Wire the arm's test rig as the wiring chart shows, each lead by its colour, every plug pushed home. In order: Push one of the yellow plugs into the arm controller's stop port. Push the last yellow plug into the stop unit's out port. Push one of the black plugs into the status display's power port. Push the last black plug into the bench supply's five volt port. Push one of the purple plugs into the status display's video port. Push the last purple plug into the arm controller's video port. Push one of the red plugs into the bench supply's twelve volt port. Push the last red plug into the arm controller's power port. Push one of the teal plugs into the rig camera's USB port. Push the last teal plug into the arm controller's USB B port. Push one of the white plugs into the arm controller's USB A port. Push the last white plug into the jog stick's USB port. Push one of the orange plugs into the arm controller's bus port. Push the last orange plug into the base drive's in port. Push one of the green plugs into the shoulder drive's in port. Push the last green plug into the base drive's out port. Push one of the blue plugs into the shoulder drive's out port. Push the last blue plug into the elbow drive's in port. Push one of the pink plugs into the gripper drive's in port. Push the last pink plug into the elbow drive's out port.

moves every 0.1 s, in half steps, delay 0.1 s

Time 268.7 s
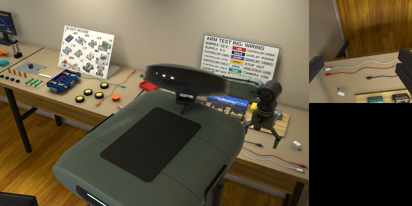C536 R605733495500600500419500559120e532692544

hold
B501501500
B503505501
B505510503
B507516505
B510521506
B512525507
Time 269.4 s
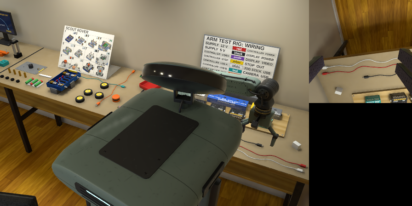C536 R602733501500600500419500558120e528692551

B515529508
B517533510
B518537511
B519539511
B520541511
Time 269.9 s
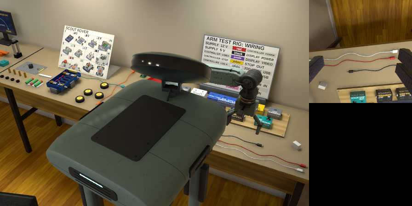C536 R590733521500600500417500555120e513692570

B521543512
B521543513
B521543513
B521544513
B521543512
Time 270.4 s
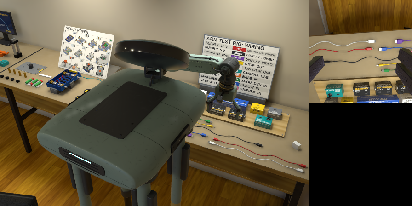C536 R573733547500600500414500551120e494692593

B520541512
B519538511
B518536510
B516532509
B514529508
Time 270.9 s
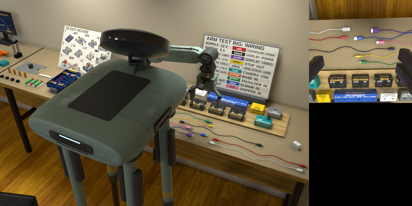C536 R556733571500600500412500548120e476692612

B512524507
B510520506
B508515505
B505511503
B503506502
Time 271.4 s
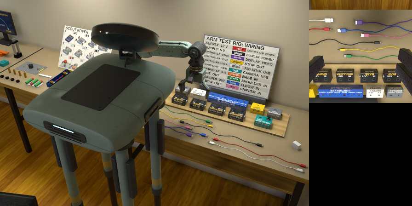C536 R547733583500600500411500546120e467692622

hold
hold
hold
hold
R504500501502502498500
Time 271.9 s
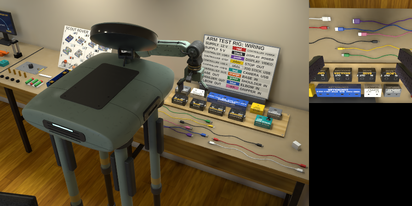C536 R546733584500600500411500546120e466692622

R532496506504508487500
R561490513507516474500
R583484519511520463500
R589476520515524461500
R602464521520530455500e520518510
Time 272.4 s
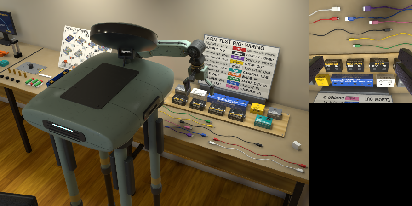C536 R560730587520598505419514556120e471696624

R610452524525534450500e520518508
R612438523531536447500e520520508
R610426520535538449500e522520508
R609408514544542445500e522516506
R607392508552546441500e522518506
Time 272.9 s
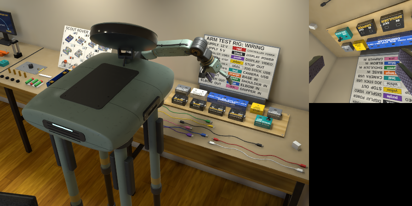C536 R588715593562577515451524584120e478700626

R591386499555544445500e520518506
R579384489559542448500e521514504
R567380479564540449500e521510502
R551384470564538451500e517512503
R537388460566538453500e513508502
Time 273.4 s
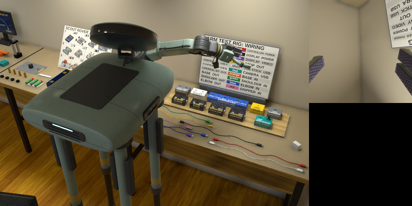C536 R610684590594532512493486599120e483703627

R527392450570536452500e513508502
R517398438573534454500e512502500
R507406431573532456500e507492497
R497422429571528458500e499482494
R488436427571526458500e492474491
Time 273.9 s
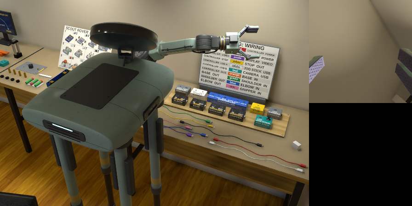C536 R616658575599492488503428570120e485700626

R481448420575528457500
R474460417575526457500
R470474418574524459500
R469488420574524459500
R467506425574524461500
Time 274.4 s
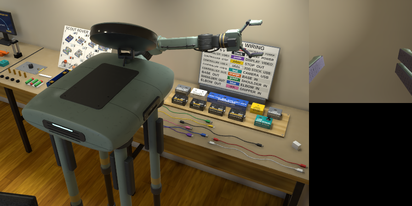C536 R610647554586477454479403510120e480686620

R463518426578526461500
R463530434576524461500e499472482
R465542444572524462500e512496498
R467556453573526464500e522512508
R468566461577526465500e529520513
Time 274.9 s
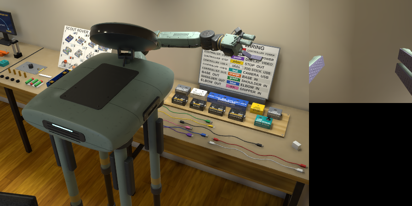C536 R600654536566492425443430457120e480681618

R468578471579528465500e536530518
R473584485577528467500e540538519
R476590501579528467500e544540516
R481590516578528471500e541534513
R482592532579530475500e533516504
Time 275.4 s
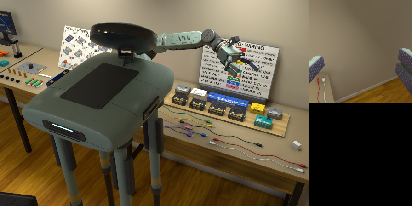C536 R593676532549532419416491446120e490691622

R484590544579532479500e531510500
R485586562580532481500e524502497
R487584580583534484500e524504497
R486576596584534490500e526500495
R488562606583532496500e523498494
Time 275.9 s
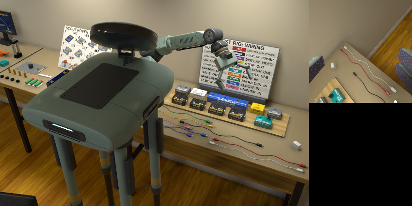C536 R588699548538576447408536485120e497694623

R486544610578528502500
R485532613574526506500
R482516609567522510500
R479506604561520513500
R479496594554514514500
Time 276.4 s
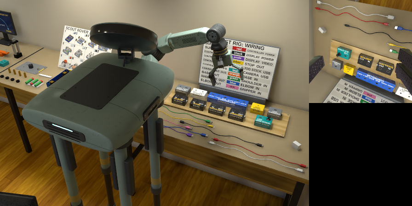C536 R584708578528596497409527531120e495687619

R479490583548510515500
R479486571541508515500
R481484559533506514500
R486488535520504510500
R496494511
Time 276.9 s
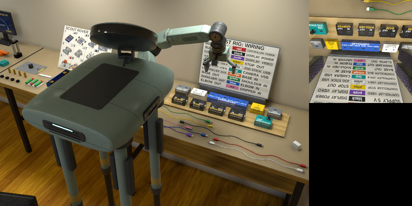C536 R579705597516594530411501545120e492679615

R500500500502500500500
hold
hold
hold
hold
hold
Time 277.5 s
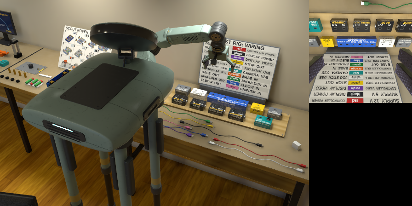C536 R579705598516593532411500545120e492679615

R502500500
hold
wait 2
R458526514496476501460
R418550530493452503460
R399558538491444504460
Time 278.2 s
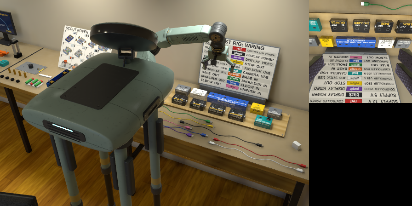C536 R573709600512594532406500535118e486680616

R399558536488444502460
R401558535488444502460
R399560536486444501461
R401558535486448501500
R401560535487450498500
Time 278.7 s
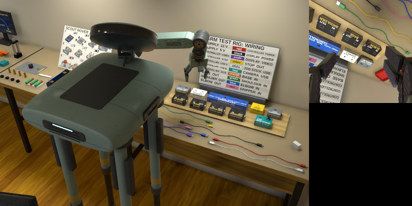C536 R547725609497597523401501484076e461687619

R403558535487452498500
R401558535487452496500
R403558535487454494500
R401558535488454492500e389534450
R401550535488456492500e394516433
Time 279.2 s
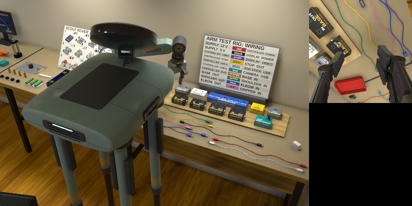C536 R520741618494599509417501444060e433699612

R395540534488456492500e399524428
R395524534490460490500e407540428
R389514537490462488500e413514409
R389512537491462487500e425506404
R398512534494466489500
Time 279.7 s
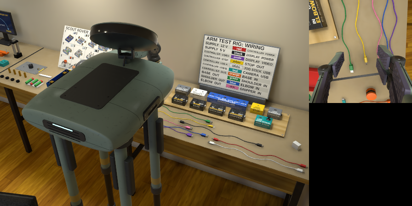C536 R492749628503600498445500417060e408705589

R433510523495478493500
hold
R500500500
hold
R500506500503500504474
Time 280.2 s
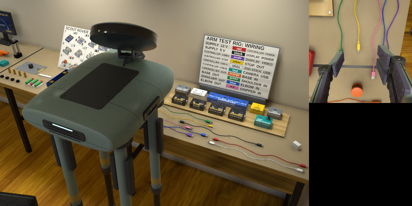C536 R480750632508600496456500410060e403708583

R502534502506500511500
R505564503510500519500
R507580503510502522500
R507582503510502522500
R504572501510500520500
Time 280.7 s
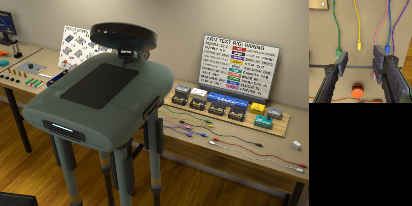C536 R481764632494600502456499410037e406708588

R504562501509500517500
R502552502509500513500
R502540502506500511500
R502522500
R500506500502500502500
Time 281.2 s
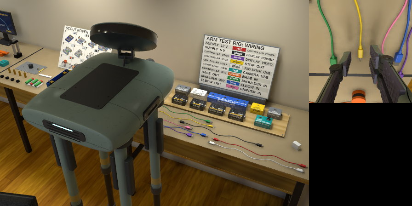C536 R482779633481598509456499410034e410708594

hold
hold
R500500500500500500484
R500504500
R500510500498502498500
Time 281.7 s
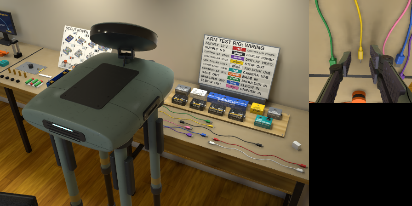C536 R482779633481598510456500410033e410708594

R500512500
R498512500
R500512500
R500512500
R500512500
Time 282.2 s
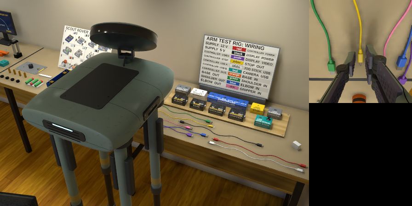C536 R482782633481598509455500411018e410710594

R500512500
R500512500
R500508500
hold
hold
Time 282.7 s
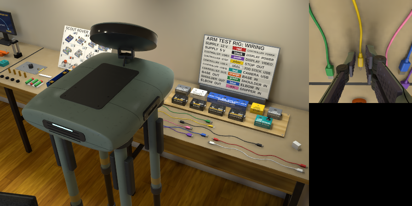C536 R482785633481598509455500411018e410711595

R500500500500500500482
hold
hold
hold
hold
hold
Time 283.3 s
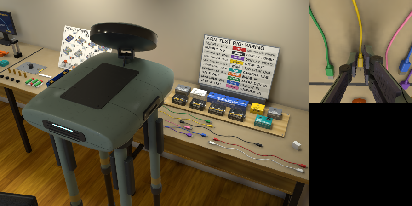C536 R482785633481598509455500411010e410711595

hold
hold
R510454498499486494500
R524412496496472489500
R557418491495458483500
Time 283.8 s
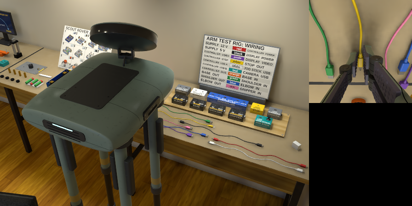C536 R483778633484598507461501408010e410708594

R591454485494450479500
R613472485495446474500
R615476482497446472500
R619476481500448467500
R617478484504452467500
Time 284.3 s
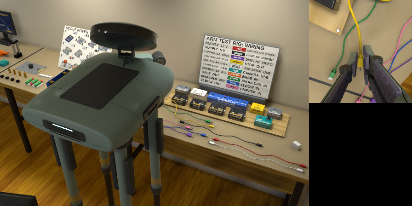C536 R509767629503600500507500400010e421706605

R619484483507452464500
R621490483511452463500
R617494484515456462500
R621496483519458462500e553490535
R621498483523460461500e571488541
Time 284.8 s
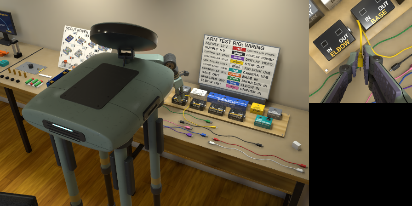C536 R540764624531594518548501412010e433703613

R617498484527464462500e590488546
R617494484531466461500e615494549
R621490483535466461500
R621486485538468462500
R619484485540470464500
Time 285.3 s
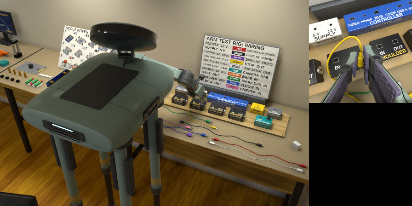C536 R572763620547571553574501433010e467702626

R615484486545474467500
R614484490547476469500
R599496518540480474500
R584510545533484480500e609512473
R556516557522492488500e561488476
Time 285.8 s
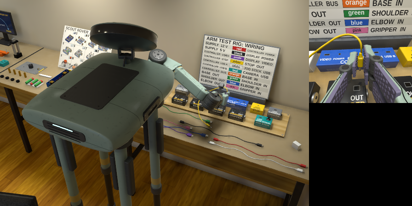C536 R600760621546533583587500451010e509708624

R534512552513496493500e526494489
R520512543507498497500e508506499
R515512536506500497500
R508506519504500499500
hold
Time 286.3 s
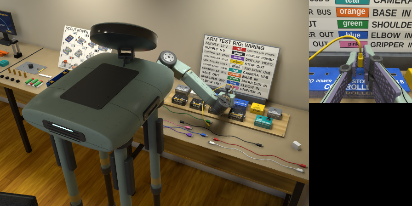C536 R608764633545522587589499454010e513708622

R500500500
hold
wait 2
R500504500498500500500
R500508500498500498500
R500512500496500499500
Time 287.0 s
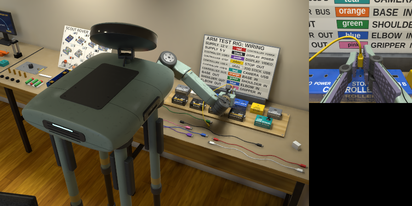C536 R609764633544522587589500455010e514709622

R500512498
R500510498498500498500
R500512498
R498512500498500500500
R500510500
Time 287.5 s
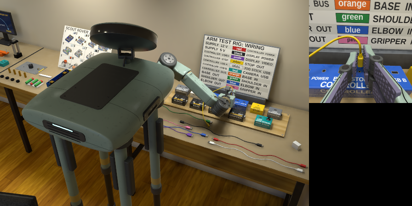C536 R608768633545524586589498455010e514711623

R500510500
R500514500
R500516500
R500516500e507496497
R500518500e509488494
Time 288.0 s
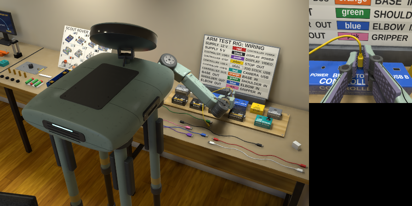C536 R608769633545523586589497455010e514712623

R502520502e513488491
R500524502e509494494
R500526502e506498497
R500526502
hold
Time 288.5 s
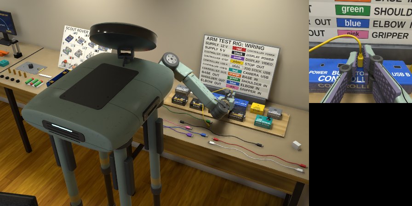C536 R608771633545522587589497455010e517709621

hold
R500512502494500503510
R497502496495502505509
R481482463491502506500
R463472426484500511500
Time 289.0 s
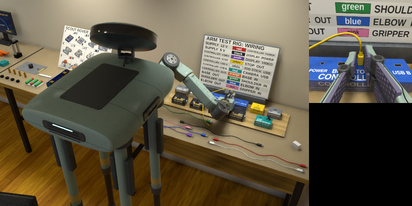C536 R608771632545524586589498454019e515708621

R457470414469500520500e477458498
R461472426458500526500
R466474439450498528500
R469474443446498529540
R470468447448496526540
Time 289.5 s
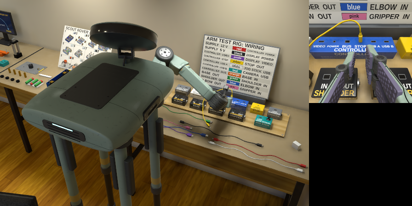C536 R597764612537559572589500455019e507699622

R465460446450492524540
R456446449455478519540
R446438453462462515540
R447456469468454512540
R454482482469452508533
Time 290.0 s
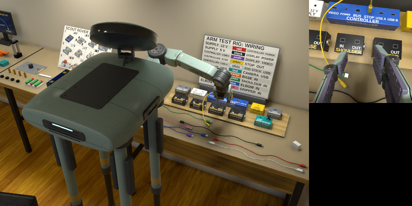C536 R586751599514588546596499473056e503696622

R458496492468450504500
R458500494468448502500
R460500493469448500500
R462500493471448497500
R462500493473450495500
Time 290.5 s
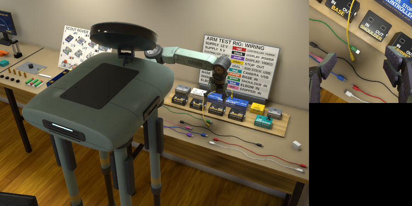C536 R575750596497598521598499518085e496700625

R464500493474452493500
R477502494485470495500
hold
hold
R502500500500500500500
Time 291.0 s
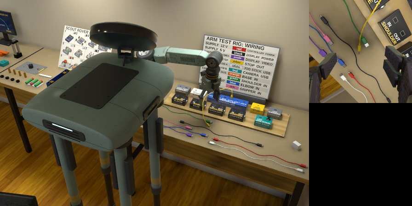C536 R569750595497600506589500545085e488702627

hold
R500504500498500500460
R502534491491502496460
R506566480484504493460
R508580476480506492460
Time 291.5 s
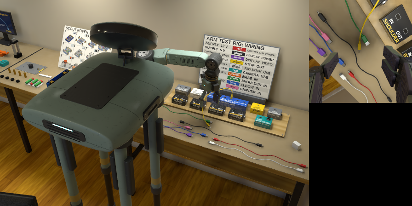C536 R570757593500600500590500544071e487708628

R508582476480506490462
R508576478480504490500e484576511
R506564480482504493500e485568509
R505552483487504494500
R504538487491502494500
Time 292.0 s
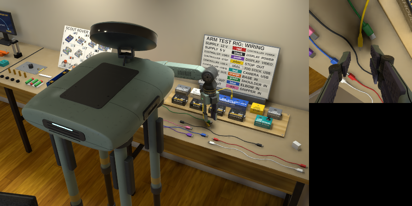C536 R572776587507598483592501539033e484725631

R501522494
hold
hold
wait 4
R500500502
hold
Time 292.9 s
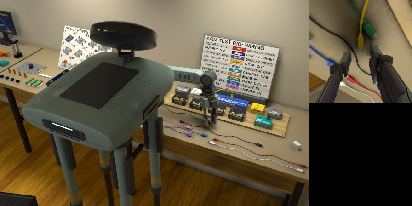C536 R572779586508598481592500539033e483728631

hold
hold
R500502498500500500484
R500506498
R500510498
R500512498498502500500
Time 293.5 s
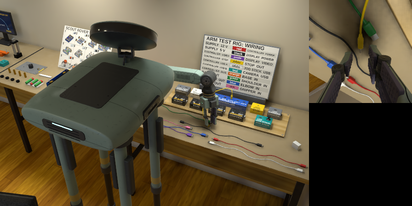C536 R572780586508598481592500539021e483728631

R500512500
R500512500
R500512500
R500512500
R500510500
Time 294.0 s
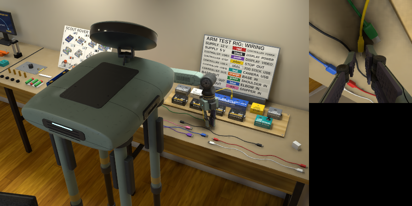C536 R572783586508598480592500538017e483730631

R500510500
R500508500
hold
hold
R494500511
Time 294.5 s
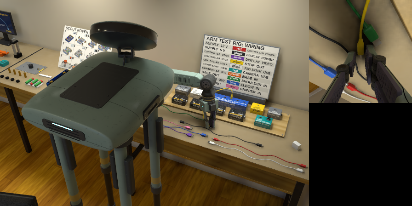C536 R572785586508598480592500538017e483731631

R490500522502500502500
R489500527
R490500524
R492500520500498500500
R495500515
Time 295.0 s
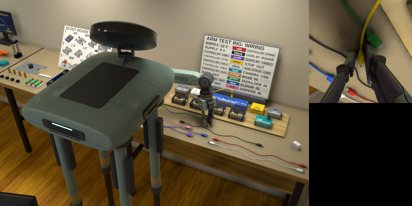C536 R569785592508598481592500539017e478730631

R498500509
hold
hold
R500500500500500500483
hold
hold
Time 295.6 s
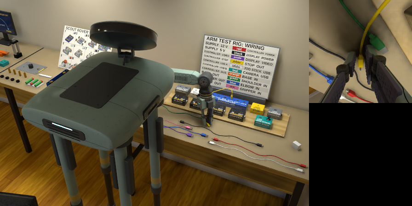C536 R569785593508598481592500539013e478730631

hold
hold
hold
hold
hold
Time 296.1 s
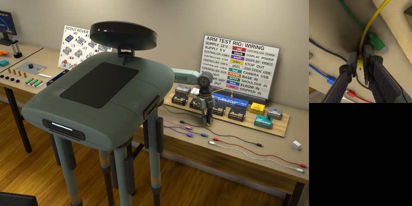C536 R569785593508598481592500539010e478730631

R504454501509506502500
R515408505518512507500
R541400513526518509500
R568414518535524512500e612414479
R586428522539526511500
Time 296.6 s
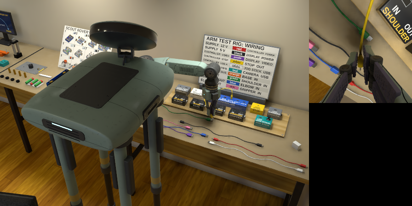C536 R577766596500600498596500527010e493714629

R592428523542528508500
R592428523544526506500
R592428523544526504500
R592430525545526502500
R592430525547526499500
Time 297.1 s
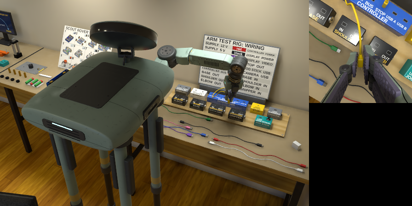C536 R601747602498593536600501504010e519695615

R595430527548528497500
R597432526546528495500
R595432527545526491500
R595432527547526489500e543492459
R599432528551526488500e543512467
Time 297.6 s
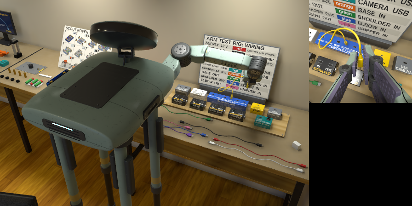C536 R626728609514571569598500480010e534687601

R595450527548526487500e539528480
R569504521546524485500e521536502
R544562518544522484500
R523602514540522484500
R510616508532518486500
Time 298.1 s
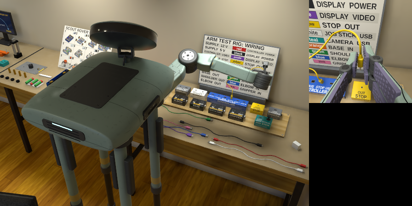C536 R642733614536536586592500461010e540697601

R503616506524514489500e510544510
R503610504517510493500e515544503
R502586502509506496500e515542501
R500568500e511538502
R500550500e508528500
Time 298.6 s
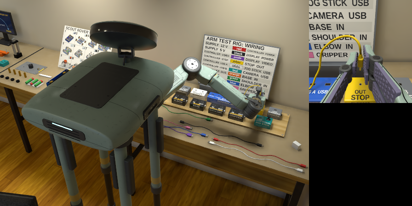C536 R643759615545521587589501454010e544709602

R500536500e506518499
R498520500
hold
R500500500
hold
hold
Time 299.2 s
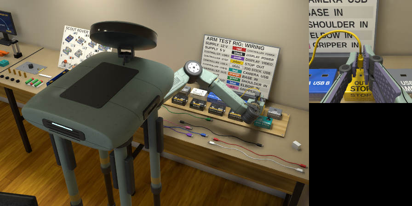C536 R643764615545521587589501454010e545711602

R500504500
R500510500498500498500
R500512500
R500512500
R500512500
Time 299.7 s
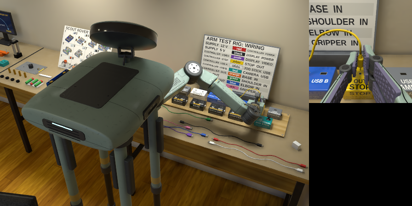C536 R643766615545522587589499454010e545713602

R500510500
R500510500
R500510500
R500514500498500500500
R500518500
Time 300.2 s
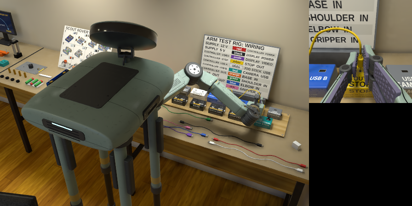C536 R643767615545521587589499454010e545714602

R500522500
R500528500
R500532502
R500536502
R502504502500500500500
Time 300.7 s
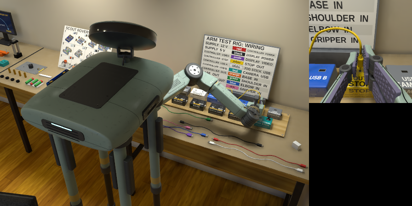C536 R643768614545519587589499454010e546715601

hold
R503498504498500500500
hold
R500500500
hold
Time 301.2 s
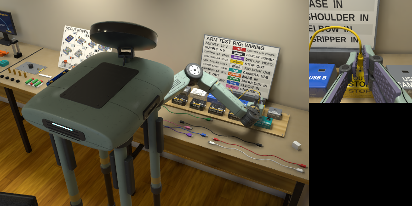C536 R643768615545519587589499454010e546715602

hold
R500494500496500503500
R500490500494500503500
R500490500491500504500
R500496500489502506500
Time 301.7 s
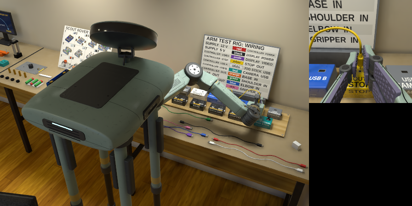C536 R643767615545523587589499454010e545714602

R500498502489502506500
R502500500489500506500
R500504502491500506500
R500508502
R498510502
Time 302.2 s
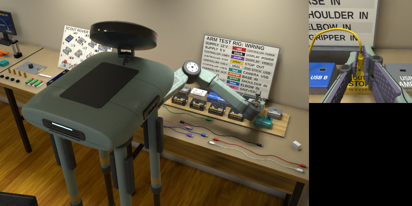C536 R643767615544533584589499454010e543713604

R500512500
R500512498
R500512498
R500514500
R500518500
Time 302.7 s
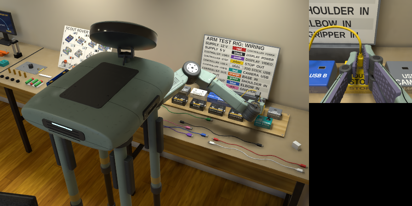C536 R643769615544532584589499454010e543714604

R500516500
R500520500
R500522500
R500526500
R502526500
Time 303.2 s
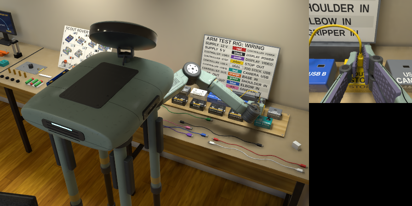C536 R643770615544531584589499454010e544716604

hold
hold
R500508500496500503510
R497498493494500503509
R478482457489500506500
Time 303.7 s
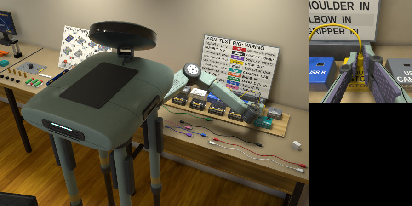C536 R643772615544532584589499454013e544715604

R458468420482500512500e492462500
R453466411467500520500e485458505
R459472422452500527500
R465474433444500529500
R467472443444500529500
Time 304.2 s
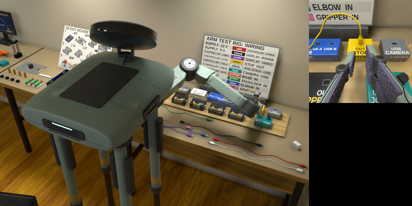C536 R633764596537561570589500453019e539707606

R457466453451506530500
R438458461456516527540
R414448476465528521540
R406448485477538517540
R432462476483548516536
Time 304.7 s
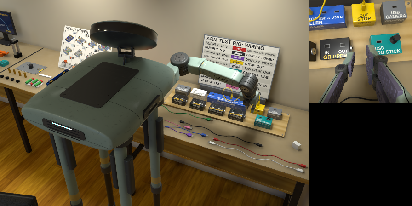C536 R617754586527589537580500441027e524704616

R469480457483556517500
R495494444485558519500
R506500444489558518500
R508500444491560518500
R508502446493560518500
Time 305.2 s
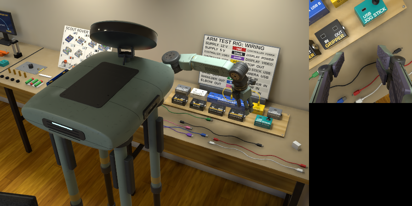C536 R611750574525596511540500409059e524707617

R508502448497558515500e539518480
R508500448499560515500
R507500452501560514500
R507500454501560514500
R507502454502560512500
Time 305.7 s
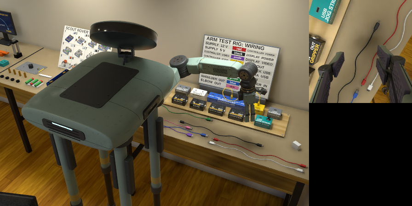C536 R613750560513599499486501401059e535710611

R506502456502556510500
R503500473503536506500
hold
hold
hold
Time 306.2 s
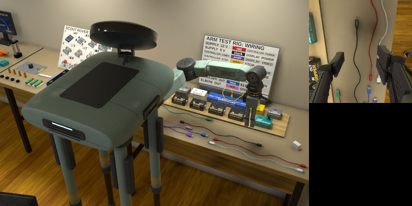C536 R614750553506600497454500411059e540710606

hold
B500502500
B500506500
B500512500
B501517500
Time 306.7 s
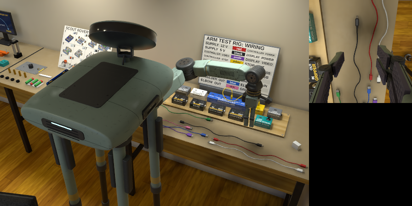C536 R612750554506600497454500411059e538710607

B501521500
B501525500
B501528500
B501532500
B501535500
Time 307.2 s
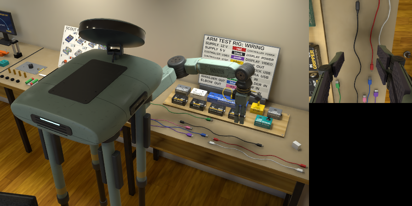C536 R600750560506600497455500411059e526710614

B501537500
B501540500
B501542500
B501544500
B501544500
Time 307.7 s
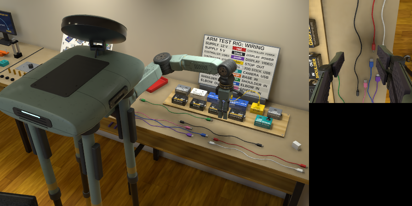C536 R581750571506600497455500411059e506710625

B501544500
B501544500
B501543500
B501542500
B502540501
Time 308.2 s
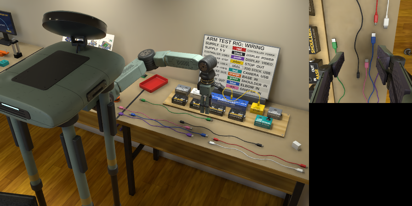C536 R561750582506600497455500411059e486710636

B502538501
B501535500
B500533499
B501529500
B501525500
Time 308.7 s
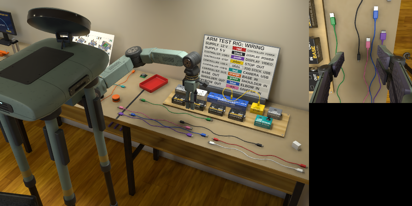C536 R544750591506600497455501411059e470710645

B501521500
B500516500
B500512500
B500508500
hold
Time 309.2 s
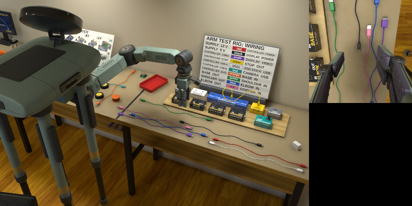C536 R537750595506600497455500411059e463710649

hold
hold
hold
hold
R502534502504500509474
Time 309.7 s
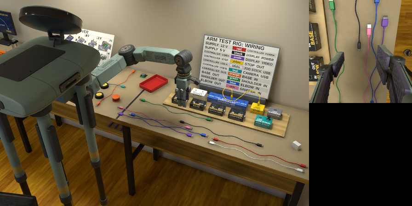C536 R537750595506600497455500411059e463710649

R504570501509500517500
R504588501510500520500
R504582501510500520500e528516474
R502574502510502519500e529504470
R502566502509502517500e523504473
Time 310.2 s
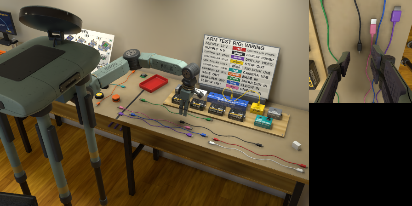C536 R538770595489599506454500411033e470714642

R502554502507500513500e522516477
R502540502506500509500
R502522500
R500508500
hold
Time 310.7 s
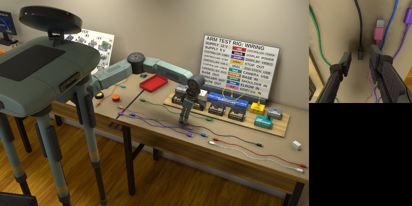C536 R539779596481598510454500411033e474717638

hold
R500500500500500500485
R500504500
R500510500498502500500
R502512498
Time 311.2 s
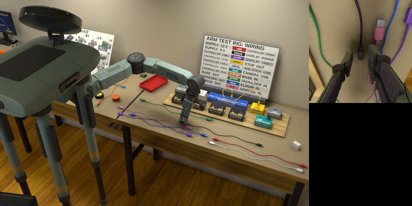C536 R539780596482598509453500412020e474718639

R502512500
R500510500
R500510500
R500510500
R500512500
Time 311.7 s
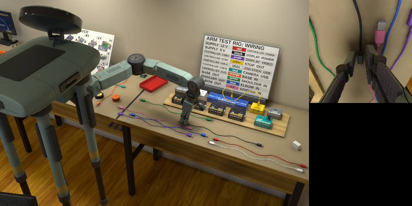C536 R539783596482598509453499412018e474719639

R500512500
R500510500
hold
R500502500
R500500500500502500481
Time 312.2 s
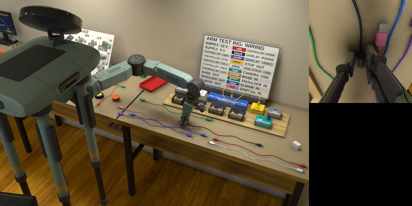C536 R539785596482598509453499412018e474720639

hold
hold
hold
hold
hold
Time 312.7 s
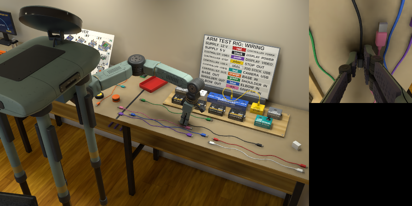C536 R539785596482598509452499412011e474720639

hold
hold
R490454502499484494500
R477412506496468489500
R442418517495456483500
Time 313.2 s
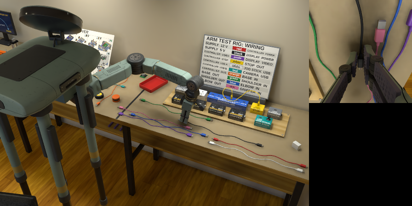C536 R537775596486599506463501407011e470715642

R410456527492450481500
R390476533494446477500
R388478533496446476500
R386480532499448474500e362484569
R389480535503450471500e358484556
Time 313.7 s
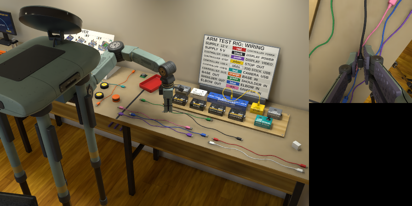C536 R509767604508600501510500400011e438709664

R403484547506452468500e361484539
R424486563510450468500e365486528
R464492588512454467500
R499496610516458466500
R517498619520460466500
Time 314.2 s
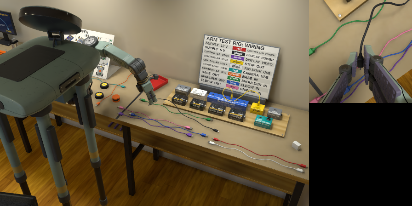C536 R495764624534592519550500413011e405707671

R521498620526462465500
R523496620530464464500
R530496616534466463500
R556494581538468464500
R585490541542470465500
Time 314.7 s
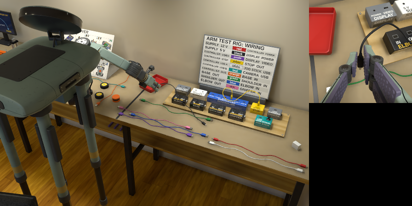C536 R503763653549568555575499434011e400709671

R608486512547472467500
R616486502547474469500e686486463
R605496519540478474500e657470448
R592506544533484480500e613478452
R564514557522490488500e562498472
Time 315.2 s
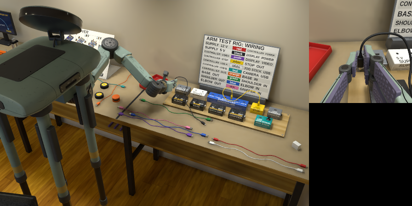C536 R530762660546530584588500452011e440706663

R541514553513496493500
R524514542507500497500
R518512531506500497500
R509506517
R505502505
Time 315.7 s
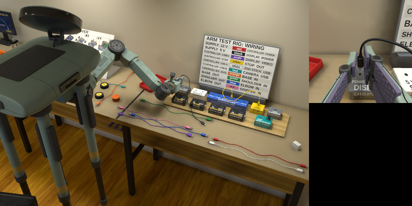C536 R537765670545521587589499454011e443709662

hold
R500500500
hold
hold
R500504500498500500500
R498508500496500501500
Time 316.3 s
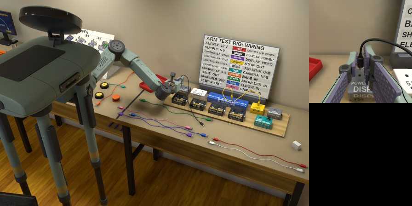C536 R537765670545522587589499454011e443709662

R498512498494500501500
R498512498494500501500
R498512498496500501500
R498512500
R500512500
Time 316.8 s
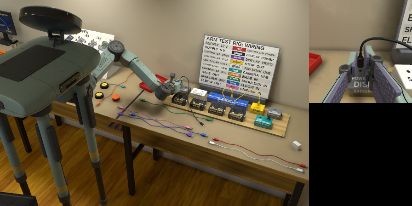C536 R536768670545525586589498454011e442711662

R502510500
R500512500e506498497
R500514500e507490495
R500518500e507488495
R500520500e511488492
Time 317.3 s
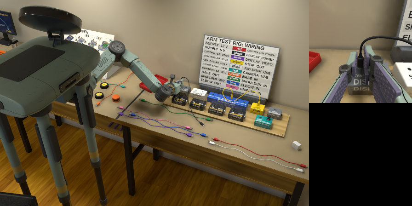C536 R536769670545524586589498454011e444710661

R500522500e509494494
R500526502e504504499
R500522502e498504502
hold
R500520502494500503500
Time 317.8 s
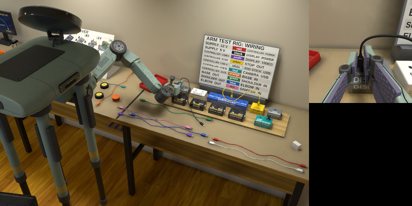C536 R536771670545523586589498454011e446709660

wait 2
R500510502494500503510
R497500494493500505500
R478486461489500508500
R459468424484500511500
R455470415469500518500e478462500
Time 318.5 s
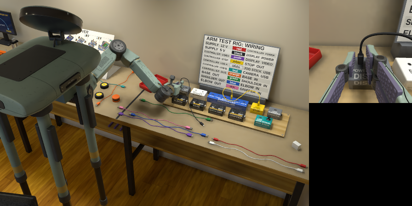C536 R533769664544530585589499454021e444705661

R461474422456500527500
R465474435449500530500
R471472442446498529540
R481466441446494527540
R489458433450490524540
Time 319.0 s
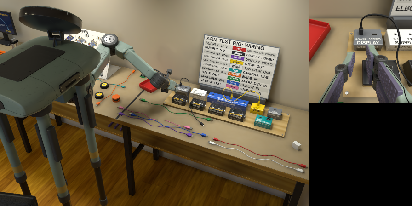C536 R524762646532570564589500455023e436699662

R507448421459478518540
R526444414468466512540
R544454410469458510540
R553472413469452508534
R558486422470450504500
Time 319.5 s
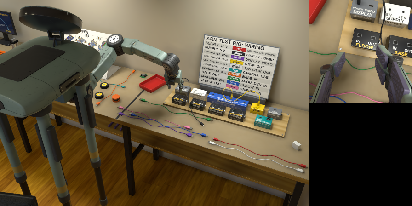C536 R530749624508591540598500481064e454698651

R561492425471448499500
R567498432471448497500
R572506439473448495500
R578512449474448493500
R573514456478452490500
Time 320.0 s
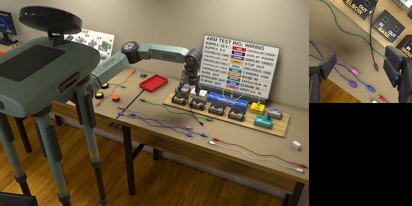C536 R547748606495599515596501529085e472704636

R548510473486470490500
R517504491495490495500
hold
hold
R506536497493498493460
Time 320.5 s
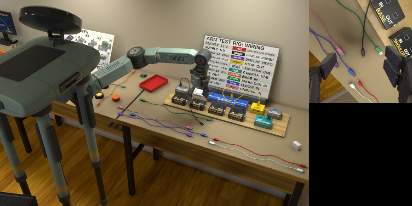C536 R555750601497600505589500546085e475705632

R510570490484496491460
R512586490482494489460
R512584490481494487460
R512576490481494487460
R510566490484496491500
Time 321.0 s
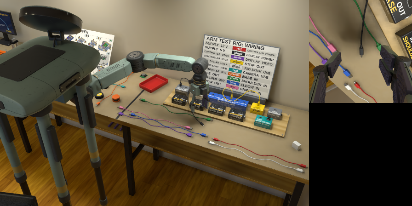C536 R558768598506599491587499550061e472719641

R509554492486498492500
R505540493491498494500
R502522498495498495500
hold
hold
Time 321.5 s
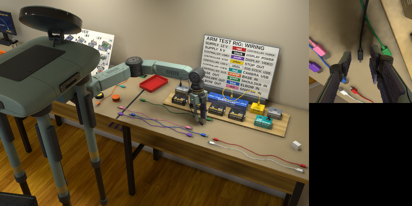C536 R560779597512598483585499552034e470726644

hold
R500500500500500500485
R500504500498500502500
R500510498
R502512498
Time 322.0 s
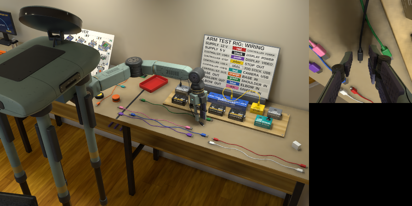C536 R560780596511598482585500552021e470726643

R502512498
R500512500
R500512500
R500512500
R500512500
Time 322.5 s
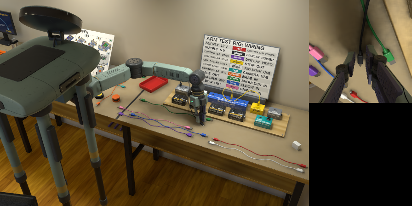C536 R560783596511598482585500552019e470728643

R498512500
R498508500e500514500
R500504500e500510500
hold
R500502500500500500481
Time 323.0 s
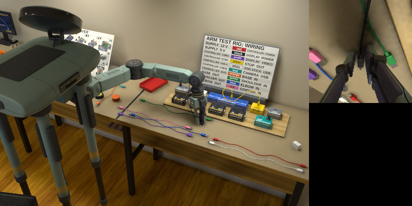C536 R560785596511598482585500552019e470729643

hold
hold
hold
hold
hold
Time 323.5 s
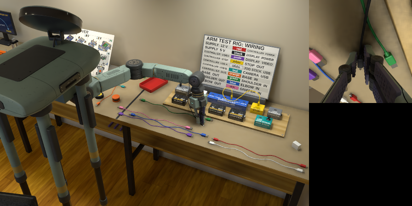C536 R560785596511598482585500552011e470729643

hold
hold
R501452506507508505500
R499404516514516510500
R498388541527526513500
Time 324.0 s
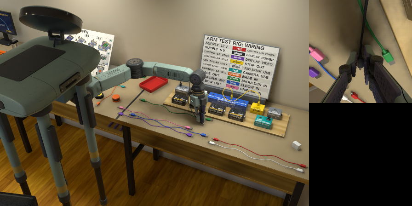C536 R560775598507599486588500547011e472723641

R497406568538534515500
R498416584544538516500
R497416590548538515500
R497416592549538511500
R498420588550536507500
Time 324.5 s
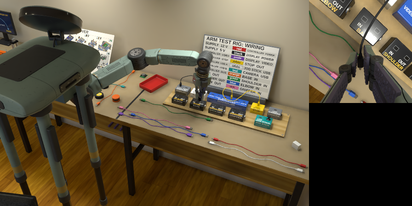C536 R559752619496597524599500516011e476704631

R499422590552534504500
R497422592553534502500
R497424592555532498500
R497424590554532494500
R496428586553532492500e447464541
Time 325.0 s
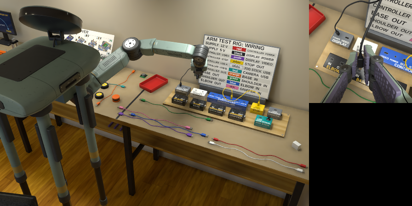C536 R558731643510574566599500485011e467690634

R497440582551530488500e449494554
R502490565548526487500e460524557
R506550540546522485500e476534543
R508592521542520484500
R506610509534518485500
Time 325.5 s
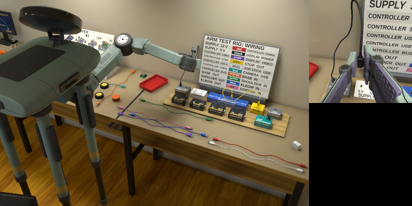C536 R559734657535537586593500463011e459694646

R505616503526516489500
R504612501519512490500e521546502
R500594502511506494500e518538499
R498570502e514534499
R500550500
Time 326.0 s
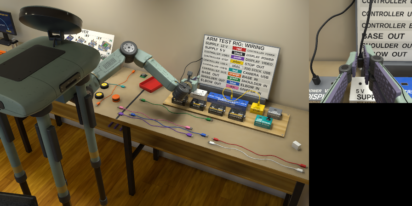C536 R559760658544521587589500455011e463706647

R500538500
R500522500
hold
hold
R500500500498502500500
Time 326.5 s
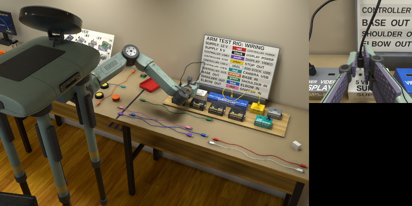C536 R559765658544521587589500455011e464709647

R500504500496502501500
R498508500494502501500
R500512500494500501500
R500514500494500501500
R500512500
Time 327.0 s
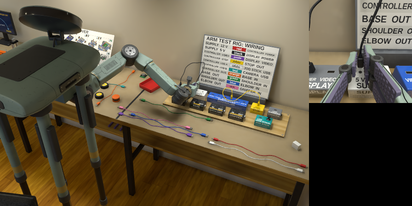C536 R559767658545526586589499454011e463710648

R498510500
R500512500
R500512500
R500514500
R500516500
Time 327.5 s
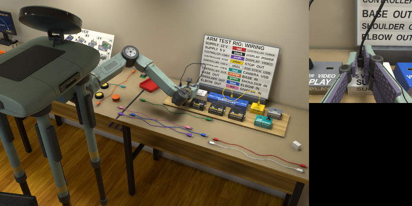C536 R559769658545525586589498454011e464712648

R500518500
R500522500
R500524500
R500526500
hold
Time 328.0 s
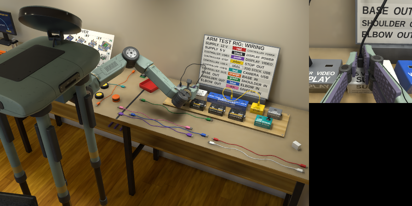C536 R559771658545524586589498454011e464713648

hold
R500510502494502503510
R497498494493502505509
R478484457487500509500e494472499
R458468420482500512500e491460498
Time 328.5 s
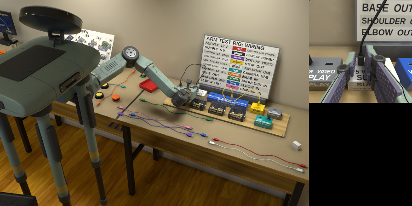C536 R557770655545529585589499454020e463711648

R455468411467500520500
R459472424452500527500
R465472435445500531500
R466472439445500531500
R454466450448508528500
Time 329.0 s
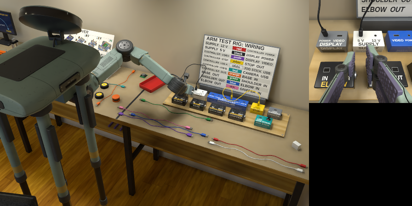C536 R547762635534569564588500453020e457703652

R435456459452516527540
R414448474464528523500
R401450482475540519500
R396464475479548518500
R399482462481554520500
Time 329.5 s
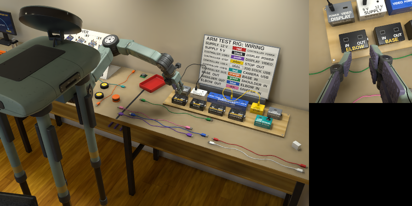C536 R524750627531590531571500430041e434701663

R408496454484558521500
R414500453486558521500e448534524
R416500455490560520500e459534518
R420502456494560520500e468530514
R423502460496560521500
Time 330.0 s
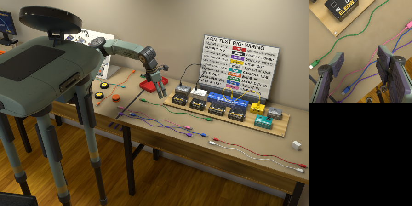C536 R501750615524597506525500403060e420708670

R421502458496562521500
R425500461499560518500
R428500463501560516500
R430500464503562514500e486490501
R435502468503560514500e487480498
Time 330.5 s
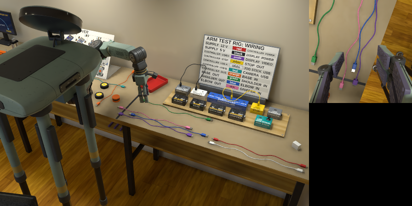C536 R482750604510599497469500405060e416711671

R459500479502536510500
R484500493
hold
hold
R500502500500502500500
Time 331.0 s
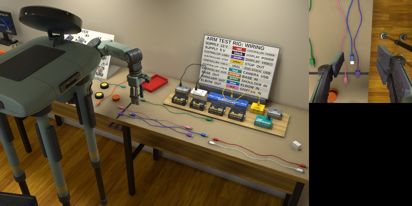C536 R476750602505600497455500411060e416709671

B500504500
R500500500 B500512500
B501522500
B501530500
B501535500
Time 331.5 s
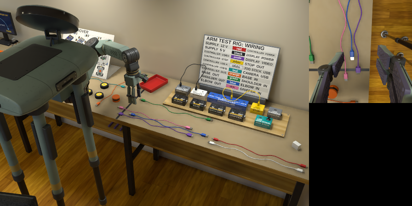C536 R469750606505600497454500411060e409709674

R500500500 B501536500
B502536500
B502534500
B501530500
B500523500
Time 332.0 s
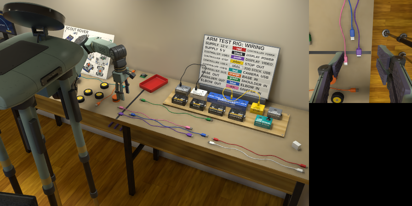C536 R453750615506600497454500411060e392709684

B500513500
B500505500
hold
hold
hold
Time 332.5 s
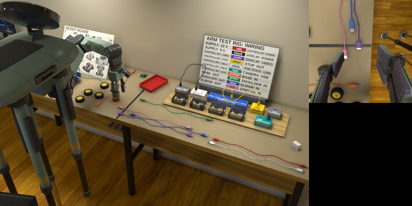C536 R450750616506600497454500411060e389709685

hold
R502534502503500507474
R504570501509500517500
R506586501512500520500
R507580503510500519500
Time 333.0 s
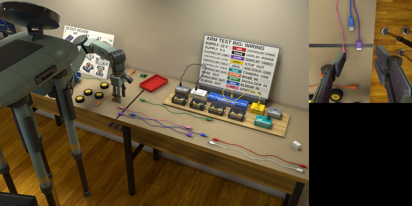C536 R451762617496600502454500411046e396710684

R505574503510500519500
R502566502509500517500
R502554502509500513500
R502540502505500507500
R502520500503500504500
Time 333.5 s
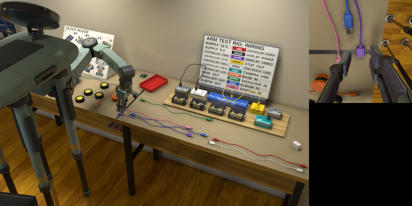C536 R452778617482598509454500411034e406714682

R502506500
R500500500
hold
R500500500500500500493
R500504500e500510502
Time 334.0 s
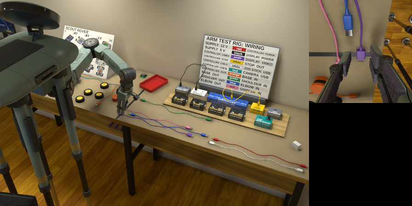C536 R452779617482598510454500411034e407714682

R500508498
R500512498498502500500
R502512498
R502512500
R500512500
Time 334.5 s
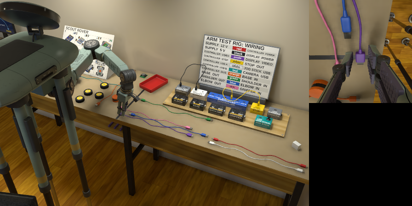C536 R452782617481598509453499412027e407716682

R500512500
R500512500
R500510500
R500508500
hold
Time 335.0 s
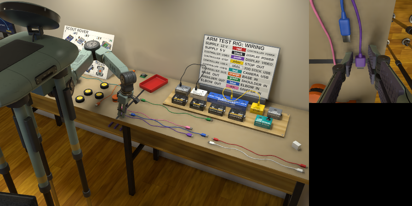C536 R452785617481598509453499412027e407718682

hold
R500500500500500500473
hold
hold
hold
hold
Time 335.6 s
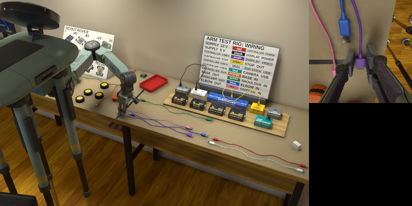C536 R452785617481598509453499412019e407718682

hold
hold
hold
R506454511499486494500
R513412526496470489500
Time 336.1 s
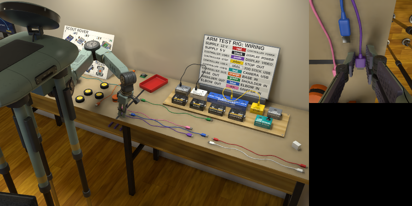C536 R453781618483598508457500410019e406716682

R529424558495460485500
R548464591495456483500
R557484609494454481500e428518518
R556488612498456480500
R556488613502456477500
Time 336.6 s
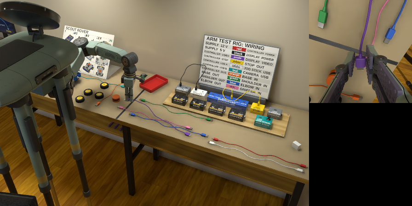C536 R464769640497600499495499400020e388715686

R556490612503460475500
R558488613505460473500
R558488613505460473500
R556488612507462472500
R556488612511464471500
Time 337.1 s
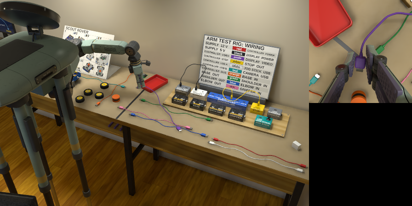C536 R479766670520598505531499405019e380717687

R558488613515466471500
R560488603517466470500e502516502
R564490545520464468500
R570492481524462465500
R567494426526466467500
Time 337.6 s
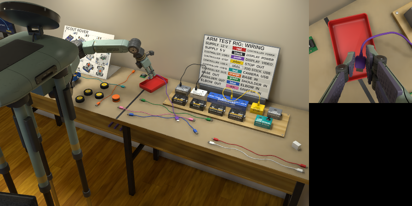C536 R496764687540587530560500420019e383718687

R563496401525470469500
R561498391527474470500
R560498389529476472500
R565496394532476474500
R571496403534476473500e655486426
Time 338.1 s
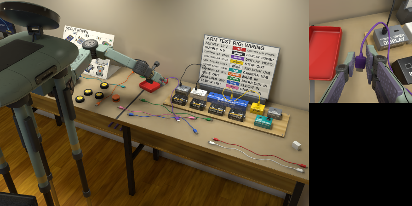C536 R512763659549563561578500437019e413716679

R589492432536478475500e650452400
R607488465536480475500e633444387
R609490508534484477500e603470399
R593504541529488482500e567510432
R566514559520492488500
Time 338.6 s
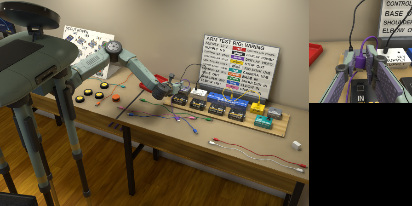C536 R538761654546529584588500453019e445710654

R539518558511496494500
R524516550506498497500
R515516538504500499500
R508510523
R502504510500500500500
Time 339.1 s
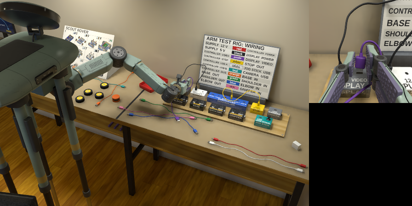C536 R545765665545521587589500454019e447715653

hold
hold
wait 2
R500502500502498498500
R500506500505496495500e510496486
R500508500507496493500
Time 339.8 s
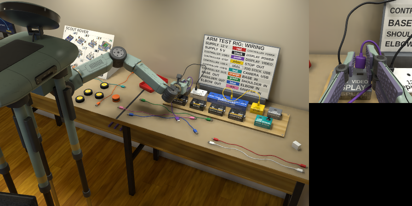C536 R545765665544520588589499455019e448715652

R500508500509494492500e514500479
R500508500509494492500e516506479
R500508500508494490500e515510481
R500508500506494491500e510518488
R500508500509494492500e512520486
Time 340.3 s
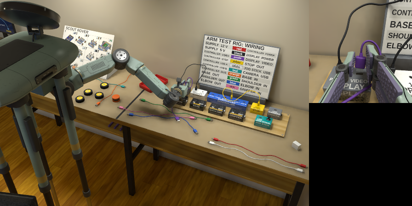C536 R545767665541510591591495460019e452717647

R500508498507496495500
R500510500504498497500
R500516500
R500520500
R500522500
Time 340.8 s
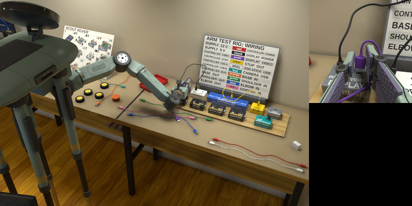C536 R545768665539508592592494462019e452719646

R500526498
R500528498
R500532498
R502502500502500500500
hold
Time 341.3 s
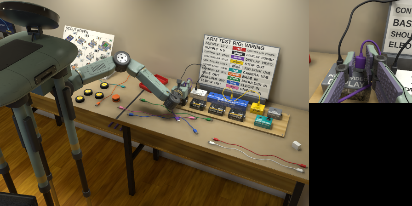C536 R545769665539511591592494462019e452719647

hold
hold
hold
hold
R500508500
R500512500
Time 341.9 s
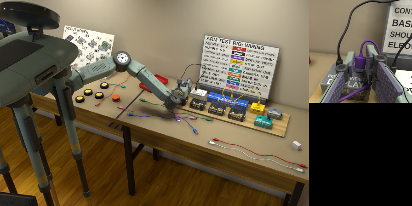C536 R546769665539510592592494462019e452719647

hold
hold
hold
R500500502498500500500
R501492506493500503500
R503486506489500506500
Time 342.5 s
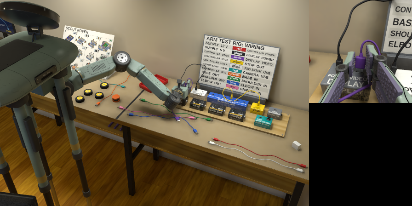C536 R546769666539512591592494462019e452718647

R503484506487500507500
hold
R500498502
hold
hold
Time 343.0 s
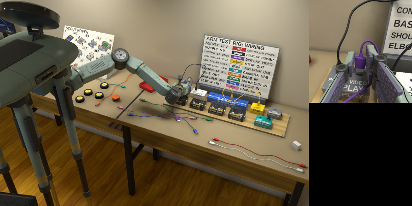C536 R546767666538520590592494462019e450716649

R500502500502500500500
R499504496506498499500
R497506493508496499500
R497508494506496499500
R500508500
R503506504
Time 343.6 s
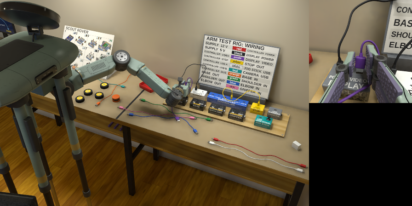C536 R546768666536515592593495464019e452718647

R503506504
R500506502
R500506500
R500506500
R500508498
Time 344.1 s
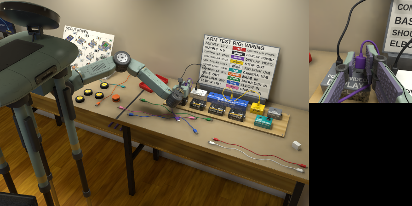C536 R546769666536515592593495464019e452719647

hold
R500508498
hold
R500502500500500500500
hold
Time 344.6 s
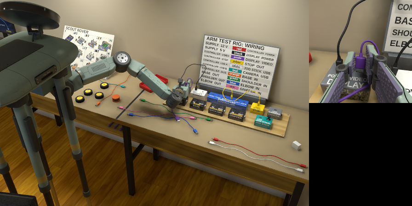C536 R546769666536514592593495464019e452719646

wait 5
R500502500498500500500
R500504500
R498506498498500502500
hold
R497508496496500503500
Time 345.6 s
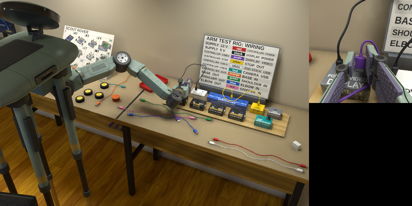C536 R546769666536515592593495464019e452719647

R497508494494500503500
R497510493493500503500
R497510494491500506500
R497510494491500506500
R497512493493500505500
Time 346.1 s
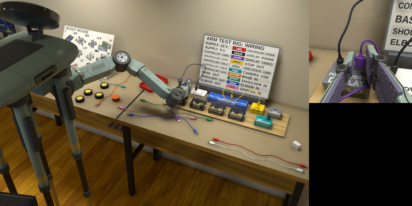C536 R546769666536519591593495464019e452718647

hold
R497514494494500503500
hold
hold
hold
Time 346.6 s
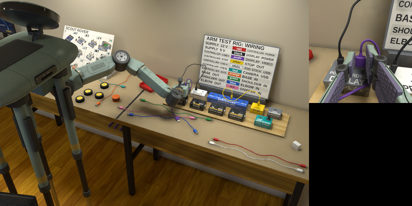C536 R545769665536520591593495464019e451718648

R499518496
R499522496
R499524496
R500528498
R500532498
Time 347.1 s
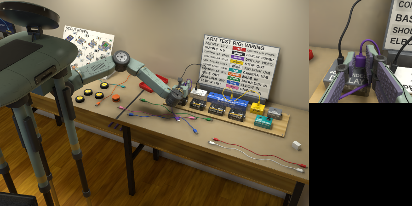C536 R545769665536519591593495464019e452719647

R500534498
R502504502500500500500
hold
hold
hold
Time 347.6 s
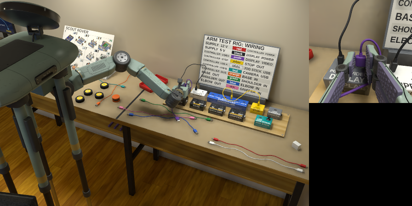C536 R545770665536519591593495464019e452719647

hold
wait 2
R502504502
R502506502
R502510502
R502514502
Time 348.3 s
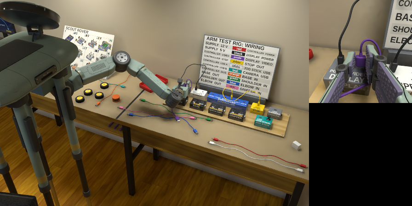C536 R545770665536518592593495464019e452719647

R503518504
R503520504
R503524504
R503526504
hold
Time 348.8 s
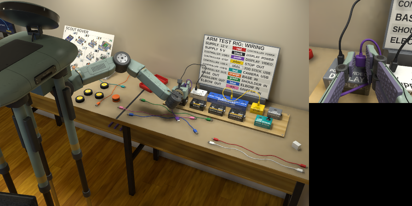C536 R545771664536518592593495464019e452720647

hold
hold
R502510502500500500510
R499498494
R484486458493500505500e499468494
R468472419484500511500e504444481
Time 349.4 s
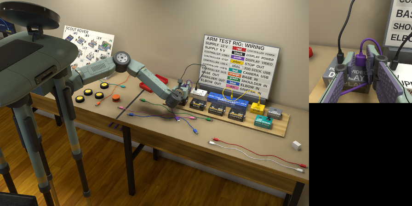C536 R545771664536521591593496464027e452717647

R463466403469500518500e494438491
R468470417454500525500
R474472436446500525500
R477470441443498523540
R474460438443494521540
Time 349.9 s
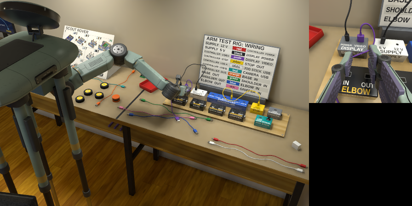C536 R536763642530557576593500464029e448706649

R470448437445486519540
R451440446452476515540
R428446465461466511540
R405466492467464506534e455466539
R389488515471466506500e430470562
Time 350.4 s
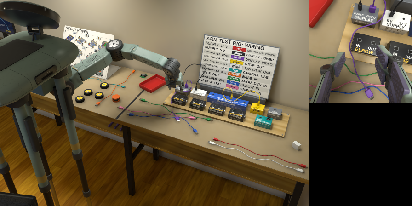C536 R523750629509587548599499483064e442700654

R381498527472466503500
R379500527470466502500
R379500529469466500500e397502577
R383500528469466500500e384488565
R383500526471466499500
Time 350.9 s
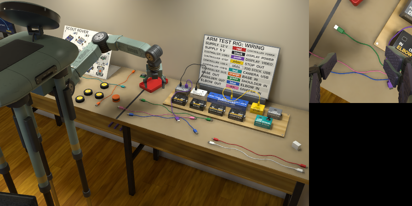C536 R492750636499597524599498513085e415698674

R389500525473468497500
R432500515484480499500
R474500505492492501500
hold
hold
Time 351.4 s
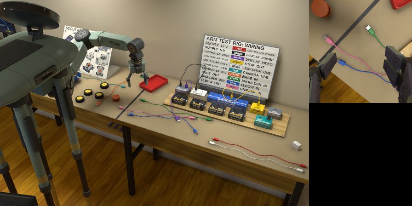C536 R474750639498600508595499531085e398700681

R498500502
hold
B500499500
B500495500
B500488500
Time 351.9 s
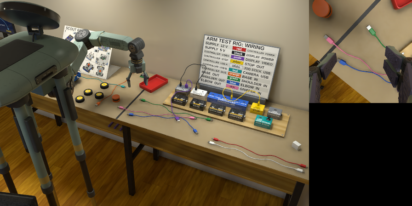C536 R474750639497600508595500531085e399700681

B500482500
B500476500
B500471500
B500467500
B500463500
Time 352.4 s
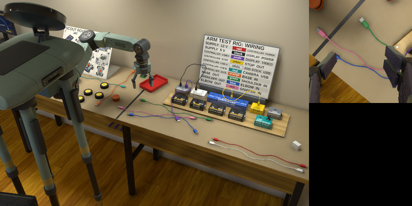C536 R484750634497600508595500531085e411700674

B500461500
B499458500
B499457500
B500458500
B500459500
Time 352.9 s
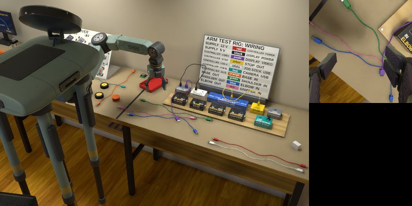C536 R503750624497600508595500531085e430700664

B500461501
B500464501
B500467500
B500472500
B500477500
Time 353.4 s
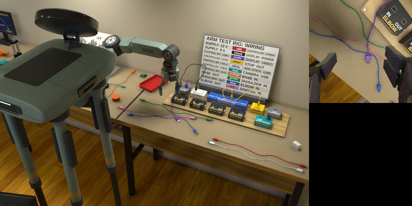C536 R521750615497600508595500531085e447700656

B500483500
B500488500
hold
hold
hold
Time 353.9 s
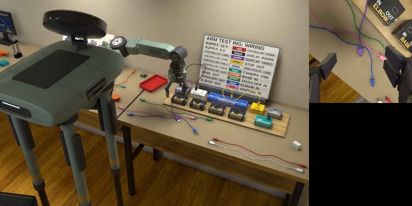C536 R527750612497600508595500531085e451700653

R504534487491500496460
R510570476480500494460
R509586472476500492460
R509582472476500492460
R507574472478500492461
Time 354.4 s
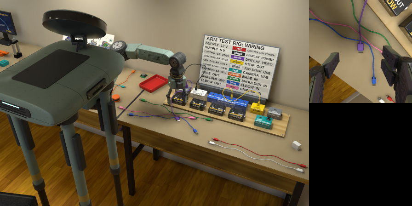C536 R528764608502600495595500531068e450713657

R507568474480498494500e490568510
R506554480483498495500
R503538485487500494500
R500520492
hold
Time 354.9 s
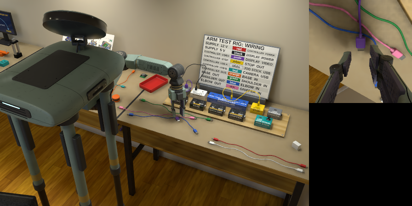C536 R530778602507598480595500531033e447725659

hold
hold
R502502500500500500493
R504506497500498500500
R503508493
R503508493500498502500
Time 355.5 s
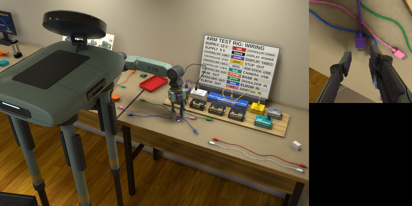C536 R530779602507598480595500532027e448726659

R503508495500498502500
R504510497500498500500
R501512496
R500512498
R500512500
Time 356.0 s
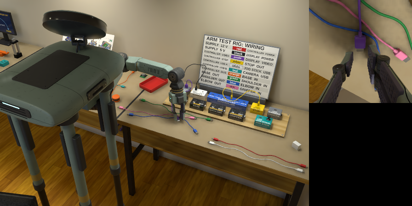C536 R531782600507598480594500533026e449727659

R500512500
R500510500
R500506500
hold
hold
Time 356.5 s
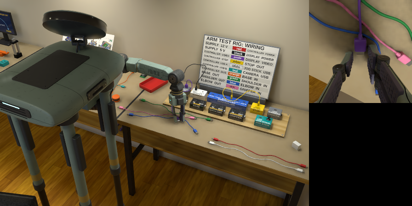C536 R531784600507598480594500533026e449728659

R496502513
R491502526
R486502533502498500500
R488502531
R491502526
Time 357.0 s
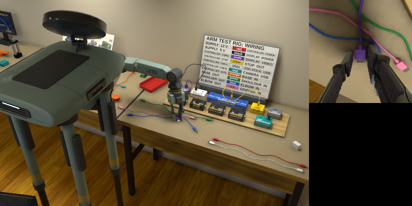C536 R528785606507598481594500534026e444728659

R494502522
R496502511
hold
hold
R498502500500500500473
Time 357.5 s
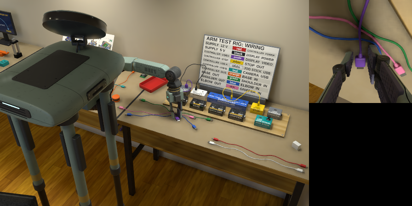C536 R528785609507598481594499534026e442728660

hold
R500502500
hold
hold
hold
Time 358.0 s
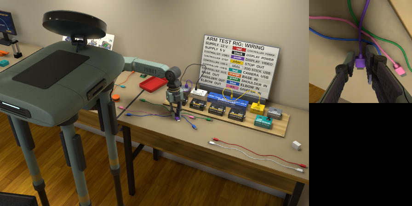C536 R527785609507598481594499534019e441728660

hold
hold
R505454503507506503500
R512408510518512507500e541432490
R535394524530518510500e571410478
R556410536541524511500
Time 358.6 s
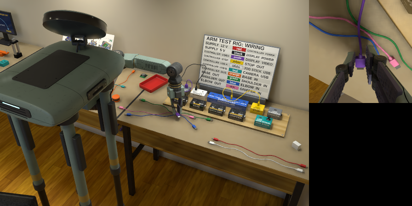C536 R529772611504599490596499528019e449716658

R570418546547526509500
R574418549550528507500
R579416550552528504500
R576418549553528502500
R581418550555528498500
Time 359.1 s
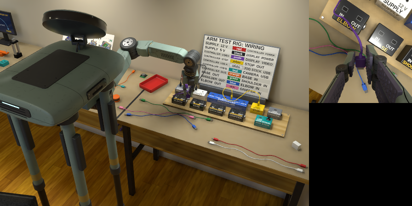C536 R548750623498595531600500504019e470694644

R583420551554528496500
R583424551554528494500
R583424551553528492500e533488469
R585426551555528488500e527502481
R581440550554528486500e521514492
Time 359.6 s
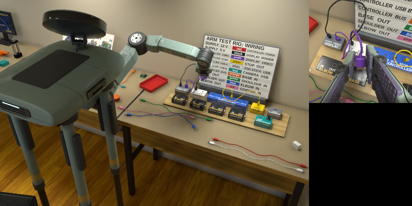C536 R570729636514570570598501479019e481687633

R560492537550526484500e510526508
R540552527544522484500
R522594518540520484500
R512612510534518485500
R505618503524516487500e518546507
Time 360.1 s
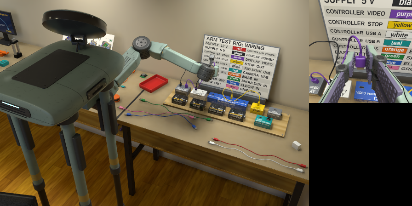C536 R582737644537533587592500461019e484696636

R502612502517512491500e522544500
R500590502509506496500
R500568500
R498550500
R498538500
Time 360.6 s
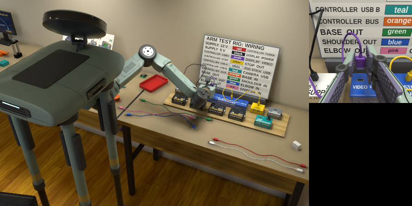C536 R583761645545521587589500454019e489707636

R500522500
hold
hold
hold
R500502502
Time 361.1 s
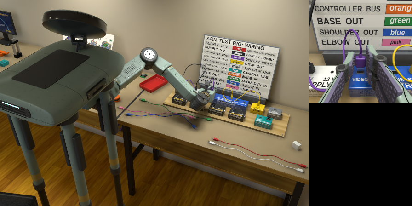C536 R582765645545522587589500454019e489709636

R501506504498500500500
R501510506496502503500
R503512506494502503500
R503512504
R500510502498500500500
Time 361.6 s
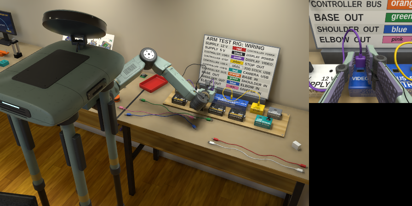C536 R583768646545525586589500454019e489710637

R500510500
R500510500
R500512500
R500514500
R500516502498500502500
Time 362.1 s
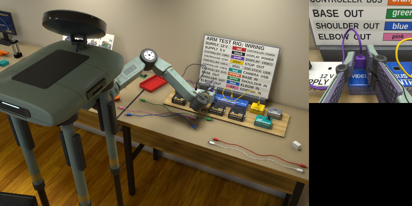C536 R583769646545524586589500454019e489711637

R500520502
R500522502
R498526502
R500522502
R500520502
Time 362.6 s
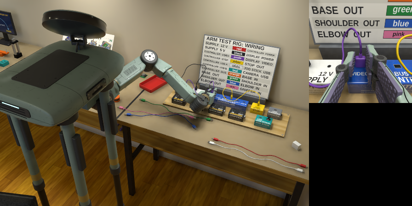C536 R583771646545523586589500454019e490713637

hold
hold
R500510502496500503510
R495500495495500505509e498484498
R476486458487500509500
R458466418480500510500
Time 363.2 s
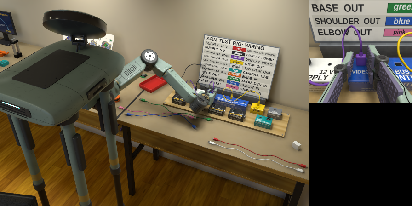C536 R581770642544528585589500454028e489710636

R454466409465500519500
R459472422450498528500
R465472433443498531500
R470468439443502531500
R479460435445510531500
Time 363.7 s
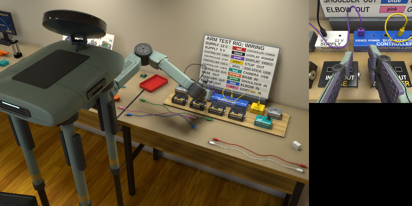C536 R571762622534569564588501453028e482704640

R492452428449518530500
R505448418455532529500
R516452411462542528506
R519468409469550528500
R520490413475552527500
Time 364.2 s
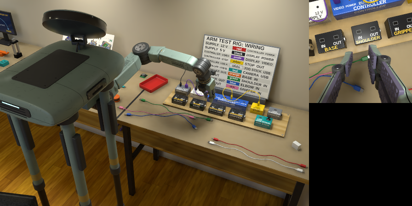C536 R572750601524594524570501428033e485704638

R519504417478556525500
R516512422484558523500
R512516424488558523500
R512520426492558522500
R512520433496558521500
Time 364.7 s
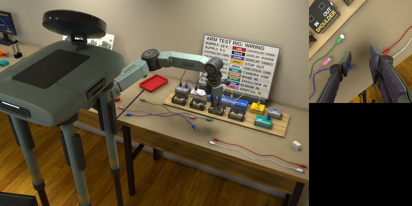C536 R576753580508600502523500403034e497709627

R510520435498560521500
R510520437499560518500
R510522437501562516500e542502433
R512528443503562514500e538494432
R509538449505556513500
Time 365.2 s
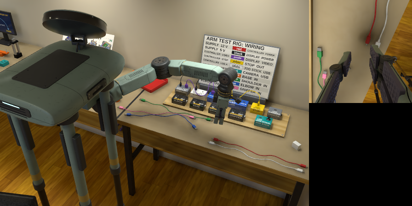C536 R579759563491600503467500406034e509711610

R506564468507534515500
R502588487509516515500
R500582498506504511500
R498560500503500507500
R500530500
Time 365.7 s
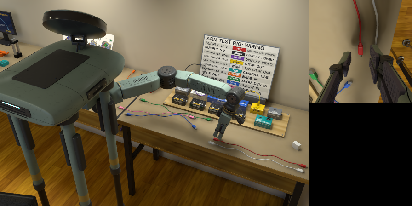C536 R579777558480597510452499412034e515719600

hold
hold
hold
R500502500500500500485
R502508500500498498500
R502512500499498496500
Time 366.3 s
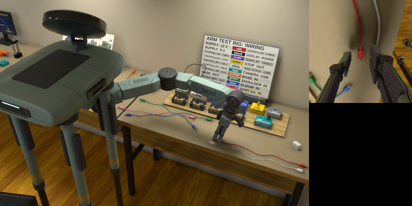C536 R580779558480598510453500412029e515720600

R502512500499498496500
R502510500500498498500
R502512500
R500512500
R500512500
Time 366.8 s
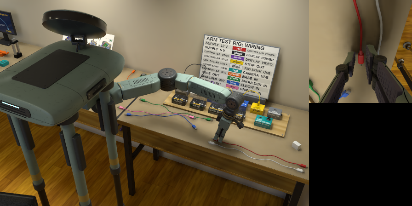C536 R580783558482598510454500411019e515721601

R500510500
R500510500
R500508500
R500504500
hold
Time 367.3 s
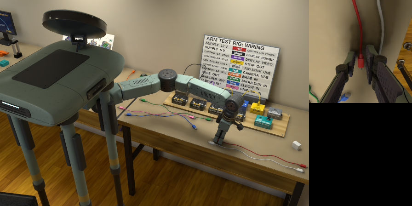C536 R580785558482598510454500411019e515722601

R500500500500500500481
hold
hold
hold
hold
hold
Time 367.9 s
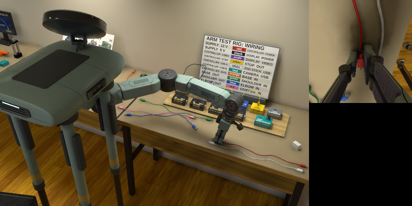C536 R580785558482598510454500411011e515722601

hold
hold
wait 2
R494454503499486496500
R488414510496470491500
R467420531493458483500
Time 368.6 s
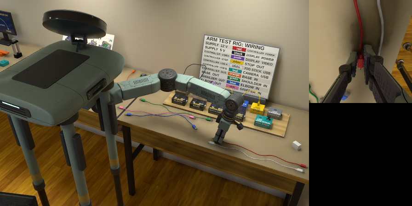C536 R579778559484598508460501408011e513718605

R449460551494450479500
R439478563494446477500
R436480561495448474500
R435482563499448472500
R433484566503448471500
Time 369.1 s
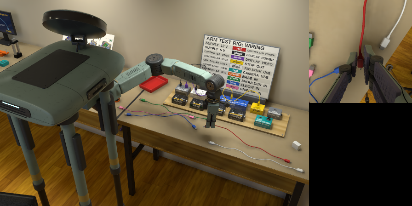C536 R565768573505600501505501400011e491711634

R433484566507452470500e406478571
R436484569510452466500e404476561
R453486576514456465500e415472545
R471490585518458466500e428470530
R485496594524458465500e443476521
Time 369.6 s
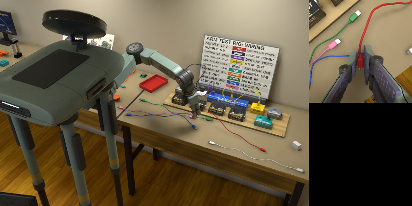C536 R550764592533593517547500412011e468704649

R494498599528460464500
R499498600530464464500
R505496599534466463500
R519492590538468464500
R535488585542470465500
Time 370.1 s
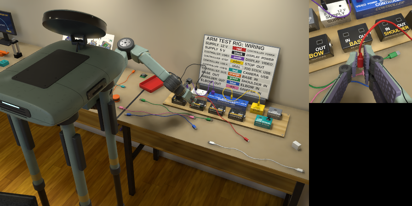C536 R549763618549569553574499433011e461700650

R548488580545472469500
R552488580543474471500
R555498583538480476500
R551510588529486482500e538522485
R541518576519492490500
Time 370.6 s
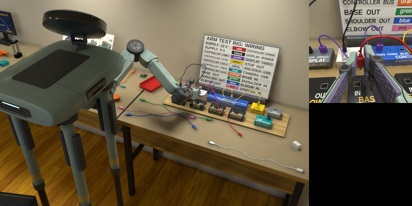C536 R562761640547531583587500451011e475704645

R531516555511496496500
R524514540507498497500
R518512531
R510508519502500500500
hold
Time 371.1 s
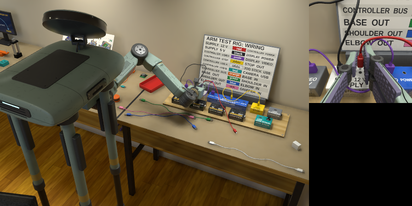C536 R569765653545522587589499454011e476708645

hold
hold
hold
R500504500
R500510498
R500514498
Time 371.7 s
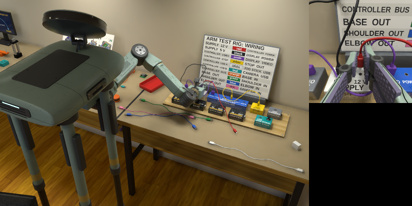C536 R569766653545522587589500454011e477708645

R500512500498500498500
R500512500
R500510500
R500512500
R500510500
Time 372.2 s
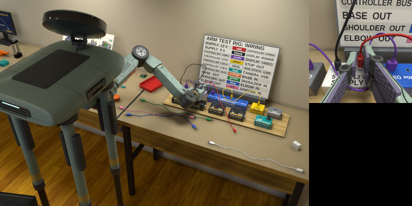C536 R569769653545522586589499454011e477711645

R500514500
R500516500
R500518500
R500520500
R500524500e507498495
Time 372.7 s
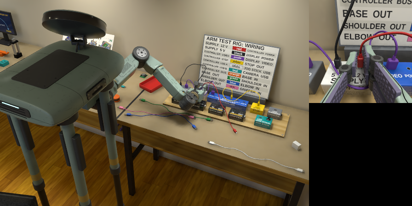C536 R569770653545520587589498454011e478712645

R502526502e509490492
R502520502
hold
hold
hold
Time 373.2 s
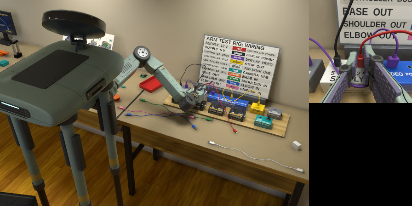C536 R569771653545520587589498454011e479710644

R500510502497502505510
R497500494495502505500
R480484457487500509500
R460468418480500512500
R455468413467500520500e480462502
R459472424454500527500e467462508
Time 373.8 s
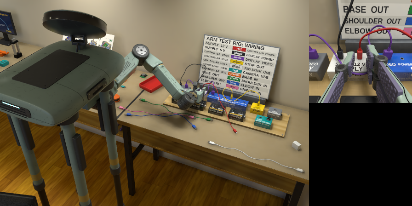C536 R563767641544533583589500453021e476705644

R465474435446500529500
R470470440442498529540
R483462434444492527540
R500452425450484524540
R523444416459472518540
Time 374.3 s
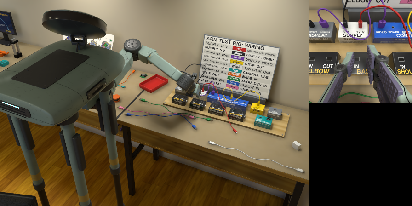C536 R556759624528577558590500457030e472701646

R542444413466460513540
R561458415469452508540
R573476425469448506534e594494415
R578490438470446502500e578492416
R581492444471446497500
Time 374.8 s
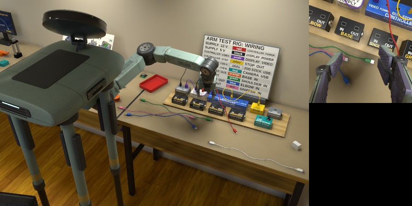C536 R571748603501594535600501496073e495699626

R586500447473444495500
R586510451474444493500
R584514451475444488500
R577514455479448488500
R548510473488468490500
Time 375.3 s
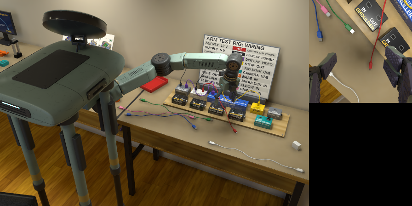C536 R593749589494599509589501546085e511706603

R519506492497488494500
hold
hold
hold
R500500500
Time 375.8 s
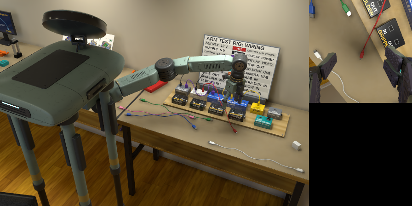C536 R597750586496600505584500555085e512707601

R504518497497506496460
R512550490488514492460
R518574486482520489460
R519582484480522490460
R517578484482522489462
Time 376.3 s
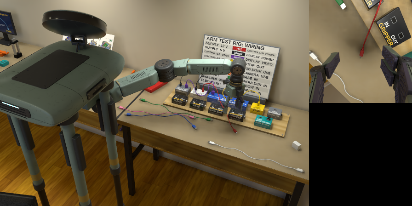C536 R600761584502600496589500545067e511714608

R515572485482522491500
R514562489482518493500
R511550492487514494500
R507532495491508496500
hold
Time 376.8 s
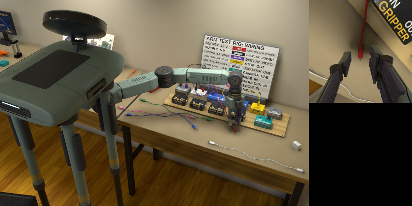C536 R603778581506598481595499530034e511725611

R500502500
R500500500
hold
R500504500500502500485
R498508500
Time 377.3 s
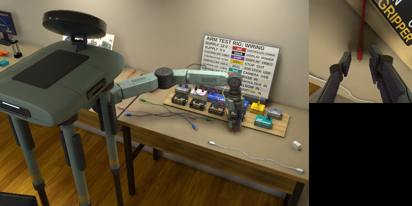C536 R603779581507598480596499529033e511725611

R498510500500502502500
R500510500500502502500
R500512498
R500512500500502500500
R500512500
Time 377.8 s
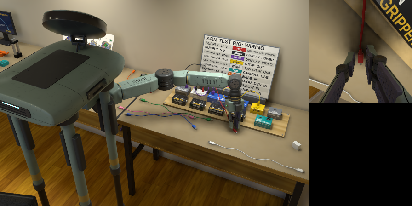C536 R603782581506598480596500527019e511727610

R500512500
R500512500
R500512500
R500508500
hold
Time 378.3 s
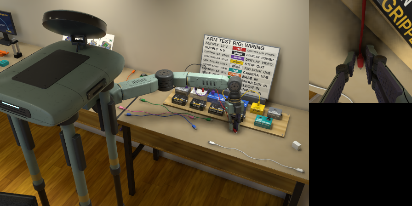C536 R603785581506598480596500527019e511728610

R500502500500500500481
hold
hold
hold
hold
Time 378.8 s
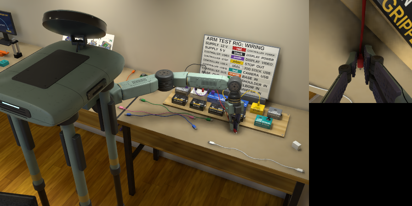C536 R603785581506598480596500527011e511728610

hold
hold
hold
R497454505509504502500
R494406513519510504500
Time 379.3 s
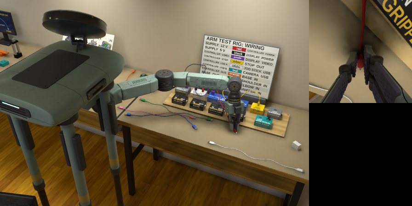C536 R603782581505598482597500526011e511726610

R489388537532516506500
R481404561543522510500
R477412574549524509500
R474410578552526506500
R473412583553526502500
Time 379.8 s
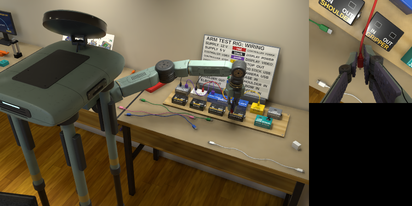C536 R598756596499598519600500507011e511708604

R476414586555524502500
R480420587553524500500
R483422593554524496500
R484426597554524494500
R486428598553524492500e448454549
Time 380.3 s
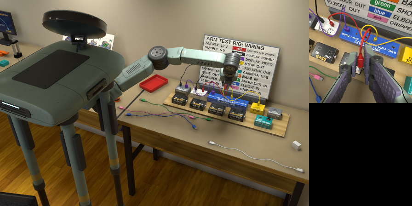C536 R593734620511577563599500484011e501692613

R488432596551524488500e446476561
R490446587548524487500e446498569
R495498568546522485500e457516561
R500558541542520486500e476528545
R504600522536518487500
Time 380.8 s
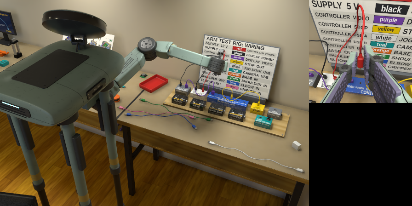C536 R590729640534541585593500463011e490692628

R506612509528514487500
R503616506522512490500e518554509
R502608502517510493500e522546498
R500586502e519536494
R500568500502502498500
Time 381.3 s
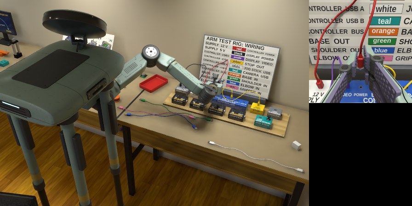C536 R591757642545521587589500454011e494704630

R500550500
R500536500
R500520500
hold
hold
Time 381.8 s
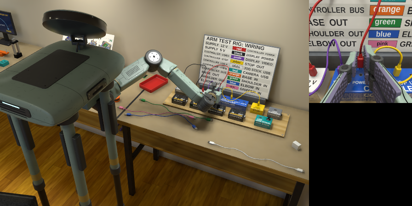C536 R591765642545521587589500454011e495709630

R500500500
R500502500
R500506500498500500500
R500510498496500501500
R500512498494500501500
R500512500
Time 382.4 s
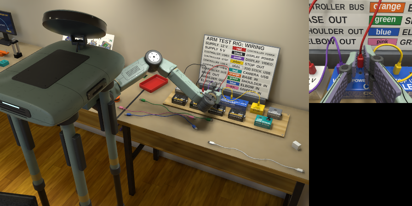C536 R591767641545524586589499454011e495710630

R500512500
R500510500498500500500
R500510500
R500512500
R500514500
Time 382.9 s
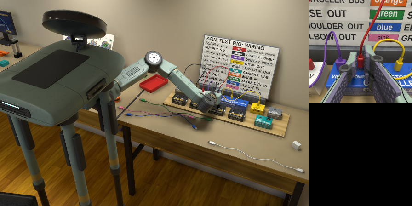C536 R592769642545525586589498454011e496712630

R500516500
R500520500
R500522500
R500524500
R500528502
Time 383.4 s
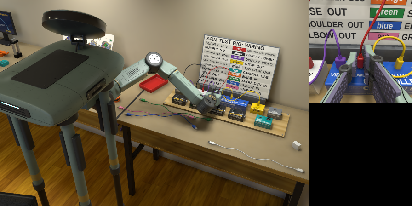C536 R591771641545524586589498454011e496713630

hold
hold
R500510502497500505510
R497500494495500505509
R478488459487500509500
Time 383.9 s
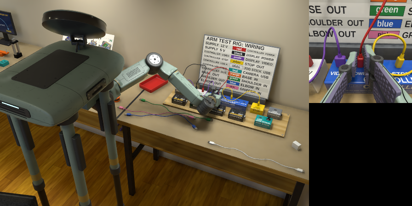C536 R591772641544525586589499454015e496713630

R458468420480500512500e490458500
R452466409467500520500
R459470422454500527500
R466474437446500529500
R467474445444500529500
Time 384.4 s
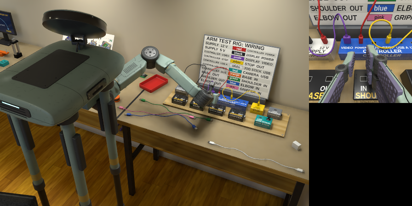C536 R581764622538558572589500454020e491704633

R453470454448496526500
R433466470454490523500
R411464494467482517500
R395464514478478510500
R386464524485476507500
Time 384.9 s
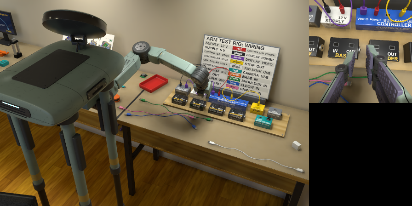C536 R561755616520585549593500463020e478701642

R386466530487474507540
R390474543487472507500
R395484557485472505500
R399490566485470505500
R399494570486468503500
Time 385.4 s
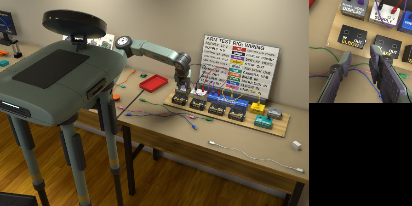C536 R533749628506591541599499486042e454699652

R400494574486468503500e385488518
R402494572486468503500e387478505
R400494574488466502500e385492504
R402496572488466500500
R403500569487466498500
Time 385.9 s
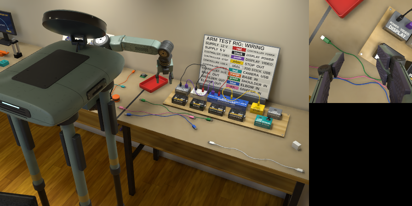C536 R506748647496595529599500516060e423698655

R404500571489466498500
R402500572489466498500e400498476
R402500572489464498500e404486467
R405502569491462498500
R402502572491462496500
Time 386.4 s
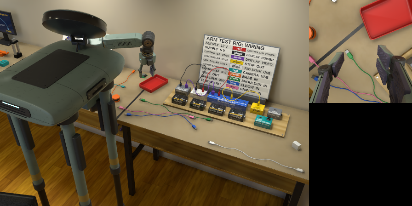C536 R481748666491598517588500547060e397699649

R402504572491462496500
R405506569493462495500
R406508571493460495500
R406508571495460495500
R404508571495458495500
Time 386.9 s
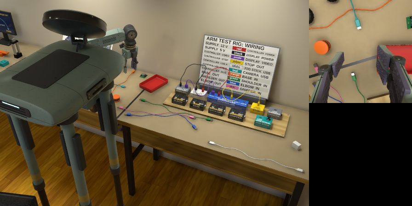C536 R454749685492600506566500575060e380703641

R413506565497460494500e466490470
R443504541497474496500e482482479
R480500514
hold
R502500500
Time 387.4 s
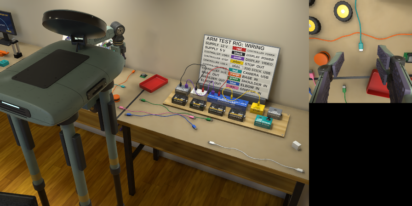C536 R442750694495600502550501587060e375702637

hold
hold
R500534500497500493474
R500568500493498483500e480562500
R500586502490496480500
R500582500490496480500
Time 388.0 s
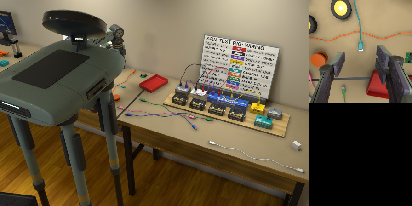C536 R442760694502600499549500587050e372712637

R500572500490498481500
R500566500491498483500
R500554500493498487500
R498540498496498491500
R500522498
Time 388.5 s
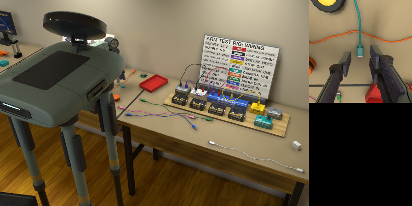C536 R442777694517598491547500588034e368725636

R500506500500500498500
hold
hold
R500502500500500500489
R502508500
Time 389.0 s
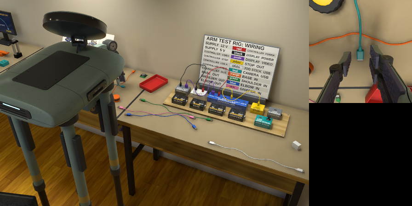C536 R442779694518598491547499588034e368725635

R502512498
R502512498498500500500
R500510500
R500510500
R500512500
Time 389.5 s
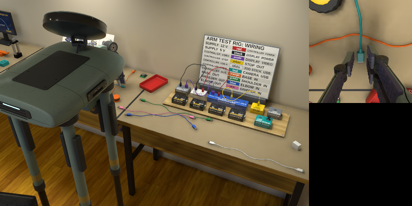C536 R442781694518598490547500588023e368727636

R500512500
R500512500
R500512500
hold
hold
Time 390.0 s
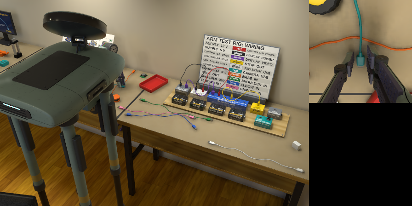C536 R442785694518598490547500588023e368728636

R500500500500500500477
hold
hold
hold
hold
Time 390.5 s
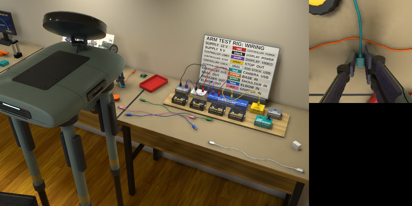C536 R442785694518598490547500588015e368728636

hold
hold
hold
R500450500500504500500
R500404500500512502500
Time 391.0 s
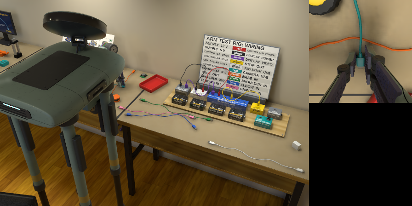C536 R442781694518598490548500588015e368726636

R497398496499532506500
R497418494498552509500
R497434494498560511500e534448520
R497434496500562510500e533436512
R495432495502562512500e531422502
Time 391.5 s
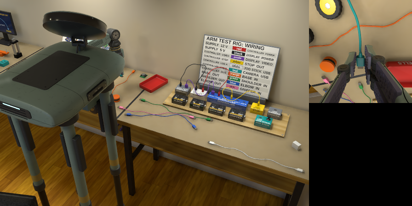C536 R442758693505599485581505559015e375711639

R495432495507560513500e528422495
R495428497509560513500
R497426494510560512500
R495426497514558510500
R495422497518560511500
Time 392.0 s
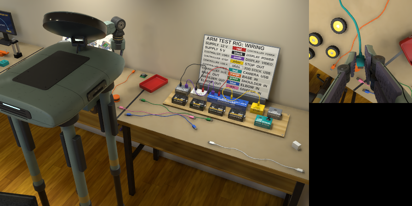C536 R440739692488599496599512508015e380695637

R495420495520558508500
R497418496522558506500
R497416496525556503500
R497412496529554501500
R497410496530552498500
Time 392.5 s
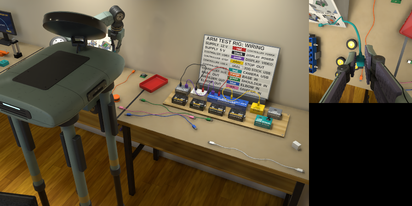C536 R440717690488596525589521461015e375687628

R498408498531550494500
R497412496533546490500
R499412496532544488500
R499416496530540486500
R500424498530534484500
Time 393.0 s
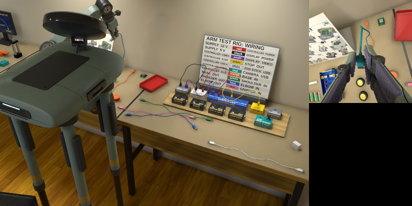C536 R439692689513584552569530434015e365691620

R500436498525528483500
R501442496521524484500
R503450495518520486500
R505460493514514489500
R510470490510510490500
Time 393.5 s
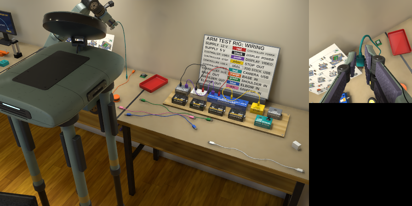C536 R440678688535570562558536427015e361697619

R517478483507508493500
R526488475503506493500e501506506
R533494469e505500507
R538498462497502496500
R545500457497502494500
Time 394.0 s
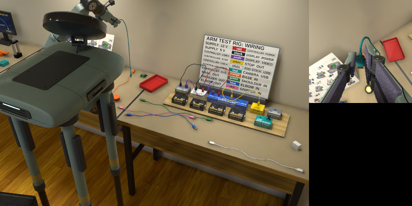C536 R447674681541566562557534425015e362698620

R550500452497500494500e516492517
R557500444495500495500e520488519
R562500439493502495500e521478512
R567500434495502495500
R568500432495502493500
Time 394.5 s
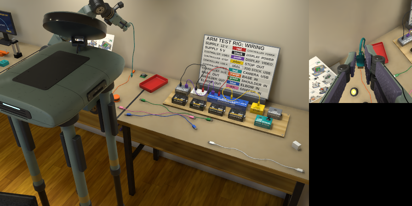C536 R462674666545567560558529424015e366692623

R570500430495502493500
R563500437495500493500
R559500444495500495500e537476522
R553500449495502495500e546486536
R546500455495502495500e539484525
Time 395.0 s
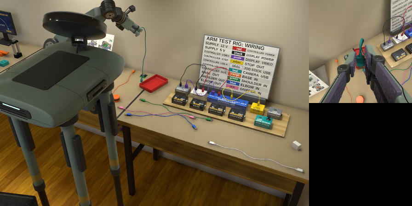C536 R479674649549567556559522423015e375685627

R539500460e528478507
R536500463497500496500e525478503
R529500470e527488513
R524500477497502496500e523492512
R517500484e516494507
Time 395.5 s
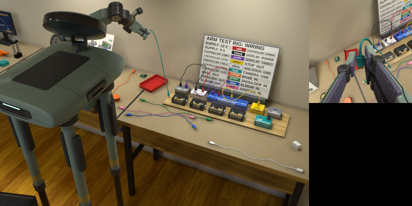C536 R488674640551567554560518422015e382680629

R512500490
hold
R502500498
hold
hold
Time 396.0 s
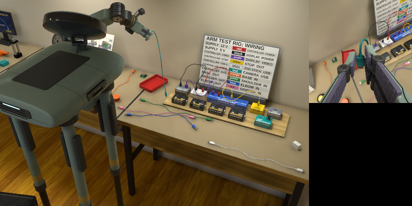C536 R490674639552567554559518421015e384679630

hold
B500498500
B500493500
B500487500
R502500500 B500481500
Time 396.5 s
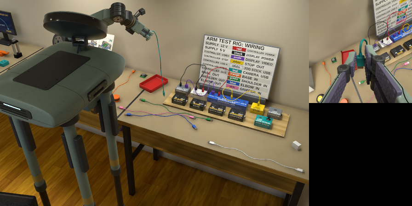C536 R492674638552566554559518421015e386679628

R502500500500498500500 B500476500
B500471500
B500467500
R500500500 B499463500
B499460500
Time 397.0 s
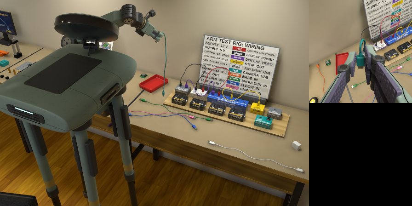C536 R506674630551567554560517422015e400679621

B500459500
B500458500
B500458500
B500460500
B500462500
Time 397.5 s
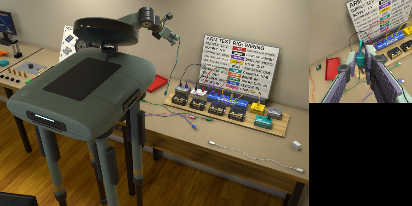C536 R526674620551567554560518422015e420679611

B499465501
B499469501
B500474500
B500479500
B500485500
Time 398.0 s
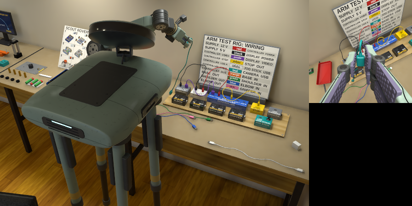C536 R540674613551567554560518422015e434679603

B500491500
hold
hold
hold
hold
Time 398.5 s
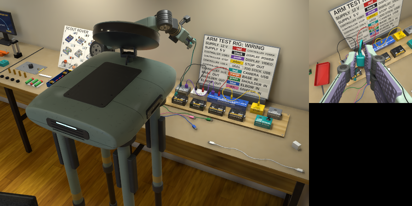C536 R541674612551567554560518422015e436679602

hold
hold
R506500497e510500508
R511500492e519502517
R520500488500500498500e529502523
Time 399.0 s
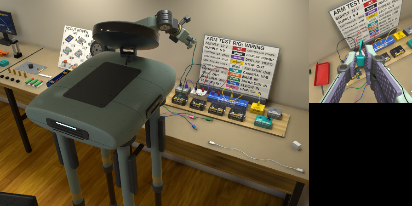C536 R543674611551567554560518422015e438679604

R527500483e529494515
R534500477498500498500e532484506
R542500474497500496500e543486514
R549498468497500494500e557488522
R556500463497502494500e568488526
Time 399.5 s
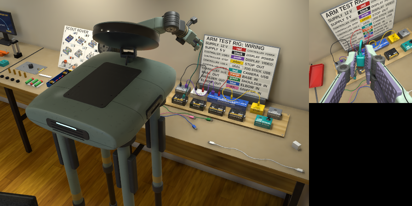C536 R553674605553566553561514422015e449676608

R563500457497502494500e584490527
R569500454497500494500e596490524
R576500451495500495500e601486517
R575498447495502493500e604490513
R558498440497502493500e596498510
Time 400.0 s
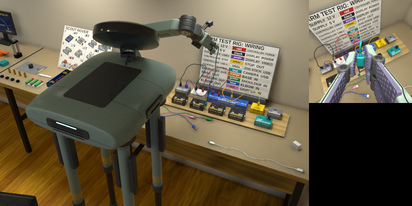C536 R571674593556566550561508421015e474673614

R537500436497500493500e584504504
R508500437495500495500e559502501
R487500443495500495500e536500499
R478500451e526500499
R482502459498500498500e524500497
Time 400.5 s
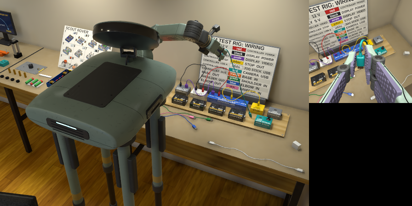C536 R573674577560564548561502421015e488673614

R487506466498500498500e522498496
R493508473498500498500e516498497
R497512482e510500500
R502516489
R507524497
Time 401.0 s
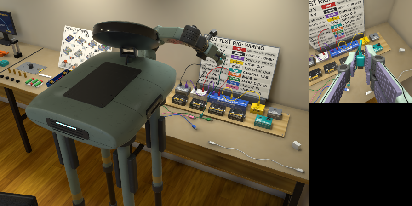C536 R571677571561564547561500421015e492673613

R513532502
R517540505
R520542506
R513528504
hold
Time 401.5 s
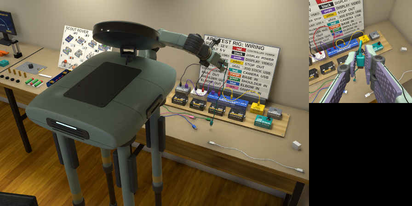C536 R576686572560564547561501421015e493675615

hold
hold
hold
hold
R513526506500500498500
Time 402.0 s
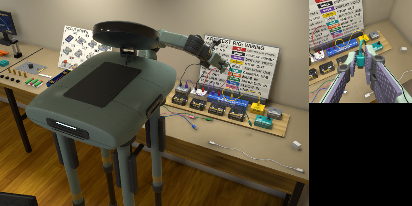C536 R575686571560564547561501421015e493675615

R527554511e511526516
R536574516
R538580515
R539586515
R545594514
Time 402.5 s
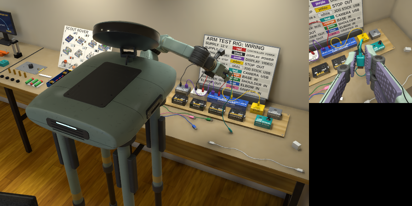C536 R584705575561564547561500421015e496682619

R556596516502498498500e550552519
R567596518503494493500e568562516
R583588517508490488500e575540498
R592578515512488486500
R596572512513486485500
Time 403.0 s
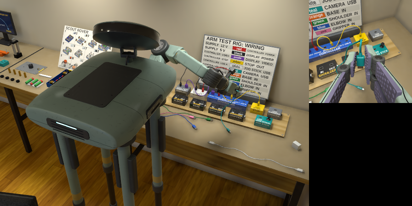C536 R604729580561557555567500425015e513692620

R598574514515484483500
R599572516515484483500
R601574515515484485500
R601572515515486485500e592538446
R601566515517486484500e588540438
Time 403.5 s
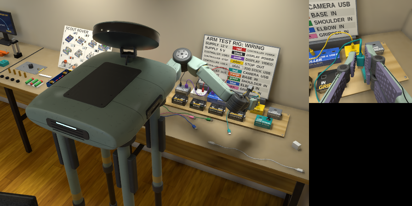C536 R630749584558540571577500437015e539700608

R607554516518486486500
R612546519516486487500e581550425
R603540537514486489500e565546433
R586534557511486492500
R561528566507488495500
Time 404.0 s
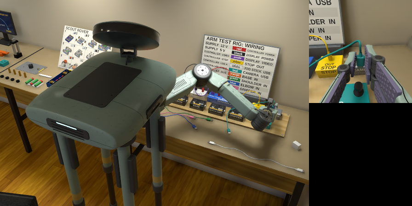C536 R657761593550524583586500449015e558714590

R540520560504490497500
R525514548502494498500
R517510537500496498500
R510504520
hold
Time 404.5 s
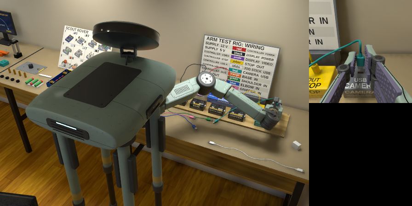C536 R664766604545522587589499454015e560720588

R500498500
hold
hold
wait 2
R500504500498500502500
R502510500496498503500
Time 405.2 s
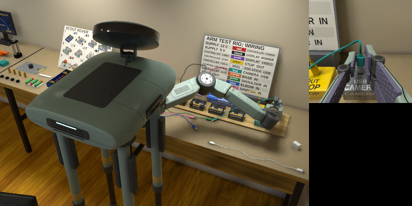C536 R664766604545523586589500454015e560720588

R502512498496498503500
R500512498496500503500
R498512498
R500512500
R500512500
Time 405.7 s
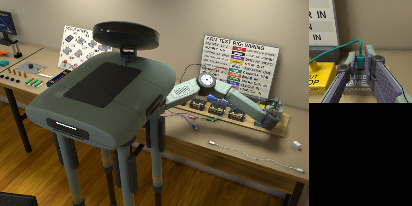C536 R664769604544526586589500454015e561722588

R500510500
R500512502
R500516502
R500520502
R500522502
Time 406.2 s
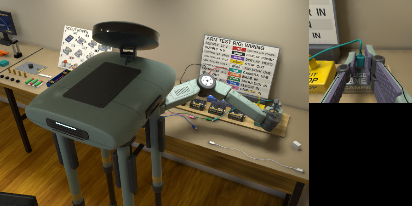C536 R664770604544524586589500455015e561723587

R500524502
R500526502
hold
R500518502
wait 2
R500508502497500505510
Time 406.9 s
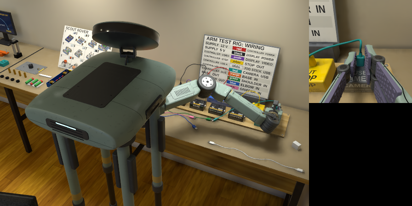C536 R664771604544524586589499455015e561724587

R497498494495500505509
R480486459489500506500
R461470422480500510500
R455466411467500519500e489452508
R459470422454498525500
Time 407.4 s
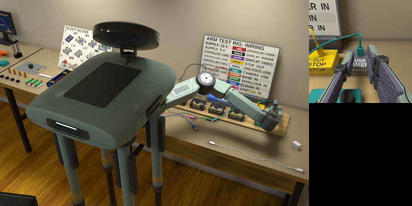C536 R657767591542540581589500454024e559717589

R466474437446498529500
R469472443444500529540
R462462448446506529540
R446452453452514527540
R429444467464526523540
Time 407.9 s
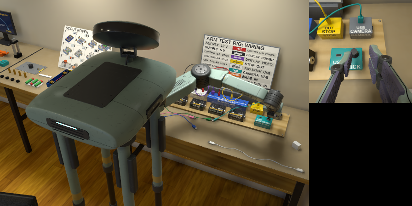C536 R647758575529581551586501450039e554710595

R412440478471538520540
R405454494475546521537
R403472506478552523500
R409488515481554526500
R408494522483556528500
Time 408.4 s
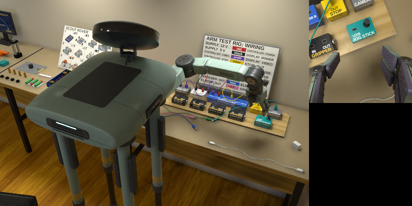C536 R623747574527594520558501418083e535708614

R411498527485554527500e442528546
R416500530489554527500e440510538
R415502533491556526500e437486530
R419500532495554525500e441462519
R451500520497532517500e463470509
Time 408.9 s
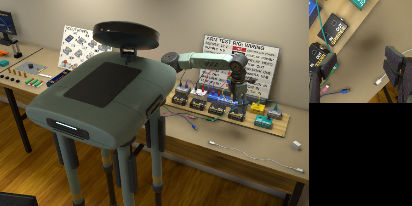C536 R600747582510600502511501401085e518708623

R483500507500512508500
hold
R500500500
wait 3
R498500502
hold
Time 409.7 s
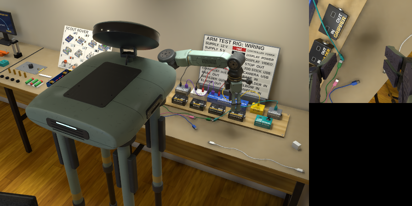C536 R598747582506600501505501400085e516706624

hold
hold
R481534518499490494460
R460568538500482488460
R450582548501478485460
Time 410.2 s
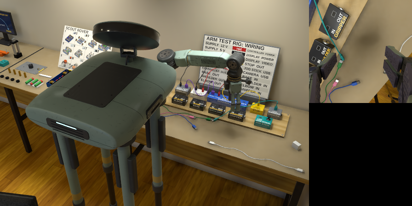C536 R595752585509600501510500401083e509710627

R452580546502478487460
R455578543502480487461
R459572542502482489500
R466558535500484492500
R474544525501488494500
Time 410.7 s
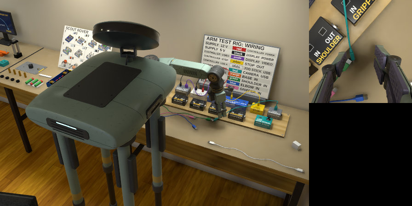C536 R583772597520598506528500404042e489720633

R486524513501494496500
hold
hold
hold
R502490502496494513500
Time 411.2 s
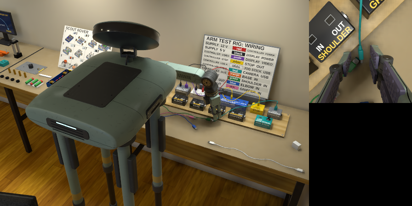C536 R581777599522597507532500405034e485722633

R504484501491488526500
R508498499490486530500
R506514499489486527500
R504514499493490516500
hold
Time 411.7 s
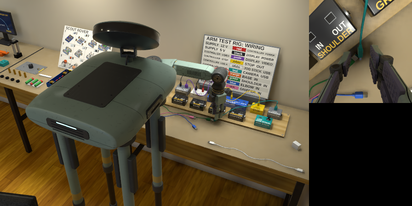C536 R582777599500600500543500409034e497720632

hold
hold
R498490500506502489500e480504504
R496482501512504477500
R494486499513502473500
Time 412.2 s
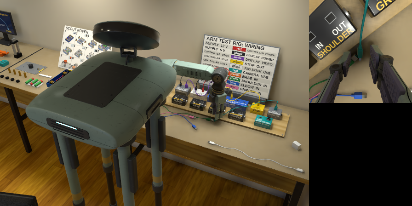C536 R582775599508600504542500409034e494720632

R496496499513502473500
R498508498513502471500
R498514498511504473500
R498510498507502482500
hold
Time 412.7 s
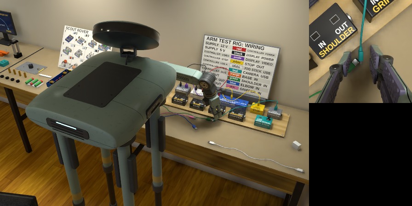C536 R581776599530594514540501408034e483722633

R500502500500500500500
hold
R500498500498500502500
R500492502494500511500
R502486502490500522500
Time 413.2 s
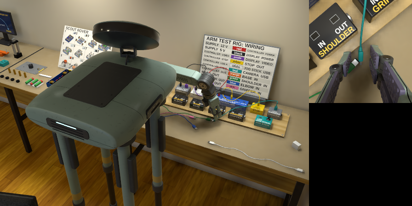C536 R581776599527595512540500408034e484722633

R504490501487500529500
R504498501487500529500
R504512501487500527500
R504518499488500525500
R502514500493500518500
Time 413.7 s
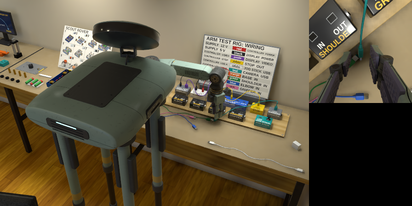C536 R582777599502600500540499408034e496720632

hold
hold
hold
R500500500502500498485
R500504500506500487500
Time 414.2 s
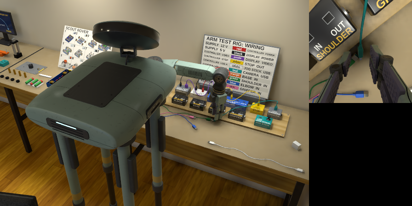C536 R582777599500600500540500408033e497720632

R498506500510500476500
R496508501512500469500
R498506498513500471500
R498508498510500478500
R498510498507500484500
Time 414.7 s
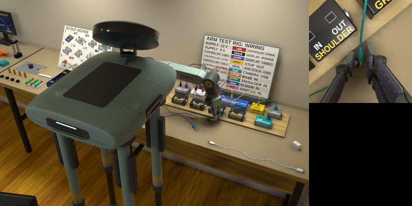C536 R581779599523597510540500408019e486722633

R498512500504500489500
R500512500
R500512500
R500510500
hold
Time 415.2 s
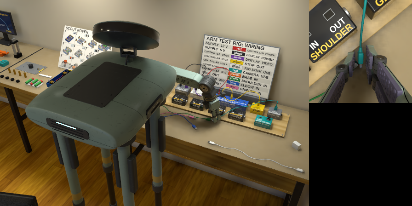C536 R581782599527596512540500408019e484724633

hold
R500500500500500500481
hold
hold
hold
hold
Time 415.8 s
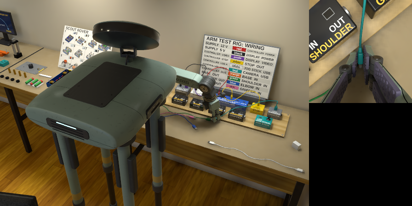C536 R581783599527596512540500408010e484724633

hold
hold
hold
R508478476502500512500
R515462452504500524500
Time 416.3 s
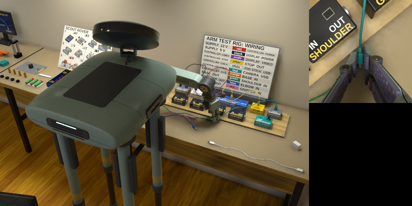C536 R581782599526596512540500408009e487722633

R519470441510500529500
R520488445516498530500
R520500454520496529500
R517506460522496528500
R512512469523496526500
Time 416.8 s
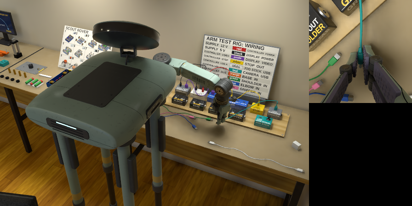C536 R586777585501597524539522411009e518711624

R510516478527498523500e588472447
R509518482529498523500e584464439
R508516486528496521500e578476438
R505520493530496517500e567490445
R502522498529500513510e555494449
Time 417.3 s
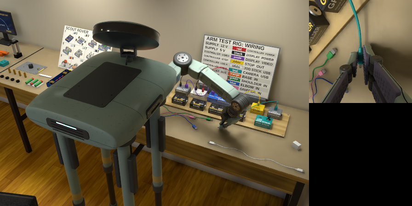C536 R589782580479586547534552421009e539705609

R502514498520502506503e536494465
R502504491
R504500489500500500500
R504500489
R506500489
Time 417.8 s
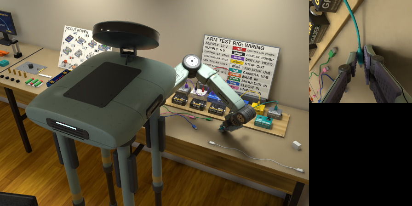C536 R589784578476579557531562428012e545705604

R504500491498500498500
R501502496487500494500
R498504502473500489500
R497502505467500486500
R499502504469500488500
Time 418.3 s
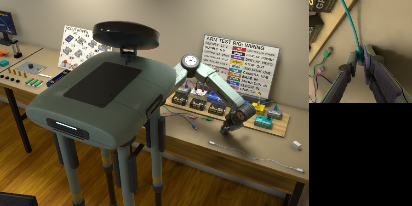C536 R590784577480587546534550420012e538705610

R501502504482500491500
R500500502493500497500
R500498500
R500492500
R500484500
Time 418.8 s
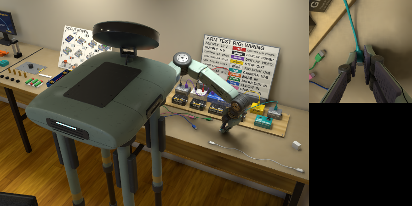C536 R590784578485592536536539415012e533705614

R500482500498500500537
R503482504488498500500
R503482507478496500500
R504482509472496501500
R505482507470496502500
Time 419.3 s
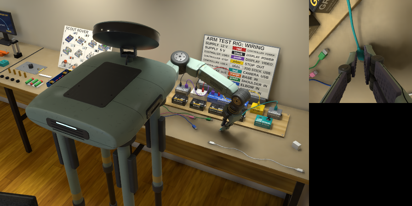C536 R590779579484595525538529412012e528706618

R507482507470496502500
R506482509470498502500
R506482509470498504500
R505482507472500503500
R503490504482500501500
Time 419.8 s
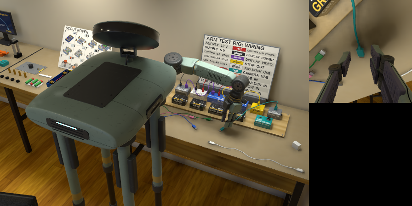C536 R592774581481598497540505408045e522712623

hold
hold
R498506500504494491484
R496510501509490482500
R494510503512488477500
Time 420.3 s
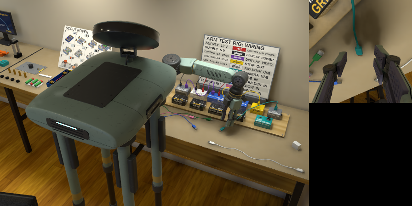C536 R592774581486599493542500409045e518712624

R494510501512486477500
R494512501512486477500
R494510501510488480500
R496506501506492487500
hold
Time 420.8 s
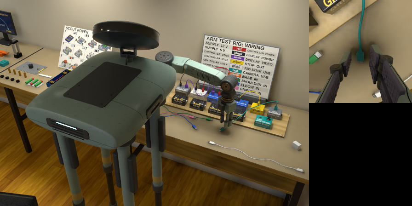C536 R590777581505600503552500415033e510710627

hold
hold
R500502500500500500491
R500508502500500502500
R500512502
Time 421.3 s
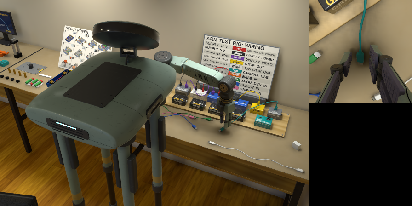C536 R590778582506600504553500415026e510710627

R500512502500500502500
R500510502
R500512502
R500512500
R500512500
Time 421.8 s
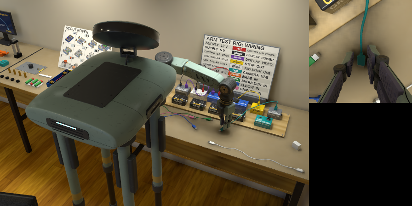C536 R590781582505600504553501415024e511711627

R500510500
R500512500
hold
R500504500
R500500500498500500475
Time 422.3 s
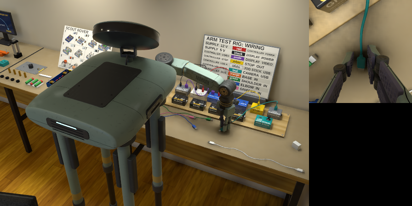C536 R590783582505600504553501415024e511712627

hold
R500500500
hold
hold
hold
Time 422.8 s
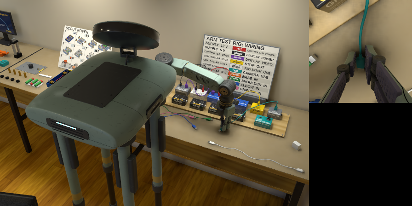C536 R590783582505600503553500415016e511713627

hold
hold
R505450503505496493500
R510402510512492486500
R524386528518486476500
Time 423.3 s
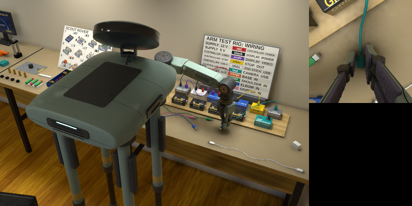C536 R591773583510599507555500417015e509707627

R541396545524482467500e475442488
R551402555529482462500e485472495
R554402559531480461500e493482495
R557404563534480463500e506494497
R557408564536480463500e513492493
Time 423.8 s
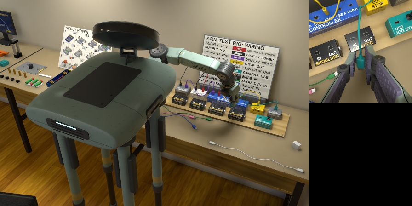C536 R604746597536586535569500427015e506699625

R558414570536480465500e521502494
R561416576538478466500e527498491
R561422576541478468500e530486484
R561430576543480467500e533490483
R551478564541482472500e537510489
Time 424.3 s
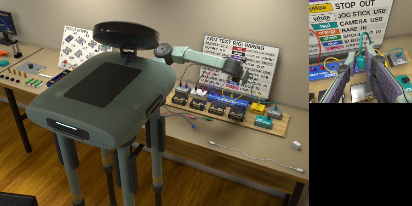C536 R620725617548555568582500442015e513697622

R538538550538482474500e541524492
R524586532533484480500e540542498
R509610513526490485500e542556498
R503620504520492488500e545540489
R502618502517494491500e549518478
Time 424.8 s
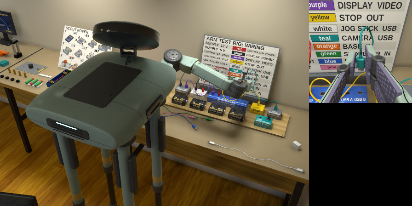C536 R625745624546526585588499453015e524707620

R500596502509496496500e541506478
R498572502e526514487
R498554500e517506491
R500540500e514494489
R500520500e512492490
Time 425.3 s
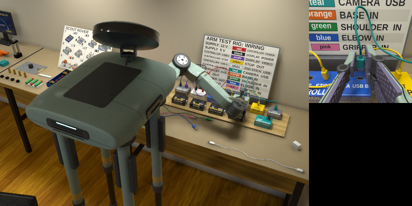C536 R626764625545521587589500454015e532708616

R500508500
hold
hold
R500500500500498500500
R500502500498494502500
R502506500498488502500
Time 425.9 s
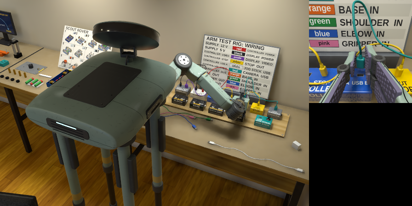C536 R626765625544522587590500455015e533708615

R502508500498484502500e527510483
R502508498498484502500e528502478
R502508498499484504500e528498476
R502508498499486504500e528500476
R502508500498490502500e517500484
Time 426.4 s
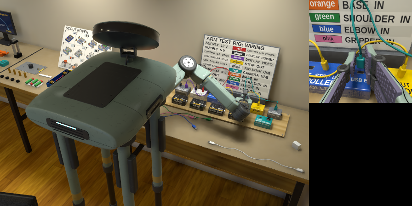C536 R626767624530524592595502468015e541709609

R500510500
R500510500
R500512500
R500514500
R500516500
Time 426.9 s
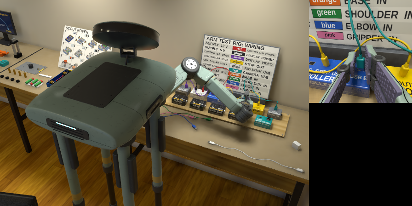C536 R626769624528524593596502471015e542710608

R500520500
R500522500
R500524500
R500526502
R500520502
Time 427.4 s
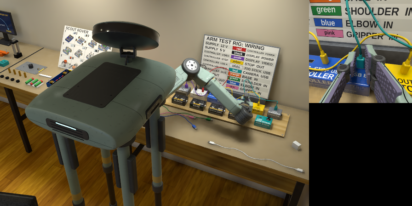C536 R626771624528523593596502471015e543712608

hold
hold
R500510502496502503510
R499500494494502503500
R488484458488500502500
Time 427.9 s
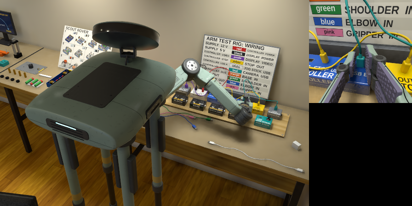C536 R626771624528524593596503470022e542711608

R474470415480500504500
R472468406463500509500
R476472417450498514500
R479472431442498515500
R480474439442500517500
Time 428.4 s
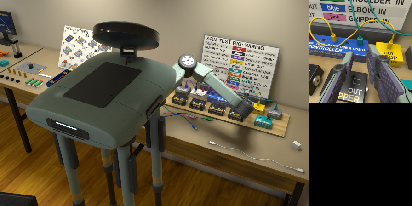C536 R620764602524557578596500470025e538706611

R479468443445506519500
R470460440446514518534
R458448441457530518500
R447442445465544517500
R443456448472552515500
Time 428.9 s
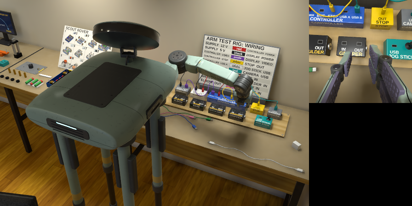C536 R610752587523587543587500451039e526704618

R441474446476554515500
R441486446483556516500
R446490449485556517500
R446494451487558519500
R448498453489558518500
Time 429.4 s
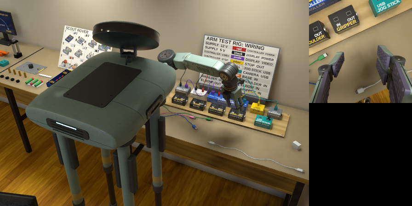C536 R595747573525596515552500415059e515708624

R450500452493560516500
R450502452495560515500
R455506456497558515500e493498503
R457508457497558515500e496488499
R458506459499560515500e506502499
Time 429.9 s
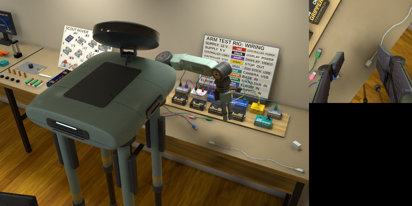C536 R583748561516599500500500400060e513709626

R460506461500558512500e514516499
R462508462502558510500e513498493
R463508464504556509500e505478493
R477504478501536506500e503482493
R492502491
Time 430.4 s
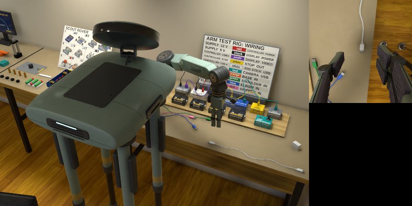C536 R573750552506600497454500411060e516708624

hold
hold
R500534500506500509474
R500568500509500517500
R502584500512498520500
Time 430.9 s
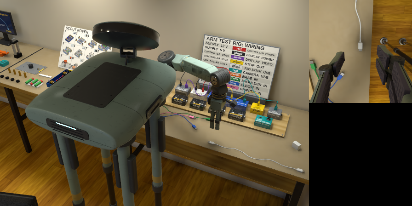C536 R573757552500600500454500411052e519709623

R502580500512498520500
R500574500510500519500
R500566500509500515500
R500554500507500513500
R502538500506500509500
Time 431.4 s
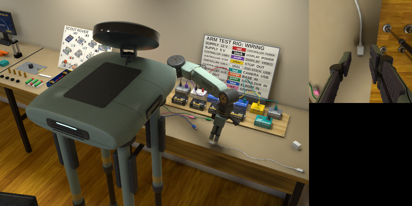C536 R573776552483598508454500411033e529714619

R500520500
R500506500
R500500500500500500500
hold
R500500500500500500489
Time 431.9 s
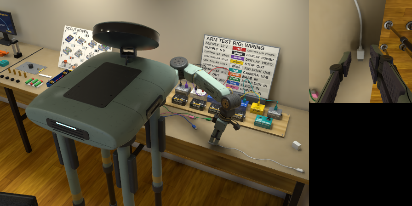C536 R574779552481598510454500411034e531714618

R500504500
R502510500
R502512500
R502512500
R500512498
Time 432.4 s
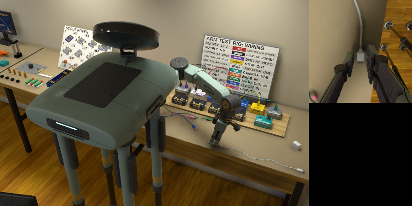C536 R574781552481598510454500411022e531716618

R500512498
R500512500e499514504
R500512500
R500512500
R500508500
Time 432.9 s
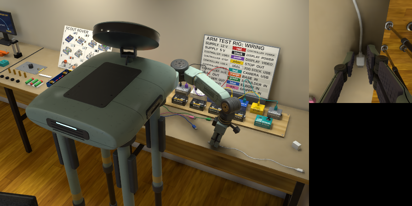C536 R574784552482598510454500411023e531718618

R500504500
hold
R500502500500500500477
hold
hold
hold
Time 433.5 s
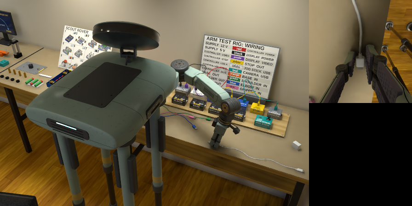C536 R574785552482598510454500411016e531718618

hold
hold
hold
hold
R505452505497484494500
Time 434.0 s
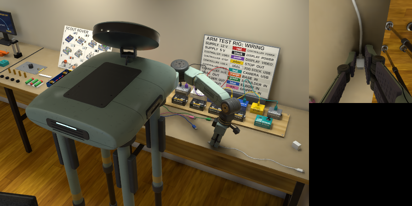C536 R574785552482598510454500411015e531718618

R511410514494468489500
R520422533495454483500
R530460549494446477500
R538480558495444472500
R538484560498444470500
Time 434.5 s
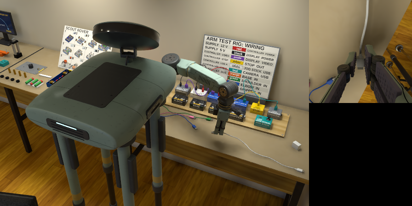C536 R580770561497600500494500400015e517712625

R538482562504444467500e441492521
R538482562507446464500e445492519
R541482565511448461500
R539484564515452461500
R539486566521454459500
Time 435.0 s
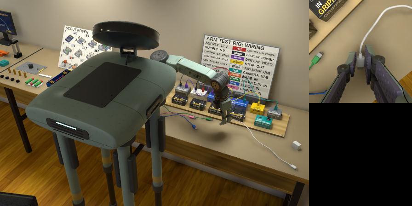C536 R591765578528595513542500409015e504708628

R539488568525456459500
R539492568529458460500
R537496568533460459500
R535496569539464460500
R535494569544466463500
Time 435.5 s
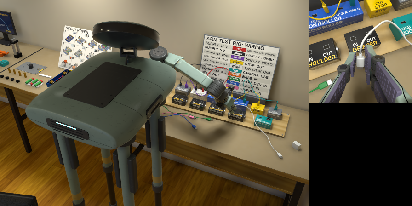C536 R601763597548572551573500431015e506703626

R535490567546468465500
R533486565547472467500
R539492576545476471500
R543504586540482476500
R540514580528488485500
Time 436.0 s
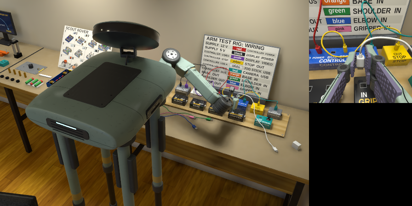C536 R611762617546531583587500451015e521706621

R532516563515494493500
R523514548509498496500
R517512535506498499500
R510508519
hold
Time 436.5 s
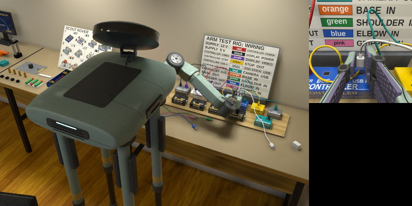C536 R617765629544522587589500454015e524710621

hold
hold
R497504493500500498500e505490495
R495506487e512484490
R495504483502500498500e516484487
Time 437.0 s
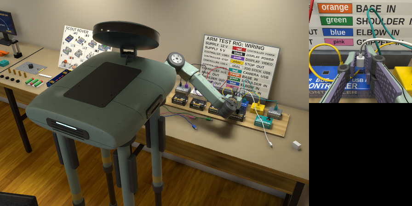C536 R616766627545522587589499454015e525708620

R495506483e512488490
R495510485500500498500e509498494
R497512493
R501510504
R502508512
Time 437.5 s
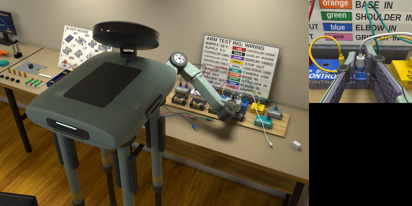C536 R615768624545521587589498454015e527708619

R505504515
R505502517
R506500519
R503500518
R501500508
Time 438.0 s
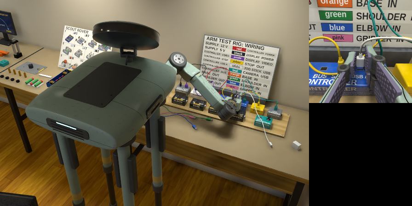C536 R617768629545521587589498454015e526708620

R500500498
R500498492
hold
hold
hold
hold
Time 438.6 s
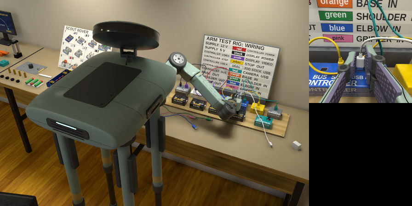C536 R617768628545521587589498454015e526708620

R500500502
R500502502
R500502502
R502504502
R502506502
R500508500498500500500
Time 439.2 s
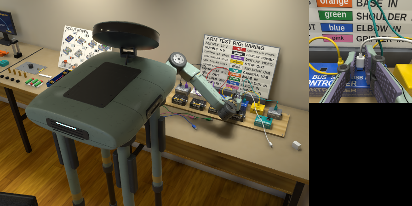C536 R617769628545521587589498454015e526709620

R500510500
R498512500496500503500
R498514498
R498518498494500503500
R498522498
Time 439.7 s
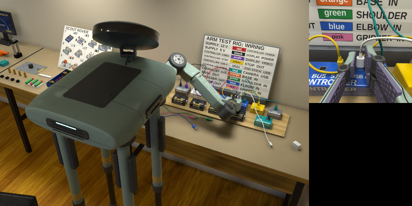C536 R617769628545522587589498454015e526710620

R498522498
R498526498
R500528498
hold
hold
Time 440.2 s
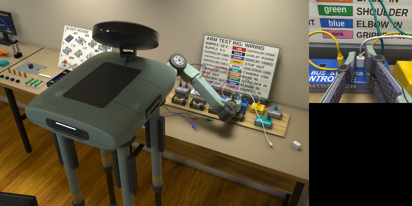C536 R617771628545521587589498455015e527711620

hold
hold
R500512500493500505510
R497500493e496486499
R478480459489500506500e491472498
R461470422482502512500e487466498
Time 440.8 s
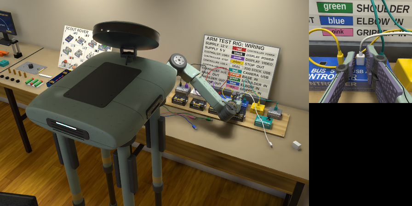C536 R616771627544525586589499455025e526708620

R455470413469500520500e478464502
R459472424456500527500
R466474437448500528500
R471472442446498529540
R481466441446494527540
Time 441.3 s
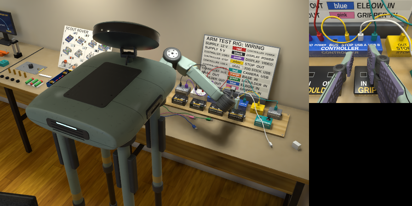C536 R605763607536561570589500454025e517701622

R491458432448488524540
R510448423459476518540
R530442411466466513540
R544456408469458510538
R552472411469450508500
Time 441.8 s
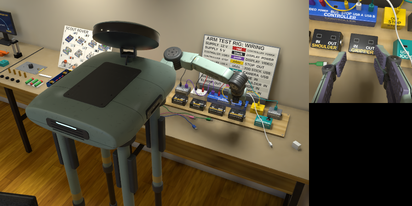C536 R608751586513589545596500473060e531700613

R558486420470448504500
R562494429471450499500e565494437
R570500438471450497500e555494439
R577504445472448493500
R584512447472446491500
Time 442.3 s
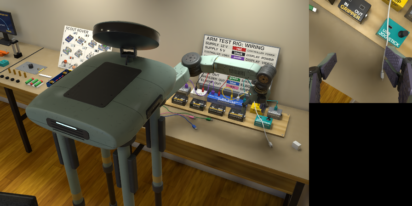C536 R624748567495598520598501520085e550701596

R577516455476452490500
R548510473486470492500
R519506492495488495500
hold
hold
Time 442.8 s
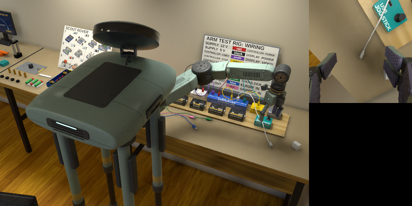C536 R637750559496600504588501548085e557705589

R508530488499514496460
R516562477497526496460
R519580472497530496460
R517576472497530496460
R515572473495528497464
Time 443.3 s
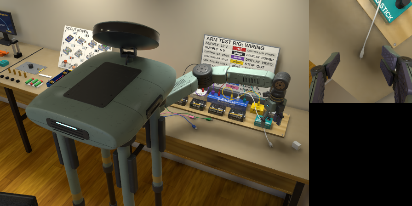C536 R640763554500600503595499531066e559713589

R514564477496524499500
R513552483498520498500
R510538486498516498500
R504520491498510498500
R502508498
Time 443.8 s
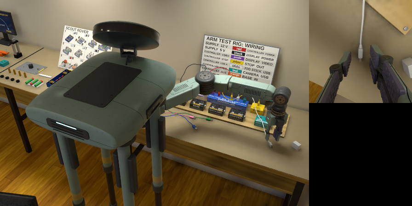C536 R643777549501600500599499512034e561720587

hold
hold
R500500500500500500483
R500504498
R500508498500498502500
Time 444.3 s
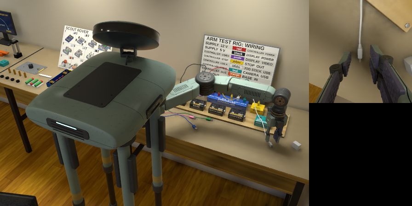C536 R644778549501600500599499511030e561720587

R500512498
R500512500
R498512500
R498512500
R500512500
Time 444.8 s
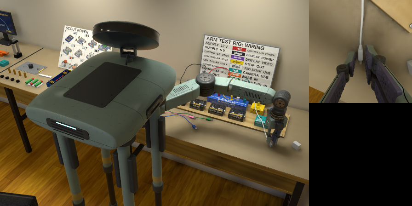C536 R643781549500600500599500512017e561721587

R502512500
R500512500
R500508500
R500504500
R500502500500500500483
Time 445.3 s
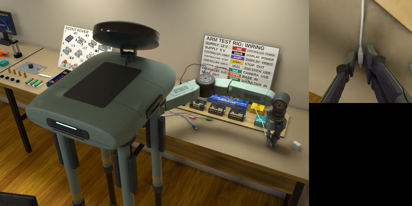C536 R643783549500600500599500512017e561722587

hold
hold
hold
hold
hold
hold
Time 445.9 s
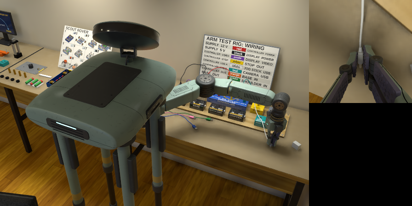C536 R643783549500600500599500512010e561723587

hold
hold
hold
R500498500501500485500
R500498500505500471500
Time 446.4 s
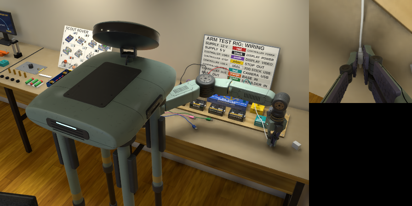C536 R643783549504600501599496512009e560722589

R500498502505500464500
R502500500503500465500
R502500500502500465500
R500498500503500465500
R500498500503500465500e467504539
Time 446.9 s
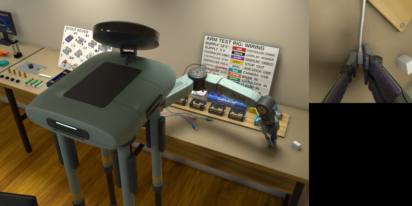C536 R644783549536593505592464512009e551720602

R500502500503500465500
R502506502504500467500
R502508500504500469510
R496506499502500479504
R491504498
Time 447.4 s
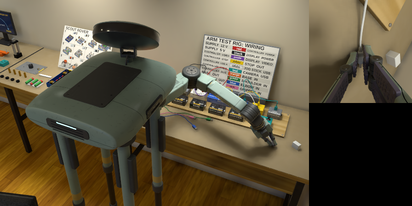C536 R643784549560579508579439510013e544723609

R490500500
R487502498500500500500
R489500498
R490500500500500502500
R496502501499500515500
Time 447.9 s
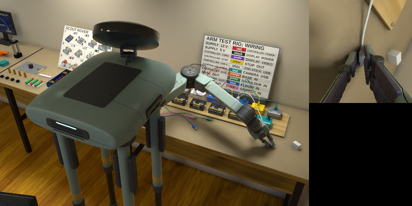C536 R641784549561579508578439510013e543723610

R502504502497500529500
R506504501497500535500
R506502499496500533500
R502502500496500521500
R502500498
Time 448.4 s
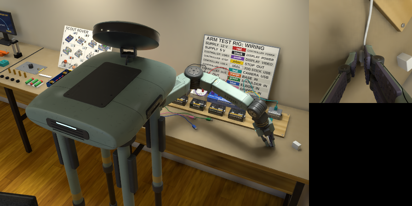C536 R641784549539592505591461512013e549721604

R500496500
R500492500
R500486500
R500482502500500502537
R501482504494502511500
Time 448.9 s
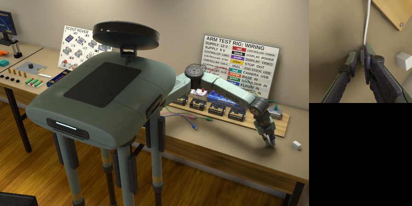C536 R641782549538592505592462512014e549720604

R503482507487504519500
R506482509484504523500
R506482509483504526500
R503482507482504524500
R503482507484502523500
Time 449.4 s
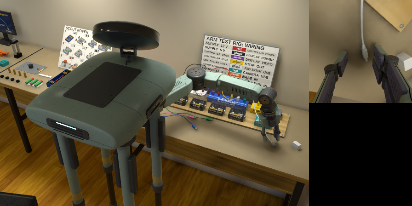C536 R642777551518598490598483512050e552721600

R504482509484500525500
R503482507484500523500
R501488506490500514500
R500496502497500505500
hold
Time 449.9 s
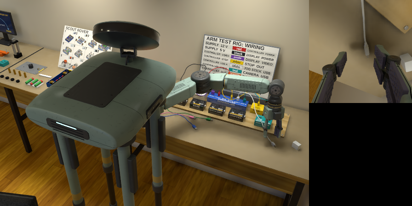C536 R643773553502598480599500513050e556722594

hold
R509508494511490502484
R516516489523480504500
R519518484527476505500
R518516488525478505500
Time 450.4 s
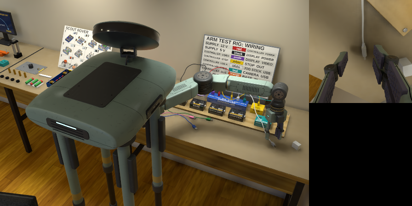C536 R646776550502600492597500524039e560720588

R511510494517486503500
hold
hold
R500500500500500500500
hold
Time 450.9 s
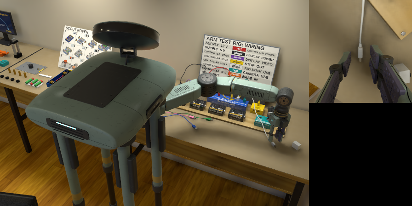C536 R647777550500600500595500530034e563719583

R500502500500500500483
R500504500
R500510500
R500512500500500502500
R500512500
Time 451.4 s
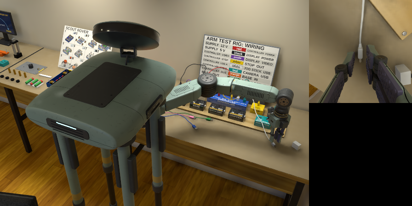C536 R647779550500600500595500530017e563720583

R500510498
R500512500
R500512500
R500512500
R500512500
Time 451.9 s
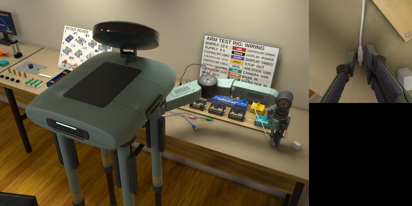C536 R647782549499600500595500530017e563721583

R500510500
hold
hold
R500500500500500500483
hold
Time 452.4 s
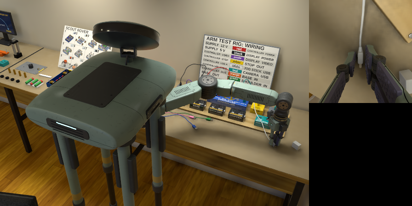C536 R647783549499600500595501530016e563722583

hold
hold
hold
hold
hold
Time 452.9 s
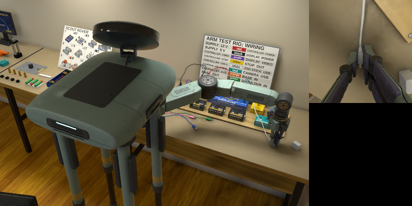C536 R647784549499600500595501530009e563722583

hold
R496456501
R488418500500504500500
R459414498502514498500
R426442498501524496500
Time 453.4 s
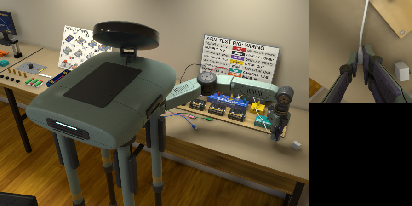C536 R643771549500600501597499526009e561715586

R408458497501528496500
R404466500499530496500
R404480508499532492500
R404492518500532488500
R403498523499532484500
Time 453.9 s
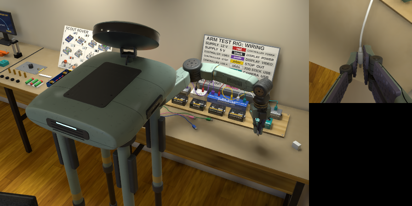C536 R618763551510599501599490498009e542709608

R407500524497532484500
R411506525495530485500e404526571
R416516528495530483500
R429530532494528479500
R439542534491526475500
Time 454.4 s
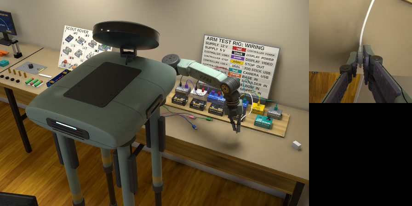C536 R595766558527596492592472472009e515716626

R446548535489524476500
R449548534489522476500
R460550526487518472500
R475552517486512470500
R489544506487506476500
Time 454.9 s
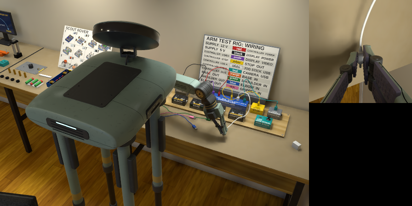C536 R584780565548585476575447462009e482739633

R496534501490502481510
R496520501494500489504
R491506504
R489500506500500500500
R489500506
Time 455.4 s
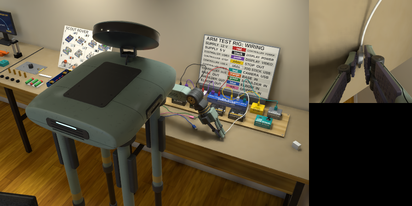C536 R582784566555579471570438464013e472747631

R491500506
R491502506500500502500
R496502501507500513500
R502504498513500526500
R506504497517500533500
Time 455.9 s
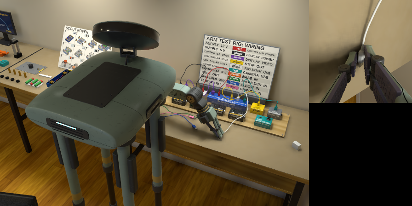C536 R580784567548584475575446461013e477742632

R504502499516500532500
R504504499512500518500
R502504500505500507497
R500500500500500502496
R500494500500500500509
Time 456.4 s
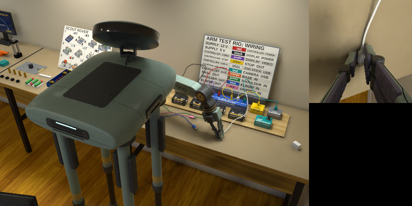C536 R581784567535592482581461457013e489733633

R500488502500498500500
R500484502500500502538
R503484504501502514500
R507482505501504524500
R511480504499504529500
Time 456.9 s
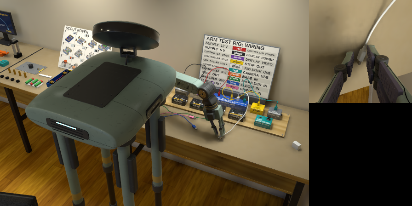C536 R582780567526595482584468456031e494728633

R509482504500504531500
R507482505500502531500
R509480504500502531500
R509482504502502530500
R507482505501502528500
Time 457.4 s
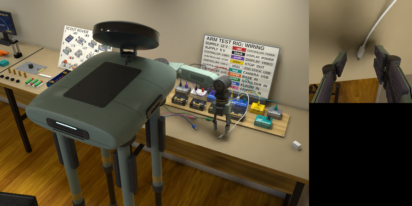C536 R584775569498598482588493454050e509721629

R505488503499500518500
hold
hold
hold
R502508498502514500484
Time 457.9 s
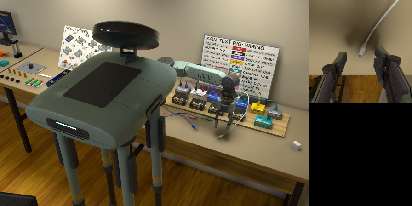C536 R584773569490598481589500454050e513719627

R505514495502528500500
R507516495500534500500
R507516495500536500500
R507516495500534498500e521516492
R507514495500532498500e521518492
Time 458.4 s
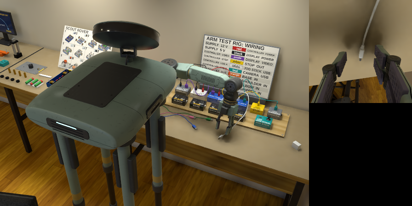C536 R586777568486598485572500430048e519722625

R504508497500520500500
hold
hold
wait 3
R500502500500500500483
R500508500
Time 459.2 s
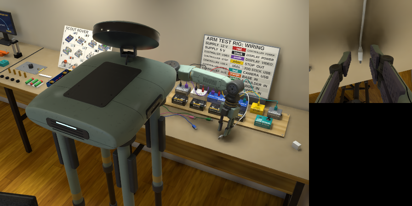C536 R587778567485598486565500424034e520723625

R500512500
R500512500
R500512500
R500512500
R500512500
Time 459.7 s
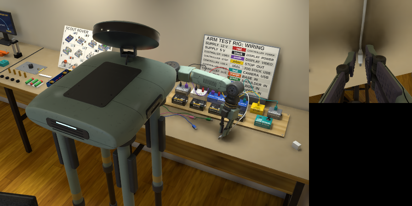C536 R587781567485598486565500424017e520725625

R500510500
R500510500
R500510500
R500508500
hold
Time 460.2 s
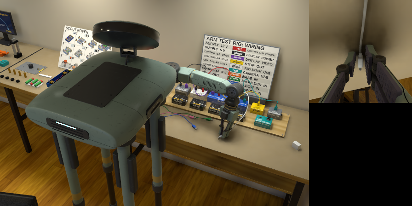C536 R587784567485598486565500424017e520726625

hold
R500500500500500500483
hold
hold
hold
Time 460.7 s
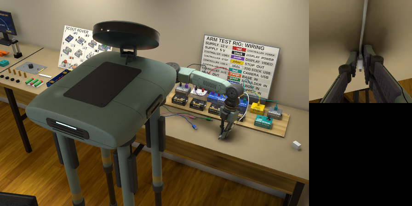C536 R587784567485598486565500424009e520726625

hold
hold
hold
hold
R502450502505500495500
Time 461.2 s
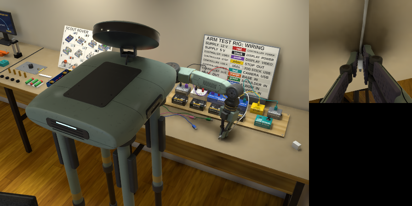C536 R587784567485598486565500424009e520726625

R509406506510500490500
R518414511520500478500
R529446515528500466500
R536464520533498461500
R537468522535498461500
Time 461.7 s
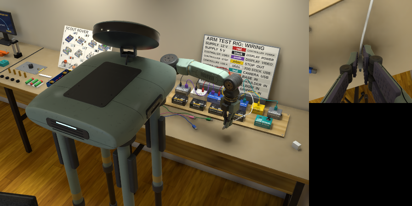C536 R592767571507600506566500425009e518710624

R534468520535498459500e491462494
R534468520535500459500
R534468520537500460500
R534468520535498461500
R534468518535498459500e510476486
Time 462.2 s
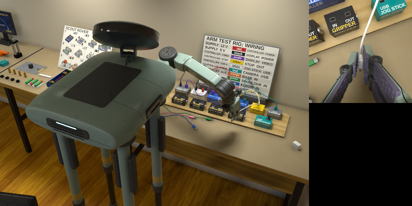C536 R602758576541583538567501426009e517700621

R532466520535498461500e517502493
R532466518535498461500e523506492
R534466518537500460500
R536464518535504461500
R538464519532510463500
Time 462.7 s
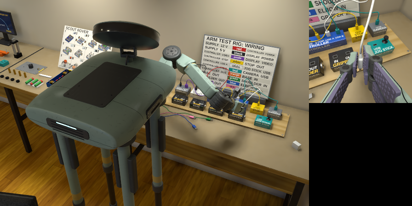C536 R611749581566546559567500426009e522698618

R538472519519526474500
R540476517510544486500e421524546
R538478517505554493500e396534554
R538478519503556493500e389530548
R538478515503556493500e400544539
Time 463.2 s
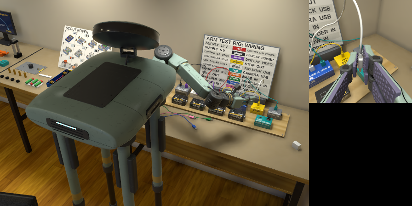C536 R622742586589530535536500407009e505701626

R538478515501556494500e411552533
R536478518499554494500e429548524
R534478518499556494500e448534514
R534478518499556494500e472504503
R536476518499554492500
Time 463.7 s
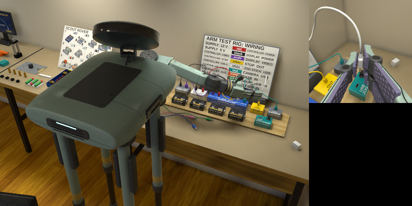C536 R631737590596526487487501401009e490710631

R536474518496554491500
R532472516497550493500
R519478513499532496500
hold
hold
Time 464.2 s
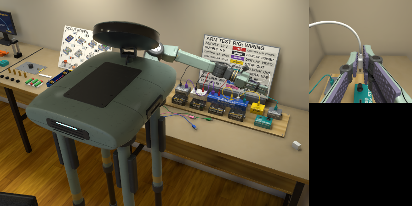C536 R638733593587522455454501411009e498694625

hold
R500544500
R502588500
R502610500498500498500
R500606500
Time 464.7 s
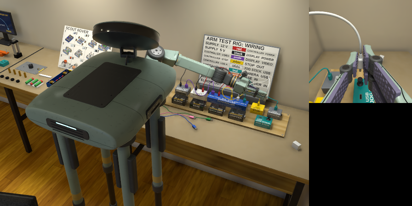C536 R638747593587521455454500411009e499706629

R498584500
R500562500
R500548500
R500538500e506516501
R500520500
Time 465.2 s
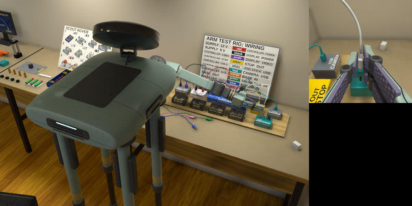C536 R638764593587521455454500411009e501719631

R500506500
hold
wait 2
R498504500498498500500
R498508500
R498512500498500500500
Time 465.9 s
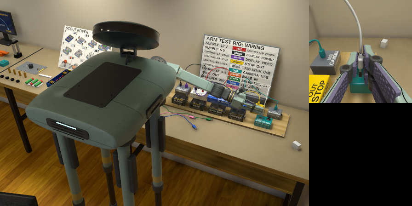C536 R638766593587521456455499411009e500721631

R498512500496500501500
R500512500
R500510500
R500510500
R500510500
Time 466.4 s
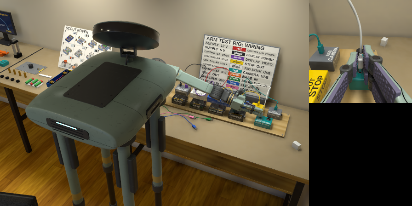C536 R637769593587520456455498411009e501723631

R500512500
R500514500
R500520500
R500520500
R502522500
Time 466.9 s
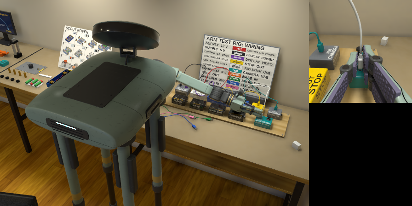C536 R637770593588519456455498411009e500726632

R502524500
R502524500
hold
hold
R502510500501500504510
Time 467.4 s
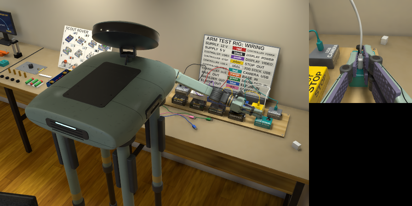C536 R637771593588518455455498411009e500727632

R496498501501498506500
R465474507506490511500
R433450513510478519500
R429438501512468528500
R444436484513458536500e457408486
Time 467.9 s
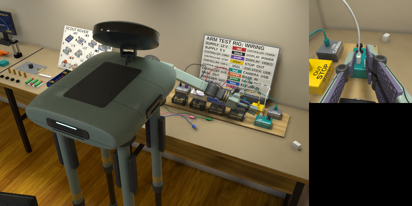C536 R627763594590533470469498405019e488714632

R463436475511452539500e494406479
R475432474507448535500e522418475
R481436477500448533500e545448479
R481438477498448533500e562470482
R477440476494446534500e576486483
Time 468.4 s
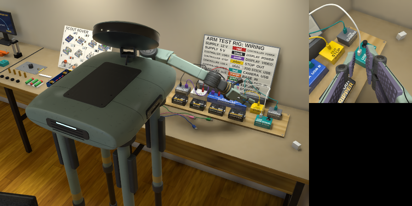C536 R619746588578562512515499401019e494697627

R470450479492446532500e581502485
R449474489488448531500e565510488
R427500500486448531500e544516494
R412514507482446532500e522510498
R408518507479448530500e506502499
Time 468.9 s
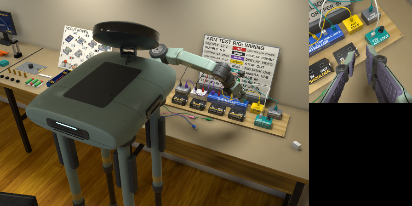C536 R603741586546583533559499419019e507699625

R405520512477450527500e482498503
R398522519478454523540e453490509
R393522535483470517540e419496515
R393520547490484510540
R392522553491492506500
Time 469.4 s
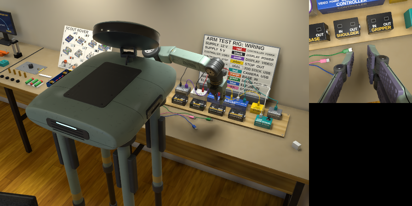C536 R575746593521593530582500442032e490700628

R394520553493496505500
R392516553495496505500
R390510552495496505500e363526485
R389504550495496505500e358512468
R389498546495496505500e364516457
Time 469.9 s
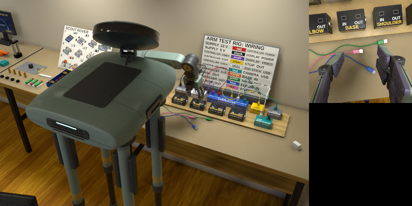C536 R546749607517595525583500445059e454707626

R388494544495498505500e375530451
R388492544494498503500e370514429
R388494542494496503500e381510419
R386494542495496505500e393522419
R387496540495496505500e403512408
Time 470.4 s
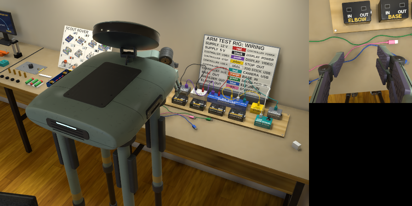C536 R516748618513597521585500447059e421713608

R383498539495496505500e407508398
R383498537494496503500e420496389
R384500534494496503500e439508402
R383500537495496505500e449496402
R384502534495498505500e461496412
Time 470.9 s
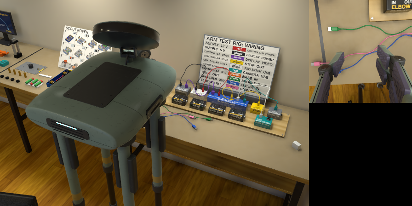C536 R485747628510598517586500449059e401715580

R382500535495496505500e468496419
R386500534494496503500e478488427
R386502534495496505500e482492438
R386504534497496505500e489498455
R384506534497496505500e494484456
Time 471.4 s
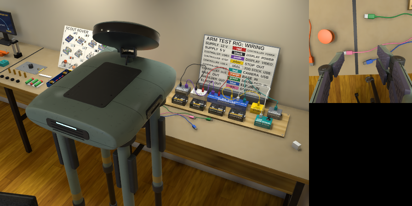C536 R454748636507599512588500452059e395714562

R382506535495496505500e498478466
R382506535495498505500
R385506536496498503500
R387508536496496503500e502492502
R392508533495496505500e507472503
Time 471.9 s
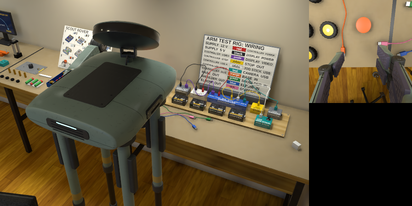C536 R422749645505600507589499454059e395711557

R433504521e507472505
Re502490502
R501500504
hold
R502506502498500502475
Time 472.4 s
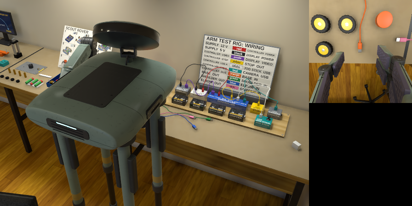C536 R413750648503600506589500455059e395708557

R502534502493500505500
R501566504485500509500
R501584504480500510500
R501582504480500510500
R500576502481500510500
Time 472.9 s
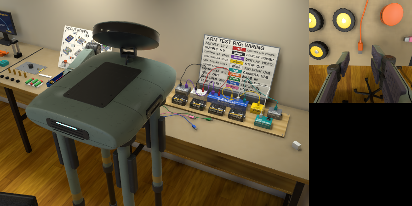C536 R414766649496600493589500455034e396711565

R500566502483500509500
R500554502487500509500
R500540502491500506500
R500520500
R500506500
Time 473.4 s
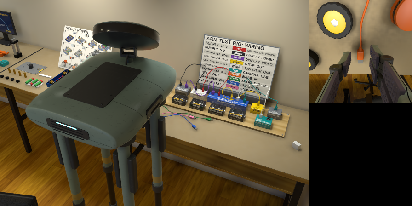C536 R414779649490598482589500455034e398715572

hold
hold
R500502500500502500488
R500506500
R500512498498502500500
R500512498
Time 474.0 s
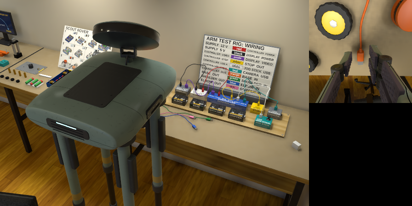C536 R414780649490598482589500454024e398716572

R500512500
R500510500
R500512500
R500512500
R500512500
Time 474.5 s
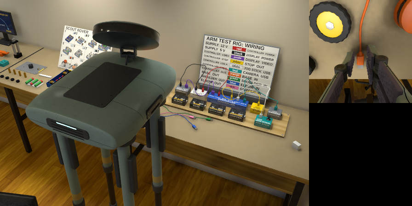C536 R414783649490598481589500454022e398717573

R500510500
R500506500
hold
R500502500500500500478
hold
hold
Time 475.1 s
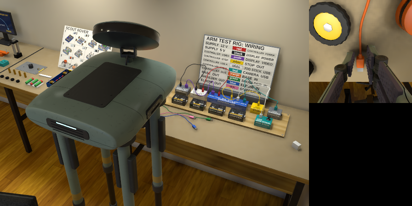C536 R414785649490598481589500454021e398718573

hold
hold
hold
hold
hold
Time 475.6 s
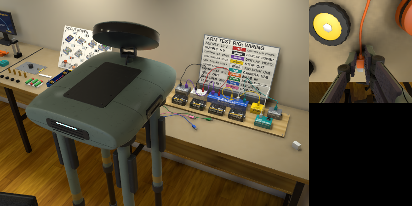C536 R414785649490598481589500454014e398718573

R501450504502502502500
R502398510503506504500e512434498
R508376523510518508500e521408502
R517384537514528512500e526416507
R521390545517534515500e522442508
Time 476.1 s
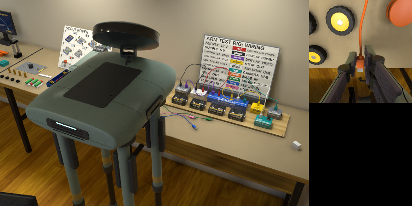C536 R415764652484598488584507446014e401702573

R521390547519536515500e516464507
R522390549521536514500
R522386551523538512500e513472504
R522388551525538512500e509486506
R522390549524536510500e504504511
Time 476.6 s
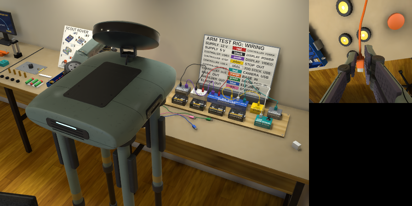C536 R421734665472595514559528425014e405694575

R521392547526536507500e506498511
R522392549525536505500
R521394547525536505500e509494515
R521400545523534504500e506508523
R518414541521530502500e508504519
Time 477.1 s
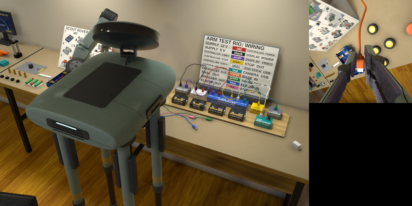C536 R427705678476587543531549418014e408693579

R515418538521526502500e511492514
R516426532518524501500
R513434528516522499500
R513442526516520499500
R512448522514518499500
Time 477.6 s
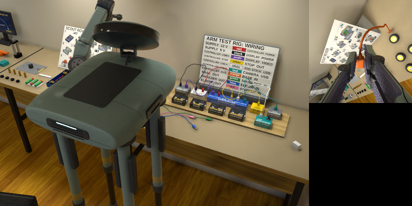C536 R431685687488579561512562422014e411691583

R513456516510516498500e508506521
R516466511508512499500e510512529
R521478504506510497500e506512519
R528484495502508498500e506502509
R535490483499506496500
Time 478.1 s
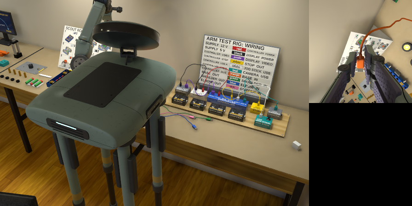C536 R436676690498574567504567426014e413692587

R541494480497504496500
R528500487
R511500494
hold
hold
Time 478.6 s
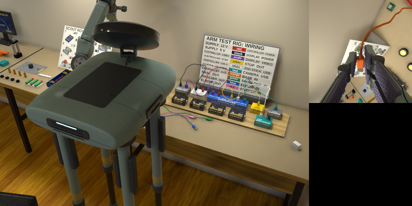C536 R442674686501575566503566425014e413691587

hold
R524500487497502496500
R546500475495504495500
R552500472493504495500
R546500475495504495500
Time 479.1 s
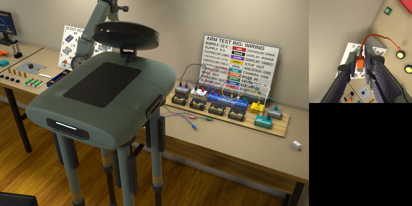C536 R448674683503576565503565424014e414690587

R537500481495504495500
R532500484
R524500487497502496500
R516500489
R514500489498502498500
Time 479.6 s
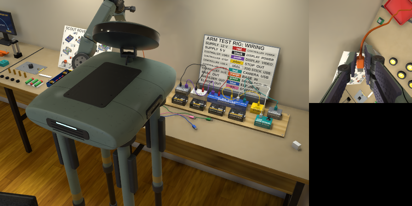C536 R457675678508578562504562422014e414690588

R518500488498502498500
R528500487497502496500
R535500481495502497500
R542500476495502495500e508498511
R550500472495504495500e510506520
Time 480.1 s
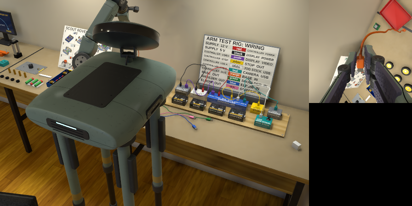C536 R464675674510579560504560420014e415689589

R557500469493504493500e512504522
R563500466493504493500e516496517
R568500463493506493500
R570500460493506493500
R566500463493506493500
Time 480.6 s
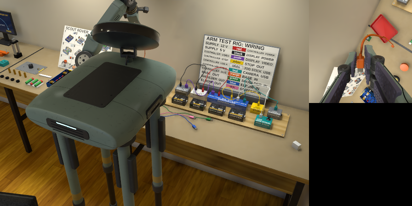C536 R480675665517582555504555417014e419688593

R563500466493504493500
R552500472495504493500
R544500475495504495500
R537500479497502494500
R530500484497502496500
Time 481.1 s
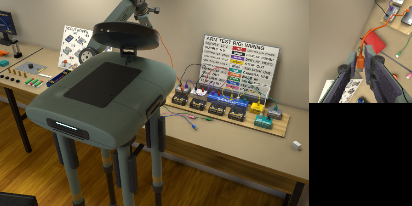C536 R495675657523584550504550414014e423686596

R522500488497502496500
R515500491
hold
hold
R500500500
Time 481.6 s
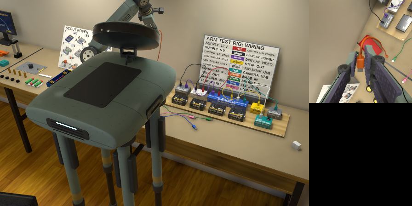C536 R499675655525584548504549413014e424685597

hold
hold
Re504508511
Re512520528
Re518528539
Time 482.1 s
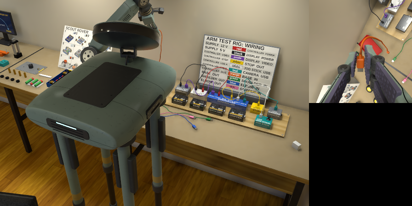C536 R499675655526584548504549413014e425688599

hold
Re509508513
hold
hold
hold
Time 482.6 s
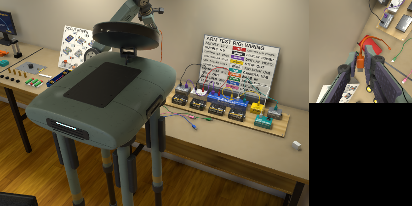C536 R499675655525584548504549413014e427690603

hold
B500501500
B500506500
R500500500 B500512500
B500519500
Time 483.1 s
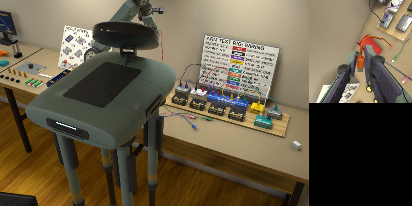C536 R498675655525584549504549413014e425690604

B500526500
B500531500
B500536500
B501538500
B501540500
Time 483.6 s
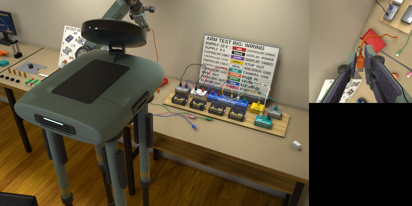C536 R484675662525584548504549413014e410690612

B500541500
B500540500
B500537500
B500534500
B500529500
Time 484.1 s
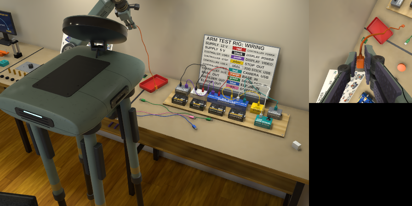C536 R465675672526584548504549413014e391690621

B500523500
B500517500
B500511500
hold
hold
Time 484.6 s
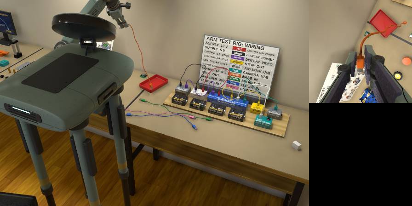C536 R456675677526584548504549413014e384690625

hold
hold
hold
hold
R505500495e499494494
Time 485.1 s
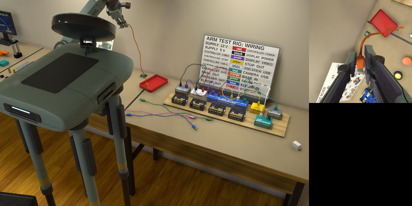C536 R456675677525584548504549413014e384690625

R511500492500500498500e495486487
R518498486498502498500e495480483
R523500481497502496500e500484490
R532500476497502496500
R537500469495502495500
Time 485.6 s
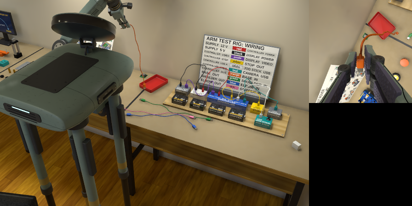C536 R461675673527584547504548412014e384687622

R546500463495502493500
R551500460495504493500
R557500455493504493500
R562500450493504493500
R560500452492504491500
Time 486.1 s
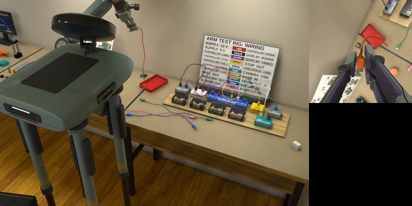C536 R474675662533585542504543410014e389684624

R558498454494504491500
R553500457495504493500e530498521
R546500463495504495500e531500523
R537500471495502495500
R532500474495502495500
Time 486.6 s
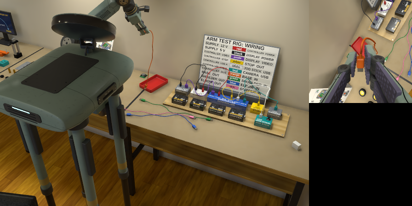C536 R488675651539584537504538408014e396682628

R525500479
R520500486497502496500
R514500489
R514500487
R519500482497500496500
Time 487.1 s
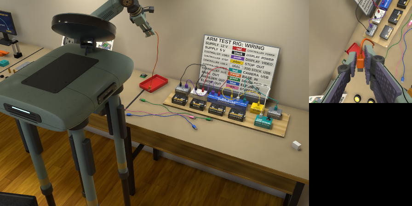C536 R494675647542584534504536407014e398680629

R526500479497502494500
R534500473497502494500
R539500468495502495500
R547498460495502493500e533492514
R553498457495502493500e542496518
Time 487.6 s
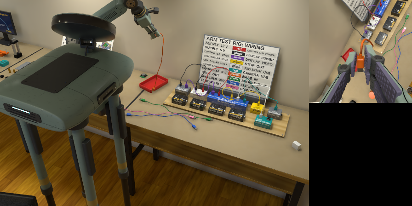C536 R502675640546583531504532405014e404678631

R560500452492504491500e554500526
R567500445492504491500e562502529
R573500435492504489500e573504531
R576500427491502487500e583508529
R569500416490502488500e588510526
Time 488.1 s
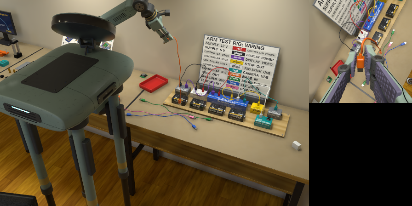C536 R520675625553581524504526403014e422678638

R564500400489504486500e582502515
R561498393489504486500e587502510
R559498393489502486500e601506507
R557500395489502486500e598502500
R556500398489504486500e594502490
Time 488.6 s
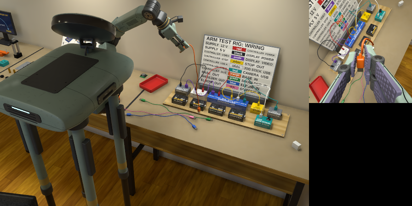C536 R537674598563576515505515401014e447679640

R551498405490504488500e595506486
R547500416492502489500e588506483
R527502450495500493500e549502489
R507500482
hold
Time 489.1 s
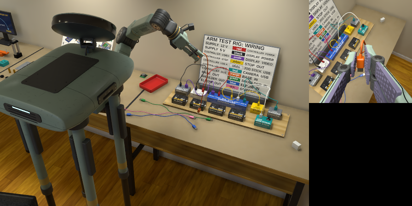C536 R548675578569571509505508400014e464679636

hold
hold
R500500500
R502500500
hold
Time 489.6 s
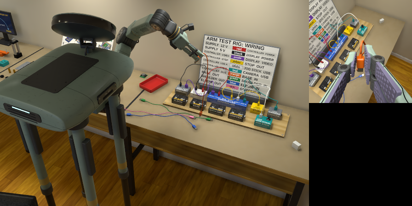C536 R548674578570571509505508400014e464679636

hold
hold
hold
R517500470497500496500e539508491
R533498441494500491500e563506478
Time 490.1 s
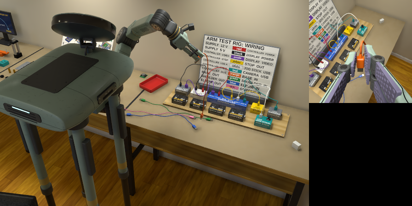C536 R548674578570571509505508400014e467680636

R538500434494500491500e562500472
R532500441494500491500e560508474
R525500450495502493500e551508478
R525502459497502494500e535502481
R520502468497500494500e528502485
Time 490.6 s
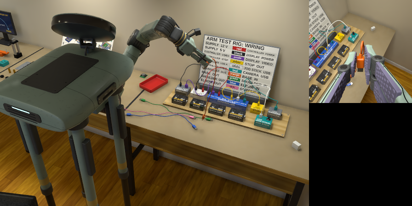C536 R557674562575567505505503400014e481680629

R515504473497500494500e528508487
R513508483e527516493
R513512491e524520497
R512520498498500498500e515520503
R513528502e508520509
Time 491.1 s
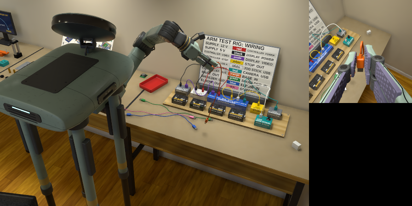C536 R561677557576564504504501400014e487684627

R516536507
R517542513
R518550519
R520558521
R525568524
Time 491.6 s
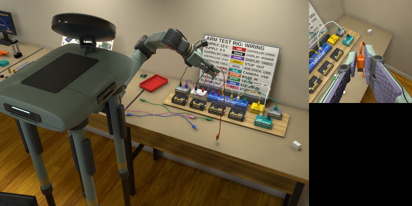C536 R566688560577564504505500400014e487692632

R527574525e501554526
R530582527
R530588531
R533594536500496498500e481544528
R533604543501490496500e479542526
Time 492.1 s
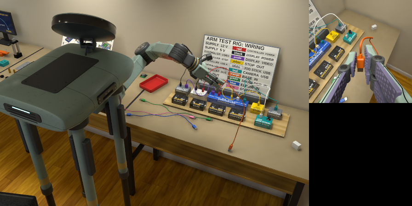C536 R573709567577564504505500400014e485705639

R526602552502472487500e487538519
R520600561504456479500e500530508
R517598568507446474500e519528494
R515594568511442473500e537524483
R513598569513440473500e551498466
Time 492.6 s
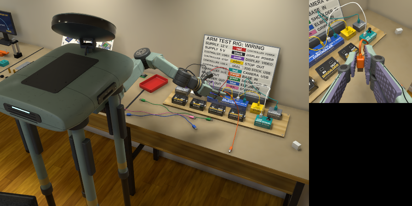C536 R580737583580551533538500408014e487714640

R513592569517442474500e559458448
R516580584520444476500e564438431
R523562597521448480500e560450432
R535540607513458485500e539484458
R546526613507468493500e518510486
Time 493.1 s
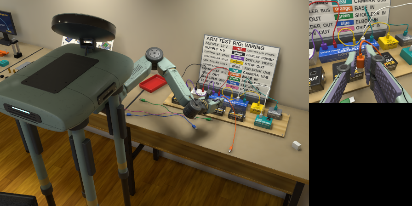C536 R585758605561526575577501436014e501705627

R552518610504478497500e503518504
R551514608502482498500
R543510586502488498500
R533506569502490498500
R523504548502492500500
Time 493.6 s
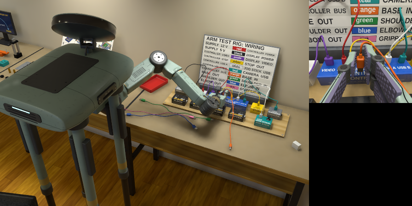C536 R597763631547522585587500451014e503711627

R519502537500494500500
R512500520
hold
hold
hold
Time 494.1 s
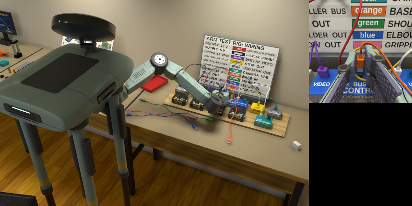C536 R601764638545522587589500454014e503713627

hold
R500502500
R498506498496500501500
R498510498494500499500
R498512498494498499500
R498512498496498501500
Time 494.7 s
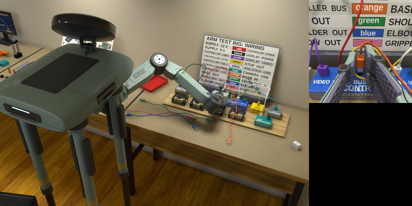C536 R600766638544525586589499455014e503714628

R500512500
R500512500
R500512500
R500510500
R500512500
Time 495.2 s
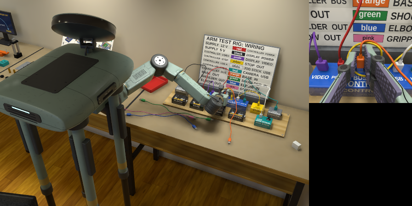C536 R600768637544525586589499455014e503715628

R500516500
R500518500
R500520500
R500522500
R500526500
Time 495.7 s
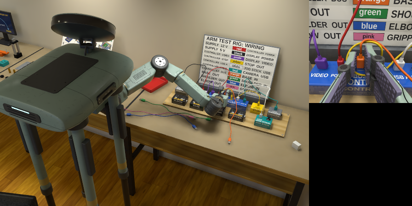C536 R600770637544524587589498455014e504717627

R500528502
R500526502
hold
hold
hold
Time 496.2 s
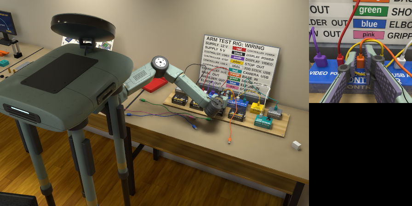C536 R600771637544523587589498455014e504718627

R500512502495502505510
R497502494495502505509e496484501
R480488459489500508500
R463468422482500512500
R455468413467500519500
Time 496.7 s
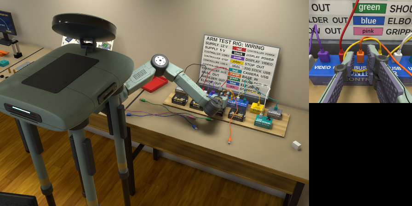C536 R596768629543532584589500454023e503713627

R459472422454500525540
R465474435446498529540
R470472440446498529540
R470464437446496529540
R465452425448492528540
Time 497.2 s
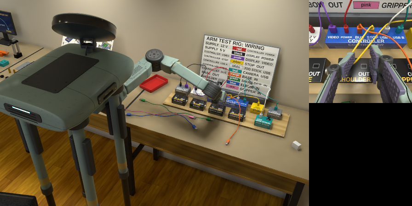C536 R587761611530574560589500455044e498709631

R472440418455484521538e518478476
R477442411459478518500e527460460
R479458400458472516500e533472457
R479474392454468515500e529484462
R485492391452466513500e523496471
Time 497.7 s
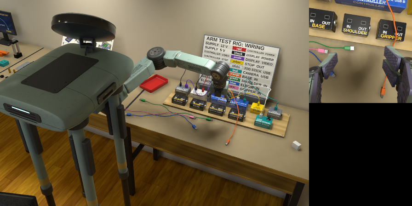C536 R580749586508596528596500473084e504703623

R490494396453466509500e521508480
R496496434469478506500
hold
hold
hold
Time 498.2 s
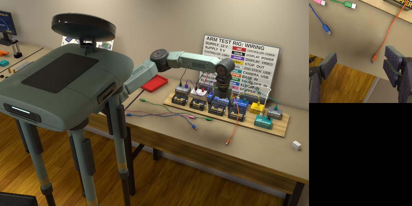C536 R579747572501600506599500489084e507704620

hold
hold
R515536481498514500460
R527570460496528501460
R534586453496534501460
R534584453496534501460
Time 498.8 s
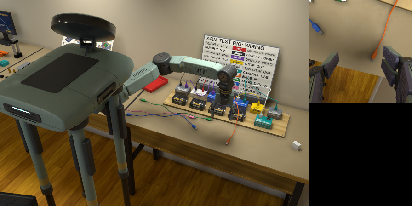C536 R584759566501600504596501473070e511710617

R532578455494532499464
R531576458494532501500
R524560467496524501500
R517544474498518498500
R510522486500510498500
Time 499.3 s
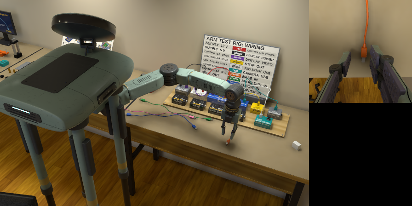C536 R591777556500600500587500450034e518720609

hold
hold
hold
R500502500500500500486
R500508500
R500512500
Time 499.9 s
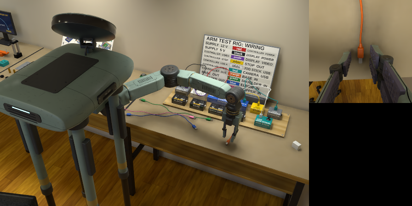C536 R591778555500600500586500449030e518721609

R500512500498502498500
R500510502
R500510502500500500500
R500512500
R500512498
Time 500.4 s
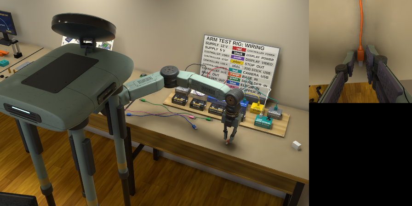C536 R591781556500600500586499448020e518723609

R500512500
R500510500
R500506500
hold
R500500500500500500480
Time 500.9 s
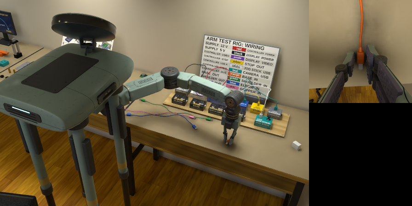C536 R591783555500600500586499448020e518724609

hold
hold
hold
hold
hold
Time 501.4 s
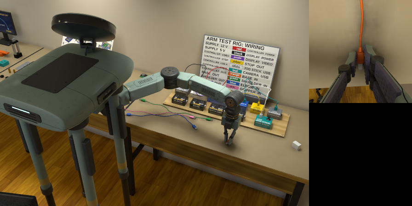C536 R591783555500600500586500448012e518724609

hold
hold
R500500500494490491500
R500498500491480483500
R498498500490474480500
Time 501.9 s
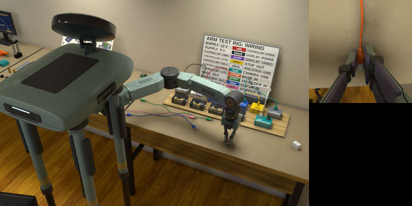C536 R591783555505600498588495453012e516724613

R500498500490476480500
R500500500490476480500
R500500500492476477500
R500500500494476477500
R500498500496476478500
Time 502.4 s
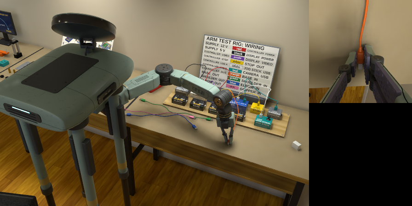C536 R591783555526596493593473475012e509725623

R500498502496476478500e482510522
R500498500496476476500
R500500500497478474500
R500502500499482474500
R500506502499490472500
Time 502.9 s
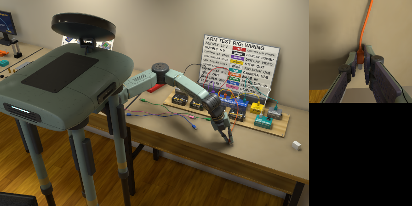C536 R591783555548588498588452496012e505727628

R500508500498496470510
R496506501498500480504
R492502500
R490500500
R488502500
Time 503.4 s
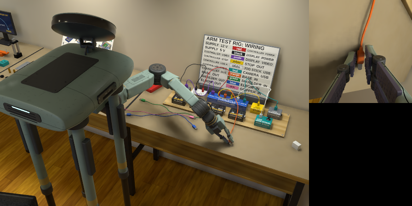C536 R590784556562579498579438499016e501731631

R488502500
R490502500500500502500
R494502501501500514500
R500502500501500528500
R504502499501500536500
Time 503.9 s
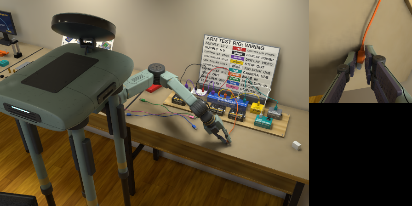C536 R588784556556583499583444498016e502729630

R504502499501500536500
R502504500500500522497
R500504498500500508496
R500500500500500502509
R500496500e502490498
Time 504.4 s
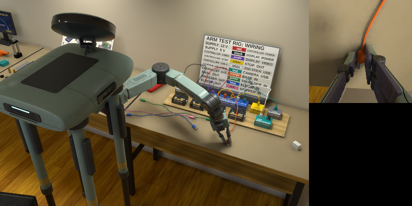C536 R588783556539592499592461498015e507726626

R500488500
R500482500498500502534
R503482504494502511500
R505482507490504520500
R508484509489504527500
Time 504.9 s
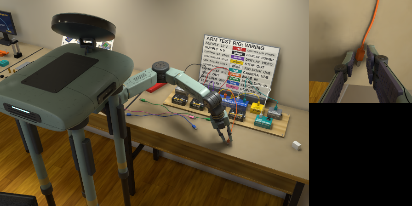C536 R589780556533594496594467498030e507724625

R505484507487504527500
R505482507487502527500
R505482507487502527500
R506484509487502527500
R505486507488500525500
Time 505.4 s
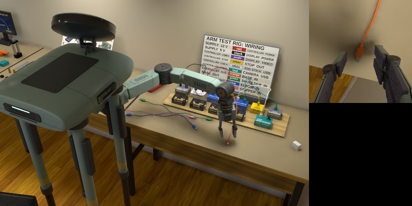C536 R590775558509598484600491498050e512725619

R503490504493500516500
hold
hold
hold
R501506496508510499484
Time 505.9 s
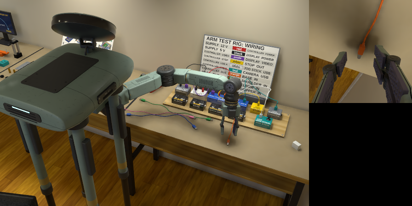C536 R591773559499598479600500498050e514725617

R502510491516520497500
R502512487520524496500
R502512489520524496500
R502514489520524496500
R502512489518522497500
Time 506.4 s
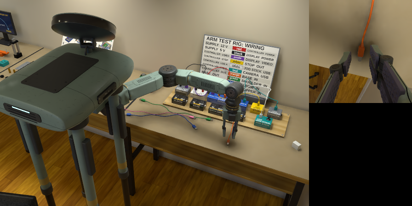C536 R591776557499600493598499480034e517722611

R500506492512514498500
hold
R500500500
hold
R500502500500500500486
R500506500
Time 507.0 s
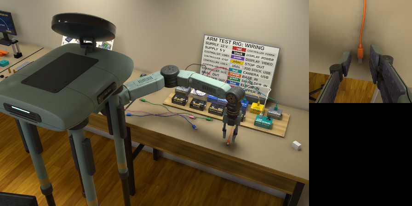C536 R591778555500600500596500472034e519721609

R500510500498500500500
R500512500
R500512500
R500512500500502500500
R500512500
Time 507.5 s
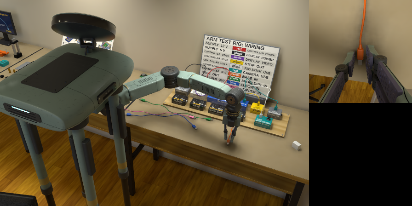C536 R591780555500600500596500472020e518723609

R500512500
R498512500
R500512500
R500508500
R500504500
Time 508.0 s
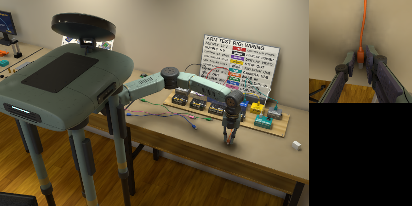C536 R591783555500600500596500471020e519724609

hold
R500500500500500500480
hold
hold
hold
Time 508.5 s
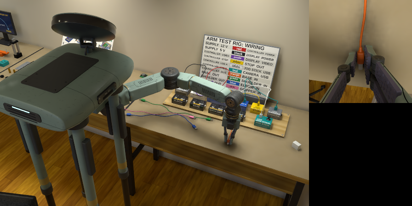C536 R591784555500600500596500471013e518724609

hold
hold
hold
hold
R498500500503512507500
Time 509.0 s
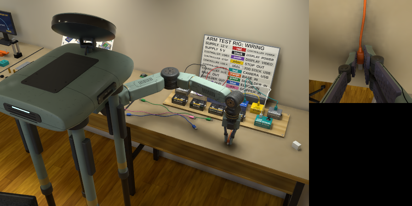C536 R591784555500600500596500471012e518724609

R494498503505526515500
R494498503507530517500
R493498503509530517500
R492498501511530516500
R494498501511532516500
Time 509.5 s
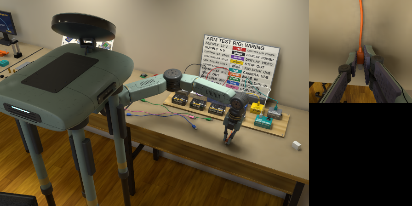C536 R590783556486599508584516448012e523723601

R494498503511532516500
R494500503513532516500
R494498503515530513500e513480459
R494498503515530513500e510468457
R495496505515530513500e507468460
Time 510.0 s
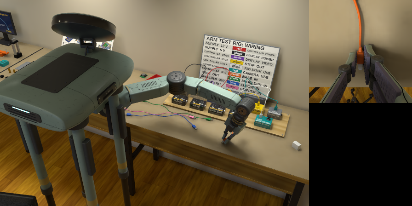C536 R588783557477594525562534430012e526719590

R494498503516532511500e509472460
R496498503518530511500e507480460
R496502503521524512500
R496508503525514514500e513502439
R498512502527504515510e512510422
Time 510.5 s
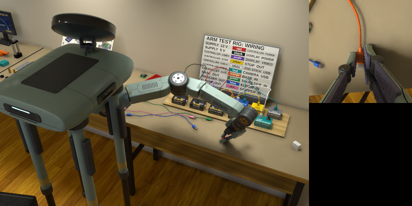C536 R587783558474585547540553426012e528715578

R501506496518500509504
R504502491507500503500
R504500491
R506500489
R506502489
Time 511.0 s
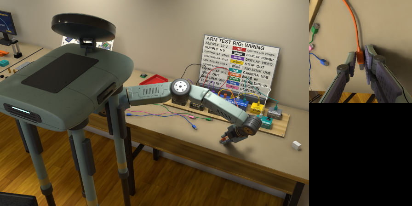C536 R588784556471579554538561430016e529718568

R504502491498500498500
R503502495488500492500
R502502498475500486500
R500500502468500484500
R499500504469500486500
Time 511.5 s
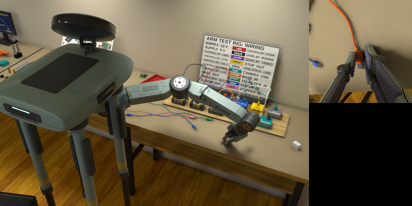C536 R589784555478588542542547422016e528714578

R498500502480500490500
hold
R500498500
R500492500
R500486500
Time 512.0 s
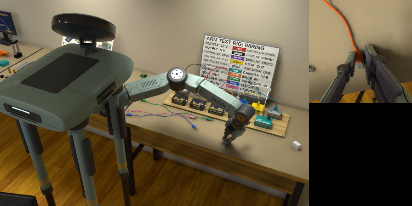C536 R589783555482592534544538419016e526711585

R500482500498500500534
R501482504488498500500
R503482507478496500500
R504484511471496499500
R506484509469496500500
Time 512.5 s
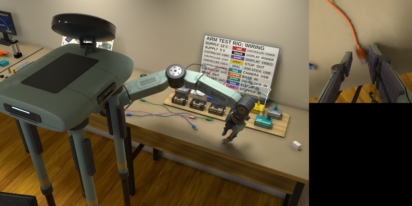C536 R589778556482596520545526415038e524709591

R506484509469496500500
R506482509469498500500
R504482509469498500500
R504484509471498499500
R503492506482500499500
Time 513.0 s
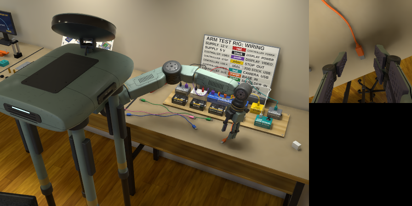C536 R590774559482598493548502412050e520711603

hold
R500500498
hold
R500500500500498500484
R498506502500486502500
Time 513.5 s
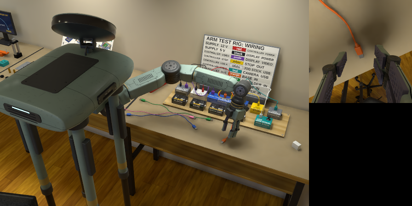C536 R591773559482598490548499412048e520712604

R495514505500474502500
R495518507500470500500
R495516507500470500500
R495516505500470502500
R495516505500470502500
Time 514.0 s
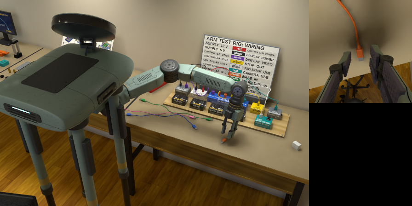C536 R589777560484598486569500427034e517713608

R496510503500480500500
hold
hold
hold
R502502502500500500488
R502506502
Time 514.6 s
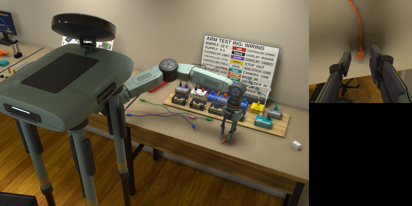C536 R589779561486598484575500434034e517713610

R500512500500502500500
R500512500
R500512500
R500512500
R500512500
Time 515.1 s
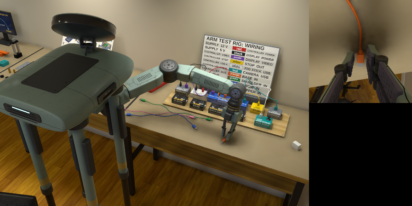C536 R589782561486598484574500433022e517714610

R500512500502500498500
R500512500
R500510500500500500500
R500506502
hold
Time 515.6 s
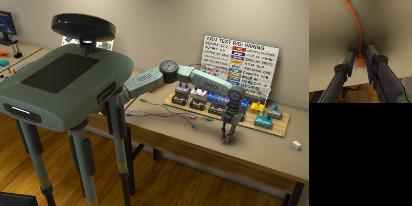C536 R589785561486598485574500433022e517716610

R500500500500500500478
hold
hold
hold
hold
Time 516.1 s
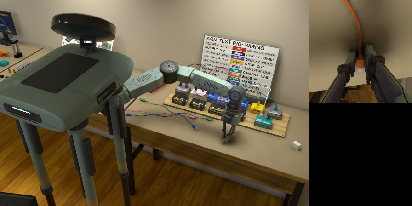C536 R589785561486598485574500433015e517716610

hold
hold
hold
R499454506507498495500
R495408515514498487500
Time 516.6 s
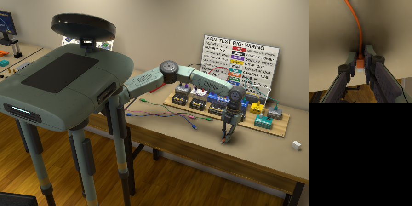C536 R589784561486598485574500433014e516713610

R479396541523496479500
R466416568530494476500e438420548
R459428585534492473500e433454564
R458430587534492473500e435486567
R458430587536492473500e440498560
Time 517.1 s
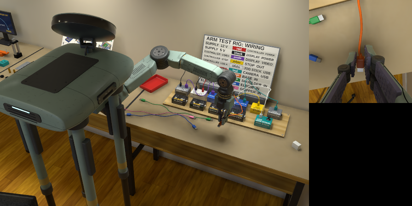C536 R582760576508599509578499437014e501698624

R458432587536492475500e438482548
R459434585536492475500e440480540
R458430589538492474500e436476537
R456432590538492476500e430468530
R454430590538492476500e433482531
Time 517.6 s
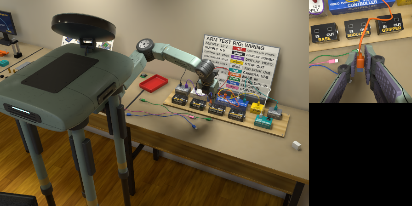C536 R571742599530586541582499442014e483692635

R456430588538492476500e432484529
R458434587536492477500e429474522
R454434590540492476500e427482522
R455446584538492476500e437504524
R470500565539492478500e465512517
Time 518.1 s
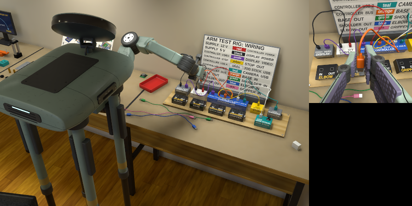C536 R558724623543558569585500448014e464689642

R485560541537492481500
R496598523533492481500
R502612510528494485500e562528492
R501616506520496488500e568538491
R500608502515498493500e562550494
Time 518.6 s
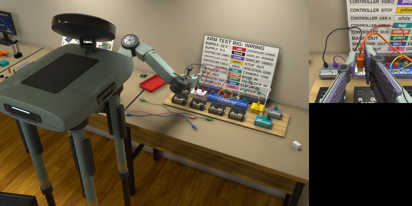C536 R555743631545527585588500453014e473695642

R500588500507498497500e545548500
R500568500e535526491
R500548500e526504487
R500536500e519500490
R500522500
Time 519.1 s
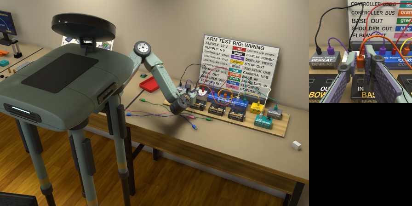C536 R555762632545521587589500454014e482702640

hold
hold
hold
R500502500498500500500
R500506498494500501500
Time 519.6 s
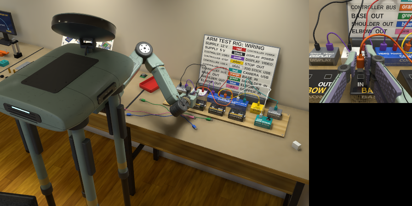C536 R555764632545521587589500454014e483702640

R500508498492500501500
R500510498492500501500
R500512498494500503500
R500510498
R500510500
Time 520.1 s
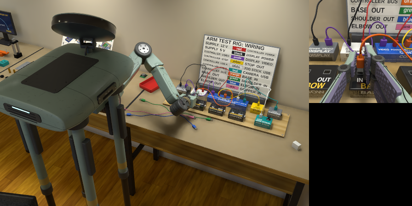C536 R555767631544527585589499454014e482704641

R500510500
R500512500
R500512500
R500514500
R500516500e507496495
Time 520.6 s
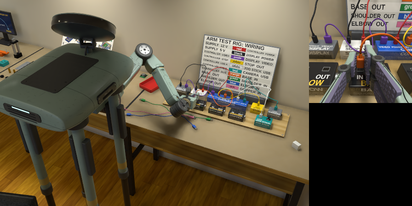C536 R555769631544527586589499454014e483706641

R500518500e510488490
R500520500e510488490
R500522502e507494495
R500522502e506502497
R500520502
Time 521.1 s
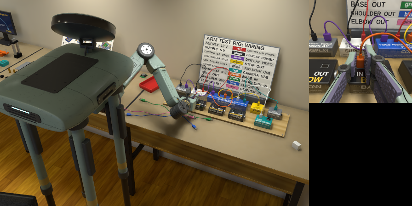C536 R555771631545525586589499454014e485703638

hold
R500520502
hold
hold
R500510502494500503510
R497500496493500505509
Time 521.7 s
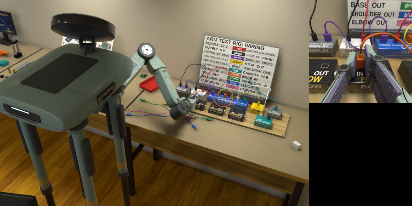C536 R555771631545525586589499454016e486703638

R480484461489500506500
R460468420482502512500
R455470413467500519500e481480506
R459474424454500525511
R466474437448500528500
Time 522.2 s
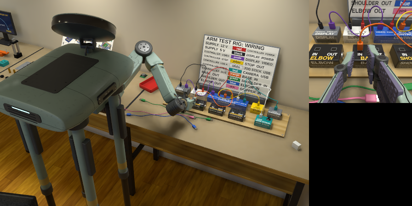C536 R547765614540550577589500454024e481700640

R471472444446498529500
R480468451446494529500
R487462456448488526500
R498450470451474520500e487480498
R504446487456462514500e492468491
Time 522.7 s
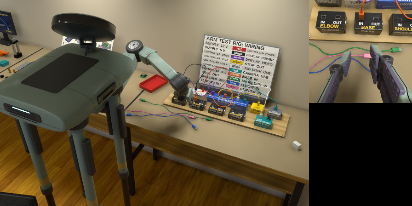C536 R542756602519587546593500463034e473700644

R483458517461454511500
R457482541465454509500
R462496538478468504500
hold
hold
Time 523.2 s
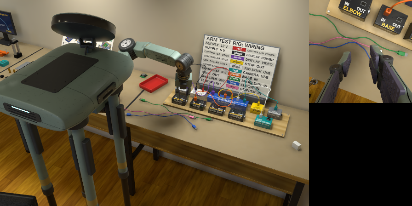C536 R536750608502596527600500492034e464700647

hold
R500500500500500500500
R500500500 B500497500
B500493500
B500487500
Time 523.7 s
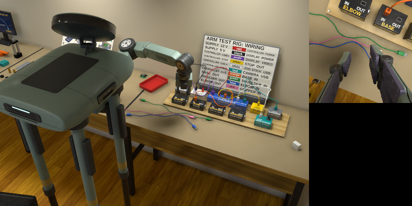C536 R537750607502596527600500492034e465700646

B500482500
B500478500
B500474500
B500470500
B500466500
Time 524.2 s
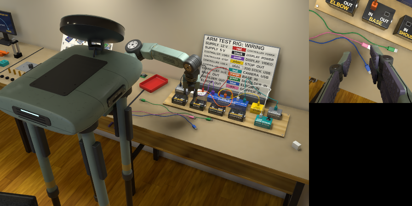C536 R548750601502596527600500492034e476700641

B500462500
B500460500
B500458500
B500458500
B501457500
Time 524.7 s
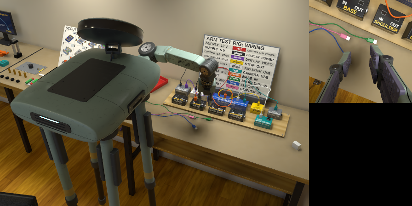C536 R567750592502596527600500492034e496700631

B501456500
B500456500
B500458500
B500460500
B500462500
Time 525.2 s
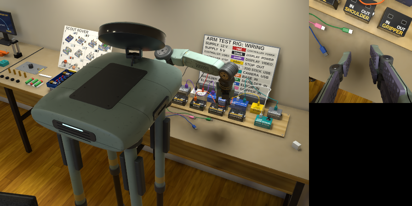C536 R588750581502596527600500492034e516700621

B500465500
B500469500
B500472500
B500476500
B500480500
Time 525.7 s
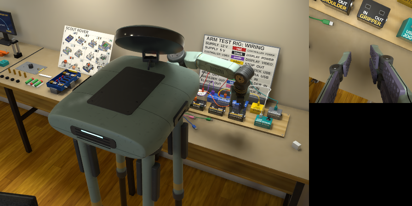C536 R602750574502596527600500492034e531700614

B500485500
B500490500
hold
hold
hold
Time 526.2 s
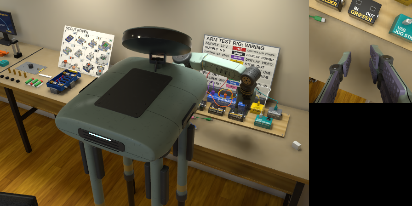C536 R606750572502596527600500492034e535700612

hold
hold
R466500523492478500500
R434500547482454499500e410498519
R421504558477444498500e385490516
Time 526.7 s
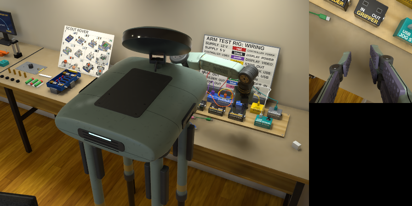C536 R600750577499598521600499508034e526700614

R425508557479444496500
R435514553481444496500
R440520550480444494500
R442524550484442493500
R444522547488442490500
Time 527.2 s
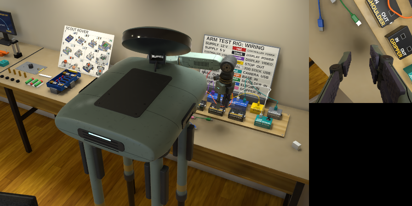C536 R582754591499600502582500557034e497705616

R447520545490444492500
R449522544490442492500e413530484
R455536541492444489500
R460552536491452487500
R475570521493472487500
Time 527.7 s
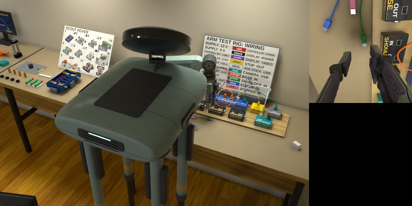C536 R569763602510599495544500590034e474714611

R491580508493490487500
R500570500496498489500
R502552500499500492500
R500526500499500496500
R500508500
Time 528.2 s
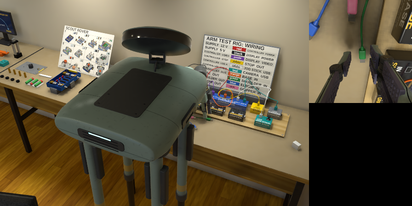C536 R568779603519598492539500592034e467725609

hold
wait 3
R498500500
hold
hold
hold
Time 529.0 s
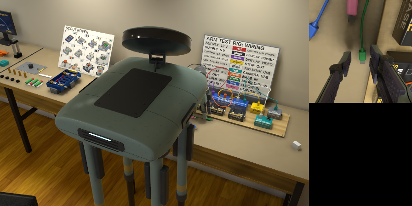C536 R568779603519598492539500592034e466725609

R500502500500500500488
R500506502500496500500
R502510502500494500500
R502512500500494500500
R502512500
R500512500
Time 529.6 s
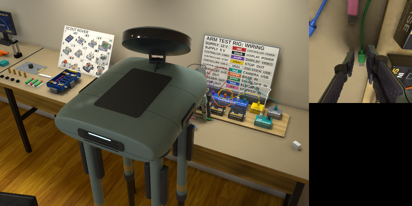C536 R568781603519598492536500593022e466726609

R500512500
R500512500
R500510500
R500510500
R500508500
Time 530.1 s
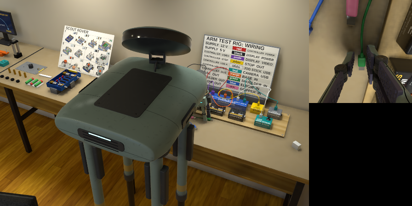C536 R569784603519598492536500593022e466727609

hold
R500502500500500500478
hold
hold
hold
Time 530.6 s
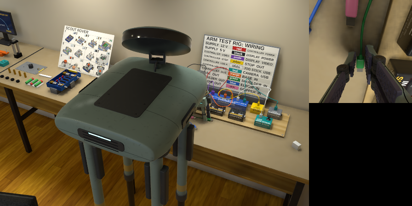C536 R569785603519598493536500593014e466728609

R500500500
hold
hold
hold
R499456496501512504500
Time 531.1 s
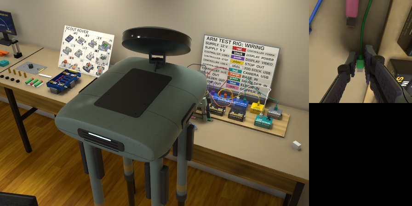C536 R569785603519598493536500593014e466728609

R502416489503528507500e527456511
R507424470509542513500e548454519
R513454451509550517500
R517474440511552516500
R517478438513552516500
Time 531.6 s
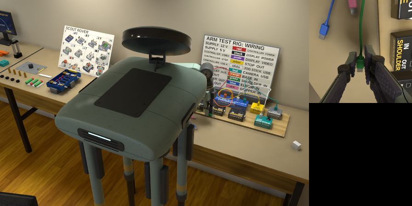C536 R571770594506600495567500574014e479716613

R517480438517552515500
R517480438521550514500
R516480436523548514500
R517482440523546512500
R511488463516528507500
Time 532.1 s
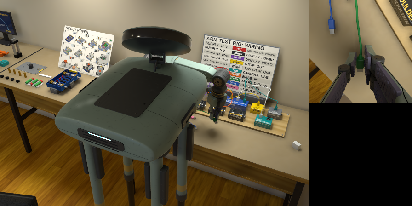C536 R575764577494599515593500536014e502702616

hold
hold
R500500500498500500500
hold
hold
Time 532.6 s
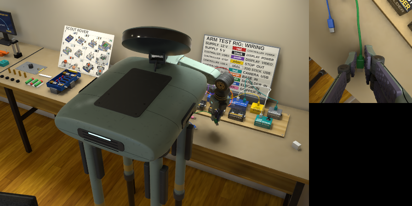C536 R576764576494598518595500532014e504701615

B500503500
B500509500
B500515500
B500521500
B499526500
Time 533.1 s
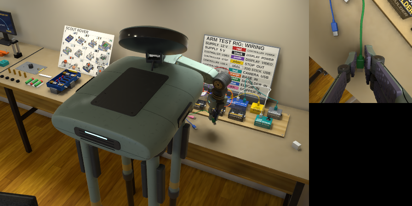C536 R571764578494598518595500533014e499701618

B499530500
B499534500
B500538500
B500541500
B499541500
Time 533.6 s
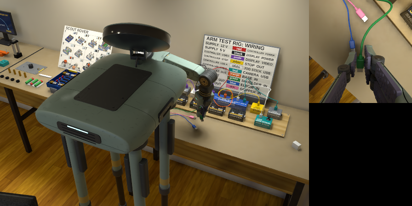C536 R554764587494598518595500533014e482701626

B499542500
B499542500
B500541500
B500539500
B499535500
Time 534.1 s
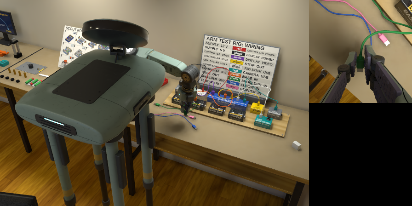C536 R534764596494598518595500533014e462701636

B499531500
B499527500
B500523500
B500516501
B500511500
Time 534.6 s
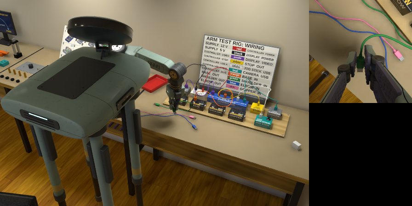C536 R521764602494598518595500533014e450701642

hold
hold
hold
R535500500515518503500
R567500499530536507500
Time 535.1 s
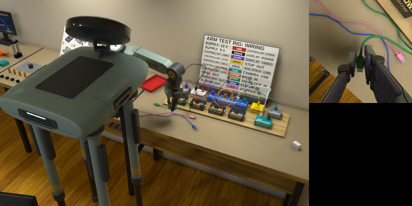C536 R523764603494597521596500528014e453700642

R583500498538542507500
R583498498540542505500
R582496501543542500500
R580496503544538496500
R580494503548536493500e591498464
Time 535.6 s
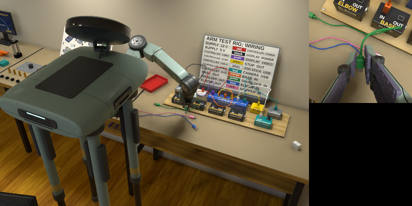C536 R545764603505583556600500491014e483689633

R577492500549534491500e588516469
R577490496549530489500e586506457
R576486494550528484500
R574484494550526482500
R575486500549526480500
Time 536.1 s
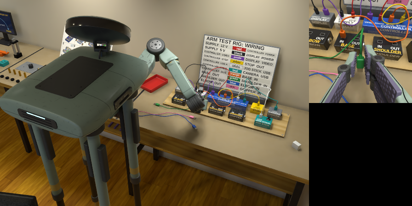C536 R565761602530549582594500465014e505690621

R570500527539520482500
R563512553530516486500
R546516560519510490500
R530514551511506494500
R520512539505504495500
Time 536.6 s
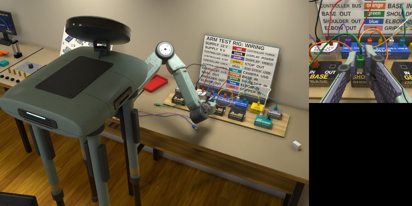C536 R579763613544524587589500455014e510692618

R514512530504502497500e497502505
R510508519
hold
hold
hold
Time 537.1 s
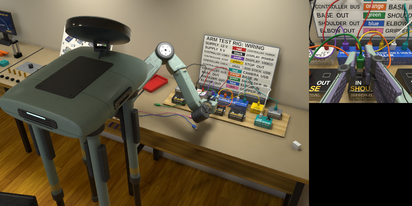C536 R581764617545522587589500454014e510693618

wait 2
R498502500
R498506502498500498500
R497510505496500499500
R497510505496500499500
R496510503496500499500
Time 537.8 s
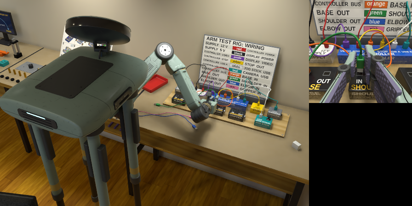C536 R581766618545524586589498454014e509693619

R498512502
R500512500
R500510500
R500510500
R500512500
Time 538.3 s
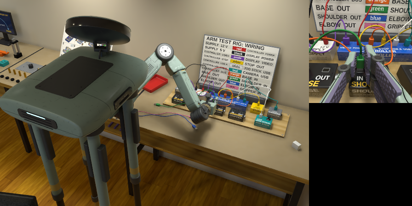C536 R581768618545524586589497454014e510695620

R500516500
R500516500
R500518500
R500520502
R500524502
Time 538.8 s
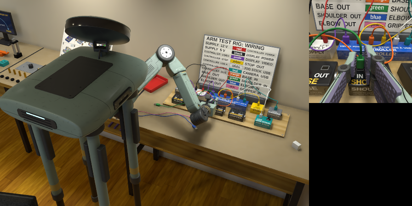C536 R581770618545523586589497454014e511697620

R500524502
R500522502
R500522502
hold
R502504502500500500500
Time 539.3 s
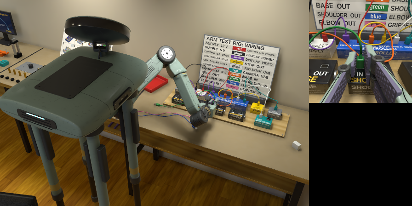C536 R581771618545521586589497454014e512699620

hold
hold
hold
hold
hold
R502500502498500500510
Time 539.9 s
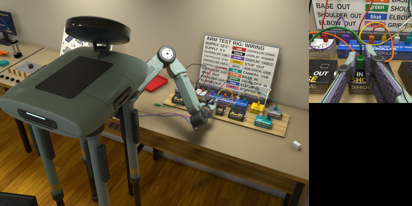C536 R581771618545521587589497454014e512699619

R499494494496500503509
R478482457491500506500
R456472417482502514500
R453468411466500523500
R459470424453500529500e454464517
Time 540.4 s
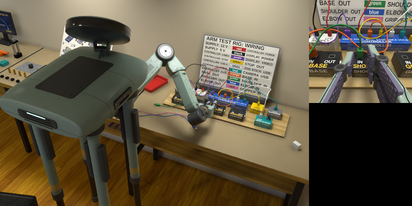C536 R574766604543538582589499454023e509694620

R465474435445500531500e444492539
R466470441443502531540e441522554
R455460466446510529540e416524563
R437448490454522527540e386514564
R418444518464536525540e352520567
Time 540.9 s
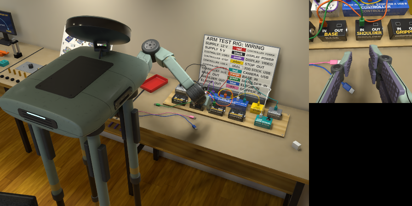C536 R561756592532580550585500447039e488695633

R407448538472546522540e331538563
R401464547477552521537e329560551
R400478552482556522500
R406490563484558523500
R415498575488560523500
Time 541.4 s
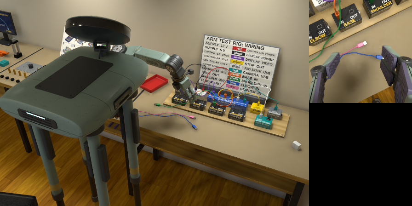C536 R536747605530594517550500413083e446711644

R424504580490560522500
R428506581494562523500e414532486
R433508576498562521500e426492477
R433510576500562520500e430468473
R435510575501560518500e444462472
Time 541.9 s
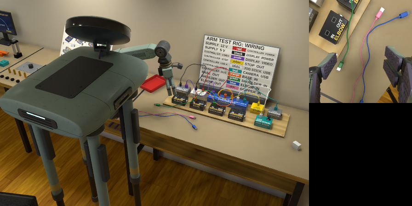C536 R517748625516599499494500400085e423716640

R442508568503556516500e456458474
R464504544504536509500e474470483
Re493486493
R498500502500502502500
R500500500
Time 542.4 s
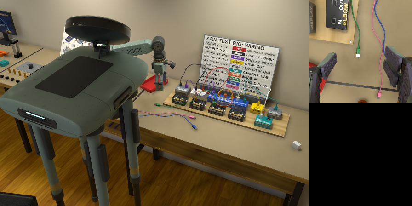C536 R509749635508600497468500405085e417711636

hold
hold
hold
R496536503504502509460
R495570505508504519460
R493584507510506520460
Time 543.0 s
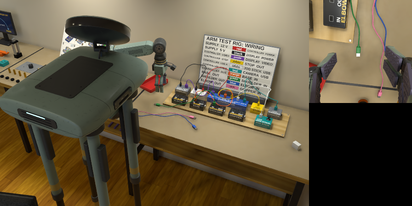C536 R508757636500600499467500406081e419711637

R493582507510506520460
R493576507508504521460
R495568505508504519500
R495554505507504513500
R494540503506502509500
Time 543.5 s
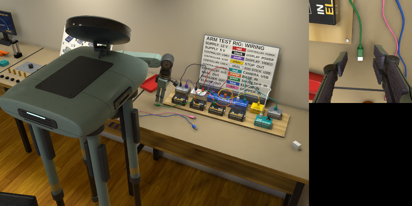C536 R507776637483598507463500407038e427713641

R498520500503500506500
R500506500
hold
hold
R498502500500500500488
R498506498
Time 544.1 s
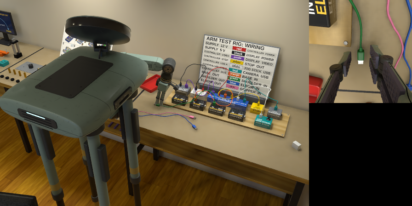C536 R506779638481598508463501407033e428714641

R496510499
R496512499
R498512498
R498512500
R500510500
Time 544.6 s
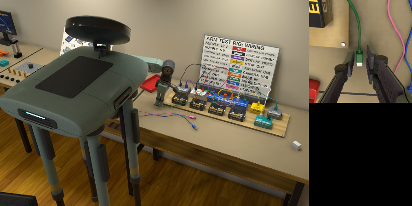C536 R505782637481598508463501407022e427715641

R500510500
R500512500
R500512500
R500508500
hold
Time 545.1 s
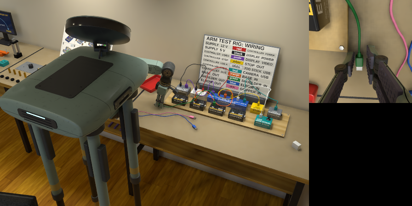C536 R505785637481598508463500407022e428716642

R500502500500500500478
hold
hold
hold
hold
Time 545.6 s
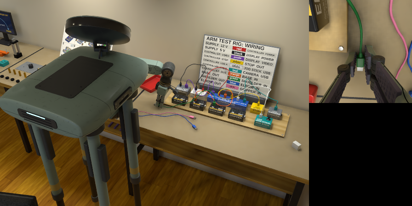C536 R505785637481598508463500407014e428716642

hold
hold
hold
R506454497497490494500
R514410489496478489500
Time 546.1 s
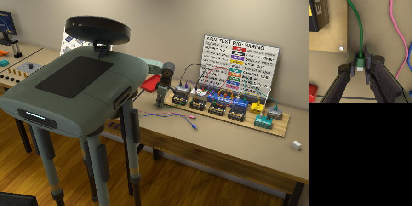C536 R506782637482598507465500406014e427715641

R537404469495468485500
R563428445495462483500
R577444434496460480500
R581448432498458478500e544480508
R581448432499460474500e548482505
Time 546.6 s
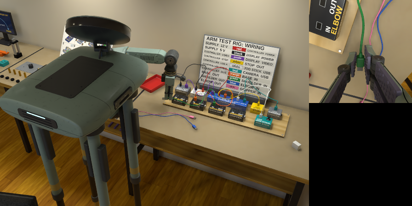C536 R522762624498600501498501400014e435707642

R583448431501462473500e547474503
R583446431503462473500e551462499
R579448434505464471500e551452490
R581446434507464470500e564466494
R576450439507468474500e573480496
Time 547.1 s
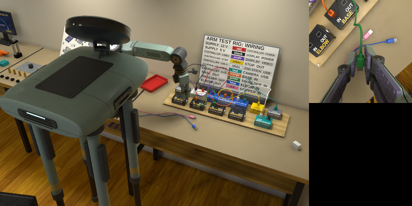C536 R543748606521597508533501406014e449697641

R549468460505480483500e551490499
R516490487
hold
hold
R500500500500500500500
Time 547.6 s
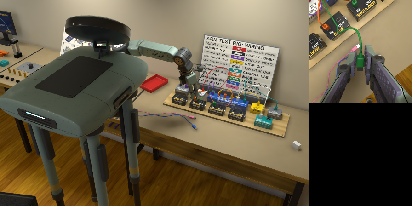C536 R549744601528595512541500409014e456696641

hold
B500502500
B500507500
R500500502 B500514500
B501521500
B501527500
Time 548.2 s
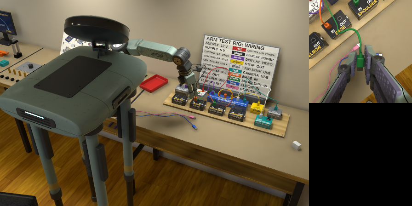C536 R546744603528595513541500409014e452696643

B502533500
B501537500
B501539500
B501540500
B502539500
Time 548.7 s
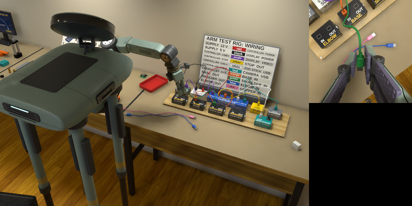C536 R529744612528595513541500409014e434696653

B502538499
B501534499
B501529500
B501523500
B501517500
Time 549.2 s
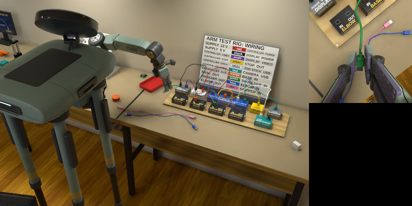C536 R513743621528595513541500409014e419696661

B500510500
hold
hold
hold
hold
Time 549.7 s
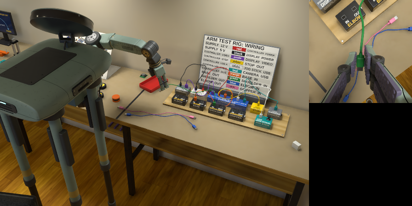C536 R510744622528595513541500409014e417696662

hold
hold
R546474506508486486500e538502499
R591448509514472475500e574496494
R614436509519466470500e599496487
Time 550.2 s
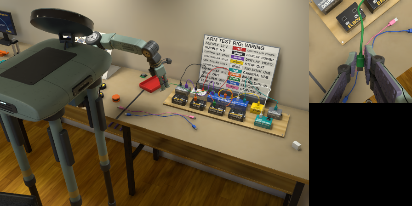C536 R517740624533593518547500412014e425696662

R610438512522468467500e593486476
R610436512524470467500e596488470
R611438507526470467500e596478459
R616450500531472468500e607488451
R617466494534472467500e611494442
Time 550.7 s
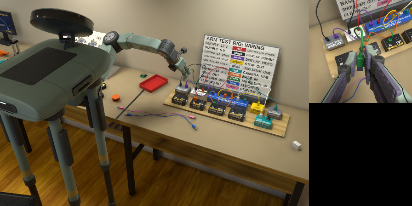C536 R546724626547575546570500429014e452692653

R597510494536474467500e599504442
R571552497540476466500e584514449
R539588501541480470500e570530460
R517610505540482474500e566536461
R505622505535484479500e562546464
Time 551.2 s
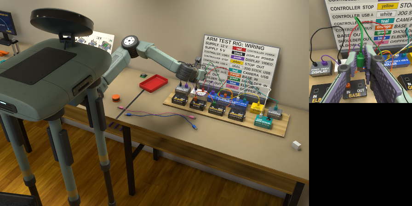C536 R565735626549540578585500447014e473698640

R501616504526486485500e559540458
R498598502515492491500e544530465
R500572500e526516477
R500554500e517506483
R498540500e512506488
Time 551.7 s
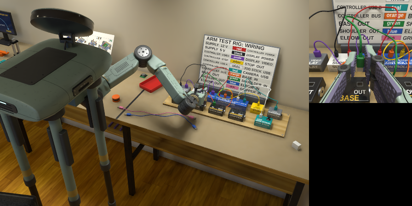C536 R566760627545521587589500454014e484705632

R500522500
R500508500
hold
hold
hold
R498504498
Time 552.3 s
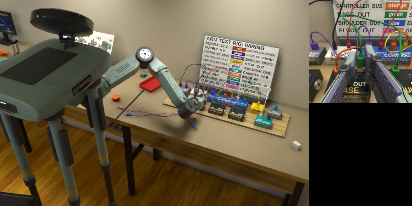C536 R566765627545522586589500454014e485705631

R497508496500500498500
R497512496500498498500
R497512496500498498500
R498510498
R498510498
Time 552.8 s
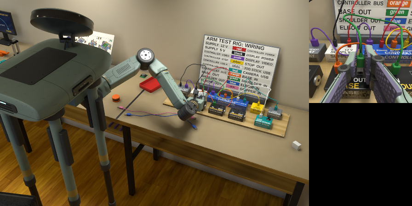C536 R565767626545522587589498454014e486708631

R500512500
R500512500
R500512500
R500512500
R500514500
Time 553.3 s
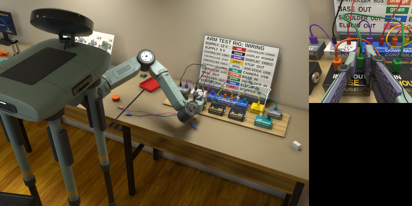C536 R565770626545521587589498454014e487709631

R500516500
R498518500
R498520500e505498493
R500524500e506492489
R500522500e506492489
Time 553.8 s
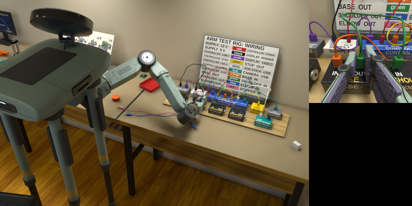C536 R565771626545520587589498454014e488709629

R500522502e503496493
hold
hold
hold
R500512502494500503510
R497502494495500505509
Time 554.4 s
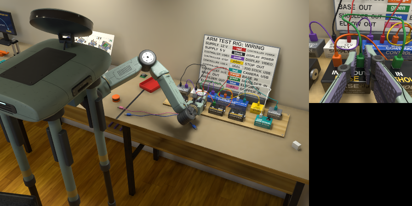C536 R565772626545519587589498455014e488708628

R478486459489500508500
R460474418480502514500
R454466409465502521500
R459470424452500527500
R465472435447500530500
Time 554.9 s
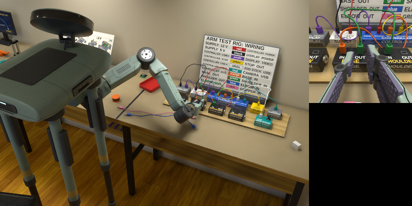C536 R557767611542541581589500454023e485702630

R471470442444498529500
R477462452444492527500
R480452461446486525511
R487444474449474522500
R495448485454462517500
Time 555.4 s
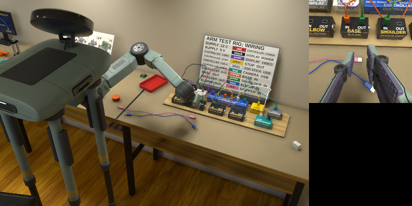C536 R550757598523582552592500460024e479701636

R498476488458456512500e500494498
R498504488459454508500e493494505
R496518489460454504500e493514516
R495522487460454502500
R497522486461454497500
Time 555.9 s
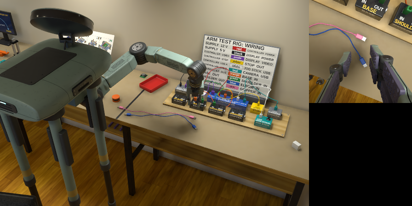C536 R549755594500598520600500501034e478704639

R499524486462452493500
R500532488464454491500
R500548490465458488500
R499570492472474491500
R499584496480490494500
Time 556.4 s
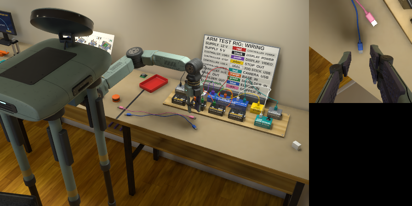C536 R549764591506599488591499540034e470718649

R502576498487498494500
R500558500491500496500
R500528500
R500510500
hold
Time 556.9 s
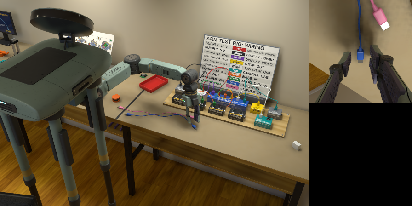C536 R549779590510597479591500542034e467726652

hold
R498500500500500500488
R498504500502500500500
R500510500
R500512498504498501500
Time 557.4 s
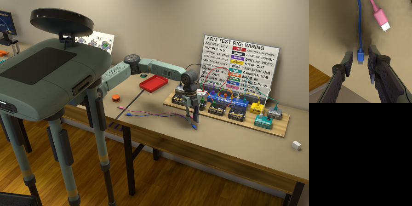C536 R549780591510597480591500542022e467726652

R500512500
R500510500
R500512500
R500512498
R500512498
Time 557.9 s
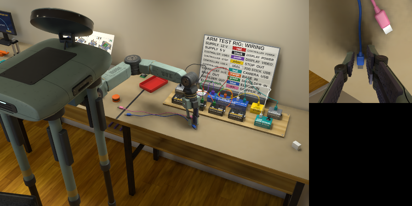C536 R549783590509598481590500543022e468727652

R500510500
R500508500
hold
hold
R500502500500500500478
hold
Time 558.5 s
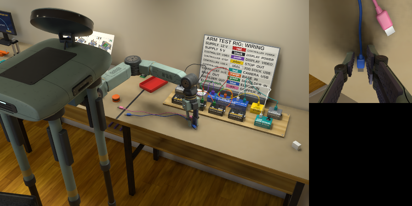C536 R549785590510598481590499543022e468728652

hold
hold
R500500500
hold
hold
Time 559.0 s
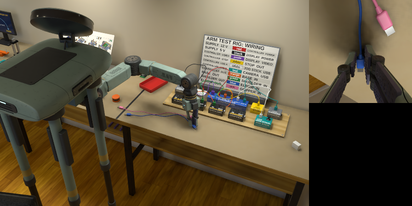C536 R549785590509598481590499543014e468728652

hold
hold
hold
R502500500
Re502506500
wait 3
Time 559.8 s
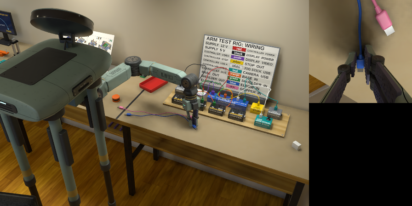C536 R549785590509598481590500543014e468729652

R506454497509508504500
R515414491518516509500
R536422475531524512500
R560454462541530515500
R573474456549534513500
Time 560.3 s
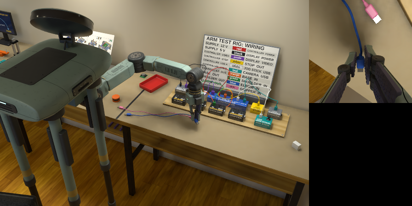C536 R554771587501600496595500531014e483715637

R577476453551534509500
R574476451552534504500
R573480456553532502500
R575480465553532498500
R574482480554532496500
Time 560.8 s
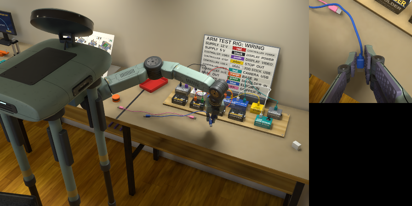C536 R574766575499591541600501501014e501708598

R569486511554532494500
R562492539553532490500
R538490562555530488500
R509488570554530486500
R484484574552528484500
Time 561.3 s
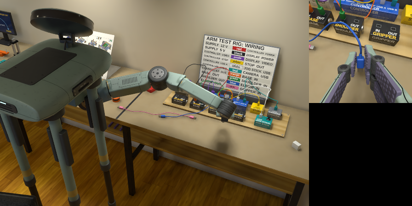C536 R588762583521561577597500474014e503707590

R474486578548526483500
R488496586540520484500
R509510592530514488500
R523518577519508492500
R525518556509504496500e499526529
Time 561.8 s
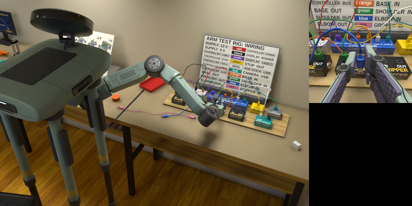C536 R586761605543526587590500456014e499703603

R522512539504502497500e501534528
R516510532504502497500
R509508517
R503502506
hold
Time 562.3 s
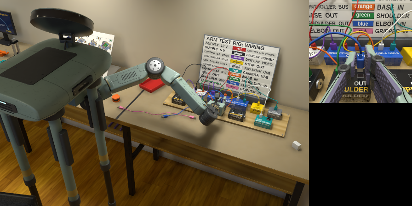C536 R591764613545522587589500454014e499708607

hold
hold
R500504500496500503500
R500510500494500503500
R500512500492500501500
R500514500494500501500
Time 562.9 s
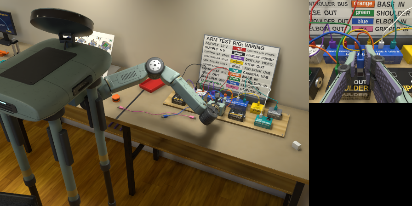C536 R591766613544525586589499454014e499708608

R500512500
R500512500
R500510500
R500510500
R500512500
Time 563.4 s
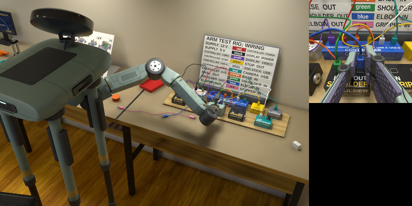C536 R591768613544526586589499454014e499710608

R500516500
R500520500
R500520500
R500524500
R500526500
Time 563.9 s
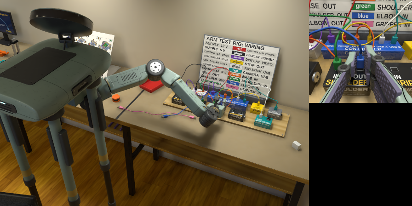C536 R591769613545524586589498454014e499711607

R500530502
R500530502
hold
R500522502
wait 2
R500512502495500505510
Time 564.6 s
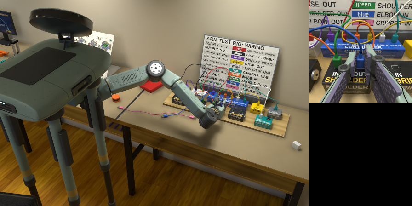C536 R591771613545524586589498454014e500712607

R497502496495500505509
R478490459489500508500
R458468420480500512500
R454466409465500519500
R459470422452500527500
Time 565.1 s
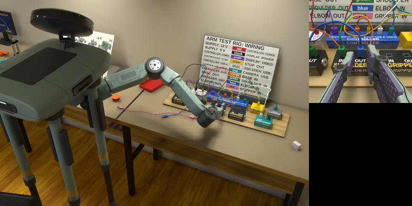C536 R584767600542541581589500454023e498706608

R465472435447500530500
R467470443444502529540e479472530
R460462461446508529540
R447450478451518530540
R428442495462530526540
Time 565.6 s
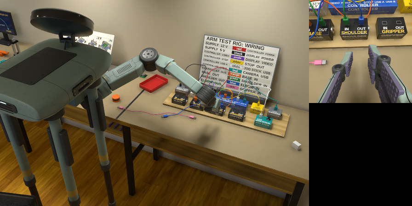C536 R573757587529582549585501448036e490698620

R411442503472542522540e425488600
R399456503475550521540e426516602
R395476504478554523532e428526591
R394490520483556526500e423528586
R395500538486556525500e417530579
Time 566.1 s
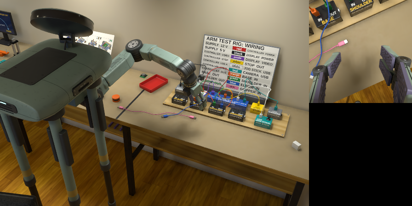C536 R547748589526595517553500415080e470700644

R398508552489556527500e411522570
R403510557491556526500
R405510559495556525500
R411512558497554525500
R444508537499536516500
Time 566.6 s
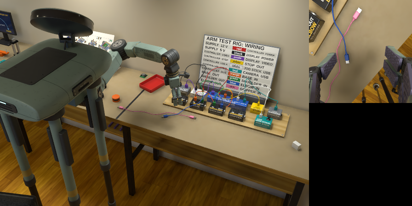C536 R521750603510600501505500400085e448708660

R480502512
R496500501
hold
hold
hold
R498534509500492510460
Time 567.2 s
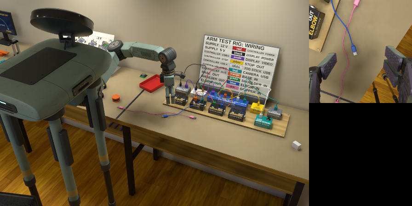C536 R519750605507600500499500400085e446708661

R495568517497482519460
R494582522498478523460
R494578522498480523500
R496572519497482519500e513540502
R495566517497482517460
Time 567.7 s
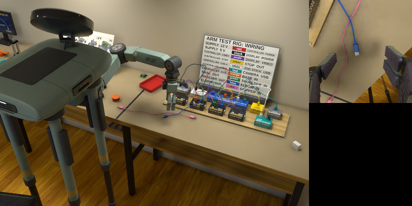C536 R518768609489599498515500401081e450716661

R495556515497484515460
R496542511498488511464
R499522504499494506500
R500506502
R500500500
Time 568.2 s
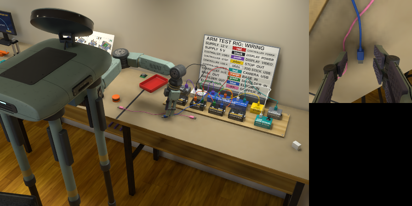C536 R517779612479598494525500403039e451721661

hold
hold
hold
R500502500500500500488
R500506500
R500510500500500498500
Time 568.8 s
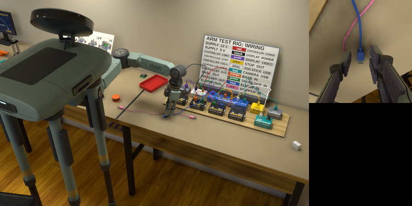C536 R517779612479598495525500403029e451721661

R500512500
R500512500
R500512500
R500512498
R500512500
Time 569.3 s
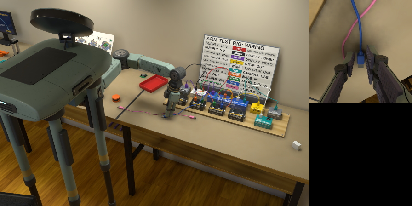C536 R517783612480598494525500403022e451723661

R500512500
R500510500
hold
hold
R500500500502500500478
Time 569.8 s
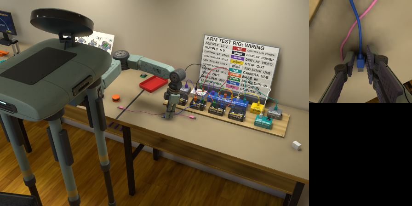C536 R517785612480598494525500403022e451724661

hold
R500500500500500500500
hold
hold
hold
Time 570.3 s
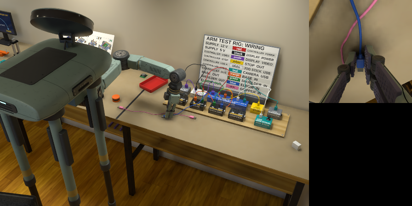C536 R517785612480598495525500403014e451724661

hold
hold
R503452504502494491500
R506406509506488480500
R511400524512478467500
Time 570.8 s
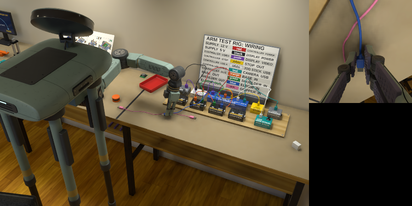C536 R517775613487599496529500404014e448718662

R517420537515472459500
R523434545518470454500e435466512
R523436548524470453500e439468510
R521436547526470454500e453464501
R522436549528470456500e459460498
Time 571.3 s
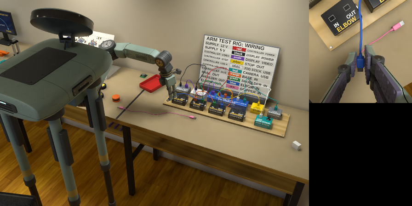C536 R523756624526595517554500416014e432708664

R519434547533470457500e468456494
R517434546535472459500
R514432544537472460500
R514436544538472462500e506470489
R514444544540472464500e523492494
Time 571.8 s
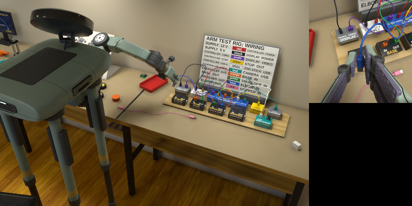C536 R527738637548569553574500433014e428697662

R516462542542474465500e537490489
R512516530545474469500e560490484
R508570519545474471500e589496477
R506600511538480476500e601520477
R503606506528486487500e596534478
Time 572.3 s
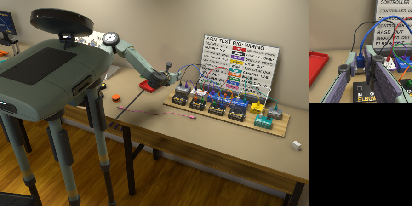C536 R530745644547528583587499451014e445697657

R498592502515492493500e573528478
R498572500e549506478
R500552500e528502487
R500538500
R500522500
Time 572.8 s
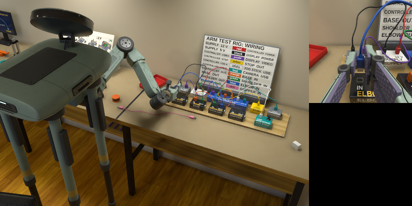C536 R530763645545521587589500454014e458702653

hold
hold
R498502500
R498506500498498502500
R498510498496498503500
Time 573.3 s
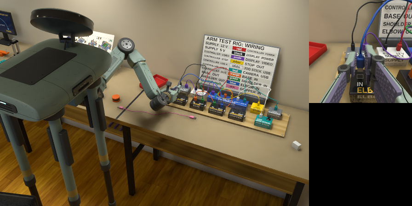C536 R530765645544522587589500454014e458702653

R499510496494500503500
R500512498494500501500
R498512500
R498512500
R500510500e506498497
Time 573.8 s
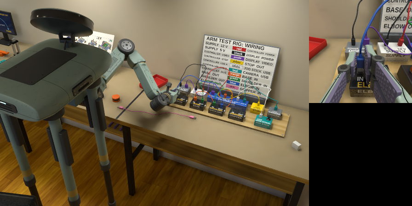C536 R529768644544525586589499455014e458704654

R500510500e509488492
R500512500498498502500e512490490
R500514500e512490490
R500516500e507496495
R498516500e506504497
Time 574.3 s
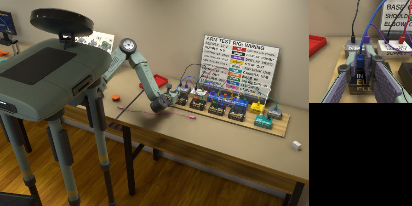C536 R530769644543525587589499455014e461702652

R498520500
R500522502
R500524502
R500522502
R500524502
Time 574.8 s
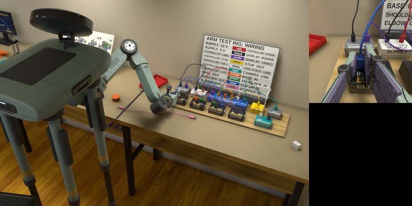C536 R530771644544523587589499455014e462704651

R502504502500500500500
R500504502496500503500
hold
R500504502
hold
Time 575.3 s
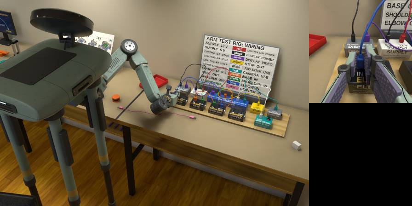C536 R530771644543524587590499455014e462703651

hold
R500500502496502503510
R497494494494502503509
R480484457491500506500
R460474420482500512500
R457470411467500519500
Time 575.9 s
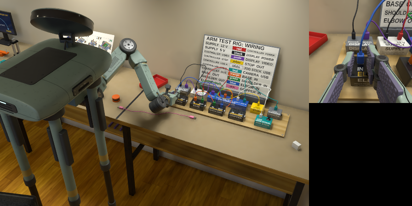C536 R525768635543533584589500455023e461702652

R461472422454500525500
R465474435446500529500
R471472442444498527500
R482466450446492525500e464488513
R491458455448486524537e476472501
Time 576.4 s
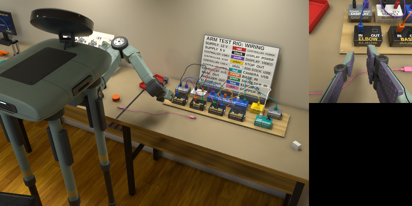C536 R517760618529575559590500456023e450701657

R500448469453472519500e493480495
R502444487458458514500
R475462519471448508500
R439484544480442504500e438482516
R419496558484440501500e404474522
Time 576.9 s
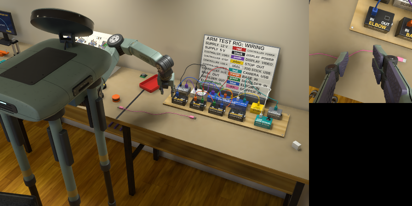C536 R511749619502593537600500494053e443697658

R416500559482442499500e397490524
R419502556481442497500
R423502555483442495500
R423500555484440493500
R427500553484442493500e387498495
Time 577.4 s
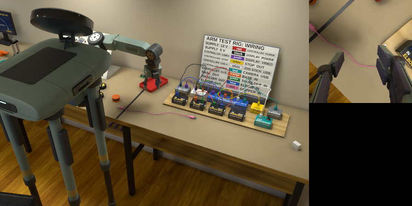C536 R490749634492598519589499546060e414697663

R429500552486440492500e387486483
R432500550490440492500e394492477
R432500550492440491500e398506477
R439500544492446491500
R462500528495466495500
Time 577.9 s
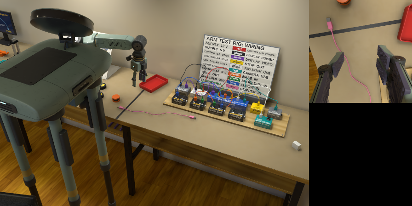C536 R471749647494600504551499586060e386698657

R485500509
R500500500500498502500
hold
hold
hold
B500498500
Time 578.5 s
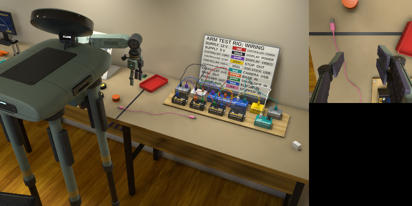C536 R469749648494600503546500589060e384697656

B500493500
B500488500
B500483500
B500479500
B500475500
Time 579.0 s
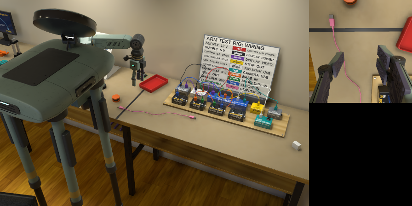C536 R474749645494600503546500589060e390697653

B500471500
B500467500
B500464500
B500461500
B500460500
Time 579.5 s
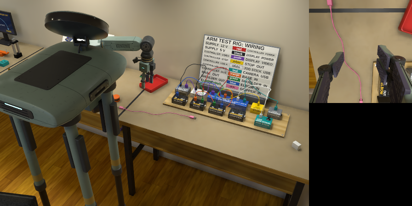C536 R490749638494600503546500589060e406697645

B500458500
B500457500
B500456500
B500456500
B500457500
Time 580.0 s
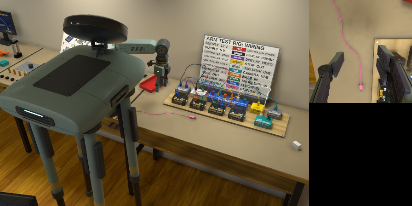C536 R510749627494600503546500589060e426697635

B500458500
B500459500
B500461500
B500463500
B501467500
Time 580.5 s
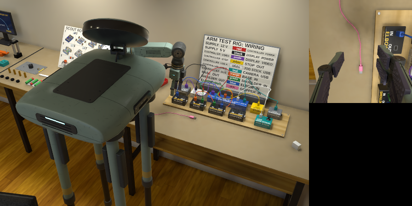C536 R530749617494600503546500589060e446697625

B501470500
B500475500
B500479500
R498500500 B500483500
B500488500
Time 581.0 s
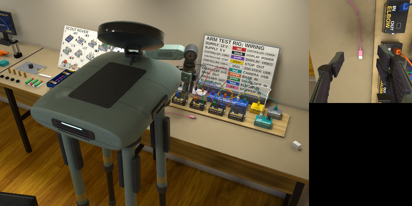C536 R542749611494600503546500589060e457697619

B500493500
hold
hold
R500506500500500498474
R502534500496500491500
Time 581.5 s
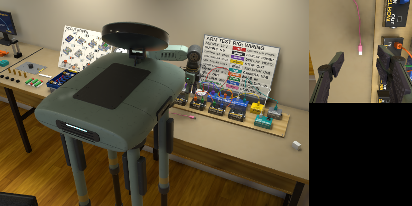C536 R544750610494600503546500589060e458698619

R504568497491500485500
R504584497488498482500
R504584497490498480500
R502576500490498480500e458582496
R502566498492500481500
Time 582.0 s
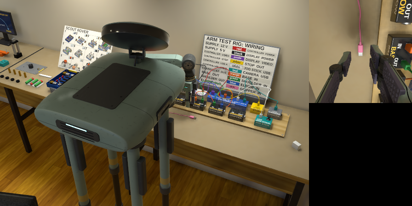C536 R545768610509600495546500589034e449715619

R504554497493500485500
R502538498496500491500
R502520500497500494500
R500508500
hold
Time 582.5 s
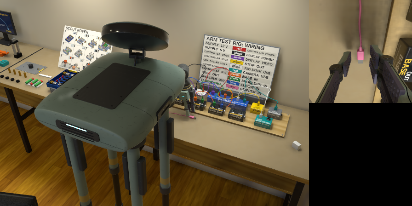C536 R546779609519598490546500589034e444725618

hold
R500500500500500500488
R500504500
R500510500502498500500
R500512500
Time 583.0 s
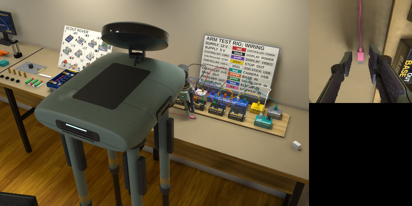C536 R546780609519598491545500589023e444725617

R500512500
R500512500
R500512500
R500510500
R500510500
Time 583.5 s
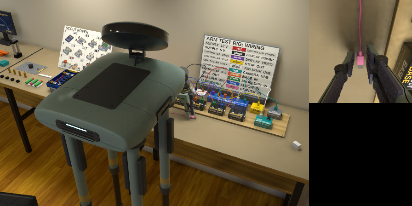C536 R546783609519598491545499589022e444726617

R500512500
hold
R500504500
R500500500500500500478
hold
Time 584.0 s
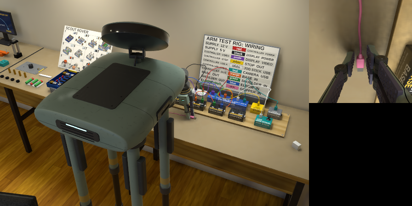C536 R546785609519598491545499589022e444727617

hold
hold
hold
hold
hold
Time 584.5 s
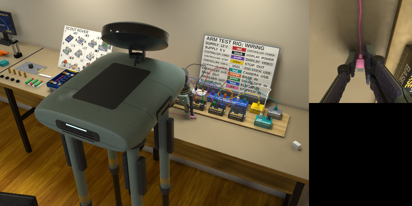C536 R546785609519598491545499589014e444727617

hold
R503452495503516506500
R508410488506532511500
R521418474512546518500
R533456461516556519500e594446535
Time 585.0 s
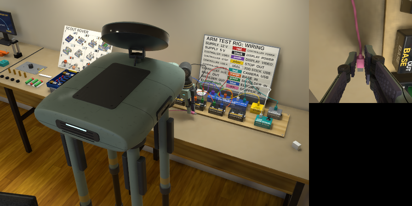C536 R548772607510599493562499579014e452717621

R541476458520560521500e610456534
R542480455524558520500e613450525
R544478453528556517500
R544480453532552516500
R547482458535550514500
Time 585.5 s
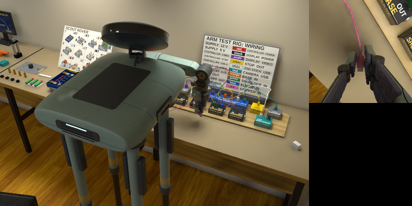C536 R559766595494599516593500537014e482703626

R552486466539550511500
R558490475542548506500
R566496481545546504500
R570496485549542499500e613470460
R571496487552540494500e610502467
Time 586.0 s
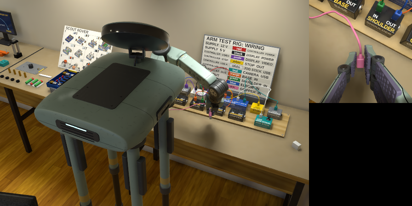C536 R575763588503584555600500495014e514690618

R569496487553536492500e605504462
R567496489553534488500
R565488498554532484500
R563482510554528482500
R564490537547524481500
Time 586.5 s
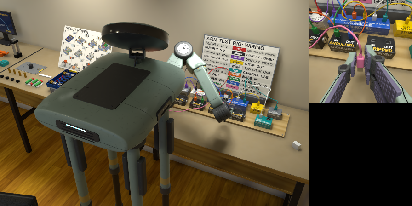C536 R593761587531546583594500465014e537687605

R564502559539520482500
R549510566526512487500e503528516
R534516563515506493500e491536528
R522518553507504497500
R518514539506504497500
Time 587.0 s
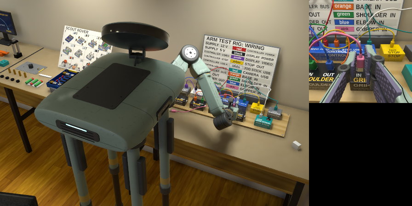C536 R606763602544523587589500455014e540692607

R508508523
hold
hold
hold
hold
R498506502496500501500
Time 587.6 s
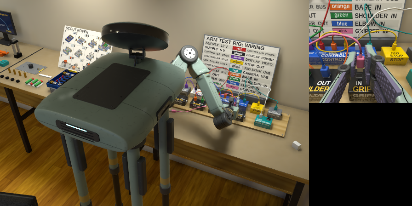C536 R607764604545522587589500454014e539693608

R496510503494500503500
R496512503493500503500
R498512500493498503500
R498512500
R498512500498500500500
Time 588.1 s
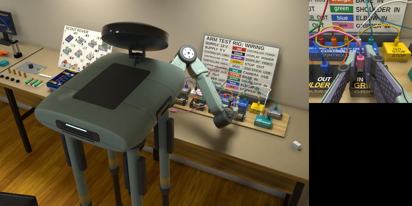C536 R606767605543527586589500455014e538694609

R500512500
R500512500
R500512500
R498514502
R498516502
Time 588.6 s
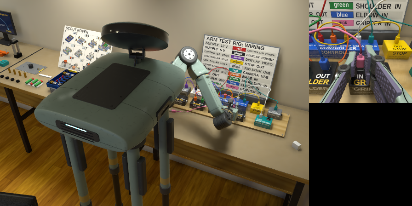C536 R606769605544527586589499454014e538696609

R500516500
R500520502
R500522502
R500522502
R500522502
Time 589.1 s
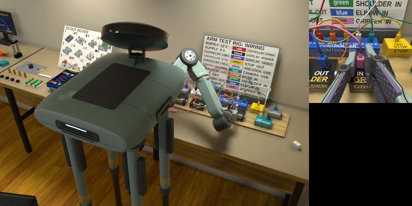C536 R606771605544525586589499455014e540698609

hold
R502504502500500500500
R500504502496500503500
hold
hold
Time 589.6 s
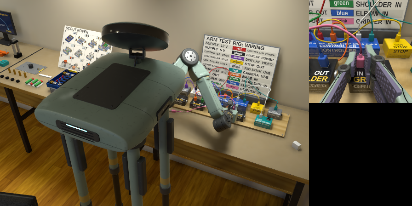C536 R606771605544526586589499455014e540698610

hold
hold
R500500502496500503510
R497494494495500505509
R480482459491500506500
R460472420484500511500
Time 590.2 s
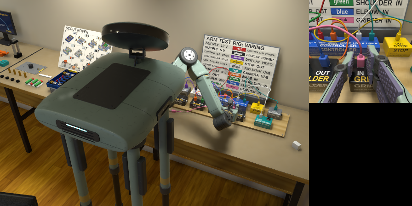C536 R605769601543530585589500455023e538696610

R455470411467500519500
R459472422454500525500
R466474437446500529500
R469472445444500529540
R460464461448508528540
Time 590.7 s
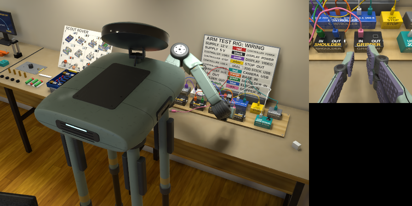C536 R594762582533569564589501454023e527693615

R447454478452518527540
R429444501462530524540
R416440520471542520540
R408454532479550518540
R406474540481554520534e352582526
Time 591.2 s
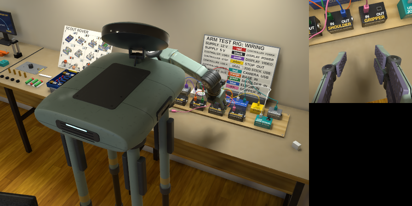C536 R575748582529591530570500429060e491700626

R408490552486556521500
R408498564488558521500
R411502568490558522500e382550480
R415502567492558522500e388512466
R417502567496558521500e405498463
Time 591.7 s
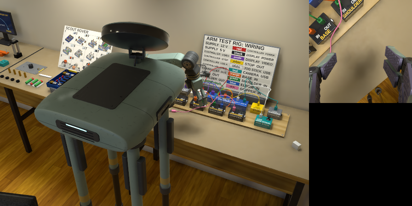C536 R551747598521598505524500403085e458716623

R421506566499558518500e423484460
R427512567501558518500e431464456
R433514566501554518500e443454458
R459510542500534512500e468466473
R487504515501512504500
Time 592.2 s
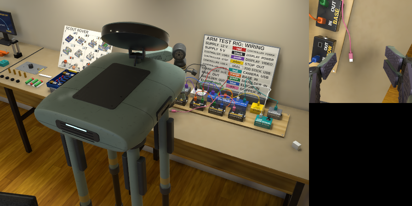C536 R533749614507600498477499403085e441710613

hold
hold
R494534511504498509460
R490570522506494519460
R488586525506494523460
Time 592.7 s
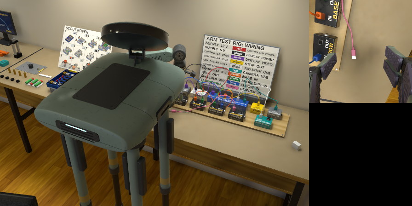C536 R532757616500600500479500402081e443710614

R488580523506494521460
R486576521506494521460
R490566520504496520500
R491554516503496516500
R494540511502496510500
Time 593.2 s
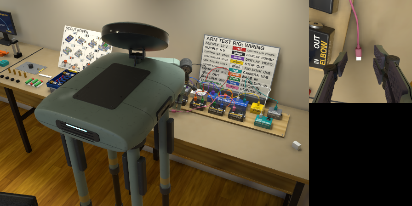C536 R529776622482598503483500401039e450711619

R497522505503498506500
hold
R500500500
hold
R500502500500500500488
R500504500498500498500
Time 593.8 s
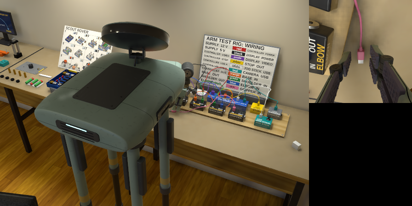C536 R529779622479598504484501401034e452712620

R500508500
R500512500
R500512500
R500512500
R500512500
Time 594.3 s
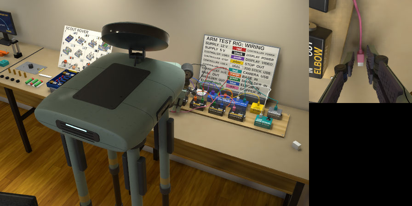C536 R529781622480598503484500401022e451713620

R500510500
R500510500
R500512500
R500512500
hold
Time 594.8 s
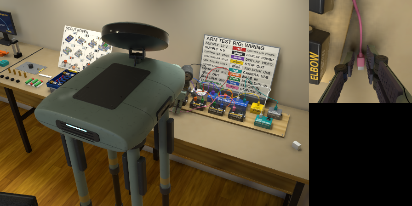C536 R529784622480598503484500401022e451715620

R500502500500500498478
hold
R500502500500500500500
hold
hold
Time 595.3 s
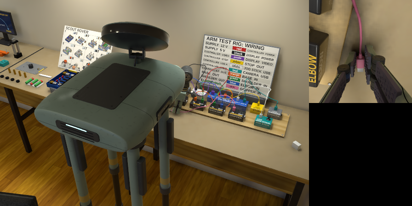C536 R529785622480598503484500401014e451715620

hold
hold
hold
R509454494499490494500
R521412484499480486500
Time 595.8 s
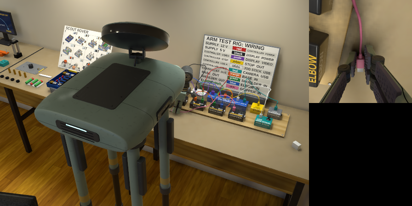C536 R529784622481598503485500401014e451714620

R549418460498472478500
R577452436499466474500
R594472425499464474500
R597476422503462471500e549496521
R595476423504464469500
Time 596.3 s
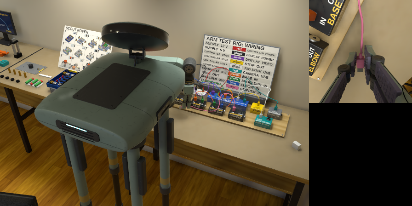C536 R546768609501600501513501401014e458709622

R597478422506466466500
R594478425508468468500
R597476422510468468500
R597476422514470467500
R596476425516470466500e627470502
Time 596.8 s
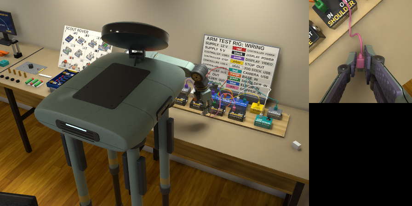C536 R572762589527595514543501410014e480699625

R594476425518470468500e651500504
R589478430519474470500e659510492
R555486457513484481500e602502489
R519494482504494491500
R500498500
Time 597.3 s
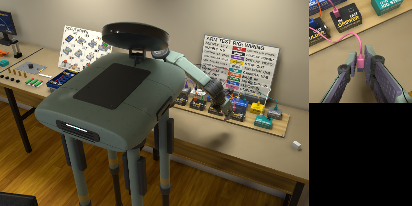C536 R592757573543584534562500421014e510699623

hold
hold
hold
B500501500
B500505500
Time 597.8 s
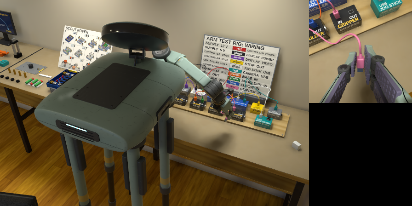C536 R591757573543584533561500421014e509699624

B500511500
B500517500
B500521500
R500500500 B500526500
B500531500
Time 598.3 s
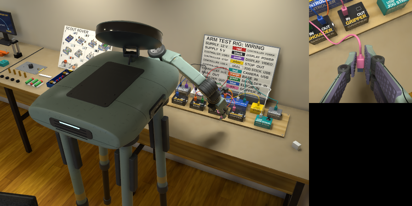C536 R583757577543584533561500421014e501699628

B501534500
B501537500
B500540500
B500542500
B500542500
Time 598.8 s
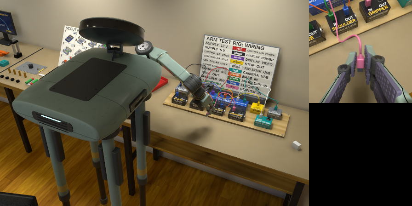C536 R565757587543584533561500421014e483699637

B501543500
B501542500
B501542500
B500540500
B500537500
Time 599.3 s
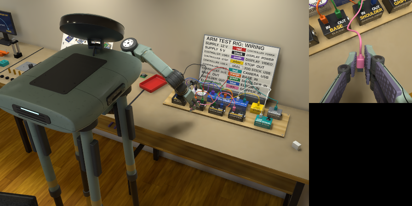C536 R545757597543584533561500421014e463699648

B500533500
B500528500
B500525500
B500520500
B500514500
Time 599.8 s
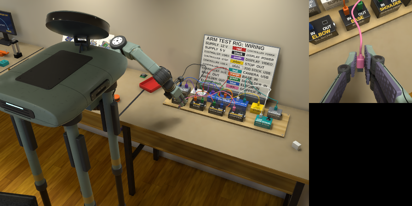C536 R532757604543584533561500421014e450699654

B500508500
hold
hold
hold
hold
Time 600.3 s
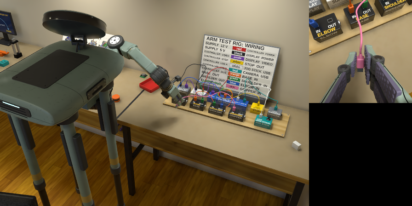C536 R530757605543584533561500421014e448699655

hold
R510476541510490488500
R520452582520480476500e470498504
R523446599525476473500e473514509
R526452603529474472500e482504503
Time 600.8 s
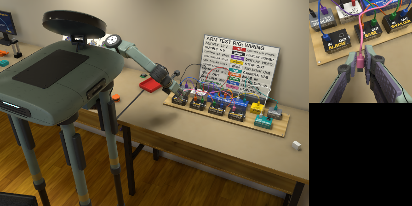C536 R533749618549573547570500428014e443699656

R530468604533474471500
R528484594537474471500
R519504568541474470500
R511520535543476471500e577486479
R505542513540480474500e599502473
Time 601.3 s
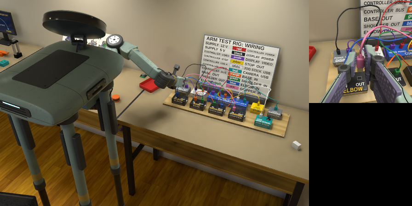C536 R539747639549539578585500447014e450697654

R503558506533482480500e599526477
R500564502518490488500e576524480
R500556498507496497500e550506482
R500546498e535498483
R500536498e522502490
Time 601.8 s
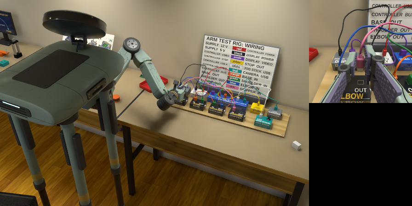C536 R539761640545520587589500454014e468700649

R500520500
R500508500
hold
hold
R500502500498500500500
R500508498494500501500
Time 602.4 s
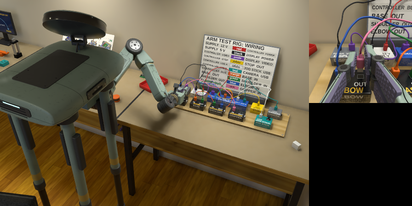C536 R540764640545521587589500454014e469701648

R500512498494500501500
R500512498494500501500
R500510498494500501500
R500510500
R500512500
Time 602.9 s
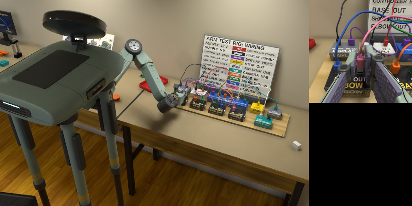C536 R539767639545526586589498454014e468703649

R500512500
R500512498
R500514500
R500516500498500502500
R500516500
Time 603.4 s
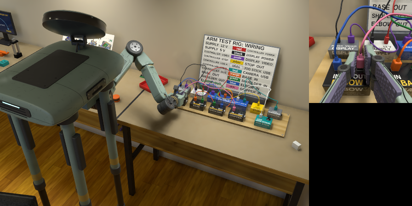C536 R540769639545525586589498454014e469705649

R500518500
R500522500
R500524500e507504497
R500522500e511496492
R500522502e509494492
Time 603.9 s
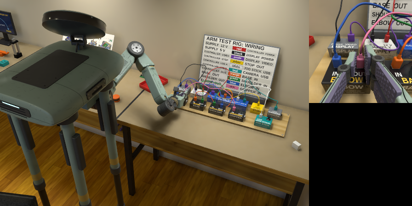C536 R539771639545523586589498454014e472705648

R500522502
R502504502496500503500e494502503
hold
hold
hold
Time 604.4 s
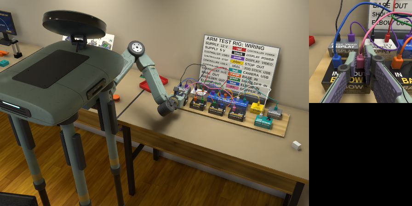C536 R539771639544524586589499455014e471704648

hold
hold
R500500500496500503510
R497494494494500503509
R480482461491502506500
R461472426485502509500e507472484
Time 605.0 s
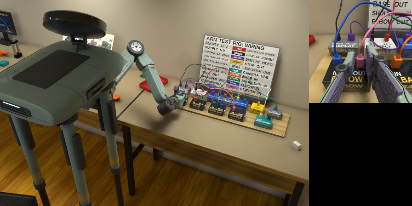C536 R538769636544529585589499454023e470703648

R452466409476500515500e504456481
R454462407467500520500e492464489
R466454409463498521500e491480498
R488448415468498516540e507490493
R527444426485500507540
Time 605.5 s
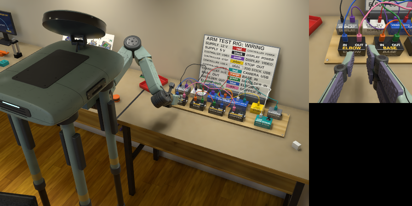C536 R528758612538556573589500454024e470696645

R562440439500500500540
R580442448507500497540
R582440448509500496540
R580442448509500494540
R582440450509500494540
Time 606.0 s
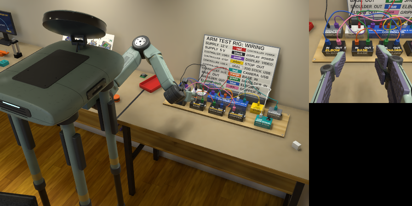C536 R548742597539552576589500454063e486690630

R582442450511502494540e545470426
R580442450511502494540
R580442448509502494540
R577446453509502494540
R547466471505502495533
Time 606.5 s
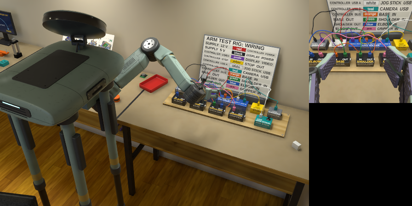C536 R569727584541544580589501454096e498685611

R516486489
hold
R500502502
hold
hold
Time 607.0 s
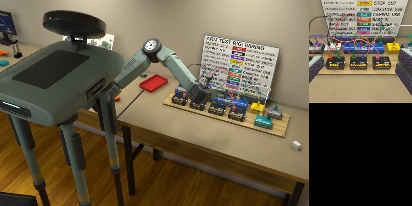C536 R571725582542543580589500454120e499684609

hold
hold
R500502500
hold
hold
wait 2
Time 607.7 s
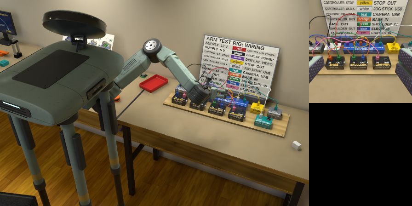C536 R571726583542543580589500454120e499684609

hold
hold
hold
hold
hold
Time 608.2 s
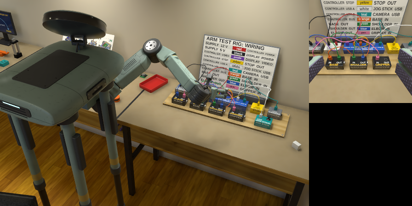C536 R571726583542543580589500454120e499684609

done
